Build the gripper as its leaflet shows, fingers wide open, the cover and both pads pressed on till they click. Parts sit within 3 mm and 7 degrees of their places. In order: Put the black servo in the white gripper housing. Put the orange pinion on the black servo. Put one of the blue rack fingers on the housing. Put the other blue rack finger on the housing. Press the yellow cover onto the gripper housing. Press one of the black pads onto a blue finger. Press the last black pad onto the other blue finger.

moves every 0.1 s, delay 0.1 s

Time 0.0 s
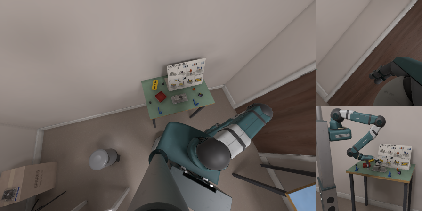C569 R613724282538588527577453543096t515488623i521606624m504606625e626628285

hold
R499500506498496499500
R499501517496491497500
R498501524495488495500
R496501526494487494500
R495500527494486494500
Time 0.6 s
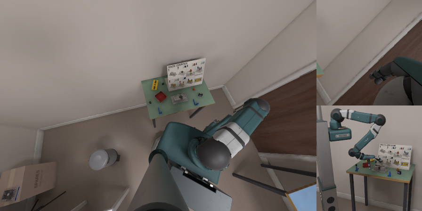C569 R613724289540588527568452556096t515488623i521606624m504606625e623625291

R494499527495486494500
R492499527495487494500
R491500528495487495500
R490500528496487494500
R488499527496487493500
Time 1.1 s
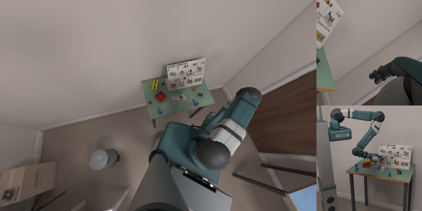C569 R609724304542586528546452575096t515488623i521606624m504606625e613620303

R486498527496487493500
R485498527496487494500
R484498527496487493500
R483498526496487493500
R482497527497487493500
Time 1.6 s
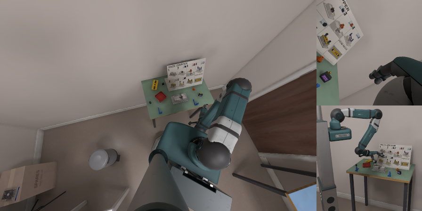C569 R602723319546582533519454587096t515488623i521606624m504606625e600615313

R480496527497487493500
R478496527498487493500
R477496527498487493500
R476496525498487492500
R475495524498487492500
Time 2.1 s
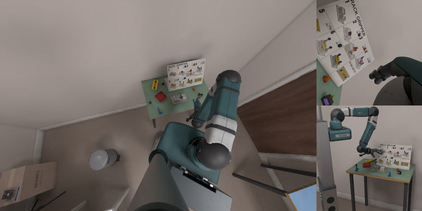C569 R591721334548577541490458590096t515488623i521606624m504606625e586610320

R474495524499487492500
R473495523499487492500
R471494522499487492500
R469494522499487493500
R476495516500490495500
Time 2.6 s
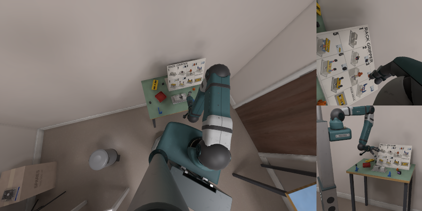C569 R576718346549571551463464586096t515488623i521606624m504606625e571605324

R488497507
R497499502500499500500
R500500500
hold
R503505501496501502500
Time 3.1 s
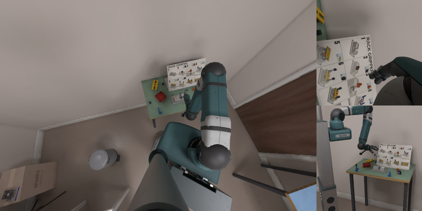C569 R571717350548569554456466583096t515488623i521606624m504606625e565603324

R509513503491504504500
R514517505488505505500
R515517505487506506500
R514515503487506506500
R513512501487506506500
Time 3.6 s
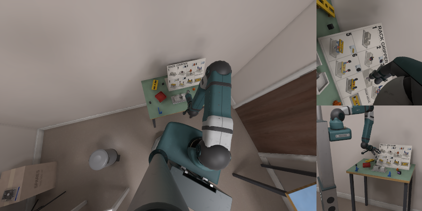C569 R577725351545581536466479591096t515488623i521606624m504606625e569599323

R514510499487507506500
R514510499487507507500
R514508498487507507500
R513506497488507506500
R513504495488507506500
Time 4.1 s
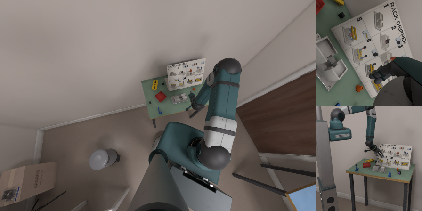C569 R584731349538592510479498598096t515488623i521606624m504606625e575594321

R513503494487507506500
R509501496491505505500
R504500498496502502500
hold
hold
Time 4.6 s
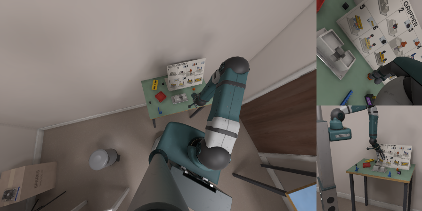C569 R588732347531595493487512598096t515488623i521606624m504606625e579589319

B500500499
B502500494
B506500484
B511500473
R502501501 B515500462
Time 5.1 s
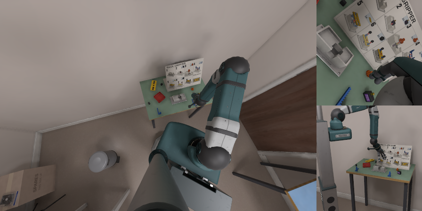C569 R589732347531595493487512598096t515488623i521606624m504606625e578589319

B519499453
R501500500500501500500 B522499444
R501500500 B525499438
B527498432
B529498426
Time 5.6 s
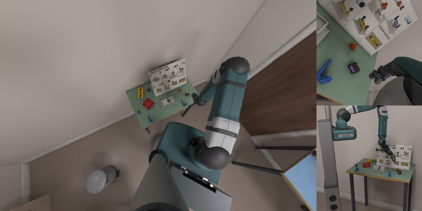C569 R589732347531595493487512598096t515488623i521606624m504606625e576589318

R501500500 B530498424
B531498422
B532498421
B531498422
B530498424
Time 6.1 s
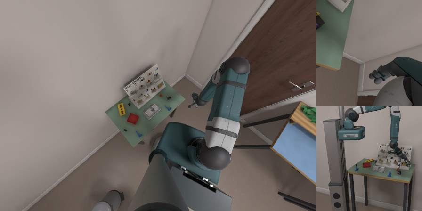C569 R589732347531595493487512598096t515488623i521606624m504606625e576589318

R500500499500500500500 B528498429
B526498434
B523498442
B520499450
B517499460
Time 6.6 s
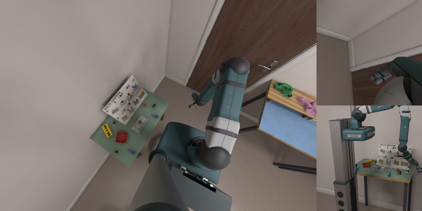C569 R589732346531595493487512598096t515488623i521606624m504606625e577589318

B513499468
B509499478
R499499500 B504499489
hold
hold
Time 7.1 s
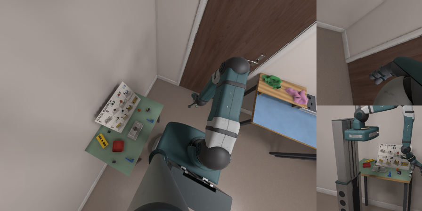C569 R588732347531595493487512598096t515488623i521606624m504606625e578589318

hold
hold
hold
hold
B500500500
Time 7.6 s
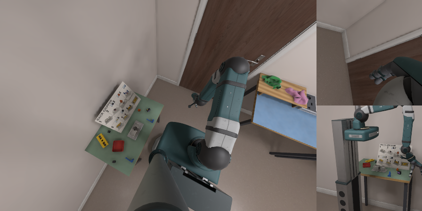C569 R589732347531595493487512598096t515488623i521606624m504606625e579589318

hold
hold
hold
R500499500e499500498
Re499499497
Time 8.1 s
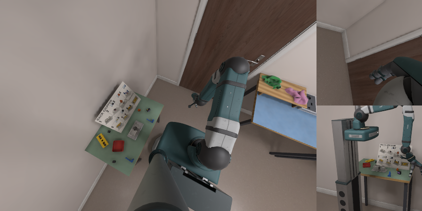C569 R589732347531595493487512598096t515488623i521606624m504606625e579589319

hold
hold
Re499501495
Re498500495
Re498500495
Re498500495
Re498500495
Re498500495
Re498500495
Re498500495
Re498500495
Re498500495
Re498500495
Re498500495
Re498500495
Re498500495
Re498500495
Re498500495
Re498500495
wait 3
Rm500498500
Ri498500500m500481499
Ri496500500m500456485
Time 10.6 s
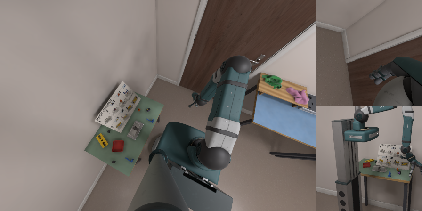C569 R589730347531595493487512598096t515488623i521606624m504605625e579588318

Ri495500500m501444462
Ri496500500m502457456
Rm502480467
hold
Rm501498493
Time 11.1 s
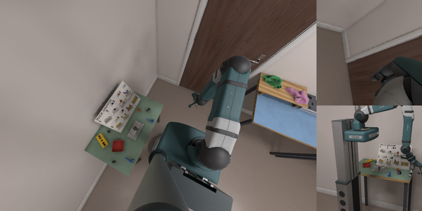C569 R589730347531595493487512598072t515488623i516605624m506544580e579588318

Rt500501501i500498501m500500495
R490502499500499501500t500512501i500483501
R476505498501497502500i500484501
R466506497501496502500t500513501i500487500
R463506497501495503500t500508500i500490500
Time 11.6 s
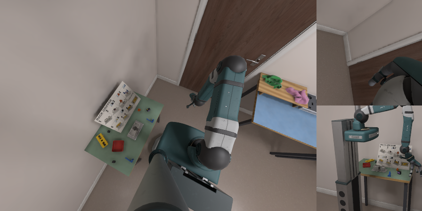C569 R582732346529595494484511598054t515498626i516590625m506544574e576589319

R463507497501495503500t500505498i500494500
R462508497501495503500t500509499i500494500
R462508497501495503500t500503500i500496500
R462507497501495503500t501515500i501483499m500500498
R462507497501495503500t500504500i500496500m500499500
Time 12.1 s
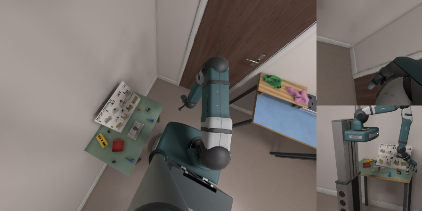C569 R562736345525597498474508596039t515508624i516581625m506544574e562593323

R463507497501495503500t501517498i501487498m500500498
R462506497501494503500t499498500i499509500m500500501
R461506497500494503500
R461507497500495504500
R462507497500495504500
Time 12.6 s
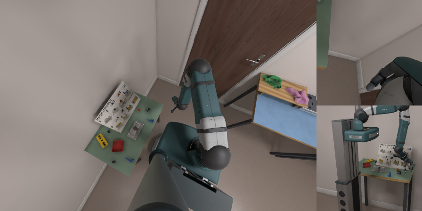C569 R542739343519598502464506593032t515515624i515579625m506544574e547597324

R463507496500494503500
R463507496500494503500
R462507496500495504500
R461508496500495504500
R462508496500495503500
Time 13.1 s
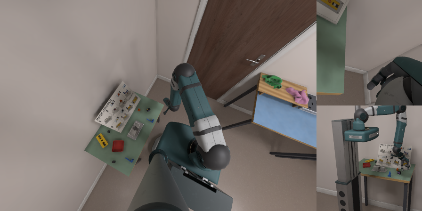C569 R522743342513599503455503589034t515513625i515581625m506544574e532601322

R463508496499495503500
R463508496499496503500
R463507497499496503500
R463506497500496503500
R464506496500496503500
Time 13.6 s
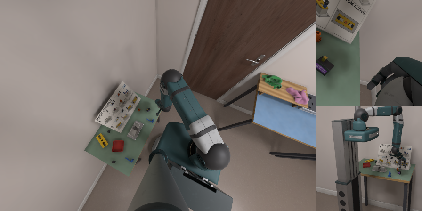C569 R502748340507600503447502585034t515513625i515581625m506544574e518606317

R463506496499496503500
R462507497499497503500
R462508497499497503500
R462507497499497503500
R472504497499498503500
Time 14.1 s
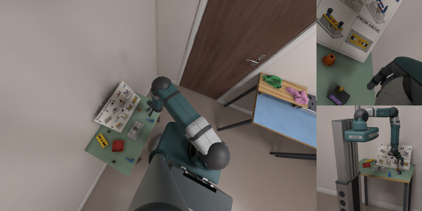C569 R482752339502600501441500581034t515513625i515581625m506544574e507611311

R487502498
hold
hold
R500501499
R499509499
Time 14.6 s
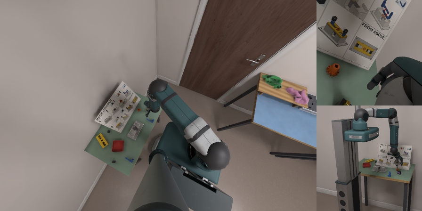C569 R476753338500600500440500580034t515513625i515581625m506544574e503613309

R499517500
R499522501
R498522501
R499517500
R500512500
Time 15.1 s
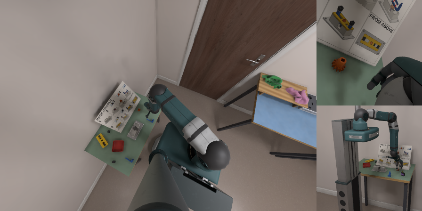C569 R475763338500600500440500580034t515513625i515581625m506544574e503621308

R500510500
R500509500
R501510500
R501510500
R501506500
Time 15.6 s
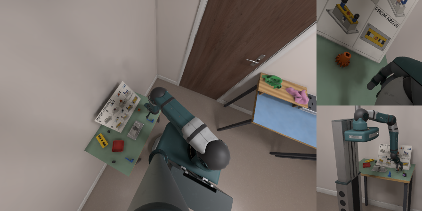C569 R476768338500600500440500580034t515513625i515581625m506544574e504628308

hold
hold
hold
R503494501
R506488503500501500500
R507486505500502500500
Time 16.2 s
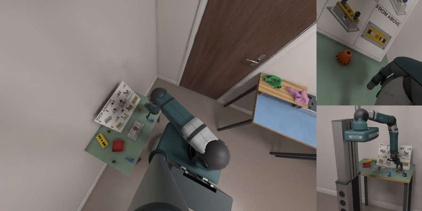C569 R476768339500600500440500580034t515513625i515581625m506544574e504628308

R508487505500502500500
R510491507501500499500
R513497509502499497500
R514500510503498497500
R514499510503498497500
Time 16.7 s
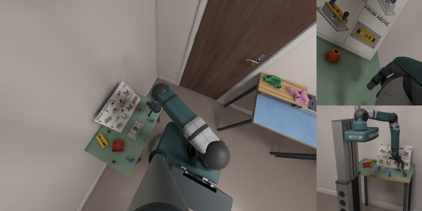C569 R481763342502600502441500581034t515513625i515581625m506544574e507623311

R514499509503498497500
R514499510503498496500
R514500510502498496500
R513499509502498497500
R509499506502499498500
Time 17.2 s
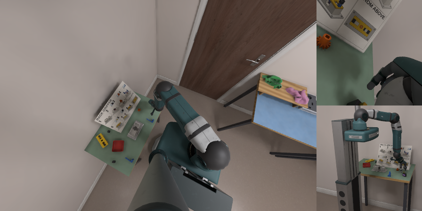C569 R488763348508599507438499578034t515513625i515581625m506544574e512623314

hold
hold
hold
R501501500
R501504499
R500505499
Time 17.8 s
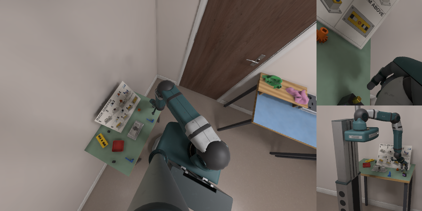C569 R491763349510599509437499578034t515513625i515581625m506544574e513623314

R500505500
R500506500
R501506500
R501506500
R501505500
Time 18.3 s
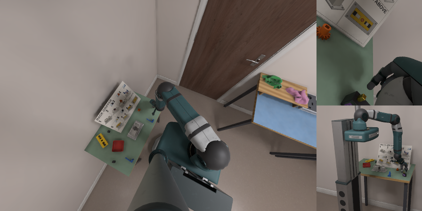C569 R491766349510599509437499578034t515513625i515581625m506544574e513626314

R501505500
R501506500
R501506499
R501505499
hold
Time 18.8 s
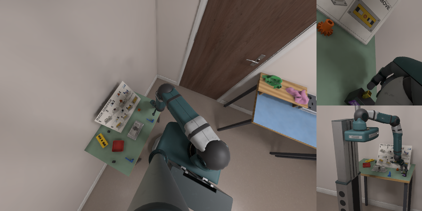C569 R491769349510599509437499578034t515513625i515581625m506544574e514629314

hold
hold
Rt500506500i500495500
hold
Rt500506500i500495500
Rt500505500i500496500
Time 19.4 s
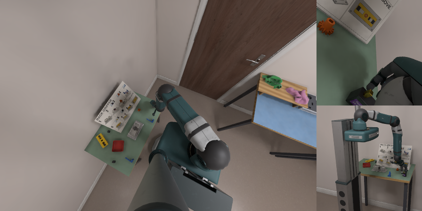C569 R492770349510599509437499578028t515518625i515577625m506544574e514630314

Rt500504500i500496500
Rt500504500i500496500
Rt500504500i500496500
Rt500504500i500496500
Rt500505500i500496500
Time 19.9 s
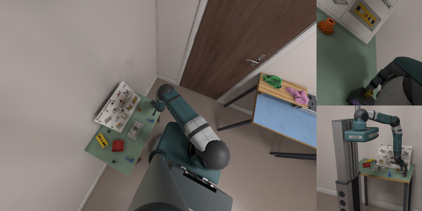C569 R492770349510599509437499578019t515523625i515572625m506544574e514630314

Rt500505500i500496500
Rt500505500i500496500
Rt500505500i500496500
Rt500505500i500496500
Rt500505500i500496500
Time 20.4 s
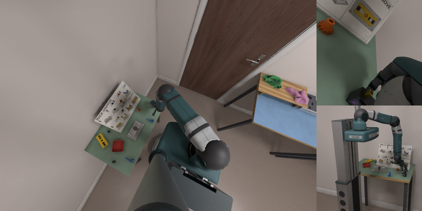C569 R492770349510599509437499578010t515530625i516566625m506544574e514630314

Rt500505500i500496500
Rt500503499i500497499
Rt501510496i501491497m500500498
Rt501516494i502485495m500500497
Rt501518493i502483494
R500500500t501517494m500500497
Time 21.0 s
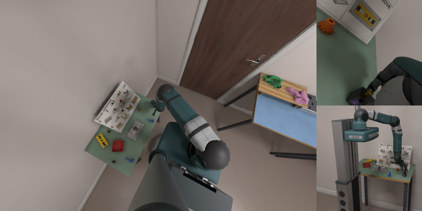C569 R492770349510599509437499578005t516534624i516564625m506544573e514630314

Rm500500497
Ri503483494m500500497
Rm500500497
hold
Rm500500497
hold
Rm500500497
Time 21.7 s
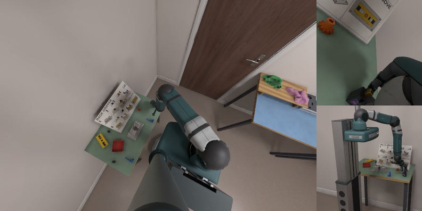C569 R492770349510599509437499578005t515534624i515563625m506544566e514630314

R500498500
R500494500
R500491500m500501498
R500491501
R500491500
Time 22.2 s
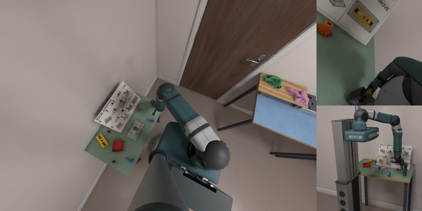C569 R491767349510599509437499578005t515534624i515563625m506545563e514628314

R500491500
R498489497
R494487492499498500500
R491486489500497500500
R489486489500496500500
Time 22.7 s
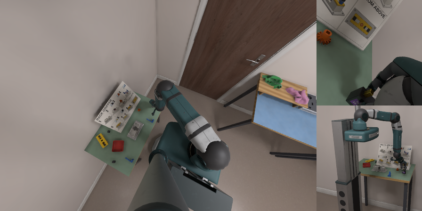C569 R490761347509599509436499577005t515534624i515563625m506545563e512622314

R489485490500496500500
R489485489500497500500
R487488486499496500500
R483493481499494500500
R480496477500493500500
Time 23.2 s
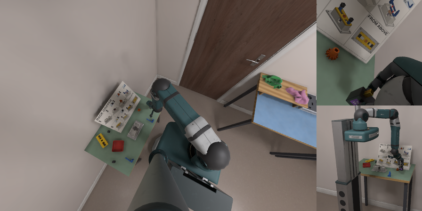C569 R483754340509599510430499572005t515534624i515563625m506545563e507614311

R479497476500493500500
R480497476500493500500
R481497476500493500500
R481498476500493500500
R481498476500493500500
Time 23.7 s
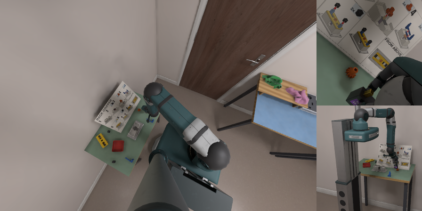C569 R473753328508599511421499562005t515534624i515563625m506545563e498612304

R480498476500493500500
R480498476500493500500
R480499475500493500500
R480499475500493500500
R480498476500493500500
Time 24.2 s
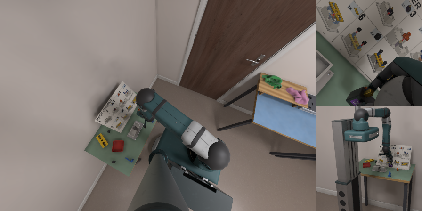C569 R462752315506599512414499550005t515534624i515563625m506545563e490611296

R480498477500493500500
R485498482500495500500
R493499491
R498499497
R500499499500500500500
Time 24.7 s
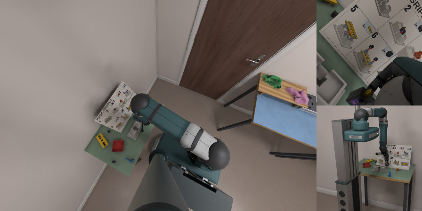C569 R455751307505599512409499542005t515534624i515563625m506545563e485611289

R500500499
B496500500
B483500500
B468500500
B458500500
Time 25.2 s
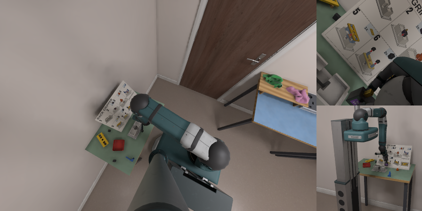C570 R454751305505599512409499542005t515534624i515563625m506545563e484611288

B457500500
B465500499
B482500499
hold
hold
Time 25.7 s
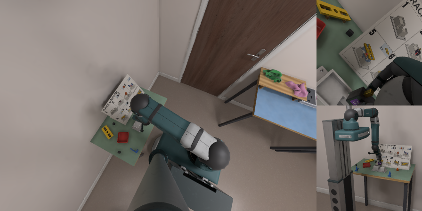C569 R455751307505599512409499542005t515534624i515563625m506545563e485611290

hold
R499499498
hold
hold
hold
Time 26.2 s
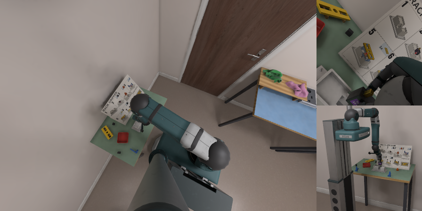C569 R455751307505599512409499542005t515534624i515563625m506545563e485610289

hold
hold
R500503499
R501506500
R501507500501500501500
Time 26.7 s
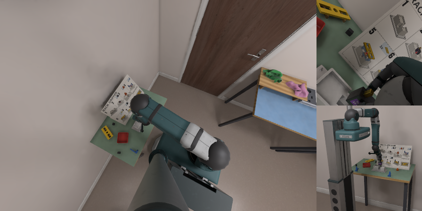C569 R455752306505599512409499542005t515534624i515563625m506545563e484611289

R500507499
R499507499
R500507499501500501500
R501507499
R500506499
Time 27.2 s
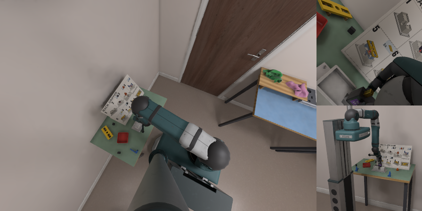C569 R455756306503599513409497542005t515534624i515563625m506545563e484616289

hold
R500501500
hold
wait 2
R500501500
R500502500
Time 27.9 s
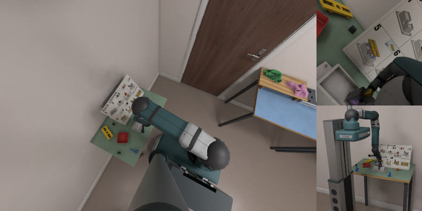C569 R455758306503599513409497542005t515534624i515563625m506545563e484618289

R500502500
R500502500
R500503500
hold
R501502499
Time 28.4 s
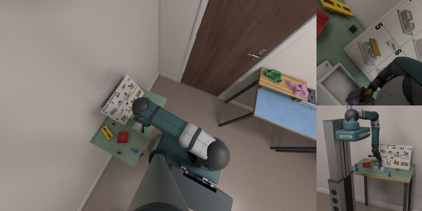C569 R455759306503599514409497542005t515534624i515563625m506545563e484619289

R501502499
R501503500
R500505500
R500505499
R500505499
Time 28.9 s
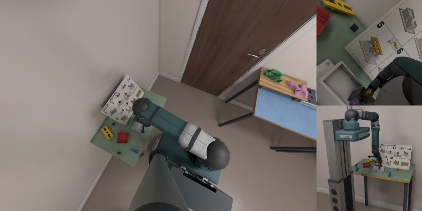C569 R455761306503599513409497542005t515534624i515563625m506545563e485621288

R500505500
R500505500
R500504500
R500504500
R500505500
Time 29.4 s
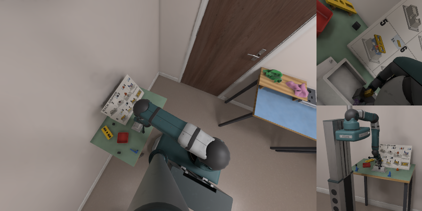C569 R455764306503599513409497542005t515534624i515563625m506545563e485624288

R500505500
R500505499
R500504500
R500503500
R500502500
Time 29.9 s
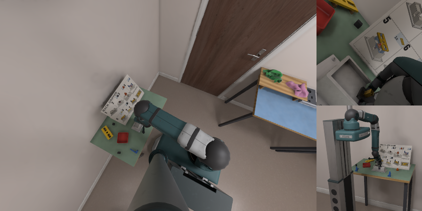C569 R455767306503599513409497542005t515534624i515563625m506545563e485626288

R501502500
R501503500
hold
R500501500
hold
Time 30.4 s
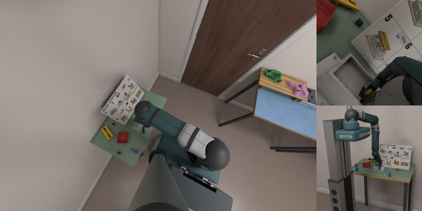C569 R455768306503599514409497542005t515534624i515563625m506545563e485628288

hold
R500500500
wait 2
R500500499
R500501499
hold
R500501500
R500502500
R500500500
hold
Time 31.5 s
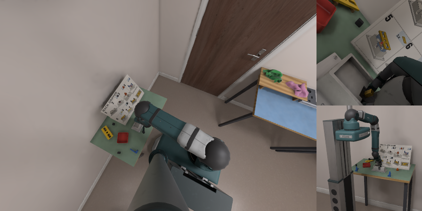C569 R455768306503599514409497542005t515534624i515563625m506545563e485628288

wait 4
Rt502514496i503485495
Rt501506498i501493498
Rt500499500i500501500
Rt500498500i500503500
Rt500496500i500505500
Rt500485500i500513500m500500502
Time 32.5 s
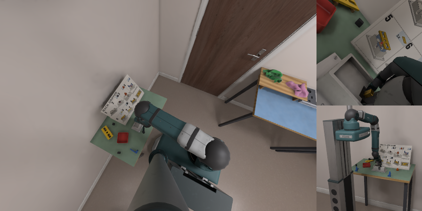C569 R455768306503599513409497542008t515532624i515565625m506545563e485628288

Rt500484500i500515500m500498507
Rt500489500i500514500m500499508
Ri500504500m500499508
Ri500497500m500500505
Ri500495500m500500504
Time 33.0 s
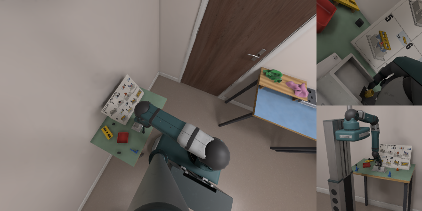C569 R455768306503599514409497542030t515517624i515581625m506543571e485628288

hold
hold
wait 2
R501496500
R501492499
R500489499
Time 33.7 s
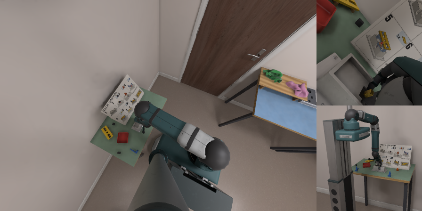C569 R455768306503599514409497542028t515517624i515576625m506544574e485628288

R500488499
R500488500
R500489500
R500487502499501500500
R500485505498503499500
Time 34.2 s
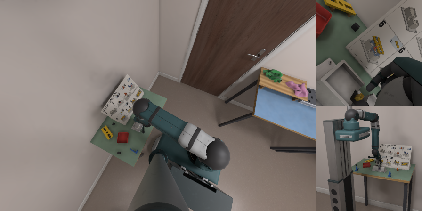C569 R455761306503599514409497542028t515517624i515576625m506544574e485621288

R501483508497505499500
R502483508496505499500
R501488505497504500500
R501495502499502500500
hold
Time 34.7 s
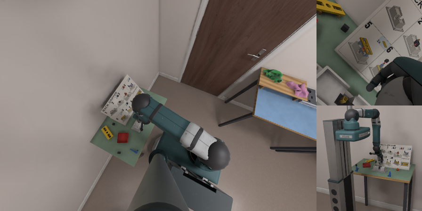C569 R455754309505600508413500549028t515517624i515576625m506544574e485613290

hold
R501501514499504501500
R502502527498508501500
R503502531498509501500
R504501532498509502500
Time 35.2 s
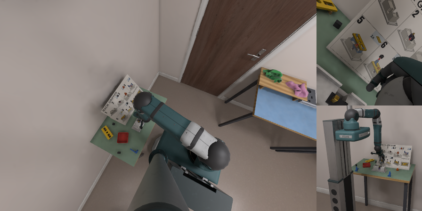C569 R456754315504600506416500554028t515517624i515576625m506544574e488613293

R503502532499509502500
R503502533499509502500
R504501534498509502500
R504501533498509502500
R504502532499508502500
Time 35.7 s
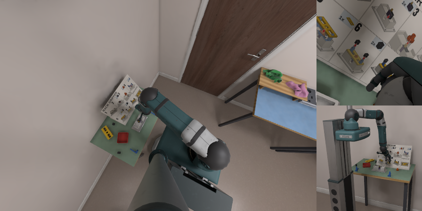C569 R457755332502600502427500568028t515517624i515576625m506544574e494616300

R504503532499507501500
R503506527499506501500
R502509520500504501500
R502510517501502500500
R502509516501502500500
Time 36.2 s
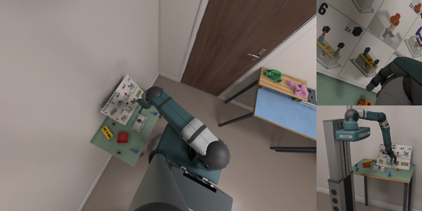C569 R458758347500600500435500576028t515517624i515576625m506544574e499622305

R502509516500502500500
R502510516500502500500
R502510516500502500500
R502509515500502500500
R502505509
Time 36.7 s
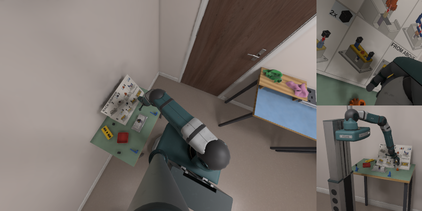C569 R459763356500600500438500579028t515517624i515576625m506544574e503631306

hold
hold
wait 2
R500500500
hold
Re499500501
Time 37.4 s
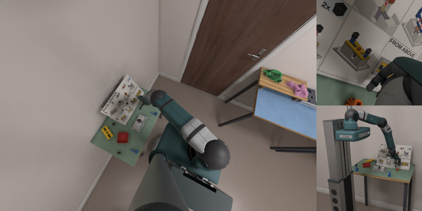C569 R459764358500600500439500579028t515517624i515576625m506544574e504633306

hold
Re499499502
Re499498502
R500499500e499498502
Re499498502
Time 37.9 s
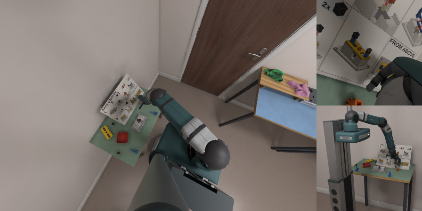C569 R459761358500600500439500579028t515517624i515576625m506544574e503629307

Re499499502
Re499499502
Re499498502
Re499498502
Re499498502
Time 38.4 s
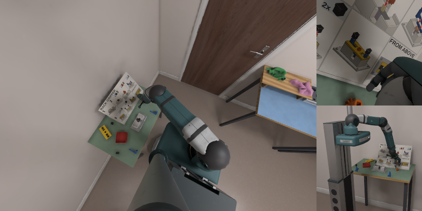C569 R459754358500600500439500579028t515517624i515576625m506544574e503622308

Re499499501
Re499499501
R501500500500500500500e500499501
Re500500501
Re499500500
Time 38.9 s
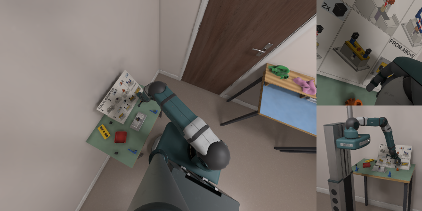C569 R459748358500600500439500579028t515517624i515576625m506544574e503615308

Re499500500
hold
hold
hold
hold
hold
hold
hold
hold
hold
Re499499500
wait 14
R500501500
R500503500
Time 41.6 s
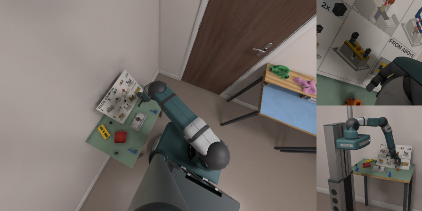C569 R459747358500600500439500579028t515517624i515576625m506544574e503614308

R500504500
R500505500
R501505500
R501505500
R500506500
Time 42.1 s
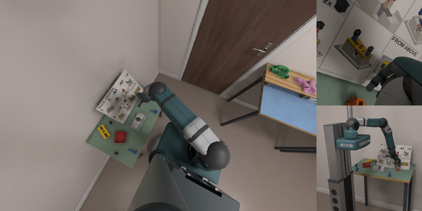C569 R459749358500600500439500579028t515517624i515576625m506544574e503617308

R500506500
R500505500
R501505500
R501506500
R500505500
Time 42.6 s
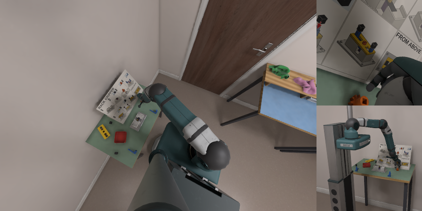C569 R459752358500600500439500579028t515517624i515576625m506544574e503620308

R500503500
hold
hold
hold
Rt500504500i500496500
hold
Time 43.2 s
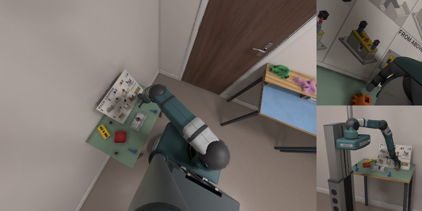C569 R459754358500600500439500579028t515517624i515576625m506544574e503621308

Rt500504500i500496500
Rt500504500i500496500
hold
Rt500504500i500497500
Rt500504500i500497500
Ri500497500
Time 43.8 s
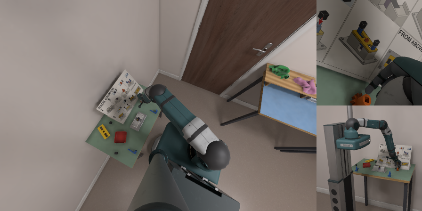C569 R459754358500600500439500579018t515523624i515570625m506544574e503621308

Rt500504500i500497500
Rt500504500i500497500
Rt500504500i500497500
Rt500504500i500497500
Rt500504500i500502500
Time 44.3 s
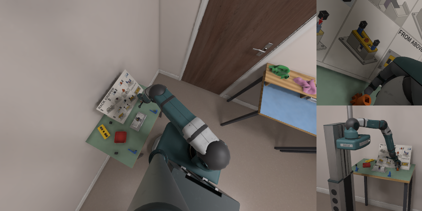C569 R459754358500600500439500579011t515529624i516566625m506544574e503621308

Rt500504500
Rt500504500
Rt500504500
Rt500504500i500501500
Rt499504500i499501500
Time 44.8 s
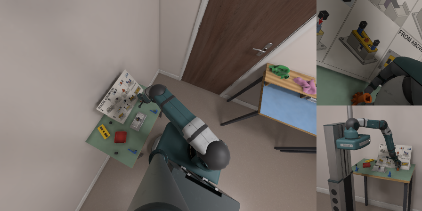C569 R459754358500600500439500579006t516535624i516568625m506544574e503621308

Rt499504500
Rt500504500i500501500
Rt500502499i500497500
Rt501507497i501491498m500500497
Rt501506497
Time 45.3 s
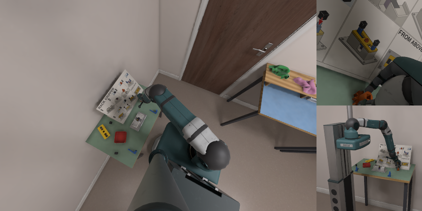C569 R459754358500600500439500579003t515539625i515569625m506544574e503621308

Rt501507498m500500497
Rt501507498m500500497
Rm500500497
Rt501508497i501492498m500500497
Rm500500497
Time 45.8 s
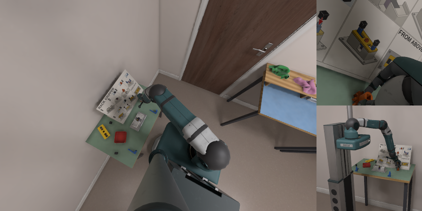C569 R459754358500600500439500579002t515539624i515567625m507544570e503621308

Rt501509497m500500497
Ri501491498m500500497
Rm500500497
Rt501509497i501490498m500500497
Rt501510497m500501498
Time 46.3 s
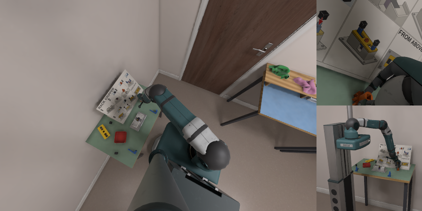C569 R459754358500600500439500579001t515539624i515567625m507544565e503621308

R500497500
R500492500i502489497m500501499
R500489500t501511496i502488497
R500488500t501512496
R502488494
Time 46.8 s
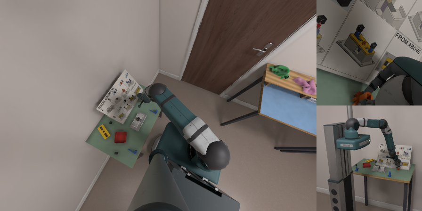C569 R459751358500600501439500579002t515539624i515567625m507545563e503619308

R504486487i502487497
R506486482500499500500
R508486481t501513495i502486496
R508486482500499500500t502514495
R506486482t502516494i502484495
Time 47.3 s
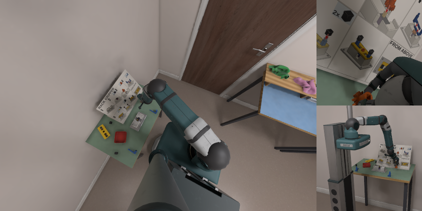C569 R462744352500600501438499579002t515539624i516566625m507545563e502609307

R505489481499498499500i502483495
R505492481499498499500
R506493481500498500500
R506494481500498500500
R506494480
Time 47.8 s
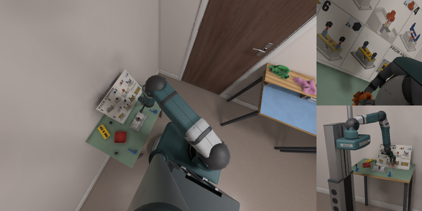C569 R465738342500600501436500577001t515539624i516566625m507545563e501600305

R505493480500498500500
R503495485
R501498493
hold
R500500500
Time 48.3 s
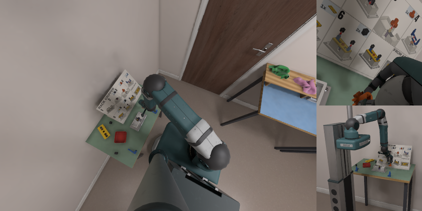C569 R467735333500600501434499575001t515539624i516566625m507545563e499596303

hold
B495500500
B483500500
B467500500
B454500499
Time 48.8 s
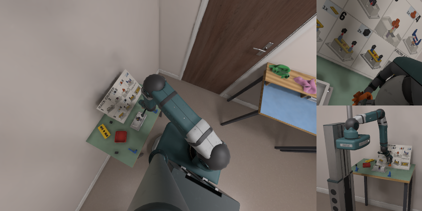C570 R467736333500600500434500575001t515539624i516566625m507545563e499596301

B448500499
B449500499
B456500499
B469500500
B485500500
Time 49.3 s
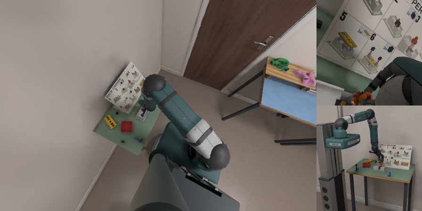C569 R467735334500600501434500575001t515539624i516566625m507545563e500596304

hold
hold
hold
R499499498500500500500
hold
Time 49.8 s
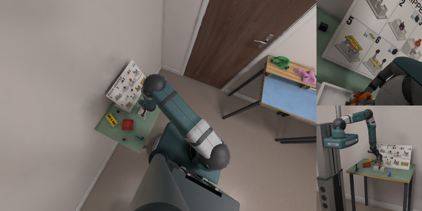C569 R467736333500600500434500575001t515539624i516566625m507545563e499596302

hold
R501502500
R501504498501500501500
R502505498
R502505499501500501500
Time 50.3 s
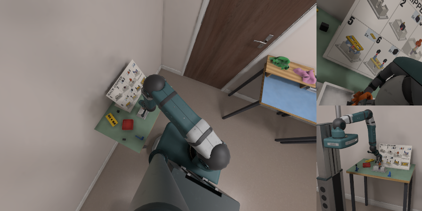C569 R467736333500600501434499575001t515539624i516566625m507545563e499597303

R502505499502500501500
R502505498
R501503498501500501500
hold
hold
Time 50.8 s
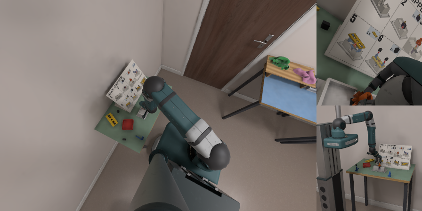C569 R468739332498600503434496575001t515539624i516566625m507545563e499600303

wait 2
R501501500
R501502500
R500502500
R500502500
hold
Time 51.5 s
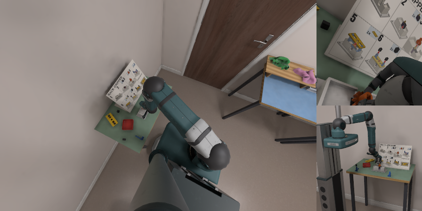C569 R468739332497600503434496575001t515539624i516566625m507545563e499600304

R500501500
R500501500
R500502499
R500503500
R500503500
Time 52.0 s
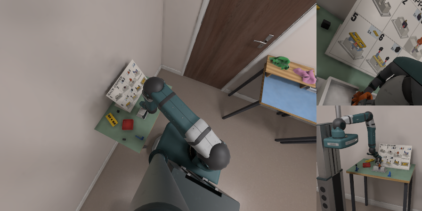C569 R468740332498600503434496575001t515539624i516566625m507545563e499601304

R500503500
R500504500
R501504500
hold
R500501500
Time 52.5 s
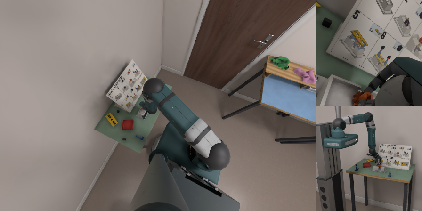C569 R468743332498600503434496575001t515539624i516566625m507545563e499603304

R500501500
Rt503516494
R500501500
hold
hold
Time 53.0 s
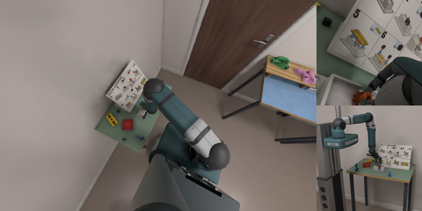C569 R468743332497600503434496575001t516539624i516566625m507545563e499604304

R500501500
hold
R500500500
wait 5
Rt502515494i502485495
Rt501507498i501493498
Rt500499500i500501500
Rt500497500i500503500
Rt500495500i500504500
Rt500482500i500511500m500499504
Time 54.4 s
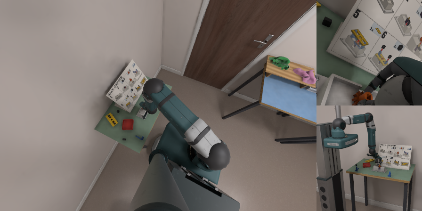C569 R468743332498600503434496575004t515538624i516568625m507545563e499604304

Rm500498507
Ri500504500m500498508
R501500499t500492500i500497500m500500506
Rt500495500m500501505
hold
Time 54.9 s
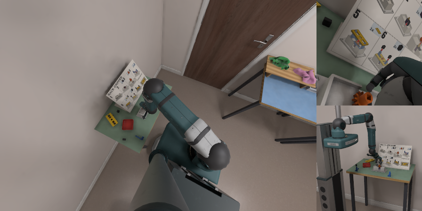C569 R468743332498600503434496575023t515521624i516576625m507543571e499604304

Rt500499500
Rt500501500
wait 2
R500496500
R500491500
R501487500
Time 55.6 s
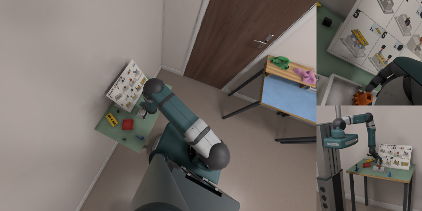C569 R468743332497600503434496575024t516520624i516574625m507544574e499603304

R501487500
R502486501
R505486501500501500500
R507486501499502500500
R508486501
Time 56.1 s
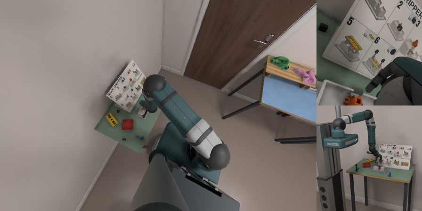C569 R469735333497600504434496575024t516520624i516574625m507544574e500596303

R506490501500501500500
hold
hold
R510491510499506502500
R520481520498512504500
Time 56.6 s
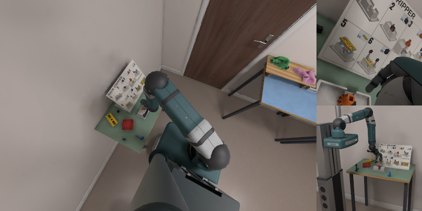C569 R471731333498600503436496577024t516520624i516574625m507544574e502592303

R523478525498514505500
R523479525498514505500
R523479524499514505500
R524478524499514505500
R525478524499514505500
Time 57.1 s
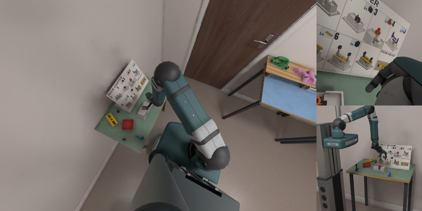C569 R482720345489599501457494590024t516520624i516574625m507544574e512583308

R524478525499514505500
R523479525499513505500
R523479524499513505500
R523478524499513506500
R524477523499513506500
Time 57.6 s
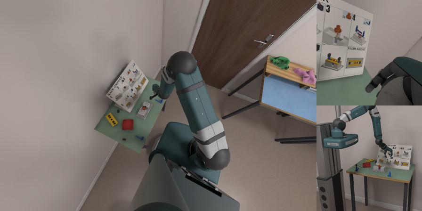C569 R494708358479598503482493598024t516520624i516574625m507544574e524574309

R524477523500512506500
R523477523500512506500
R523477523500512506500
R523478523500512506500
R524478524500512506500
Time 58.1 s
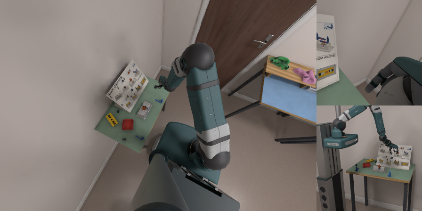C569 R506696371469595508507493600024t516520624i516574625m507544574e533566308

R524479524500511505500
R524479523500511505500
R524479523500511506500
R524479524501511506500
R523479524501511506500
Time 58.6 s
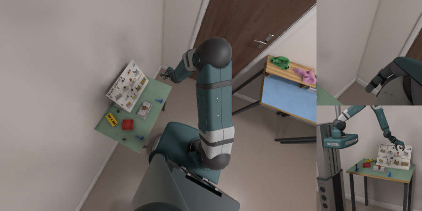C569 R518684384461591516529496596024t516520624i516574625m507544574e542561306

R524478524501511506500
R524478525501511506500
R523479524501510506500
R522480521501509506500
R514487513501506504500
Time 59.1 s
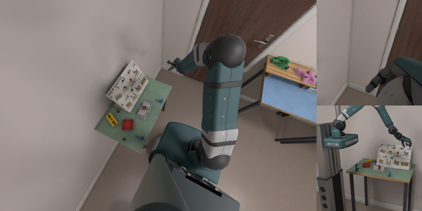C569 R530672398455586525548499588024t516520624i516574625m507544574e548558305

hold
R502500500
hold
hold
hold
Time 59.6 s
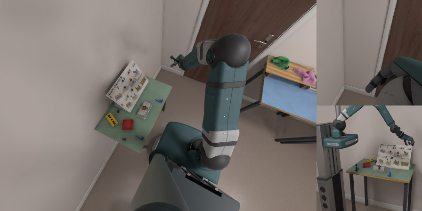C569 R533668401454584529552500585024t516520624i516574625m507544574e550558304

B496500500
B486500500
B472500500
B458500500
B448500500
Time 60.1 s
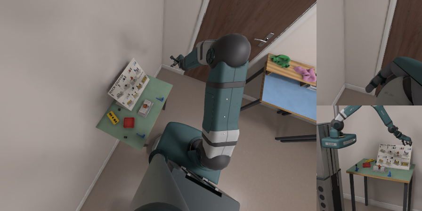C569 R533669401454584528552500585024t516520624i516574625m507544574e550558306

B443500499
B442500499
B445500499
B453500500
B464500500
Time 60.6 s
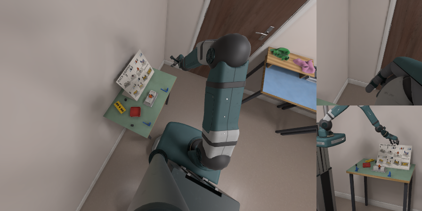C569 R533668401454584529552500585024t516520624i516574625m507544574e551558307

B478500500
hold
hold
hold
hold
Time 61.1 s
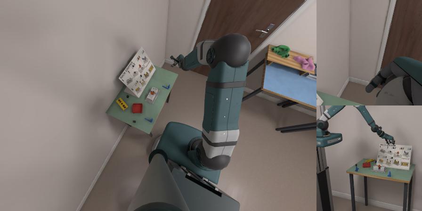C569 R533669401454584529552500585024t516520624i516574625m507544574e549558304

hold
hold
hold
hold
hold
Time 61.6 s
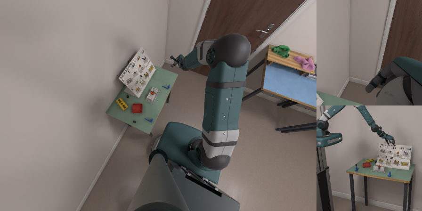C569 R533669401454584529552500585024t516520624i516574625m507544574e550558304

hold
R500501500
R500505500e500505500
R500510500e500510500
R500514500e500514499
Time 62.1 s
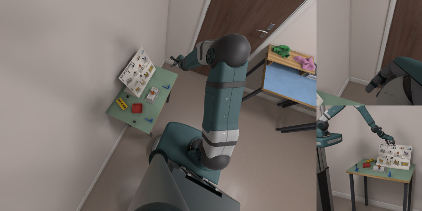C569 R533669401454584529552500585024t516520624i516574625m507544574e550557305

R501517500e500518499
R501521500e500521500
R500524500e500523502
R500525500e500523503
R500522500e500521501
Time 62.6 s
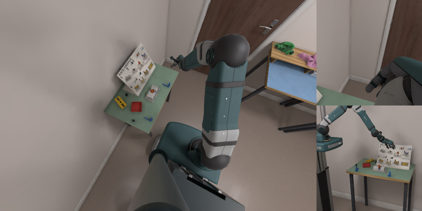C569 R533670401454584529552500585024t516520624i516574625m507544574e550557305

R500520500e500520500
R500520499e500520500
R500520500e500520500
R500520500e500520500
R501519500e500519499
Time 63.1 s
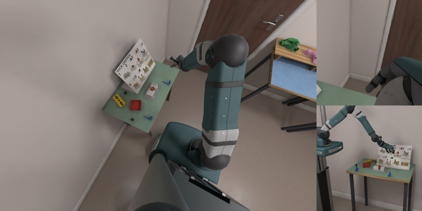C569 R533670401454584529552500585024t516520624i516574625m507544574e550558306

R501519500e500520500
R500519500e500520500
R500521500e500521500
R500520500e500521500
R500521500e500520500
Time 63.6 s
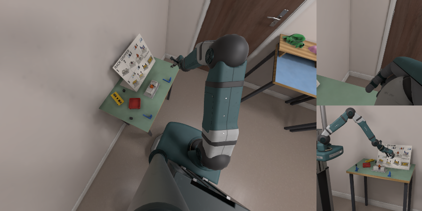C569 R533670401454584529552500585024t516520624i516574625m507544574e550558305

R500520499e500520500
R500520500e500520500
R501519500e500520500
R501520500e500520500
R500520500e500520500
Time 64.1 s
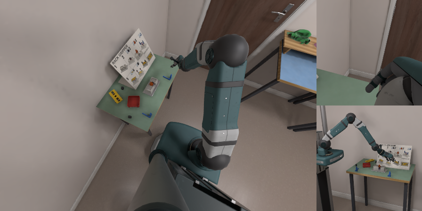C569 R533670401454584529552500585024t516520624i516574625m507544574e550558305

R500519500e500520500
R500520500e500520500
R500520499e500520500
R500519500e500519499
R500519500e500520499
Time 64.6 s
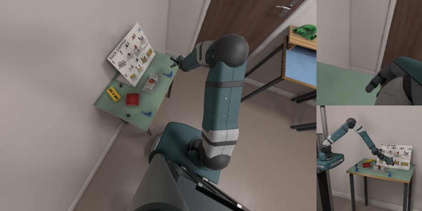C569 R533670401454584529552500585024t516520624i516574625m507544574e550558305

R501519500e500520499
R501518500e500519498
R500514500e500516497
R500509500e500510498
R500504500e500505500
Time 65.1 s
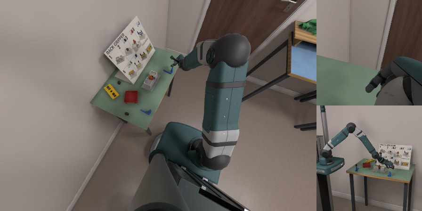C569 R533668401454584529552500585024t516520624i516574625m507544574e550557305

hold
hold
R500502499
R501507497
R501512496
R500515496
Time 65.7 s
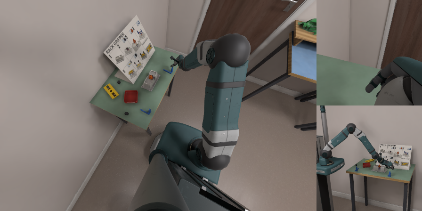C569 R533670401454584529552500585024t516520624i516574625m507544574e550558305

R499515496
R500513498
R500510499
R500509500
R500510500
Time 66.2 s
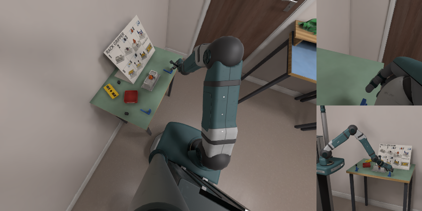C569 R533677399454584529552500585024t516520624i516574625m507544574e549562308

R500510500
R500510500
R500510500
R500509500
hold
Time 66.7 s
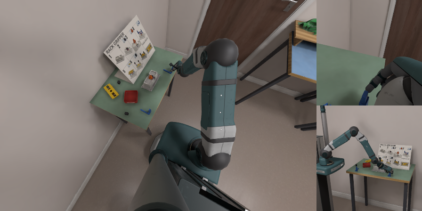C569 R533682399454584529552500585024t516520624i516574625m507544574e549566311

hold
R500500499
hold
R500500500t500504500i500496500
hold
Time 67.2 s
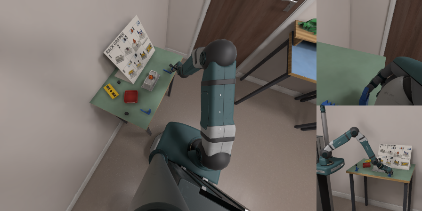C569 R533683399454584529552500585024t516520624i516574625m507544574e549567311

Ri500496500
Rt499503500i499496500
Rt499503500i499496500
Rt500503500i500495500
Rt500504500i500495500
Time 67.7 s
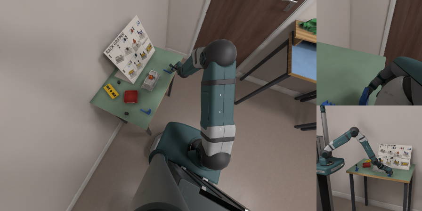C569 R533683399454584529552500585016t515525624i515568625m507544574e549567311

Ri500495500
Rt500504500i500495500
Rt500504500i501495500
Rt500504500i501495500
Rt500499500i500498500
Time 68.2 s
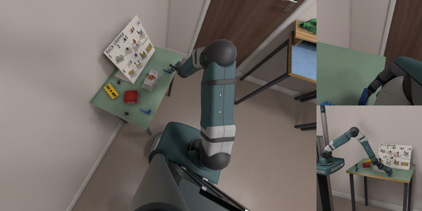C569 R533683399454584529552500585008t515529624i515561626m507544574e549567311

Rt500506498i501493497
Rt501513496i502487495m500500497
Rt502519494i503483493
Rm500500497
Rm500500497
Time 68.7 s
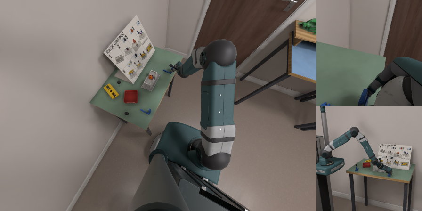C569 R533683399454584529552500585006t515531624i516558625m507544572e549567311

Rm500500497
Rm500500497
hold
Rm500500497
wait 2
R500493500m500500497
R500487499
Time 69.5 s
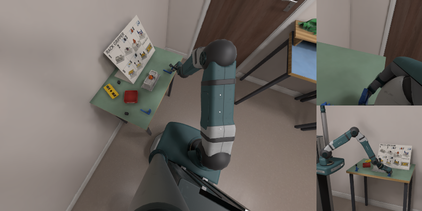C569 R533683399454584529552500585005t515531624i516558625m507544566e549567311

R500485499
R500485500
R500485500
R497484499
R482480496500497500500
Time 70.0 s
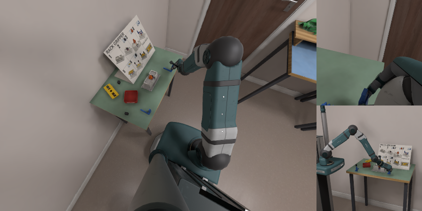C569 R533676399454584529552500585005t515531624i516558625m507544563e549561307

R465476492500494500500
R457477488500492500500
R455480486500492500500
R455483485500492500500
R455485484500491500500
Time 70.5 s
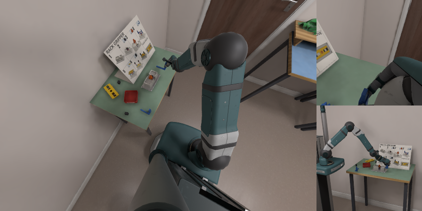C569 R516664394451584524543500590005t515531624i516558625m507544563e543554300

R456489483500491500500
R457493481500492500500
R457497480500492501500
R458499479500492501500
R459499477500492500500
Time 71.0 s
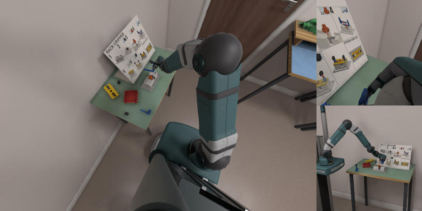C569 R493659384447584516528499596005t515531624i516558625m507544563e535550294

R460499476500491500500
R460499474500491500500
R460500472499492500500
R462500472499492501500
R465499472500492500500
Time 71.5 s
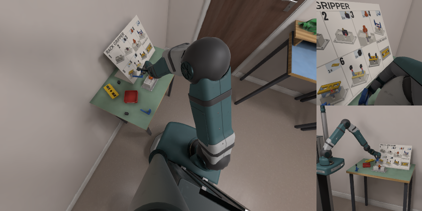C569 R472659371446584507512500599005t515531624i516558625m507544563e527549289

R466499471500491500500
R465498469500491500500
R466498468500492501500
R468499468500492501500
R470500466500492500500
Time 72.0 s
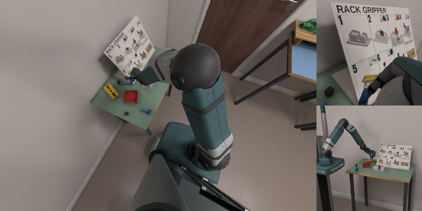C569 R453659355445584498497500600005t515531624i516558625m507544563e521548283

R471500465500491500500
R472500464500491500500
R473501463500492500500
R474501463499492501500
R475500462500492500500
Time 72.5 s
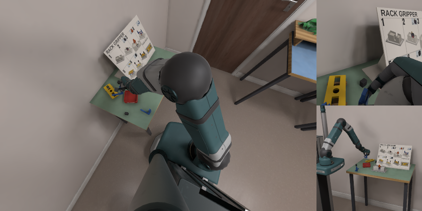C569 R438659336446584490481499598005t515531624i516558625m507544563e515548277

R477500461500491500500
R479499461500492500500
R480498461500492501500
R481499460500492501500
R483499459500492500500
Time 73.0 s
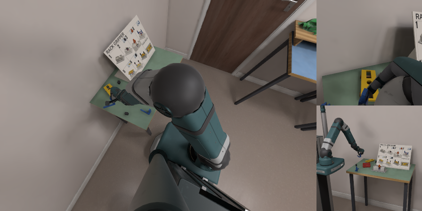C569 R427659316448584482466499594005t515531624i516558625m507544563e511547270

R484499459499491500500
R485500458499491500500
R486501457500491500500
R487501457500491500500
R489500461499492500500
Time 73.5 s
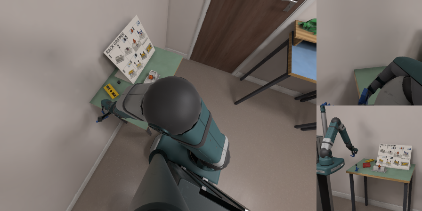C569 R419659294452584474451499587005t515531624i516558625m507544563e508546262

R494500475
hold
hold
Rt503517494m500501499
hold
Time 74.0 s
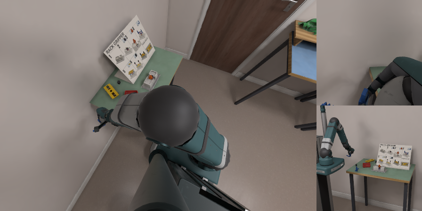C569 R416659283454584470445500584005t515531624i516558625m507544563e507546258

hold
B502500500
B507500499
B514500498
B522500496
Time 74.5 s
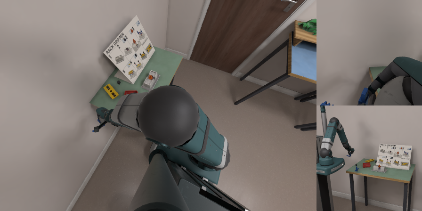C569 R416659283454584470445500584006t516531624i516558625m507545562e507546259

B530500495
B536500494
B543500493
B549500491
B554499491
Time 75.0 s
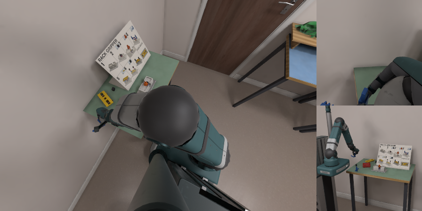C569 R416659283454584470445500584006t516531624i516558625m507545562e507546259

B559499490
B563499491
B566499491
B569499490
B570499490
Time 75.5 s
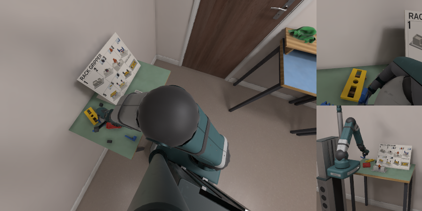C569 R416659283454583470445500584006t516531624i516558625m507545562e507546258

B571499489
B571499489
B570499490
B568499490
B566500490
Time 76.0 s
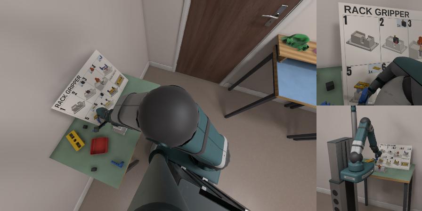C569 R416659283454583470445500584006t516531624i516558625m507545562e507546258

B563500491
B559499490
B553499490
B548500493
B542500495
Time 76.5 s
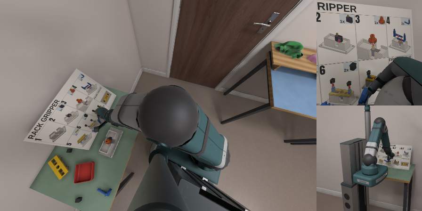C569 R416659282454583470445500584006t516531624i516558625m507545562e507546258

B536500494
B529500495
B522500496
B513500498
B506500499
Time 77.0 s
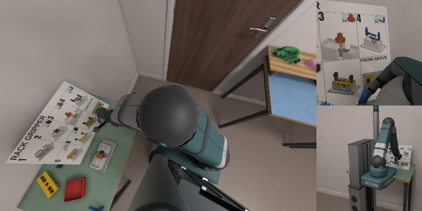C569 R416659282454583470445500584006t516531624i516558625m507545562e507546258

B504500504
B509500514
B517500528
R500500500 B525501540
B532501551
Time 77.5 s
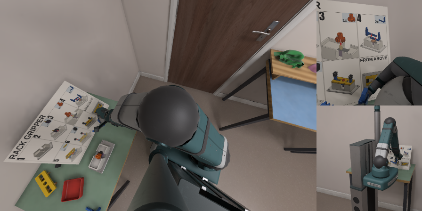C569 R416659283454583470445500584006t516531624i516558625m507545562e507546258

B538502559
R500499500 B543503567
R500499500501499500500 B546503572
B548503575
R500500500500500500500 B549504576
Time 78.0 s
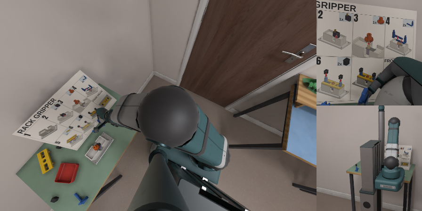C569 R415659282454584470445499583006t516531624i516558625m507545562e507546258

B549504576
B546503571
Rt501517495i503484494 B543503566
B539503560
B534502551
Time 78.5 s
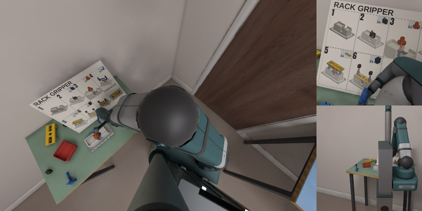C569 R415659282454584470445499583006t516531624i516558625m507545562e507546258

R500500500 B527501539
B519501529
R500500500 B511501518
hold
R501500500
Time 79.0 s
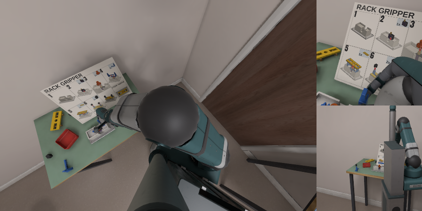C569 R415659282454584470445499583006t515531624i517559625m507545562e507546258

hold
hold
R499505499499500500500
R498511498498501500500
R496513498498501499500
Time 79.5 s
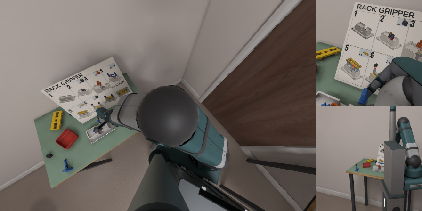C569 R415660282454584470445500583006t515531624i517559625m507545562e506546258

R497512498498501499500
R498510499
R499508499
R500507500
R500507500
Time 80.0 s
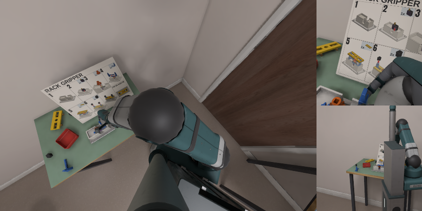C569 R414666281454583468446502584006t515531624i517559625m507545562e502550259

R500507500
R500506500
R500504500
hold
Rt503517494
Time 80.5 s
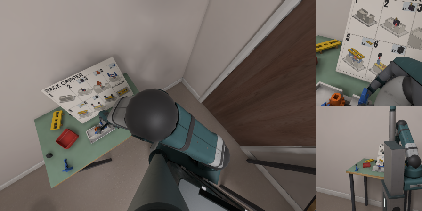C569 R414669282454583468446502584006t515531624i517559625m507545562e500552260

R501500500
hold
hold
R500500500500500501500
R500501500
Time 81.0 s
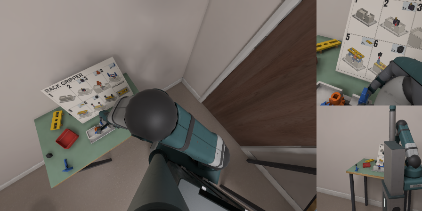C569 R414670282454583468446502584005t516532624i516559625m507545562e500552260

R500501500501499501500
R500501500
R500501500501500501500
hold
hold
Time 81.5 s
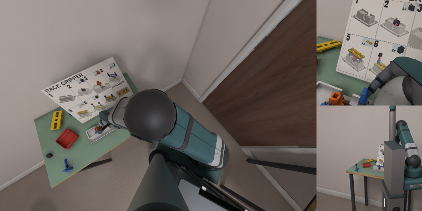C569 R414670282453583469445500584005t516532624i516559625m507545562e499553260

R500499499500500500500
hold
R500500500
R500501500
R500501500
R500501500
R500501501
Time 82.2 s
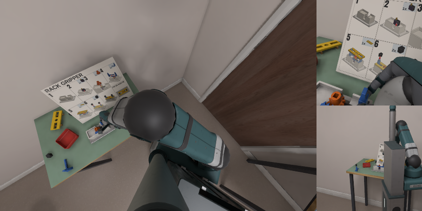C569 R414671282453583469445500584005t516532624i516559625m507545562e499553260

R501501501
R501502500
hold
R500502500
R500503500
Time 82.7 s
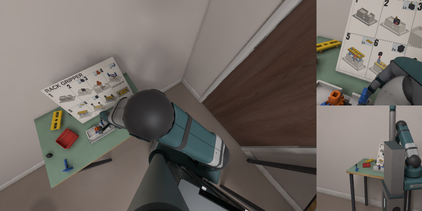C569 R414671282453583469445500584005t516532624i516559625m507545562e498553261

R500503500
hold
R500501499
R500502499
hold
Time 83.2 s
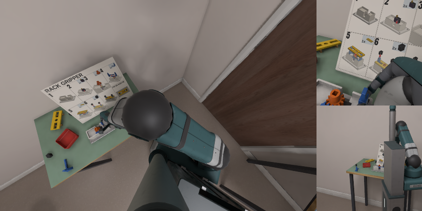C569 R414673282453583469445500584005t516532624i516559625m507545562e497554261

R500500500 B500500500
hold
hold
R501500500
hold
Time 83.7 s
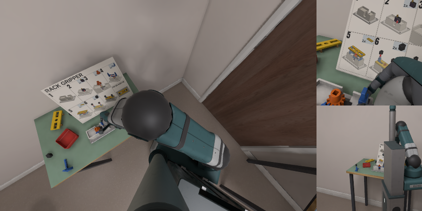C569 R414673282453583469445500584005t516532624i517559625m507545562e497554261

hold
Rt502516495i502485494
Rt501508498i501492498
Rt500499500i500501500
Rt500498500i500502500
Rt500496500i500504500
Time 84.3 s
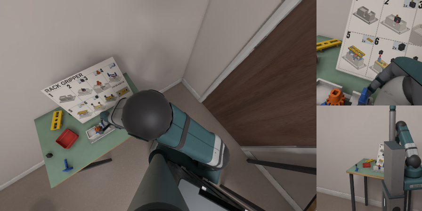C569 R414673282453583469445500584008t516530624i516560626m507545562e497554261

Rt500489500i500513500m500499503
R500500501t499488500i499514500m500499505
Rt499493500i499510500m499499506
Ri499503500m499500506
Rm499500506
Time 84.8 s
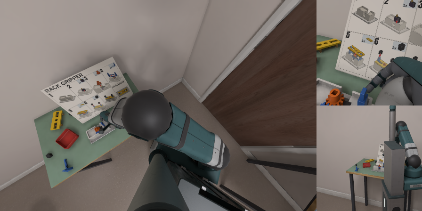C569 R414673282453583469445500584025t515519624i516574625m506544568e497554261

Rm500500505
Rm500500502
Rm500500502
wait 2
R501496500
R502491501
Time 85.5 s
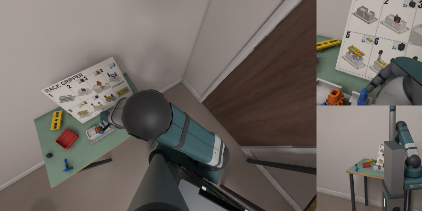C569 R414673282453583469445500584024t515520624i515574626m506544574e497554261

R503488501
R503487502500501500500
R502486502
R503487501
R504486499
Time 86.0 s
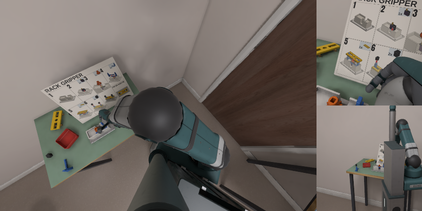C569 R415666283452583470446500584024t515520624i515574626m506544574e502550260

R504485497
R504484495
R505484495500499500500
R504488496
hold
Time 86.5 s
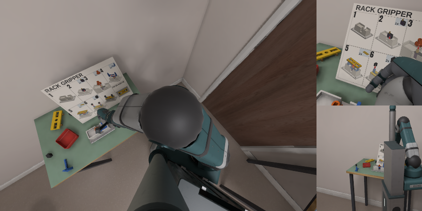C569 R418658281453583470446500584024t515520624i515574626m506544574e508545258

hold
hold
B497500500
B489500500
B477500501
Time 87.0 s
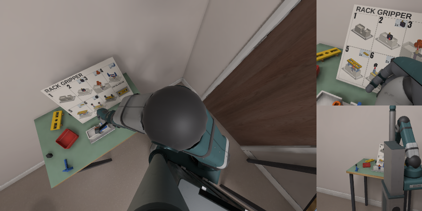C569 R418657281453583469446500584024t515520624i515574626m506544574e509544257

B466500504
B457499505
B449499505
B442499502
B437499501
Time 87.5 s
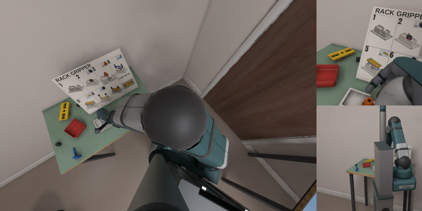C569 R418657281453583469445500584024t515520624i515574626m506544574e510544260

B435499501
B434499500
B436499500
B440500499
B445500498
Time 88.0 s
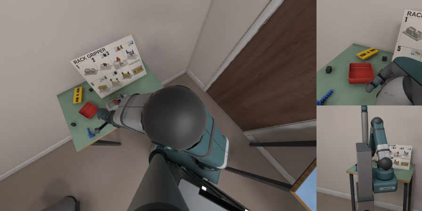C569 R418657281453583469446500584024t515520624i515574626m506544574e510544260

B452500499
B461500500
B472500500
B483500500
hold
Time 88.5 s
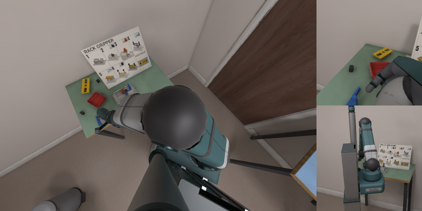C569 R418657281453583470446500584024t515520624i515574626m506544574e510544258

hold
hold
hold
hold
hold
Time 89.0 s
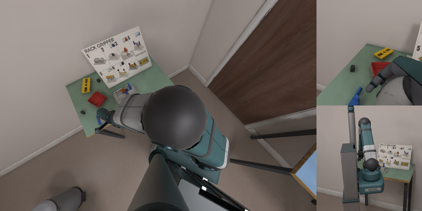C569 R418657281453583469446500584024t515520624i515574626m506544574e509544257

R499501501i500499500
R494506503499501501500t500502500i500497499
R488512505499502502500t500508499i500491498m500500499
R485515507499502503500t500502500i500497500m500500501
R484515508499502503500t501507499i501493499m500500499
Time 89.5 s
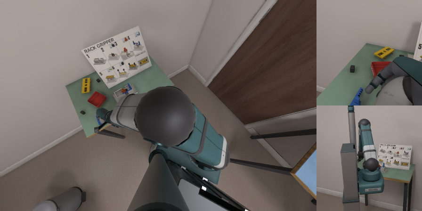C569 R414661282451581469447500585018t515523624i515569624m506544573e506546258

R485516507498502503500t500500501i500500501m500500501
R485516507498503503500t501508499i501493499m500500498
R484515508498502503500t500500501i499500500m500500501
R485514507499502502500t499497501i499503501
R491511505t499495501
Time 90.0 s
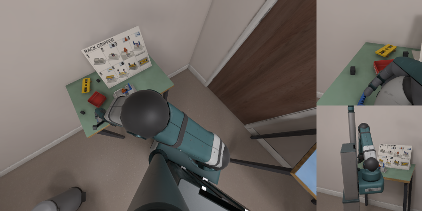C569 R405669286446578469450500587011t516528624i516565624m506544573e496556262

R496509502500501501500
R498508501500500501500
R498509501
R499510501
R500509500
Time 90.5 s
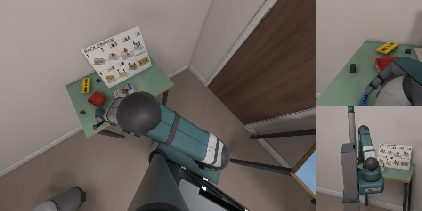C569 R402675287445577469451500587018t515524625i515569626m506544574e492561264

R501510500
R500510500
R500511500
R500511500
R501510501
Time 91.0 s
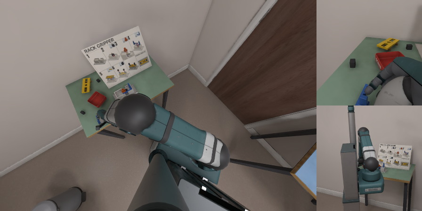C569 R402680287445577469451500587018t515524625i515569626m506544574e489565265

R501509501
hold
R500501500
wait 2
Rt500506500i500493500
hold
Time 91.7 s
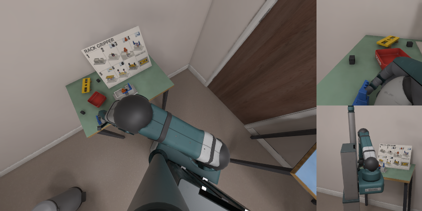C569 R402683287445577469451500587018t515524625i515569626m506544574e488568265

Rt500506500i500493500
Rt500505500i501493500
Rt500504500i501493500
Rt500505500i501493500
Rt500505500i501493500
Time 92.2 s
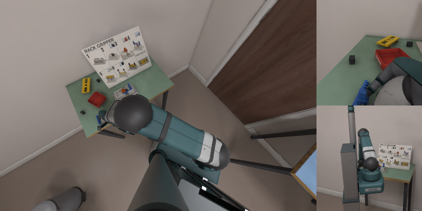C569 R402683287445577469451500587005t515531625i516559626m506544574e488568265

Rt500501499
Rt500507497i501491496m500500499
Rt501514495i502485493m500500497
Rt502520493i503482491
Ri503483493m500500497
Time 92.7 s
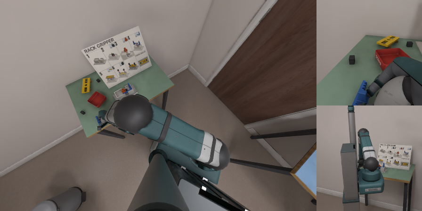C569 R402683287445577469451500587002t515533624i516555626m506544573e488568265

Rm500500497
Rm500500497
Rm500500497
hold
Ri503482492m500500497
hold
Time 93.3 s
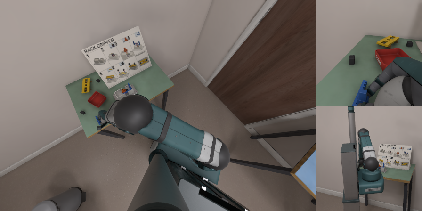C569 R402683287445577469451500587001t515534624i516555626m506544567e488568265

hold
R500492499m500500497
R501483499
R501480500
R500480501
R499481500
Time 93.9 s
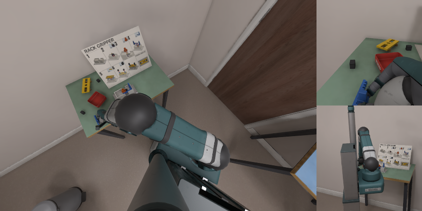C569 R402678287444577469451500587001t515534624i516555625m506544564e490563264

R500480502500500500500
R505476515500503500500
R509471528500505500500
R511472533500506500500
R511475533499507500500
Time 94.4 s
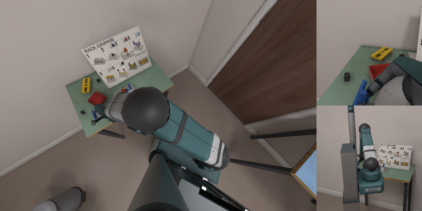C569 R404665294443577471455500589001t515534624i516555625m506544564e497555264

R512479533499507500500
R515483534500507500500
R516488534500506500500t503518494i503483493m500501499
R516492534500506500500
R518496533500507500500
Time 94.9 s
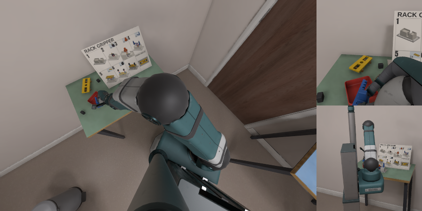C569 R411655312440577478466501594001t515534624i516555625m506544563e506550268

R520499533500507500500
R520500533500507500500
R520500533500507500500
R520499532500507500500
R521499531500507500500
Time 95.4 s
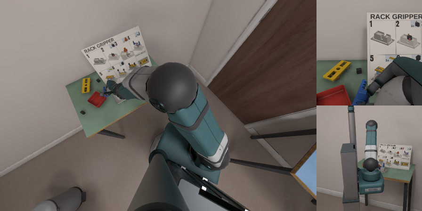C569 R421654329437577486479501598001t515534624i517555626m506545563e510550274

R522499531501507500500
R523500531501507500500
R524500530500507500500
R525500529500507500500
R526501528500507500500
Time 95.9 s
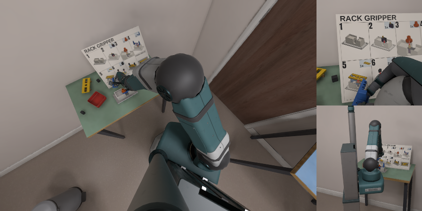C569 R432654346436577494491501600001t515534624i517555626m506545563e514550280

R527502528500507500500
R527501527500507500500
R526500524500506500500
R517500515500504500500
R507500506
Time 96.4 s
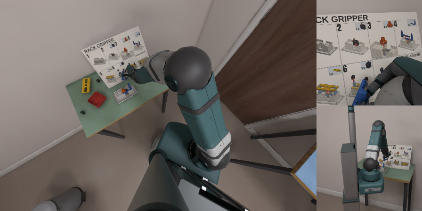C569 R446654360435576502504501600001t515534624i517555626m506545563e519550285

Rt504518494
hold
hold
hold
B499500498
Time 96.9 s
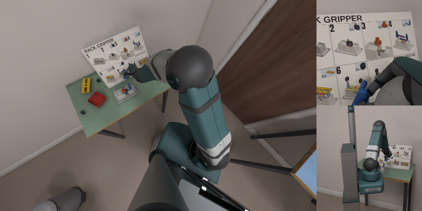C569 R448654362436576503505501600001t516534624i517555626m506545563e519550285

B496500492
B493500482
B489500471
R501500501 B485501461
B482501453
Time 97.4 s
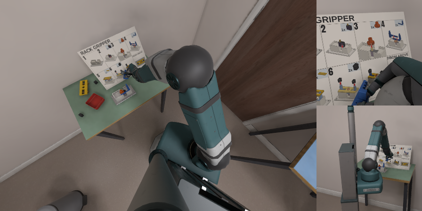C569 R448654362436576503505501600001t516534624i517555626m506545563e519550285

R501499500 B479501447
R501499500 B476501440
R501500500 B474502433
R501500500 B472502427
R501500501500500500500 B470502425
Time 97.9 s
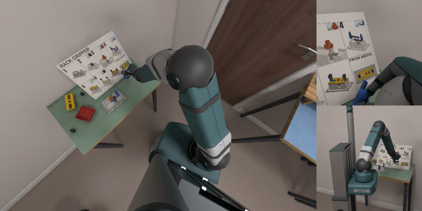C569 R448654362436577503505501600001t516534624i517555626m506545563e520550286

B469502422
B469502420
B469502420
B469502421
B470502423
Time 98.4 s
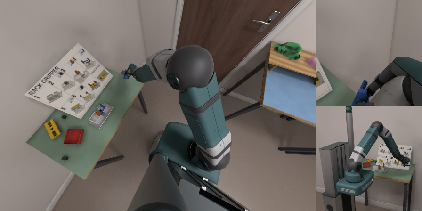C569 R448654363436577503506501600001t516534624i517555626m506545563e520550285

B472502427
B473502432
B475502438
B478502445
R500500500 B482501453
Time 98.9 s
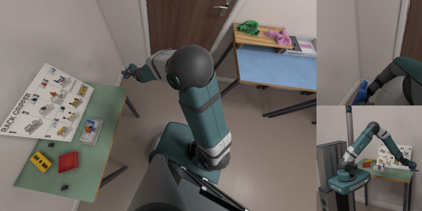C569 R448654363436577503506501600001t516534624i517555626m506545563e520550286

B485501462
B488501470
B492501479
R500500500 B496501489
R499500500 B497501496
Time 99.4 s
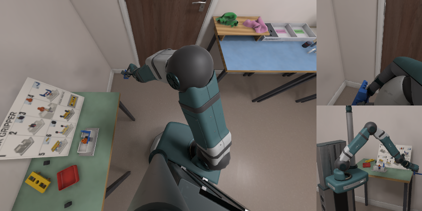C569 R448654363436577503505501600001t516534624i517555626m506545563e520550286

B493501499
B486501500
B478501501
B470501502
B463500503
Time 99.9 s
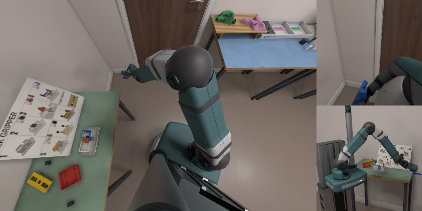C569 R447654362436576502505501600001t516534624i517555626m506545563e519551285

B456500503
B450500501
B445500501
B440500501
B436500500
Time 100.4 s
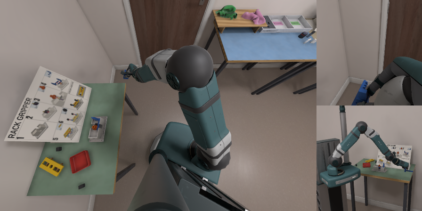C569 R447654362436576503505501600001t516534624i517555626m506545563e519551285

B433500500
B431500500
B430500499
B429500499
B429500499
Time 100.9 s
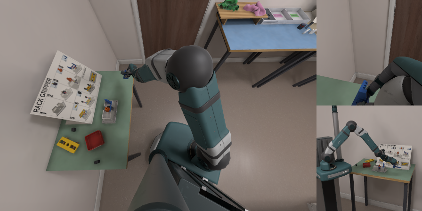C569 R448654362436576503505501600001t516534624i517555626m506545563e519551285

B430500498
B432500498
B435500499
B439499499
B444500498
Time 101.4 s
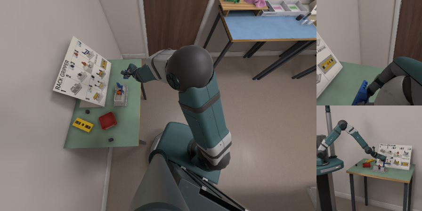C569 R448654362436576503505501600001t516534624i517555626m506545563e520551286

B449500497
B455500498
B461500499
B468500499
B475500499
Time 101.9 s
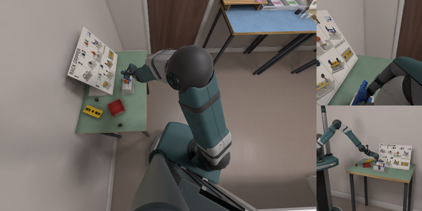C569 R448654363436577503505501600001t516534624i517555626m506545563e520551286

B483500499
B491500499
hold
hold
hold
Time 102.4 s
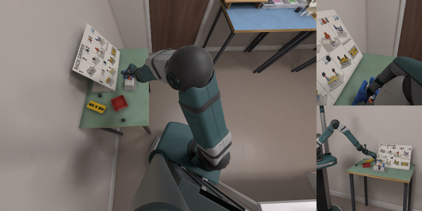C569 R448654362436576503505501600001t516534624i517555626m506545563e520551286

hold
R499504499501499499500 B500500500
R498509500501498499500
R497511499501498499500
R497511498502498499500
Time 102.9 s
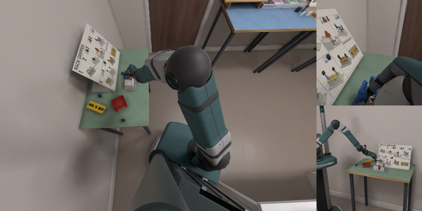C569 R447656362436577502504500600001t516534624i517555626m506545563e519552286

R498510498502498499500
R498511499501498499500
R498510499
R499509500t502518494
R500508500
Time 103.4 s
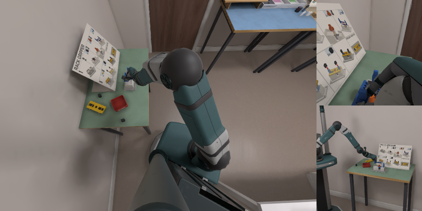C569 R446662362438578502501498600001t516534624i517555626m506545563e516555289

R500509500
R500509500
R500509500
R500509500
R500508500
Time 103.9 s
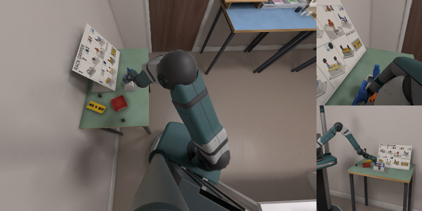C569 R446667362438578502501498600001t516534624i517555626m506545563e514558291

hold
R501501499
hold
hold
hold
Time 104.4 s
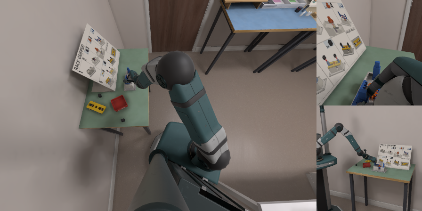C569 R446669361438578502501498600001t516534624i517555626m506545563e514559292

R500500500
R500501500
R501501501
R501501501
hold
R500501500
R500502500
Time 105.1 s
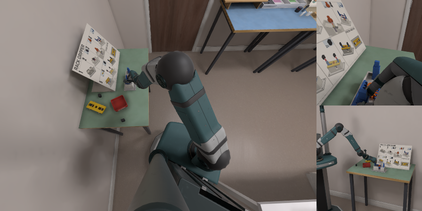C569 R446670362438578502501498600001t516534624i517555626m506545563e513560292

hold
R500501500
R500501500
R500502500
hold
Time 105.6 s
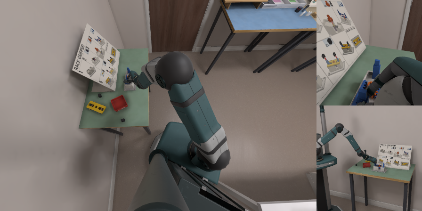C569 R446671362438578502501498600001t516534624i517555626m506545563e513560292

R501502500
R501502500
R500503500
R500503500
R500502500
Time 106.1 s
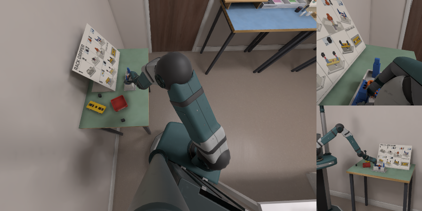C569 R446672362438578502501498600001t516534624i517555626m506545563e513561293

R500502500
hold
R500500500
hold
hold
hold
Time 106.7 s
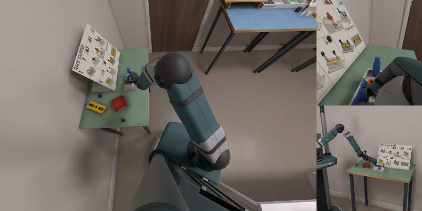C569 R446673362438578502501498600001t516534624i517555626m506545563e512562293

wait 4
R500500499
hold
hold
hold
Rt501512496i502488495
Rt500503499i500497499
Rt500498500i500501500
Rt500496500i499503500
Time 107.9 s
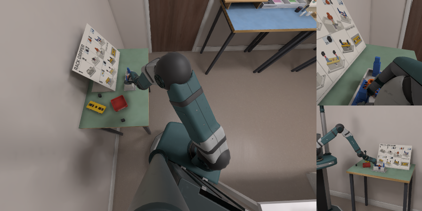C569 R446673362438578502501498600002t516534624i517556626m506545563e512562293

Rt500493500i499508500m500500501
Rt500486500i499517499m500499505
Rt499490500i499514499m500499504
Rt499496500i499508499m500499507
Ri500501500m500500506
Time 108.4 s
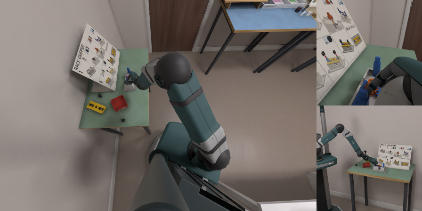C569 R446673362438578502501498600021t516522624i516570625m506544566e512562293

Rm500500506
Rm500500502
Rm500500502
Rm500500502
hold
R501498500
R503494500
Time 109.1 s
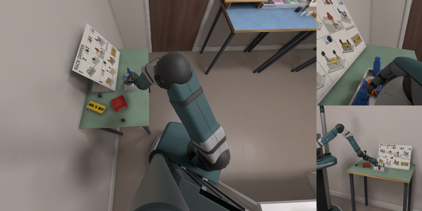C569 R446673362438578502501498600020t515522624i516571625m506544574e512562293

R504491500501500500500
R504490499
R504491499500501500500
R504491500
R503490500
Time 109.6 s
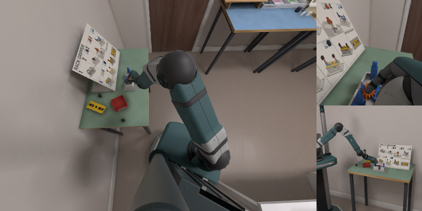C569 R448669361438578503501497600020t515522624i516571625m506544574e514558291

R503490500
R505489499
R508488498500501500500
R511488497
R513488497500502500500
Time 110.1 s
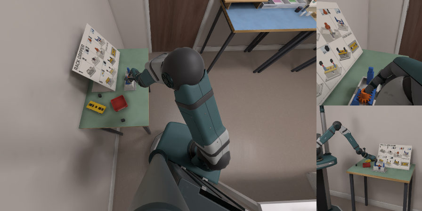C569 R450663361438578504502497600020t515522624i516571625m506544574e518554289

R513488496
R512488496500501500500
R511489497500501500500
R507493498
hold
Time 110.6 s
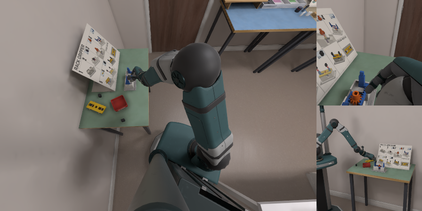C569 R457656359438578506505497600020t515522624i516571625m506544574e523548285

hold
R495498492502495496500t500497500i499503500
R490496483505489492500t500485500i499515500
R488495479506487490500t500476500i499524500
R489495479506487490500
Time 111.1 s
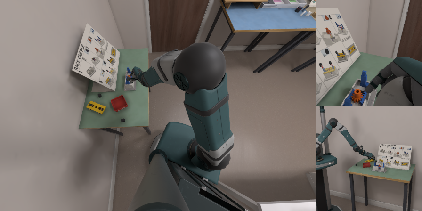C569 R456655356442582504497493600026t515519624i515575625m506544574e523547282

R489496479506487491500
R489497478506487491500
R489498479506487491500
R490498479506487491500
R491498479506487491500
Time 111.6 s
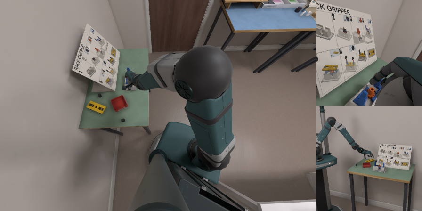C569 R451654344457590502471485594057t515498624i514595625m506544574e522544276

R491498479507486491500
R491498479507486492500
R492499479507487492500
R494500479506487492500
R495500480507487492500
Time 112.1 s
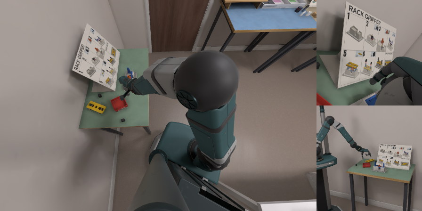C569 R447653334472596505445480581057t515498624i514595625m506544574e522541271

R494499481507486492500
R494498481507486492500
R494499480507486492500
R495500480507487493500
R496500480507487493500
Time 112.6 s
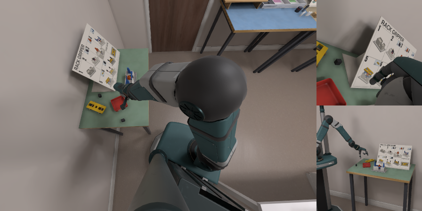C569 R445653324485598513423480561057t515498624i514595625m506544574e522540267

R496500480507486493500
R496500480508486493500
R497501481508486493500
R497501481508486493500
R497500481507486494500
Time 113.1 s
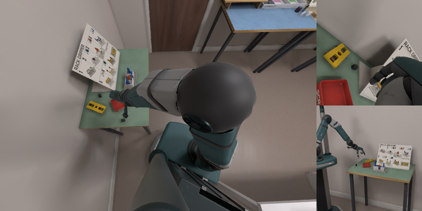C569 R443653314493597525408484536057t515498624i514595625m506544574e522538262

R497500481507486494500
R498500482508486494500
R498500482508486494500
R499500483508486494500
R498500482508486494500
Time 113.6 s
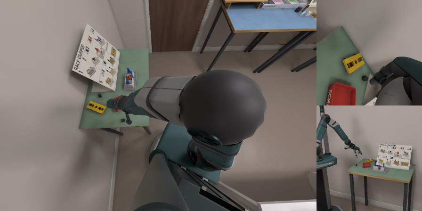C569 R442653305496592538401492509057t515498624i514595625m506544574e522537259

R498501483507487495500
R499501489504492497500
hold
hold
R500499499500500500500
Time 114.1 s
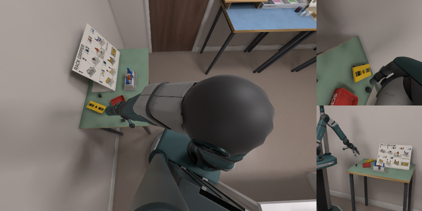C569 R442653299495588546400500491057t515498624i514595625m506544574e523536256

hold
R500500500 B508500501
B520500503
B534500506
B546500508
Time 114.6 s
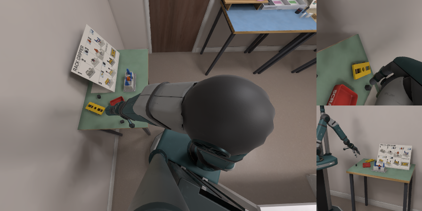C569 R442653299495588547400500490057t515498624i514595625m506544574e522536255

B555501510
B559501511
B560501510
B557500509
B551500508
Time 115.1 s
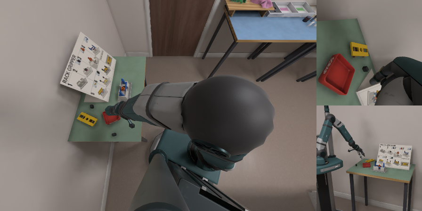C569 R442653298495588546400500490057t515498624i514595625m506544574e521536253

B542500507
B530500506
B515500503
B506500503
B507500507
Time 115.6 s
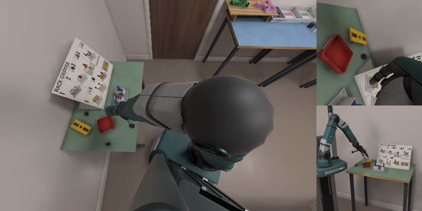C569 R442653298495589546400499490057t515498624i514595625m506544574e522536255

B514500514
B522500521
B529501529
R500500499 B536501536
B542502541
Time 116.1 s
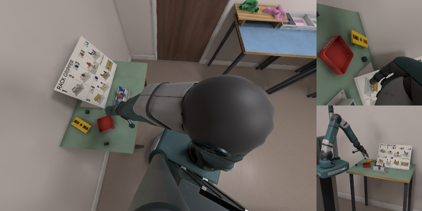C569 R442653299495588546400500490057t515498624i514595625m506544574e522536255

B548502547
B553503551
R499500500 B558503556
B562503559
R500500500 B565504563
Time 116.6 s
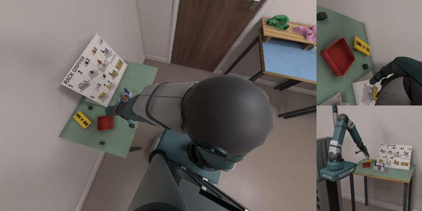C569 R441653298495588546400500490057t515498624i514595625m506544574e522536254

B568504567
B570505567
B571505568
B571505568
B571505567
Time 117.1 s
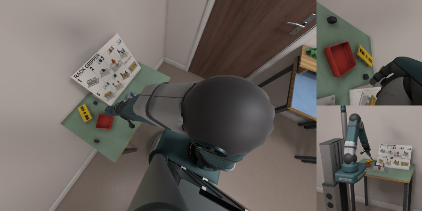C569 R441653298495588546400499490057t515498624i514595625m506544574e522536253

B570505567
B568505565
B565504562
B562504558
B558504555
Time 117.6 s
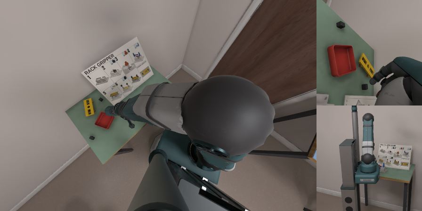C569 R441653298495588546400500490057t515498624i514595625m506544574e522536254

B553503550
B547503544
B542502540
B535502533
B529502527
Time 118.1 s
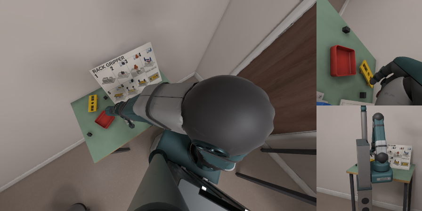C569 R441653298495589546400500490057t515498624i514595625m506544574e522536254

B522501519
R500500500 B514501510
B507501505
hold
hold
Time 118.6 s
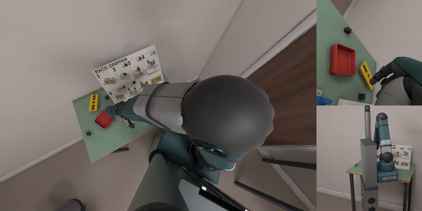C569 R442653298495588546400500490057t515498624i514595625m506544574e523536256

hold
R498501501 B500500500
R485506506
R471511512500499500500
R465513514
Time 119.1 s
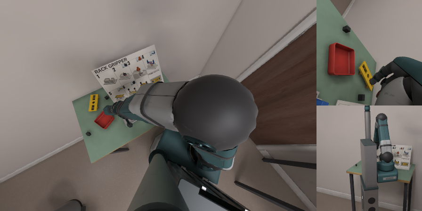C569 R437655300495588546400500490057t515498624i514595625m506544574e520538257

R465513513
R466512513
R466512514
R465511514501499501500
R466510513
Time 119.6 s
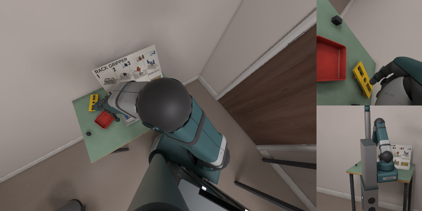C569 R418662308495589546401500489057t515498624i514595625m506544574e505548264

R466511513
R466512513
R465512513500499500500
R465511513
R466511513
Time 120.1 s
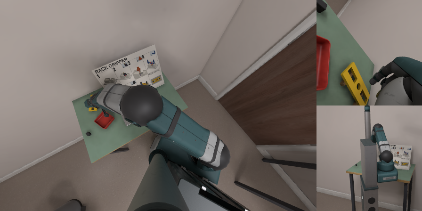C569 R399668316495588546401500488057t515498624i514595625m506544574e493562269

R467511512
R476511509
R485511506
R490510505
R490509505
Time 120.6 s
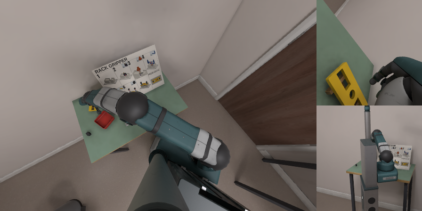C569 R386675321495588546401500488057t515498624i514595625m506544574e485577273

R490510504
R490511504
R490510504
R490509503
R494505501
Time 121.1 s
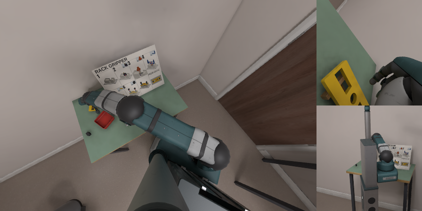C569 R380680324494588546401500488057t515498624i514595625m506544574e481587274

hold
R500499500
hold
R500501500t500502500i500499500
R500503500t501507501i501494501m500500499
R500505500t500502500i500499500m500499500
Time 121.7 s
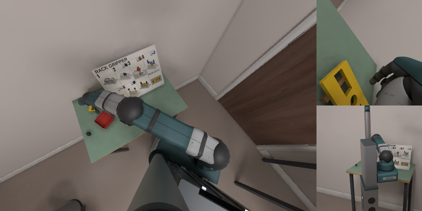C569 R379682324494588546401500488056t515498624i514595625m506544574e481589275

R501507500t500501500i500499500m500499500
R501507501
R500507501
R500507501m500501500
R500508501
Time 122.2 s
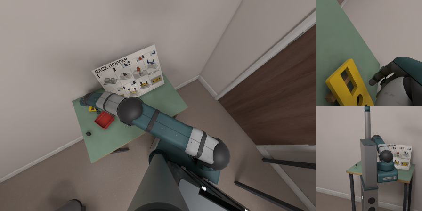C569 R379685324494588546401500488052t515501624i515593625m506543574e480592275

R500507501
R500504500
hold
hold
hold
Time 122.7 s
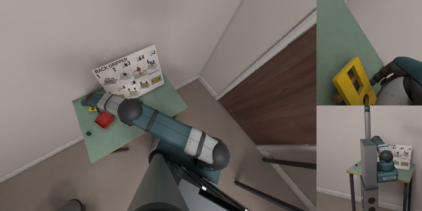C569 R379688324494588547401500488052t515501624i515593625m506544574e479594275

R500498499
hold
R501499498
hold
hold
hold
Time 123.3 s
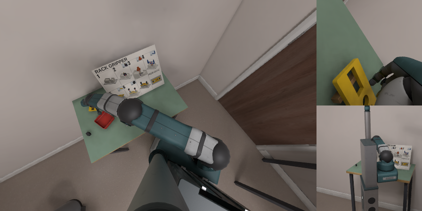C569 R379687324494588546401500488052t515501624i515593625m506544574e480593275

Rt500505500i500495500
hold
Rt500505500
R500499500t500505500i500495500
Rt500505500i500495500
Rt500505500i500495500
Rt500504500i500495500
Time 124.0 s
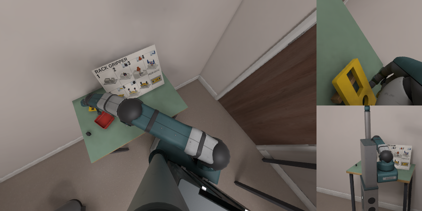C569 R379687324494588546401500488040t515509624i515584625m506544574e480593275

Rt500504500i500495500
Rt500504500i500495500
Rt500503500
Rt501511499i501489499m500500497
Rt501519497i502481497
Rt501521497i502479497m500500497
Rt501523497i502477496m500500497
Rm500500497
Rm500500497
Ri503478496m500500497
hold
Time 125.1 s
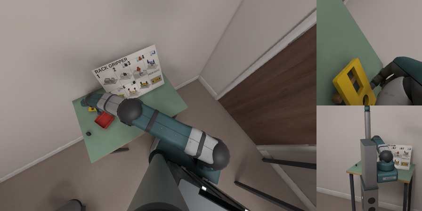C569 R379687324494588546401500488034t515513624i514580625m506544568e480593275

Rm500500497
hold
Rm500500497
R500498500
R500494500
R500491500m500501499
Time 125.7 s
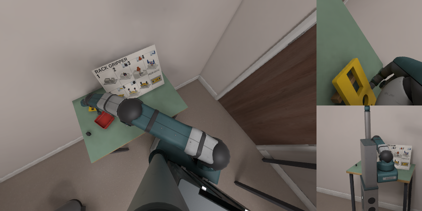C569 R379687324494588546401500488034t515513624i515580625m506544564e480593275

R501491500
R501490500
R500489500
R502487497500499500500
R507484491
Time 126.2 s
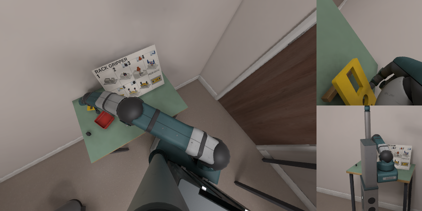C569 R379682324494588547401500488035t515513624i515580625m506545563e480590275

R510479488500499500500
R511478488500499500500
R510479489500499500500
R510480488
R514481485500499500500
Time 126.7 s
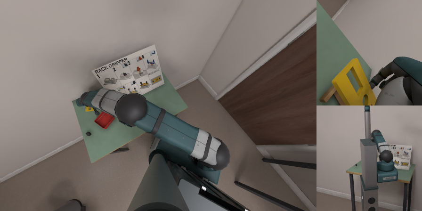C569 R384672318493588547401499486035t515513624i515580625m506545563e485577271

R521484482500498499500
R525487479
R526489479500499500500
R526490478500498500500
R525489478
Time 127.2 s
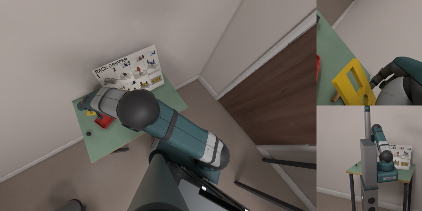C569 R395664308491588547401499483035t515513624i515580625m506545563e492562266

R524489478499498499500
R525488477499498499500t503522496
R525488476500498499500
R525488477500498500500
R527491483
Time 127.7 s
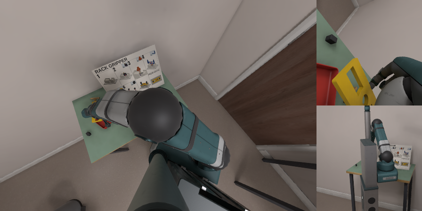C569 R409657296489588546402499479035t516513624i515580625m506545563e503549259

R529496491
R530499496500501499500
R531500499500502499500
R532500499500502499500
R533500498500502499500t500522496
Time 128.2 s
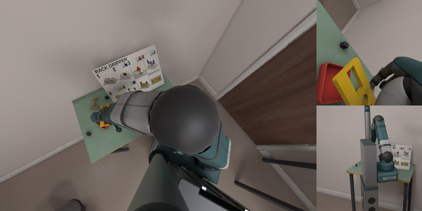C569 R424655291489588546402499479035t517513624i515580625m506545563e513541256

R533500498500502499500
R532500498500502500500
R524500499500502500500
R511500500
hold
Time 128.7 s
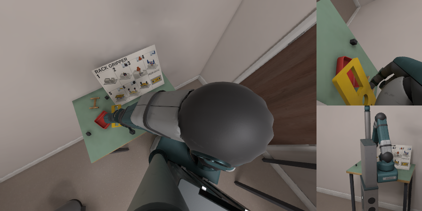C569 R441655289491588547402499483035t516513624i515580625m506545563e522536254

hold
hold
B498500498
B493500492
B485500484
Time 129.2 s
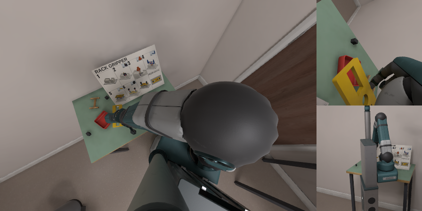C569 R441655289491588547401500483035t516513624i515580625m506545563e522536253

B477500475
R500499499 B470501467
B463501459
R501500501 B456502453
B450502445
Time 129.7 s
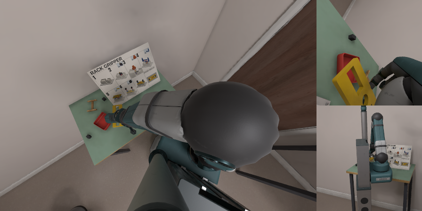C569 R441655289491588547401500483035t516513624i515580625m506545563e522536253

B445503440
B440504434
B436504430
B433504428
B431505425
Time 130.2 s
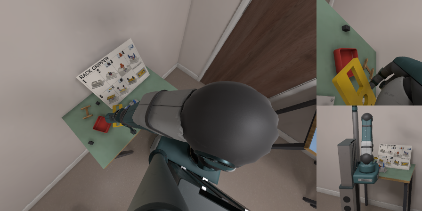C569 R441655290492588547401500483035t516513624i515580625m506545563e522536254

B430505423
B430505423
B430505424
B431505425
B433505428
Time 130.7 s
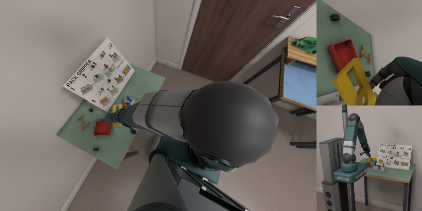C569 R441655290492588547401500483035t516513624i515580625m506545563e522536254

B437505431
B441504436
B445504442
B450503447
B456503454
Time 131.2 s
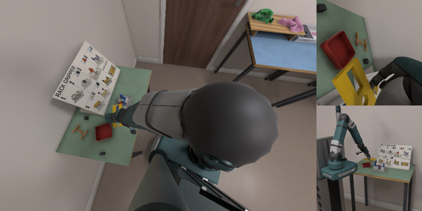C569 R442655290492588547401500483035t516513624i515580625m506545563e522536254

B463502461
B470502469
R500500500 B478502476
B485501485
R500499500 B493501494
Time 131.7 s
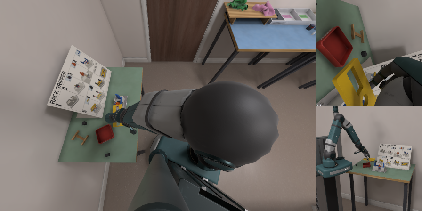C569 R442655290492588547401500483035t516513624i515580625m506545563e523536254

hold
Rt499522496
hold
R500500499
hold
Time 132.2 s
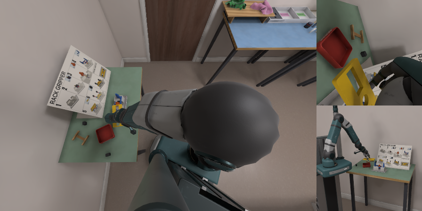C569 R441655289492588547401500483035t514513624i515580625m506545563e522536254

hold
Rt502522497
hold
hold
R495502511499503500500 B500500500
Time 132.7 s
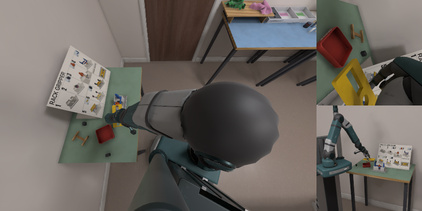C569 R441655289492588547401500483035t514513624i515580625m506545563e522536254

R490504523499505500500
R487506528499506500500
R487505527499506501500
R488504526499505501500t503522496
R489504527499505501500
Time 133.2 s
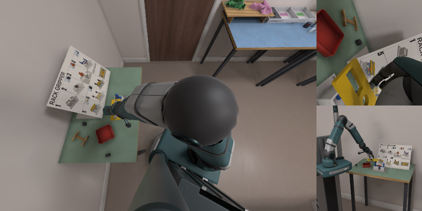C569 R436658301495589545400499492035t514513624i515580625m506545563e517540259

R488505528499505501500
R489504526499505501500
R493504518
R496505510501501500500
R498506506
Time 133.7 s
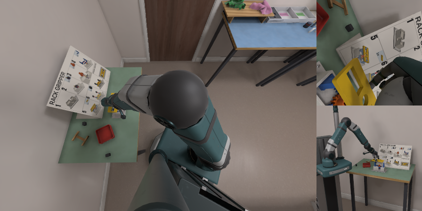C569 R430660313498590544400498500035t515513624i515580625m506545563e511545265

R497505506
R497506505
R498507504
R499504503
hold
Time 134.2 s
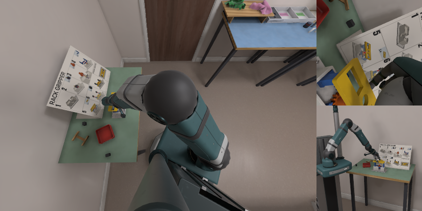C569 R429664316499589545400498500035t515513624i515580625m506545563e508548268

hold
R500499500
hold
R500500501501499500500
R501500501501499499500
R501500501501499499500
R500500502501499499500
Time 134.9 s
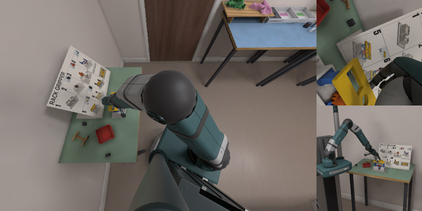C569 R429664317499589546400499499035t515513624i515580625m506545563e508548268

R500502501501499500500
R500503500
R500504499
R500504500
R501504500
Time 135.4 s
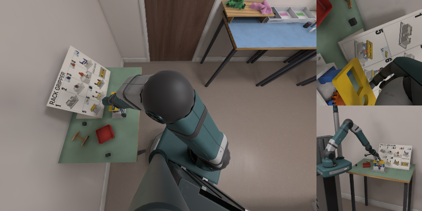C569 R429665317498588547400499498035t515513624i515580625m506545563e507549268

R501503500
R500503500
R500503500
hold
R501501500
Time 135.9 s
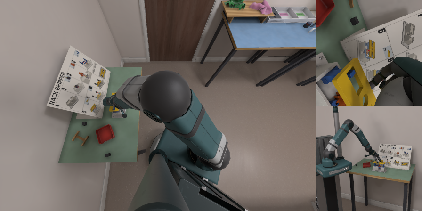C569 R429667317498588547400499498035t515513624i515580625m506545563e506550269

hold
R500500500
hold
R500500499
R501501499
R501502500
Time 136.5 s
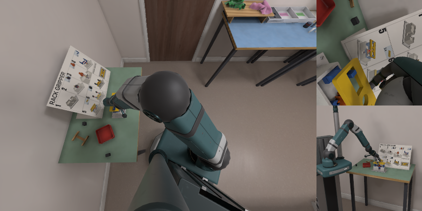C569 R429668317498588547400499498035t515513624i515580625m506545563e506550269

R500501500
R499501500
hold
R500502500
hold
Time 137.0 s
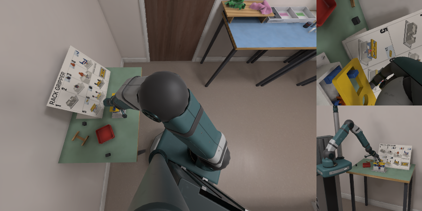C569 R429669317498588547400499498035t515513624i515580625m506545563e505551269

R500502500
R500502500
R500502500
R501503500
R501503500
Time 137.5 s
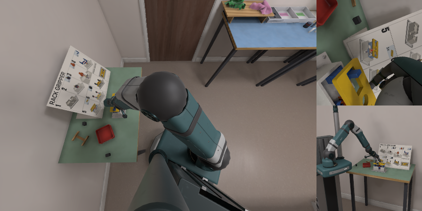C569 R429670317498588547400499498035t515513624i515580625m506545563e505551270

R501504500
R500504500
R500503499
hold
hold
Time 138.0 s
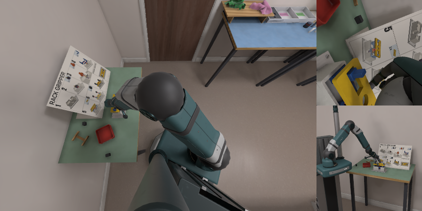C569 R429672317498588547400499498035t516513624i515580625m506545563e504552270

hold
R500500501
hold
R500501500
hold
R501501500
R501501501
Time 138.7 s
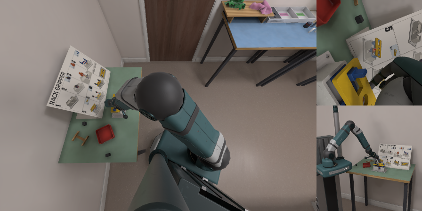C569 R429672317498588547400499498035t516513624i515580625m506545563e503553270

R500501501
R500501500
R501502499
R501502499
R500502500
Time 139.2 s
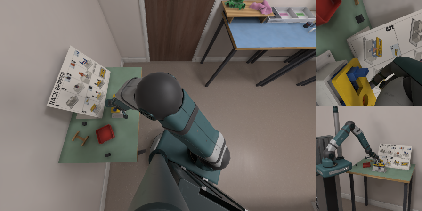C569 R429673317499588547400499498035t515513624i515580625m506545563e503553271

R500503500
R500503501
R500503500
R501503500
R501503500
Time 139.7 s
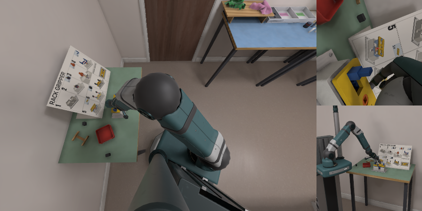C569 R429675317499588547400499498035t516513624i515580625m506545563e502554271

R501503500
R500502500
R500501500
R500501500
R500502499
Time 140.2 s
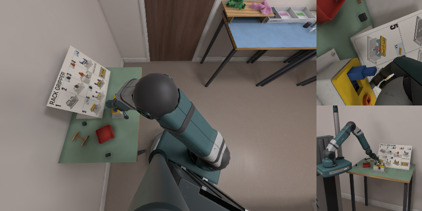C569 R429676317499588547400499498035t516513624i515580625m506545563e502555272

hold
R500501500
R500502500
hold
R500500500
hold
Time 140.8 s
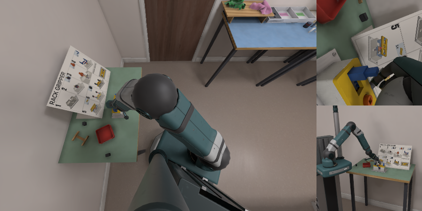C569 R429677317498588547400499498035t515513624i515580625m506545563e501556272

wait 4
Rt502526495i502474494
Rt502531493i503469492
Rt503532493i504468492
Rt503533493
R500501500
hold
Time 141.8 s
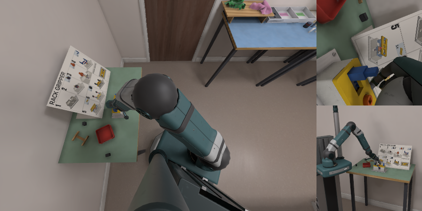C569 R429677317499588547400499498034t515513624i516579625m506545563e501555272

R500502500
hold
hold
R500502500
hold
R500503500
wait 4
R501503500
R501504500
hold
hold
R500505500
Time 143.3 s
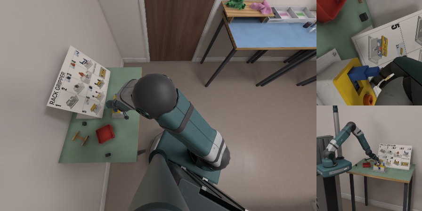C569 R429677317498588547400499498034t515513624i516580625m506545563e501556272

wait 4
R501504500
Rt505532492
R501503500
hold
R501502499
R501501499
hold
R501500500
hold
hold
hold
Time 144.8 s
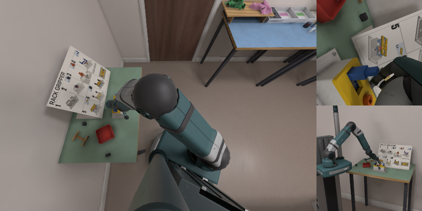C569 R429677317498588547400499498034t516514624i516580625m506545563e501556272

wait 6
R501499500
hold
hold
R501498499
hold
hold
R501497500
hold
R501497500500500500500
hold
R501499499
hold
hold
hold
R501499500
hold
Rt503526495i501474494
Rt501510499i500490499
Rt500499500i500501500
Rt500497500i501503500
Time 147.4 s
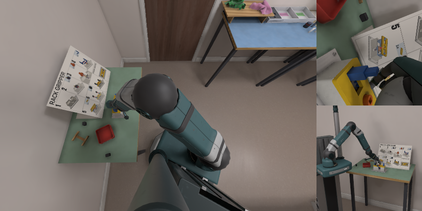C569 R429677317499588547400500498034t516513624i515580625m506545563e501555272

Rt501495500i501504500
Rt500486499i500513500m500499504
Rt500489500m500498507
Rt499493500i499506500m500498508
Rt499499500m500500506
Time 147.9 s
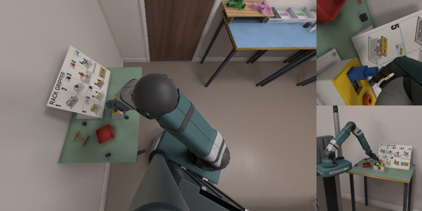C569 R429677317499588547400500498052t516502624i516593626m506544566e501555272

Rt499501500m500501504
Ri500499500m500501503
Rt500501500
R500499500
R500495500
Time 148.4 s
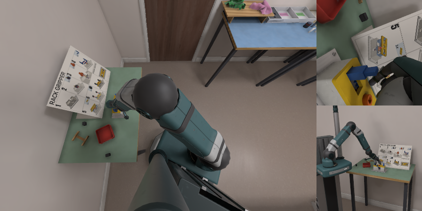C569 R429677317499588547400500498052t515501624i515592626m506544574e501555272

R500491500
R500489499
R500488500
R500488500
R500488500
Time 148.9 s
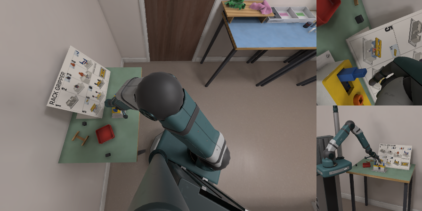C569 R429672317499588547400500498052t515501624i515592626m506544574e503553271

R500488498
R500487497500499500500
R500486495
R500485495
R500485495500499500500
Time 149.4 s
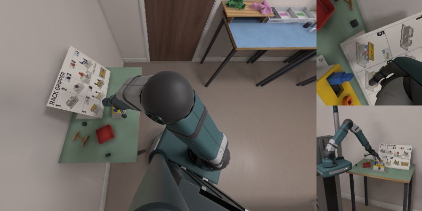C569 R429665315498588547400500497052t515501624i515592626m506544574e507549268

R501487495
R500491497
hold
hold
hold
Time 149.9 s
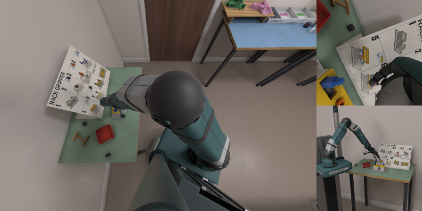C569 R429660314498588547400500496052t515501624i515592626m506544574e510546266

R497500487500497500500t500506500i500496500
R493500474500495500500t500513500i500489500
R491499470500494500500t500513500i500489500
R491499470500494500500t500512500i500489500
R491499470500494500500t501500500i500499500
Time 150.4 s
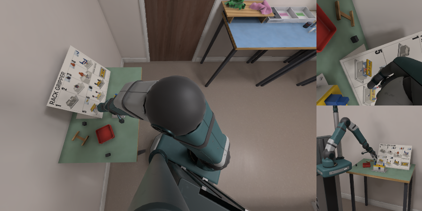C569 R426660304494588547401500489035t515513624i515582626m506544574e510545262

R491500470500494500500t501507499i501492499m500500499
R490500469500494500500t500502500i500495500m500500501
R488501470499494500500
R483503476498496500500t500501500i500498500m500500501
R478505483497498500500t501514498i501486497m500500498
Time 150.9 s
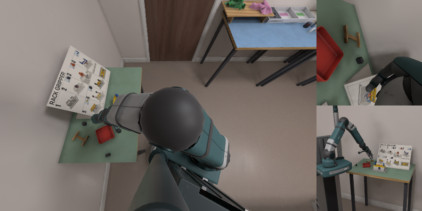C569 R420660288489589545402500478026t515518624i515575626m506544575e508544257

R476506485496500499500t500502500i500499500m500500499
R476506485496500499500t500507499i500493499m500500499
R476506485496500499500t499494501i499507501m500500501
R475506487496500499500
R473508492
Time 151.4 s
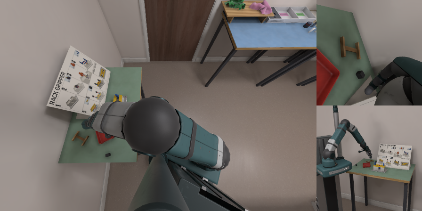C569 R407664281491592539403500477019t515523624i515570625m506544574e500550255

R472511498
R472512500500499501500
R472512501
R472512501
R472511501500499501500
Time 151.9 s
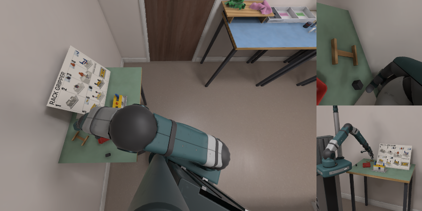C569 R392670280491592537403500476024t515520624i515573625m506544574e490561256

R472511501
R473512501501499500500
R479512502
R485511502500500501500
R488510502
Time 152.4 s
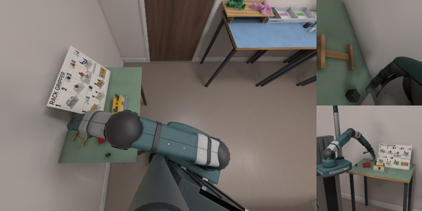C569 R378676281491592538403501475024t515520624i515574625m506544574e481574257

R489510503
R488511503
R489510503
R493506501
hold
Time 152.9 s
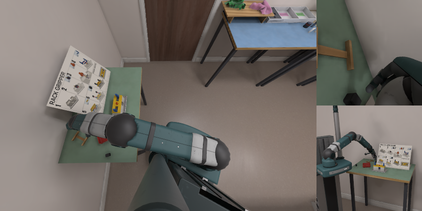C569 R372682283490592537403500475024t515520624i515574625m506544574e477583258

hold
hold
R500502501501499500500
R500505501
R499507501502498501500
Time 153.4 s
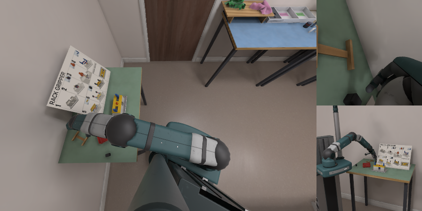C569 R371683283490592538403500474024t515520624i515574625m506544574e477585258

R499507501502498501500
R499506500
R500506500
R500506500
R500506500
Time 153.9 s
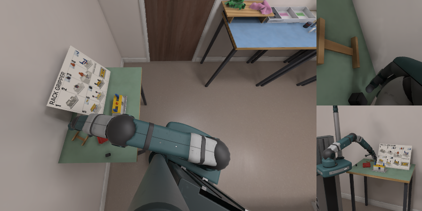C569 R371686283488591540404500473024t515520624i515574625m506544574e476587258

R500506500
R500505500
R501503500
R501501500
hold
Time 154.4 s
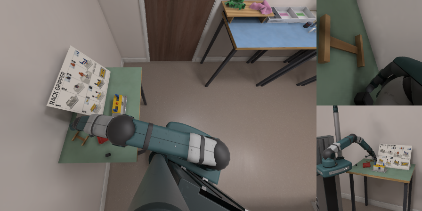C569 R371689283488591540404500473024t515520624i515574625m506544574e475589258

hold
Rt500506500i500496500
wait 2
Rt500504500i500496500
Rt500504500i500496500
Rt500504500
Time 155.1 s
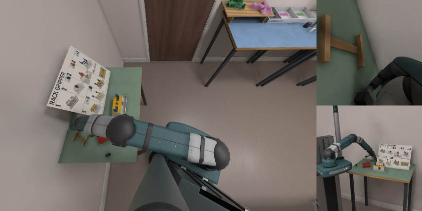C569 R371689283488591540404500473016t515526624i515570625m506544574e475589258

Rt500504500i500496500
Rt500504500i500496500
Rt500504500i500496500
Rt500504500i500496500
Rt500504500i500496500
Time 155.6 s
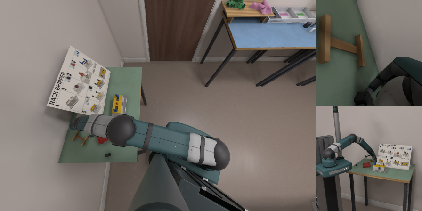C569 R371689283488591540404500473008t515531624i515564625m507544574e475589258

Rt500501500i500499500
Rt501508497i501492497m500500499
Rt502516494i503485494m500500497
Rt502520492i503481492
Ri503482493m500500497
Rm500500497
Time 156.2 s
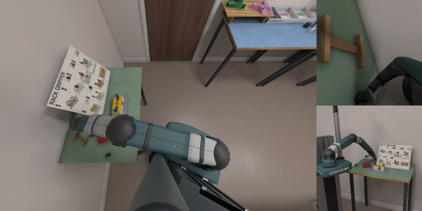C569 R371689283488591540404500473004t515534624i516561625m507544572e475589258

Rm500500497
Rm500500497
hold
Rm500500497
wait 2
R500496499m500500497
R500492499
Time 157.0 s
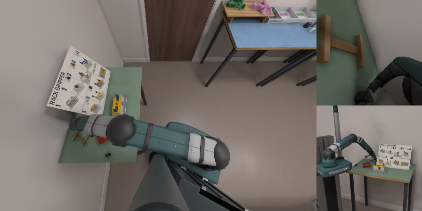C569 R371689283488591540404500473004t515534624i516561625m507544566e475589258

R500490499
R500490500
R501491499
R502490499
R508485498
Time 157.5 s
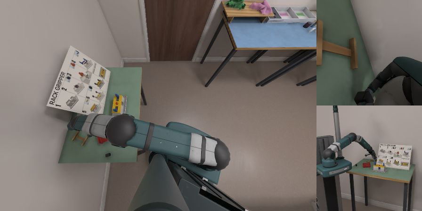C569 R371684283488591540404499473004t515534624i516561625m507544563e476586258

R514482496
R517480495
R518479494500499500500
R518480494
R518481495
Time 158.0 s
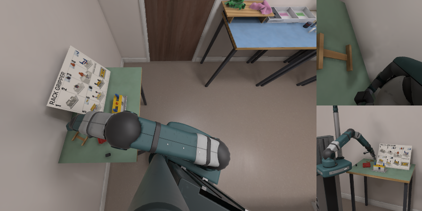C569 R378675281488591540404499472004t515534624i516561625m507544563e481574256

R522481496500500499500
R526482497
R529483497
R530483497
R530483497500501500500
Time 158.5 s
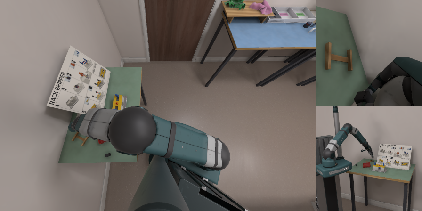C569 R391665278488591540404499472004t515534624i516561625m507544563e491559254

R529484497
R529483498499501499500
R528483499
R527488499500501499500
R525494500
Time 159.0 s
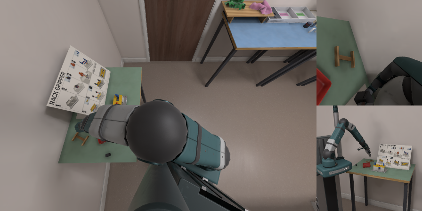C569 R407656277488591540404499473004t515534624i516561625m507544563e503547252

R525496501500501499500
R525497501500502500500
R526497501
R526497501500502499500
R526498501
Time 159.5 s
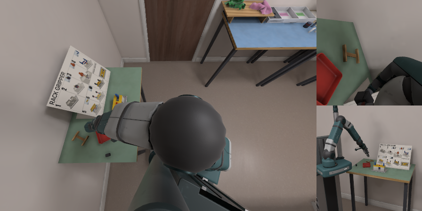C569 R421653276489591540403499475004t515534624i516561625m507544563e513540251

R525498501500502500500
R515499501500501500500
R505500501
R500500501
hold
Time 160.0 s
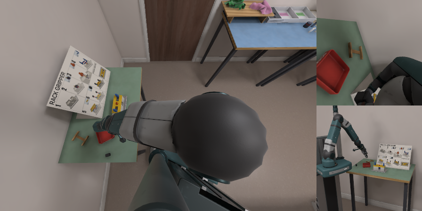C569 R430652277490591540403499477004t515534624i516561625m507544563e519537250

hold
hold
B502500501
B506500503
B512500506
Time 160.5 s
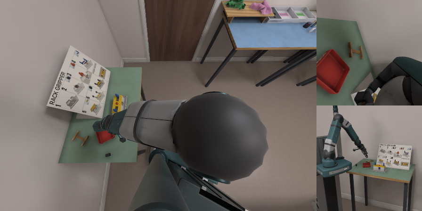C569 R430652277490591540403500477004t515534624i516561625m507544563e520537250

B519500509
B527500512
B533500516
B538501519
B544501521
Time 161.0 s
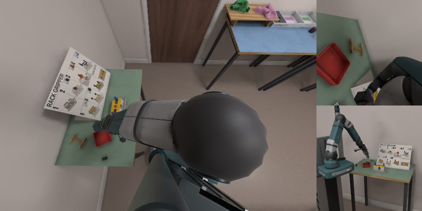C569 R430652277490591540403500477004t515534624i516561625m507544563e519537250

B550501522
B554501524
R500500500 B558501527
B562502529
B566502531
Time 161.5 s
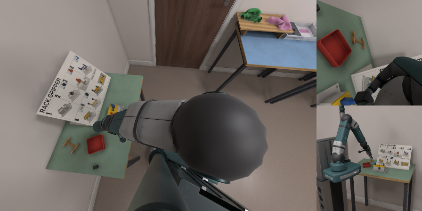C569 R430652277490591540403500477004t515534624i516561625m507544563e519537251

B568502531
B570502532
B571502533
B573502533
B573502533
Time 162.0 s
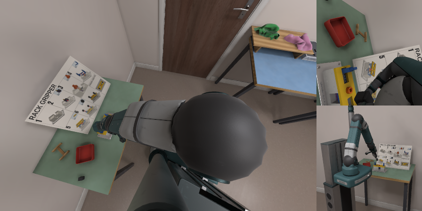C569 R430652277490591540403500477004t515534624i516561625m507544563e519537250

B572502533
R500500499 B570502533
B568502532
B566502530
B563502529
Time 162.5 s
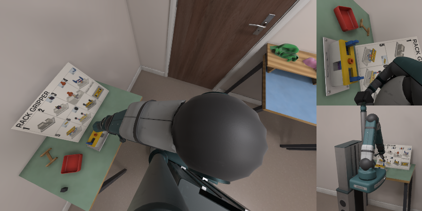C569 R430652277490591540403500477004t515534624i516561625m507544563e519537250

B560502527
B555502525
B551502523
B546501519
R500500500 B540501516
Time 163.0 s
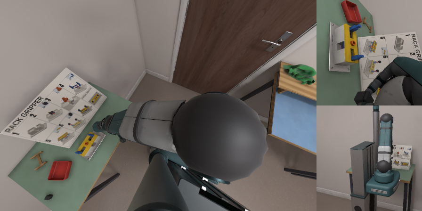C569 R430652276490591540403500477004t515534624i516561625m507544563e519537250

B534501515
B528501513
B522501509
B515501506
B508501503
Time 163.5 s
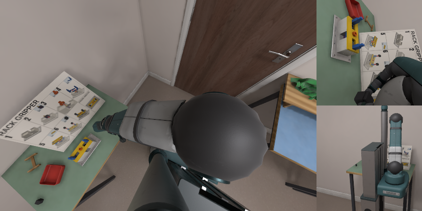C569 R430652277490591540403500477004t515534624i516561625m507544563e519537250

Rt500518493i503482493m500501499 B504501503
B507501510
B515501521
B524501530
B533502537
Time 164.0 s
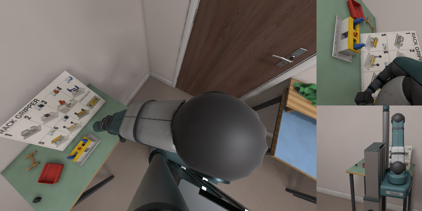C569 R430652277490591540403500477004t514534623i516561625m507545562e520537251

R500500500t503518494 B541502545
B547502553
B553503561
B558504568
R500500500 B561504572
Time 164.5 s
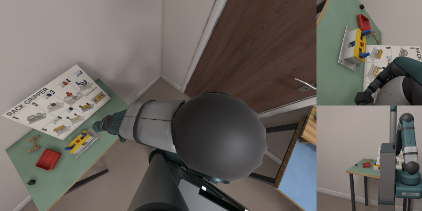C569 R430652277490591540403500477004t514534624i516561625m507545562e519537250

B564505575
R500500499 B565505578
B565505577
B564505575
B561505573
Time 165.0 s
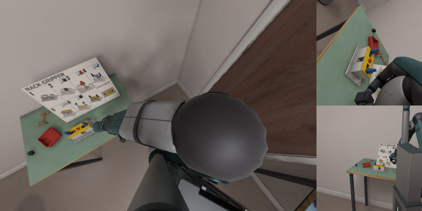C569 R430652276490591540403500477004t514534624i516561625m507545562e519537250

B557504568
B553504561
B548503554
B541502545
R499500500 B533502536
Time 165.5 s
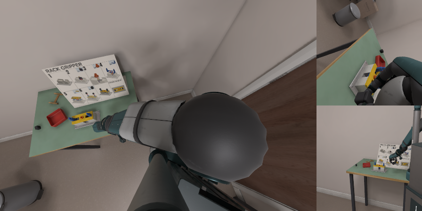C569 R430652276490591540403500477004t514534624i516561625m507545562e519537250

B525501528
Rt504519493 B516501516
R501499501 B507501506
hold
R500500499
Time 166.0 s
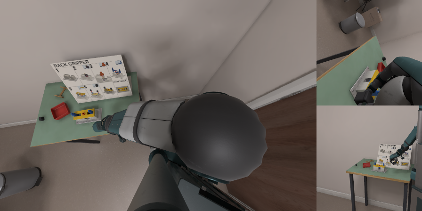C569 R430652277490591540403500477004t515534624i516561625m507545562e519537250

hold
hold
hold
hold
hold
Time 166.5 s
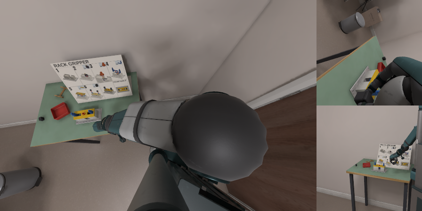C569 R430652277490591540403500477004t515534624i516561625m507545562e519537250

hold
R488501507500501500500 B500500500
R476502514500502500500
R472504517500502500500
R473503517500502501500
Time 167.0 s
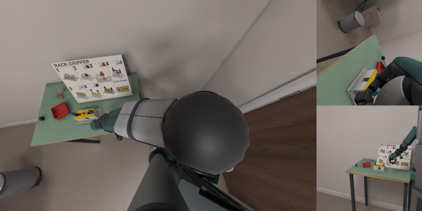C569 R425653280491591540402500479004t515534624i516561625m507545562e515539252

R473503517500502501500
R472504517500502501500
R471505517500502501500
R471504517500502501500
R471504517
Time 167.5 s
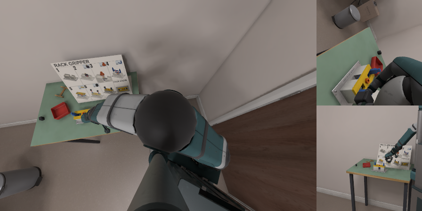C569 R410655289492591540402499482004t515534624i516561625m507545562e505547257

R471504517500501501500
R471504517500502501500
R473505516
R480505511
R487505506
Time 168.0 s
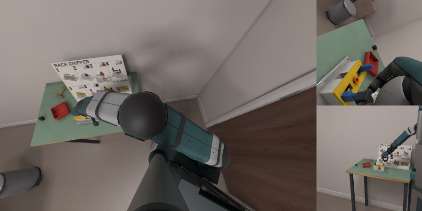C569 R394658299493591540401499485004t516534624i516561625m507545562e494558262

R491505504
R492506504
R495504503
hold
hold
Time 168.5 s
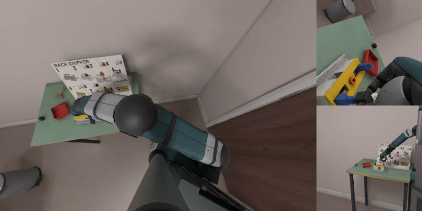C569 R389661301493591540401499485004t516534624i516561625m507545562e490563263

hold
R500502499
R500503499499501500500
R501503500
R501503500
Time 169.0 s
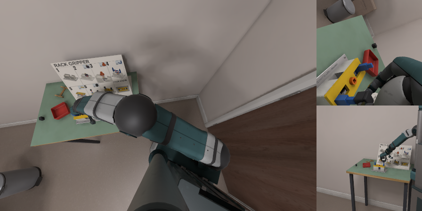C569 R389661301493591540401498486004t516534624i516561625m507545562e490563263

R500503499
R500503499
hold
hold
hold
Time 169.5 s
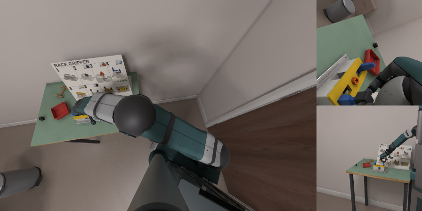C569 R389663301493592540401498486004t516534624i516561625m507545562e490564264

hold
R501501500501500501500
hold
R501501500
R500501500
R500502500
hold
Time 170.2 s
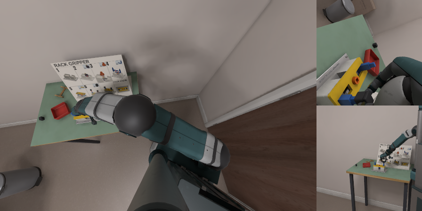C569 R389664301492591540401497486004t516534624i516561625m507545562e490564264

R500501500
R500501500
R500501500
R500501500
R500502500
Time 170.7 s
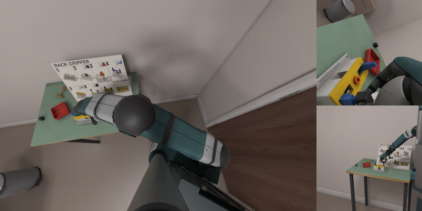C569 R389664301492591540401497486004t516534624i516561625m507545562e489564264

hold
R500501500
hold
R500501500
hold
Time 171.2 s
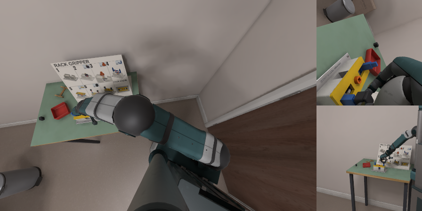C569 R389665301492591540401497486004t516534624i516561625m507545562e489565264

R500501499t501518493
R500501499
R501502500
hold
R501501500
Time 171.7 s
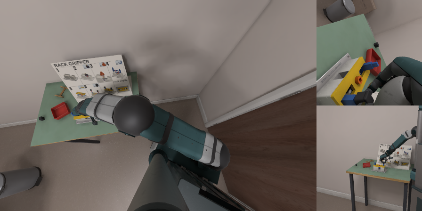C569 R389666301492591540401497486004t515534623i516561625m507545562e489565264

R500501500
R500501500
R500501499
R501501499
hold
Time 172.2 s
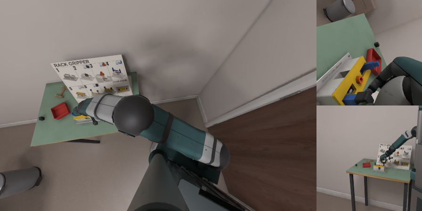C569 R389667301492591540401497486004t515534623i516561625m507545562e489566264

hold
R500500500
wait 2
Rt504526490i505475489
R500501500t504527489i505473488
hold
Rt504527488
hold
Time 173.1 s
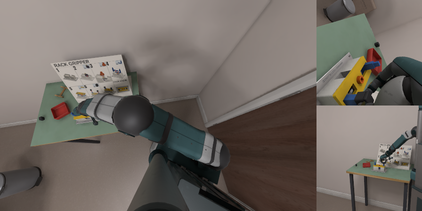C569 R389667301492591540401497486004t515534624i516561625m507545562e488566264

hold
R500502500
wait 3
R500502500
hold
R500503500
hold
hold
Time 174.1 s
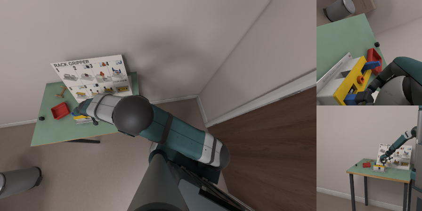C569 R388667301492591540401497486004t515535623i516561625m507545562e488566264

R500504500
hold
R500504499500500499500
R500505499
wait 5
Rt506527488
R501504500
R501503499
R500502499
hold
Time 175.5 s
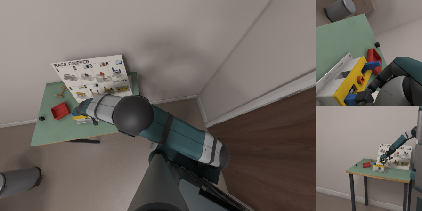C569 R389667301492591540401497486004t515535623i516561625m507545562e488566264

R501501499
hold
R501500499
hold
R501500500500500500500
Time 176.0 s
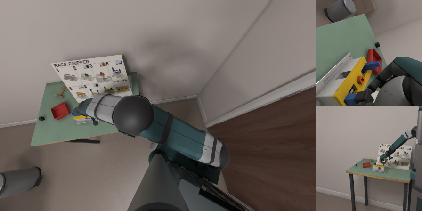C569 R389667301492591540401498486004t516535623i516561625m507545562e488566264

R501499500
hold
R501499500
R501498500
hold
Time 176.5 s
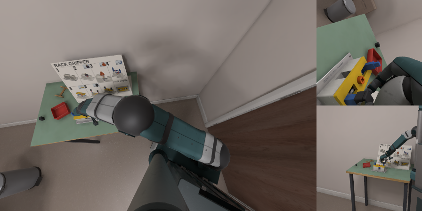C569 R389667301492591540401498486004t516535623i516561625m507545562e489565264

hold
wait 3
R500499500
R499498501
R499497501
R499497500
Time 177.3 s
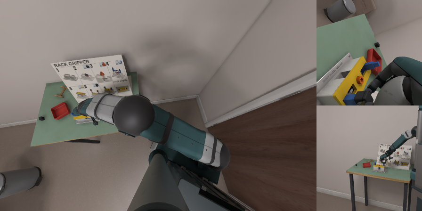C569 R389666301492591540401498486004t517535624i516561625m507545562e489565264

R499497500
R500496500
R501495500
R501494500
R500496500
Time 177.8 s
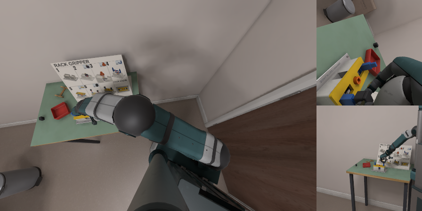C569 R389664301492591540401498486004t517535624i516561625m507545562e489564264

hold
R500502500
R501502500
R500500500
R500500500t503527489i505472487
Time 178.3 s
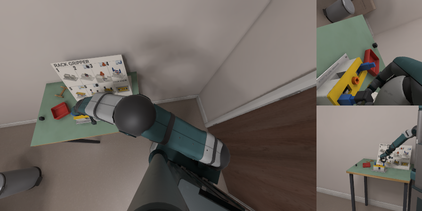C569 R389663301492591540401497486004t517535623i516561625m507545562e489564264

hold
hold
hold
hold
hold
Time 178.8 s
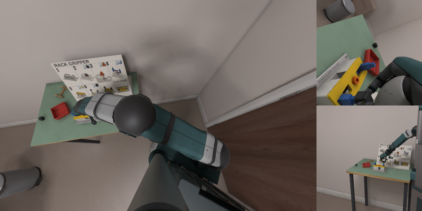C569 R389663301492591540401498486004t517534624i516561625m507545562e490564264

R501499500
hold
R500499500
R499499500
hold
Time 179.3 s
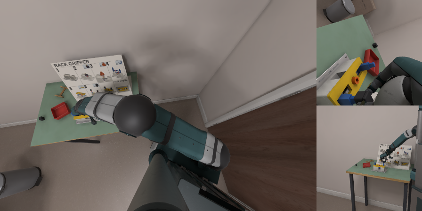C569 R389663301492591540401498486004t517534624i516561625m507545562e490564264

R500500500t502527488
R500501500
hold
R500501500
hold
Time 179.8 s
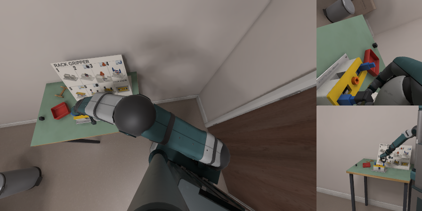C569 R388663301492591540401498486004t516534624i516561625m507545562e489564264

R500502500
hold
R500502500
R500501500
R500501500
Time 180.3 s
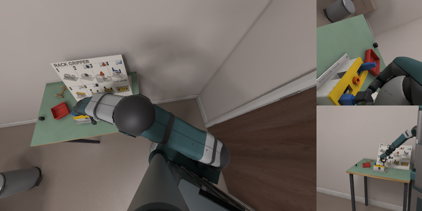C569 R388664301492591540401498486004t516534624i516561625m507545562e489564264

R500502500
hold
R501502501
hold
R500502500
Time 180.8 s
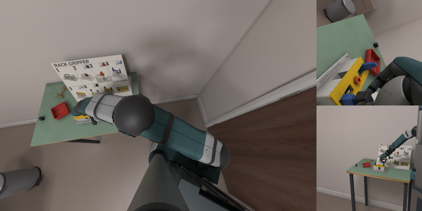C569 R388665301492591540401498486004t516534624i516561625m507545562e489565264

hold
R500501500
R501502500
R501502500
R500502500
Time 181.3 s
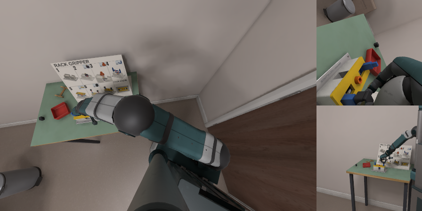C569 R389666301492591540401498486004t516534624i516561625m507545562e489565264

R500501500
R501501500
Rt501527488
hold
hold
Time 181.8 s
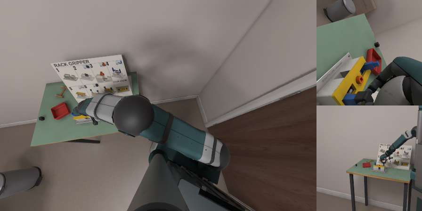C569 R389666301492591540401498486004t516534624i516561625m507545562e489565264

R500500500
hold
hold
R501501500
hold
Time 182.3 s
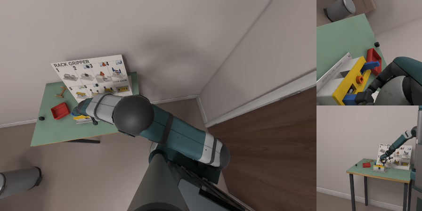C569 R389666301492591540401498486004t514535624i516561625m507545562e488566264

R501501500
hold
R500501500
hold
R500502500
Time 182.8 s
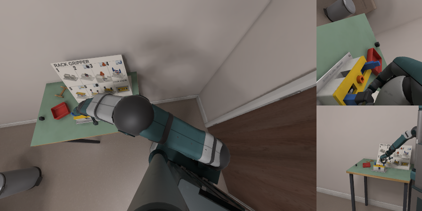C569 R389667301492591540401497486004t514535624i516561625m507545562e488566264

hold
R501502500
R501502500t504527488
R500503500
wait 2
R500504500
hold
R500505500
hold
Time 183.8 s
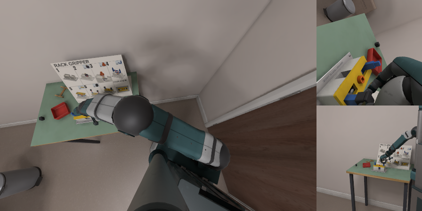C569 R388667301492591540401497486004t514534624i516561625m507545562e488566264

hold
R500506500
hold
hold
R500507500t505527488
hold
hold
R500508500
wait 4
Rt506527488
hold
hold
hold
R500506500
hold
R500505500
R500504500
R500503499
R500502499
R500502500
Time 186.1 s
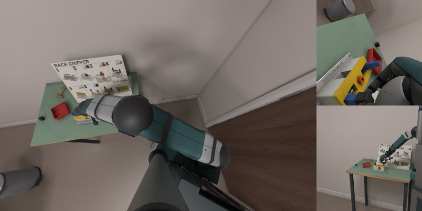C569 R388667301492591540401497486004t514534623i516561625m507545562e488566264

R501501500
hold
R500501501
R500500501
hold
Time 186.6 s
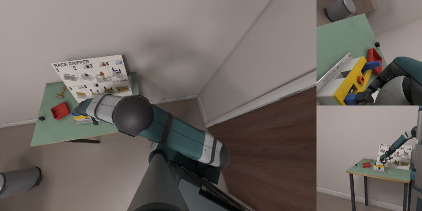C569 R389667301492591540401497486004t515534624i516561625m507545562e488566264

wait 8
R500500500
hold
hold
R501499500
hold
hold
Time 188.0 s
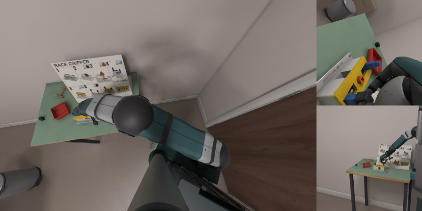C569 R389667301492591540401498486004t515534624i516561625m507545562e488566264

R500499500
hold
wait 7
Rt502514495i502486495
Rt500501500i500499500
R500500501t500498500i500502500
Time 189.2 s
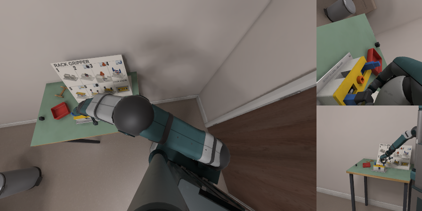C569 R389667301492591540401498486004t516534624i516561625m507545562e488566264

Rt500496500i500504500
Rt500488500i500511500m500500502
Rt500486500i500514500m500497504
Rt500490500i500508500m499499508
Rt500496500m499498508
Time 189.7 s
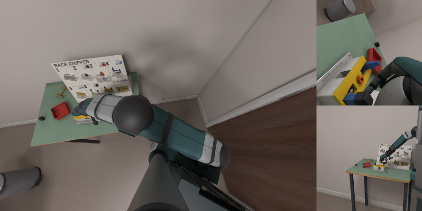C569 R389667301492591540401498486019t515523624i515571625m507544564e488566264

Rm500500506
Rm500500504
Rm500501503
hold
hold
hold
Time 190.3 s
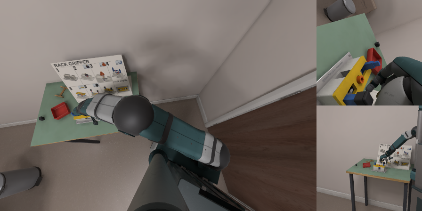C569 R389667301492591540401498486025t515519624i515574625m506544574e488566264

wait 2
R500497500
R500491499
R500487499
R500486500
R500486501
R500486501
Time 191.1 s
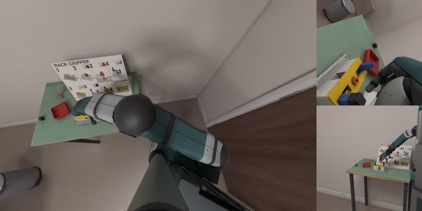C569 R389662301492591540401497486025t515519624i515574625m506544574e490564263

R500489500
R500494500
hold
hold
R501500500
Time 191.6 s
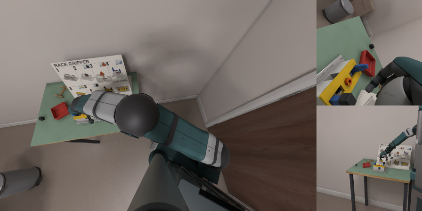C569 R388658301492591540401498486025t515519624i515574625m506544574e491562263

R504494499497503501500
R508483498493508502500
R512478496490512503500
R513479496489513503500
R513484496489513503500
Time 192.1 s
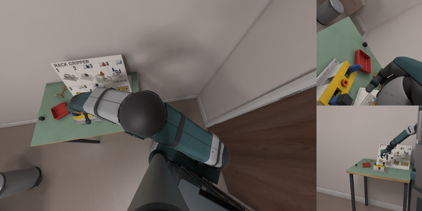C569 R392651300493595531400493499025t515519624i515574625m506544574e495557262

R513490497489513503500
R513494497489513503500
R512497497489513503500
R512499497489513503500
R513500497489513503500
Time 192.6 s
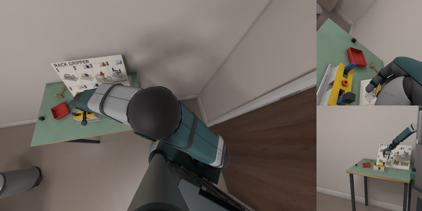C569 R399647297493599512404490526025t515519624i515574625m506544574e501551261

R514500497489513503500
R514499497489513503500
R513500497489513503500
R513500496490513503500
R513500496490513503500
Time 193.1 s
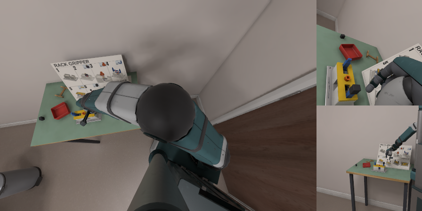C569 R406647295487599494414492551025t515519624i515574625m506544574e506547260

R513500497490513503500
R513501498490513503500
R514501498489513503500
R511500498492511502500
R505500499496505501500
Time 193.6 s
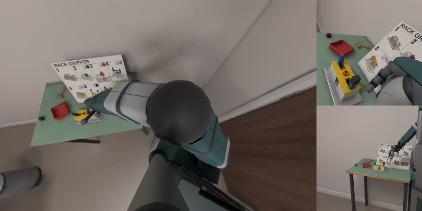C569 R413647293478595479430499571025t515519624i515574625m506544574e511543259

hold
hold
R501500500
B499500498
B496500492
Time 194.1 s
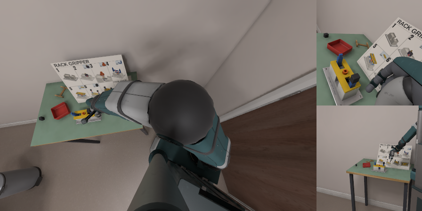C569 R413647292477595478431500573025t515519624i515574625m506544574e511543259

B493500484
B489500475
B485500467
R500500500 B481501459
R500500500 B478501452
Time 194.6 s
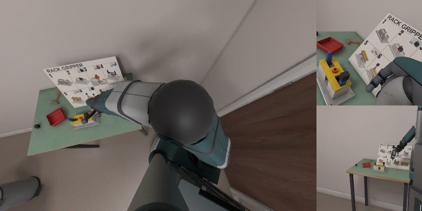C569 R413647292477595478431500573025t515519624i515574625m506544574e511543259

R501500501 B475501446
B472502440
B469502433
B467502430
B465502426
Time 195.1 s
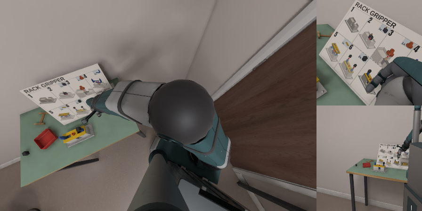C569 R414647293477595478431500573025t515519624i515574625m506544574e511543260

R500500501 B464503422
B463503420
B462503420
B462503419
B462503419
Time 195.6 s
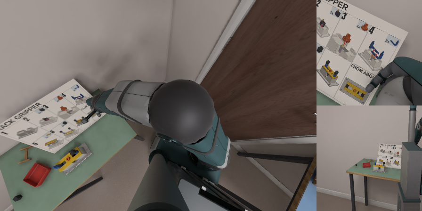C569 R414647293477595478431500573025t515519624i515574625m506544574e511543260

B463503420
B464503422
B465503425
B466502430
B469502435
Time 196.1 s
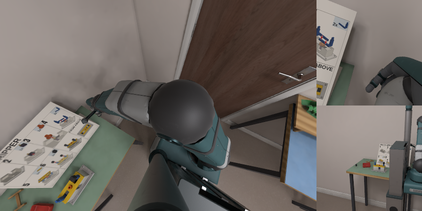C569 R414647293477595478431500573025t515519624i515574625m506544574e511543260

B472502439
B474502444
B477502452
R500499499 B481501460
B485501468
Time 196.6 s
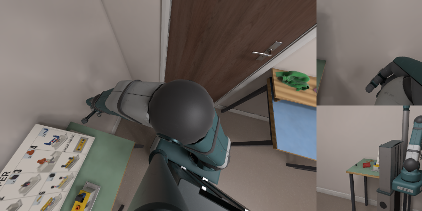C569 R414647293477595478431500573025t515519624i515574625m506544574e511543260

R500500500 B488501474
B492501481
B496501490
R500500500 B498501498
B497501508
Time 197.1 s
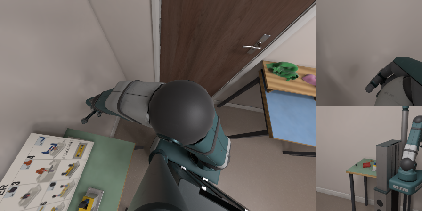C569 R413647292477595478431500573025t515519624i515574625m506544574e511543259

B493501519
B489500530
R500500498 B485500541
B482500550
B479499559
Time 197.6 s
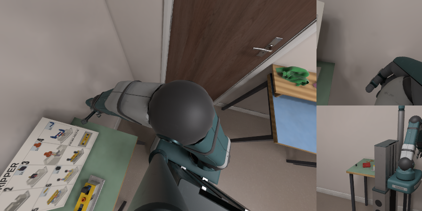C569 R413647292477595478431500573025t515519624i515574625m506544574e512543260

R500499499 B476499568
B474499574
B473498579
R500500500 B471498584
B470498585
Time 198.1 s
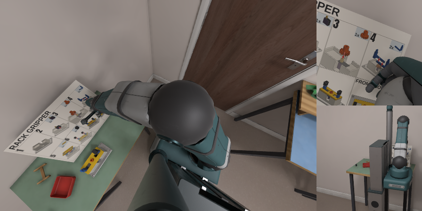C569 R413647292477595478431500573025t515519624i515574625m506544574e513543261

B469497586
B470497586
B470497583
B472497578
B473497573
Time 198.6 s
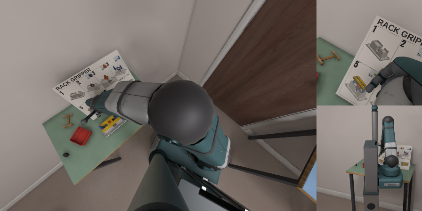C569 R413647292477595478431500573025t515519624i515574625m506544574e513543261

B476498566
B478498558
B481498550
R501500500 B484499541
B488499530
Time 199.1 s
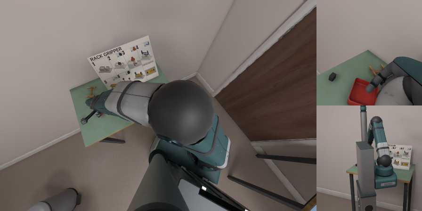C569 R413647292477595478431500573025t515519624i515574625m506544574e512543261

R501499501 B492499521
B496499511
R501500501
R501500501
hold
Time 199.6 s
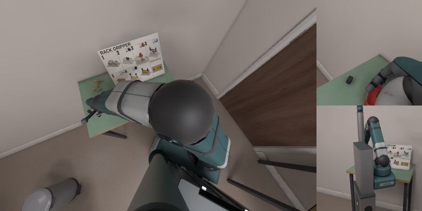C569 R414647292477595478431500573025t515519624i515574625m506544574e511543259

hold
R488509505
R475518511
R468523512
R468522511500500501500
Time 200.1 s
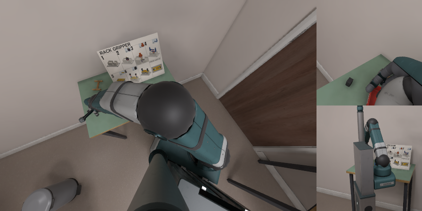C569 R407653295477595478431501573025t515519624i515574625m506544574e506547261

R470520511
R470520512500501501500
R468521512
R468521511500501502500
R470521511
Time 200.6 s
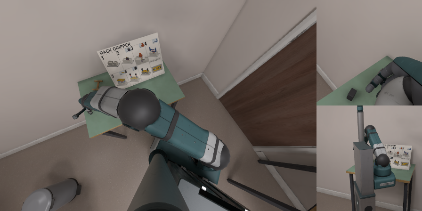C569 R389664301477594477432501573025t515519624i515574625m506544574e492562267

R472521511
R480519508
R489517504
R494515503
R494515503
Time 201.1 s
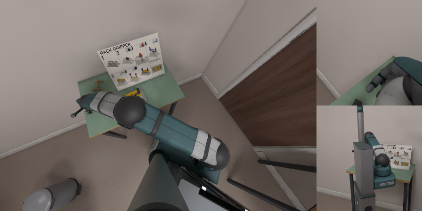C569 R378675305475594477432500573025t515519624i515574625m506544574e483578270

R493516503
R493514502
R496508501
hold
R501500500500500500500
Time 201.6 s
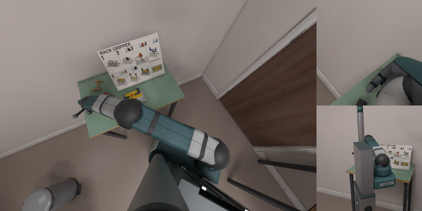C569 R375681306475594477432500573025t515519624i515574625m506544574e480586271

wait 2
R500502500
R501504500
R501505500
R500505500
R500505499
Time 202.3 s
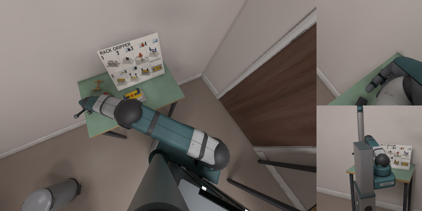C569 R376683306475594477432500573025t515519624i515574625m506544574e480587271

R500505499
R500505500
R500505500
R500504500
R500504500
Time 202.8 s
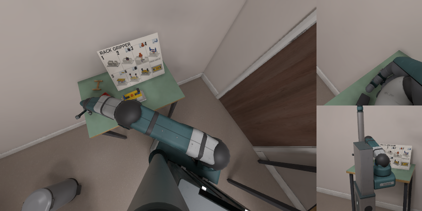C569 R375686306475594477432500573025t515519624i515574625m506544574e479589272

R500505500
R500505500
hold
hold
R501500500
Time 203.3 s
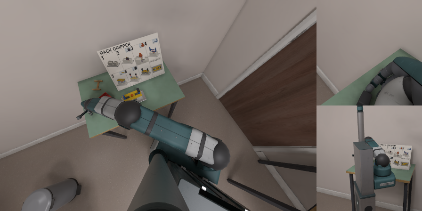C569 R375688306475594477432500573025t515519624i515574625m506544574e479591272

hold
Rt500505500i500497500
hold
R500500500i500497500
Rt500504500i500497500
Ri500497500
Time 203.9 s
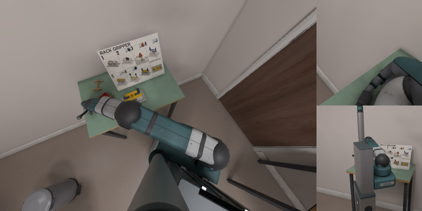C569 R375688306475594477432500573019t515524624i516571625m506544574e479591272

Rt500503500i500497500
Rt500503500i500497500
Rt500503500i500497500
Rt500503500i500497500
Rt499504500i499502500
hold
Rt500499500i499500500
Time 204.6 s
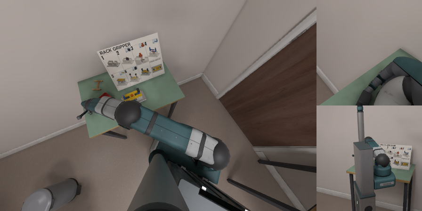C569 R375688306475594477432500573011t515530624i515568625m506544574e479591272

Rt501506498i501491498m500500498
Rt501514496i502483496m500500497
Rt502519494i503480494m500500497
Rm500500497
Rt502519493i503482494m500500497
Rm500500497
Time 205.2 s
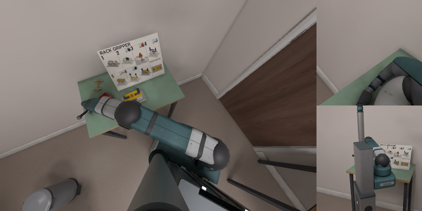C569 R375688306475594477432500573008t515531624i516565625m506544571e479591272

Rm500500497
Rm500500497
hold
Rm500500497
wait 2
Rm500501498
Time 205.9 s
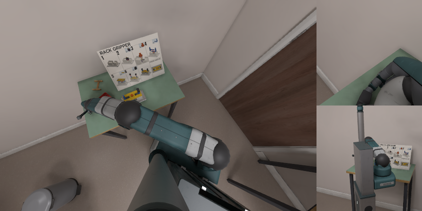C569 R375688306475594477432500573008t515532624i516565625m506544565e479591272

hold
R500500499
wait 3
R500496500
R500491500
R500484500
R500480500
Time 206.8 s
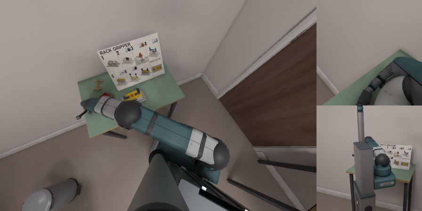C569 R375687306475594477432500573008t515532624i516565625m506545563e479590272

R500478500
R501481500
R500488500
R500495500t503518494
hold
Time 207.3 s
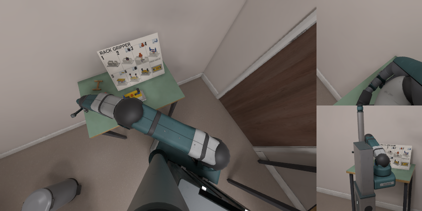C569 R375677306475594477432500573008t515532624i516565625m506545563e481584271

hold
R515488504500502501500
R531476508499505502500
R538470509498506502500
R538472510498506501500
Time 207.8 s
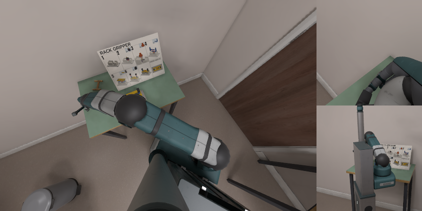C569 R382672308473594477434499576008t516532624i516565625m506545563e485575271

R539481511499505500500
R541488513500505500500
R542490513500505500500
R542490513500506499500
R541490514499506499500
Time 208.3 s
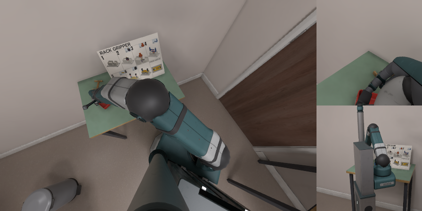C569 R403662314468593480443499582008t516532624i516565625m506545563e498558271

R541491514500506499500
R542491514500506499500
R541492512500506499500
R536497511500505500500
R531502510500505499500
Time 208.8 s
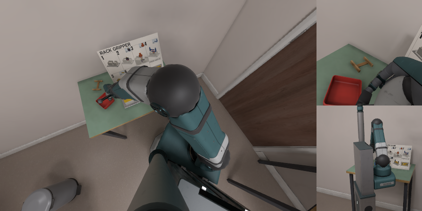C569 R425656321467593483452499588008t516532624i516565625m506545563e511547271

R528504510500505499500
R527503510500505500500
R523505508500504500500
R517506506500503499500
R509504504
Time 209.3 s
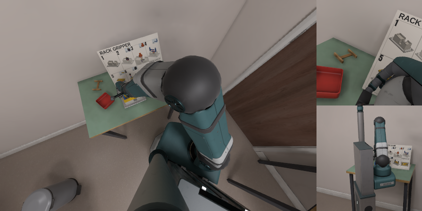C569 R440658326465593486460499592008t516532624i516565625m506545563e517544272

hold
hold
hold
R501501501501499499500
R502503501
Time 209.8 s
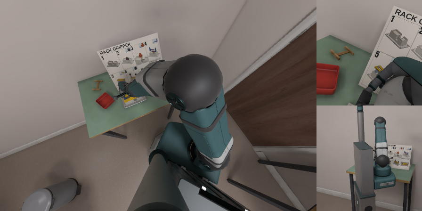C569 R442659327466593486461499592008t516532624i516565625m506545563e518544272

R501504501501499499500
R501505501501498498500
R501504502501498498500
R501503502501498499500
R501504501501499499500
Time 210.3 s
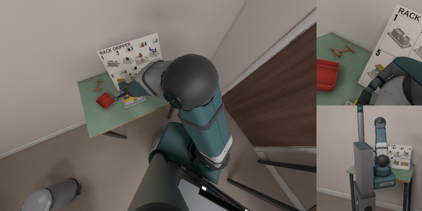C569 R443662328469594487458499591008t516532624i516565625m506545563e517545274

R500504500
R500502500
hold
hold
hold
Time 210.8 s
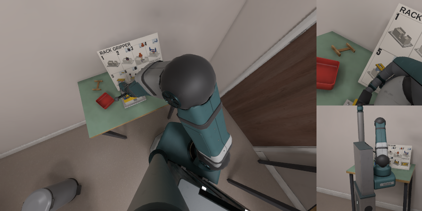C569 R443663328469594487458498591008t516532624i516565625m506545563e516546274

hold
R500501500
hold
R500502500
hold
R500500500 B500500500
hold
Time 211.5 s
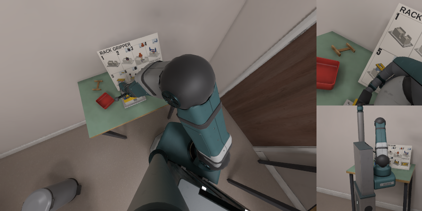C569 R443663328469594487458498591008t516532624i516565625m506545563e516546274

hold
hold
hold
hold
hold
hold
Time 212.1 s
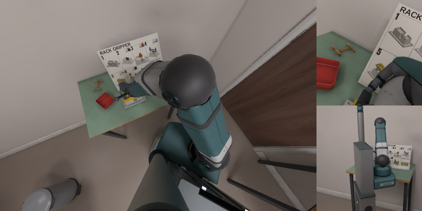C569 R443663328469594487458498591008t516532624i516565625m506545563e516546274

R500500499
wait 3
R500500500
R499500500
hold
hold
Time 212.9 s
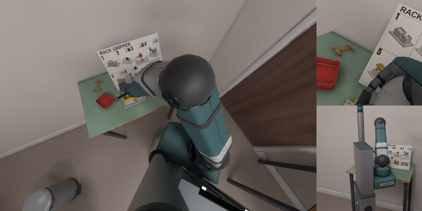C569 R442663328469594487457498590008t516532624i516565625m506545563e516546274

R500501499
hold
R500501500500500500500
R500501500
R500502500
hold
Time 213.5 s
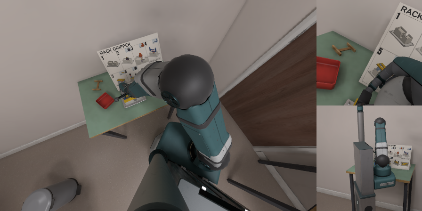C569 R442664328469594487457499590008t516532624i516565625m506545563e516546274

R500501500
R500502500
hold
R500502500
R500502500
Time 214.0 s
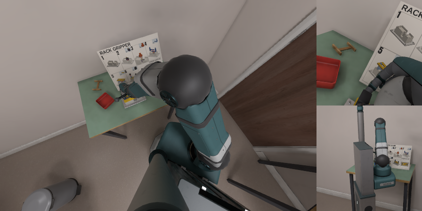C569 R442665328469594487457499590008t516532624i516565625m506545563e515547275

hold
R500501500t500518494i502482494
R500502500
R500502500
R500502500
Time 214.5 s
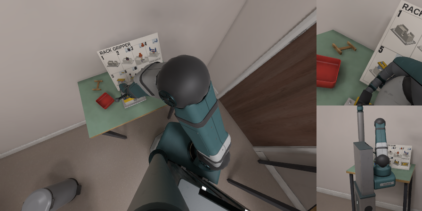C569 R442666328469594487457499590008t515532624i515565625m506545563e514547275

hold
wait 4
R501501501
hold
hold
R500500500
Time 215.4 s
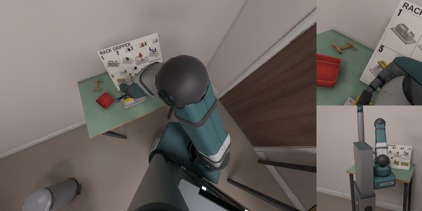C569 R442666328469594487457499590008t515532624i515565625m506545563e514548276

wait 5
Rt503526490i505475490
Rt503528489i505473489
R501501501
Ri500472488
R500501500
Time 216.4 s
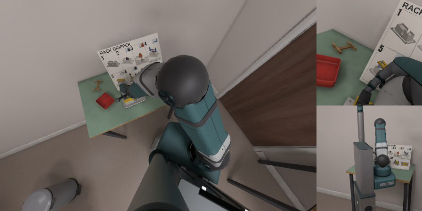C569 R443666328469594487458499591008t516532624i516564625m506545563e514548276

R500502500
hold
R499502500t501529487i499474488
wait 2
R498502500
Rt501528488
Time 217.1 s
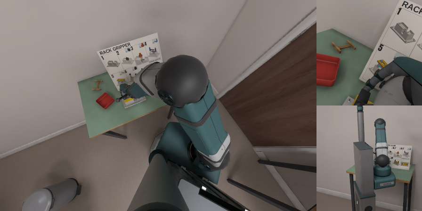C569 R443667328469594487458499591008t518531624i521563625m506545563e514548276

hold
R499503499
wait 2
R498504500
hold
R499504499
R498505499
Rt502529488
R498505500
R498506500
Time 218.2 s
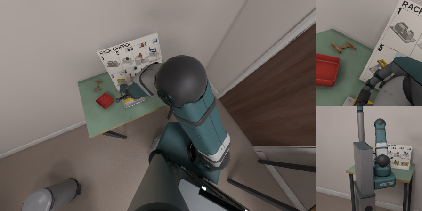C569 R442667328469594487458498591008t519531624i521563625m506545563e513548276

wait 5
R498505500
R498504500
R498503500t503529488i499474488
hold
R499502499
R500502500i504475490
hold
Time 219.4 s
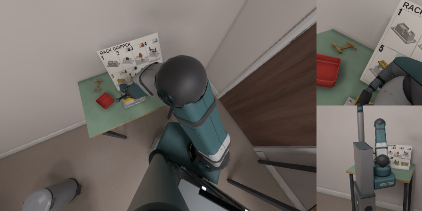C569 R442667328469594487457498590008t518531624i515563624m506545563e514548276

R501501500
hold
R500500501
hold
hold
hold
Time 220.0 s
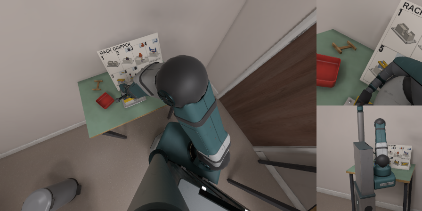C569 R442667328469594487457498590008t519531624i516564625m506545563e514548276

hold
Rt502529488
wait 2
Rt501523492i503479492
Rt501519494i503482494
Rt500516495i502485495
Rt500514496i502488496
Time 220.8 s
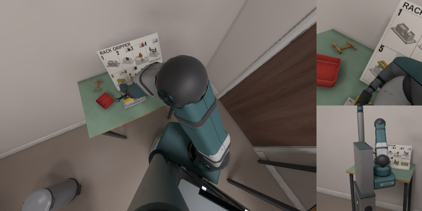C569 R442666328469594487457498590009t518531624i515564625m506545563e514548276

R501500500t500513496i502489497
Rt500512497i502490498
R501499500t500511497i502491498
R500498500i501491497
R500498500t500510497
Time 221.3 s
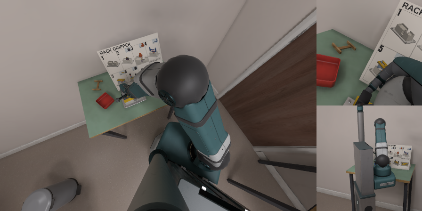C569 R443666328469594487458498591009t517531624i516565625m506545563e514548276

R500497500
Ri501491498
R501496500t500509498
R501500500
hold
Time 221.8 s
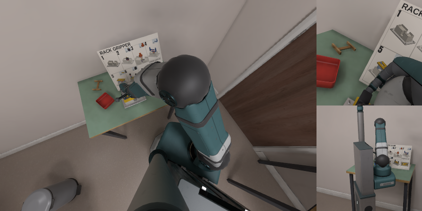C569 R443665328469594487458498591009t516531624i515565625m506545563e515547275

hold
R500500500
hold
hold
R500499500
hold
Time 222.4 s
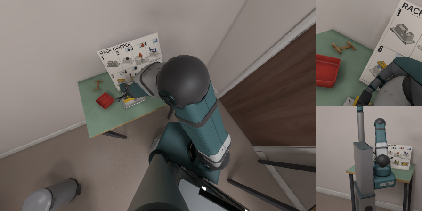C569 R443666328469594487458498591009t516531624i515565625m506545563e514547276

R500498500
R499498500
R499498500
R500498500
R501497500
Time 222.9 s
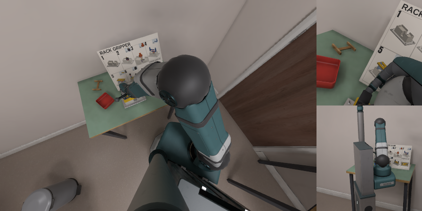C569 R442665328469594487457499590009t516531624i515565625m506545563e515547275

hold
R500498500
R500498500
R500498500
Rt499509497
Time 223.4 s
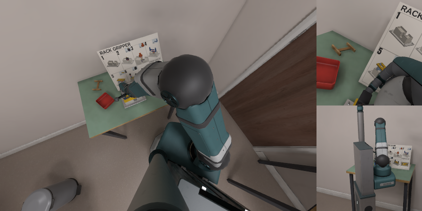C569 R442664328469594487457498591009t516531624i515565625m506545563e515546275

R500499500
hold
hold
hold
hold
hold
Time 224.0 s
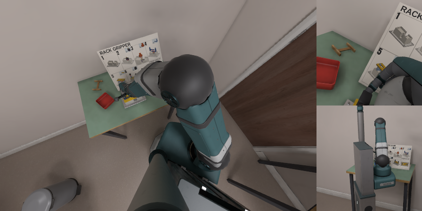C569 R442663328469594487457498590009t515531624i515565625m506545563e516546275

Rt501513497i502487496
Rt501514496i502486495
R500501500i502485495
R500502500
R500502500
R500502500
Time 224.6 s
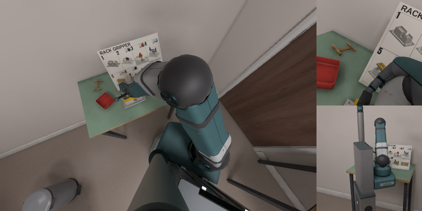C569 R442664328469594487457499590009t515531624i515564625m506545563e515546275

hold
R500501500
R500501499
R501502499
R501502500
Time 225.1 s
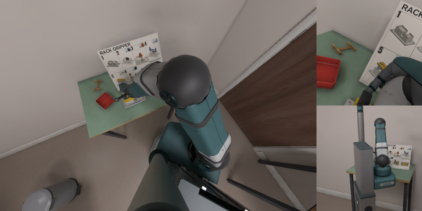C569 R442665328469594487457498590009t515531624i515564625m506545563e515547275

Rt502515496
R500501500
hold
hold
R500500500
R500501501
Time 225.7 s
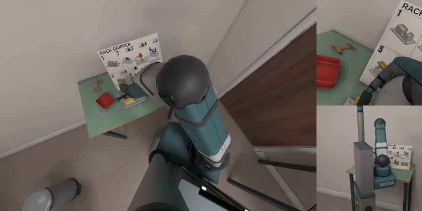C569 R442666328469594487457499590009t515531624i515564625m506545563e514547275

hold
hold
R500501500
hold
R500501500
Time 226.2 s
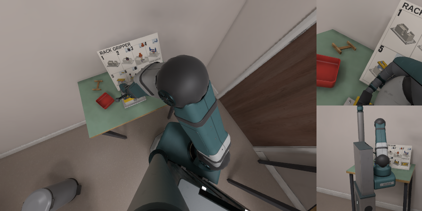C569 R442666328469594487457499590009t515531624i515564625m506545563e514548276

hold
R500502500
hold
hold
hold
R500502500
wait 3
R500503500
hold
hold
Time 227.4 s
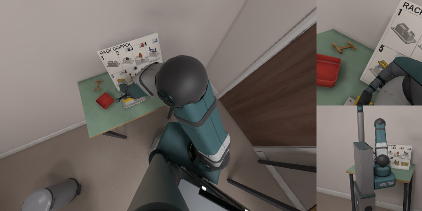C569 R442667328469594487457498590009t515531624i515565625m506545563e514548276

hold
hold
hold
hold
Rt501514496i502487497
R500502500t501512496i502489497
Ri502490498
R500501501t500510497
Ri501491498
R500500500t500509498
Ri501492498
R499500500
hold
hold
hold
R500500500
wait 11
R500499499
hold
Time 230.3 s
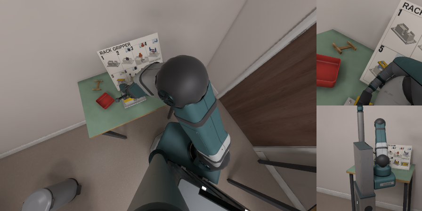C569 R442666328469594487457499590009t515530624i516565625m506545563e514548276

R500499500
hold
R500499500
R500498500
hold
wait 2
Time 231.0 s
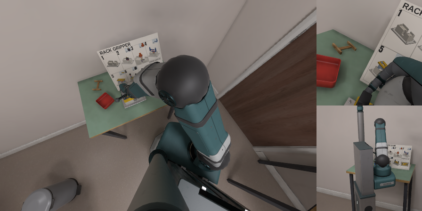C569 R442666328469594487457499590009t515531624i516565625m506545563e514547275

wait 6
R501500500t501504499i501496499
Rt499500500i500499500
Rt500498500i500502500
Rt500496500i500504500
Rt500490500i500509500m500499503
Rm500499506
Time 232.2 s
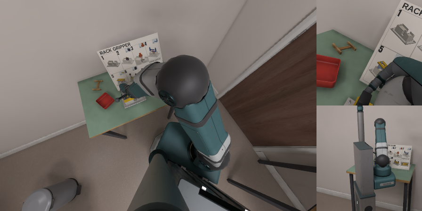C569 R442666328469594487457498590013t515528624i516567625m506545563e514547276

Ri499504500
Rt500498500m500500506
R500495500i500499500m500500506
R500490499
R500487499m500500502
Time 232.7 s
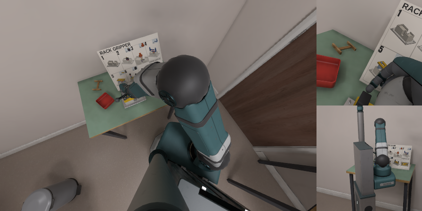C569 R442665328469594487457499590024t515520624i515574626m506544571e515547275

R501487500m500500501
R502486501m500500501
R503486501
R503485501500501500500
R503486501
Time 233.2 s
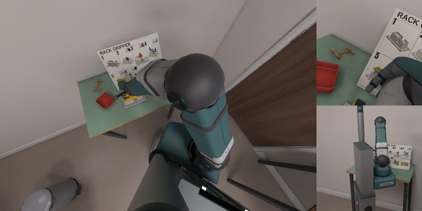C569 R443658328469594487458498591024t515520625i515574626m506543574e519543272

R502491501
hold
hold
hold
R510492500502499499500t501489500i500511500
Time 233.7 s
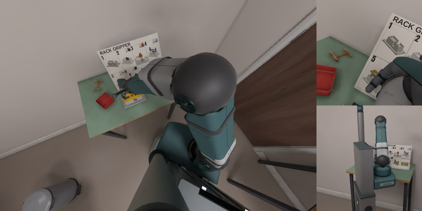C569 R444654329469594487458498591024t515520625i515574626m506543574e521542270

R519483499503498498500t501477500i500523500
R523479499503498497500t501472499i500528499
R523481499503498497500t500479499
R525487501503498496500t499487498i500511498
R528492503504498495500
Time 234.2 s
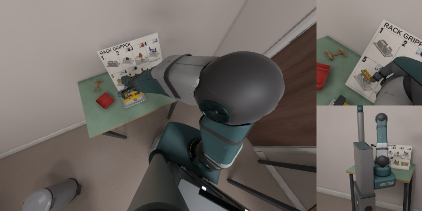C569 R454645328474596492455495589066t516492624i515603625m506543574e529536265

R530495503504498495500t500497499
R531496503504498495500
R532496503504499495500
R531496503504499495500
R531496503504499495500
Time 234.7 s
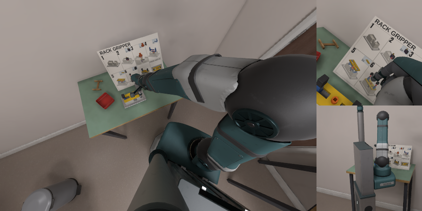C569 R471643330482598499452493587071t515488623i515604624m506543574e538533260

R531496503504499495500
R532496503504499495500
R531497503503499495500
R519498502502500496500
R507500501
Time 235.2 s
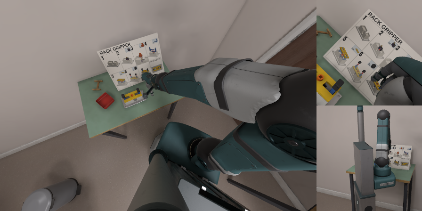C569 R487641331491599505450491586071t515488623i515604624m506543574e545530254

hold
R501500501
R501499501500500500500
hold
hold
hold
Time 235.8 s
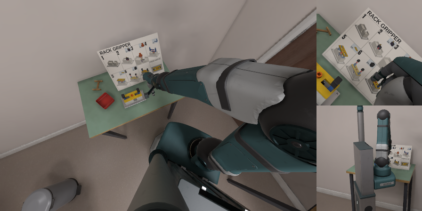C569 R488641332491599505450491586071t515488623i515604624m506543574e546530253

R500499500
hold
hold
hold
hold
hold
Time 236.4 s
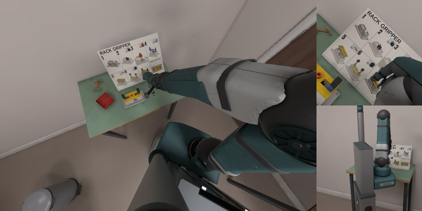C569 R488641332491599505450491586071t515488623i515604624m506543574e546530253

hold
hold
hold
hold
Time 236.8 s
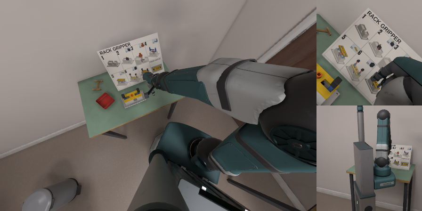C569 R488641332491599505450491586071t515488623i515604624m506543574e546530253

hold
hold
hold
hold
hold
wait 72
done
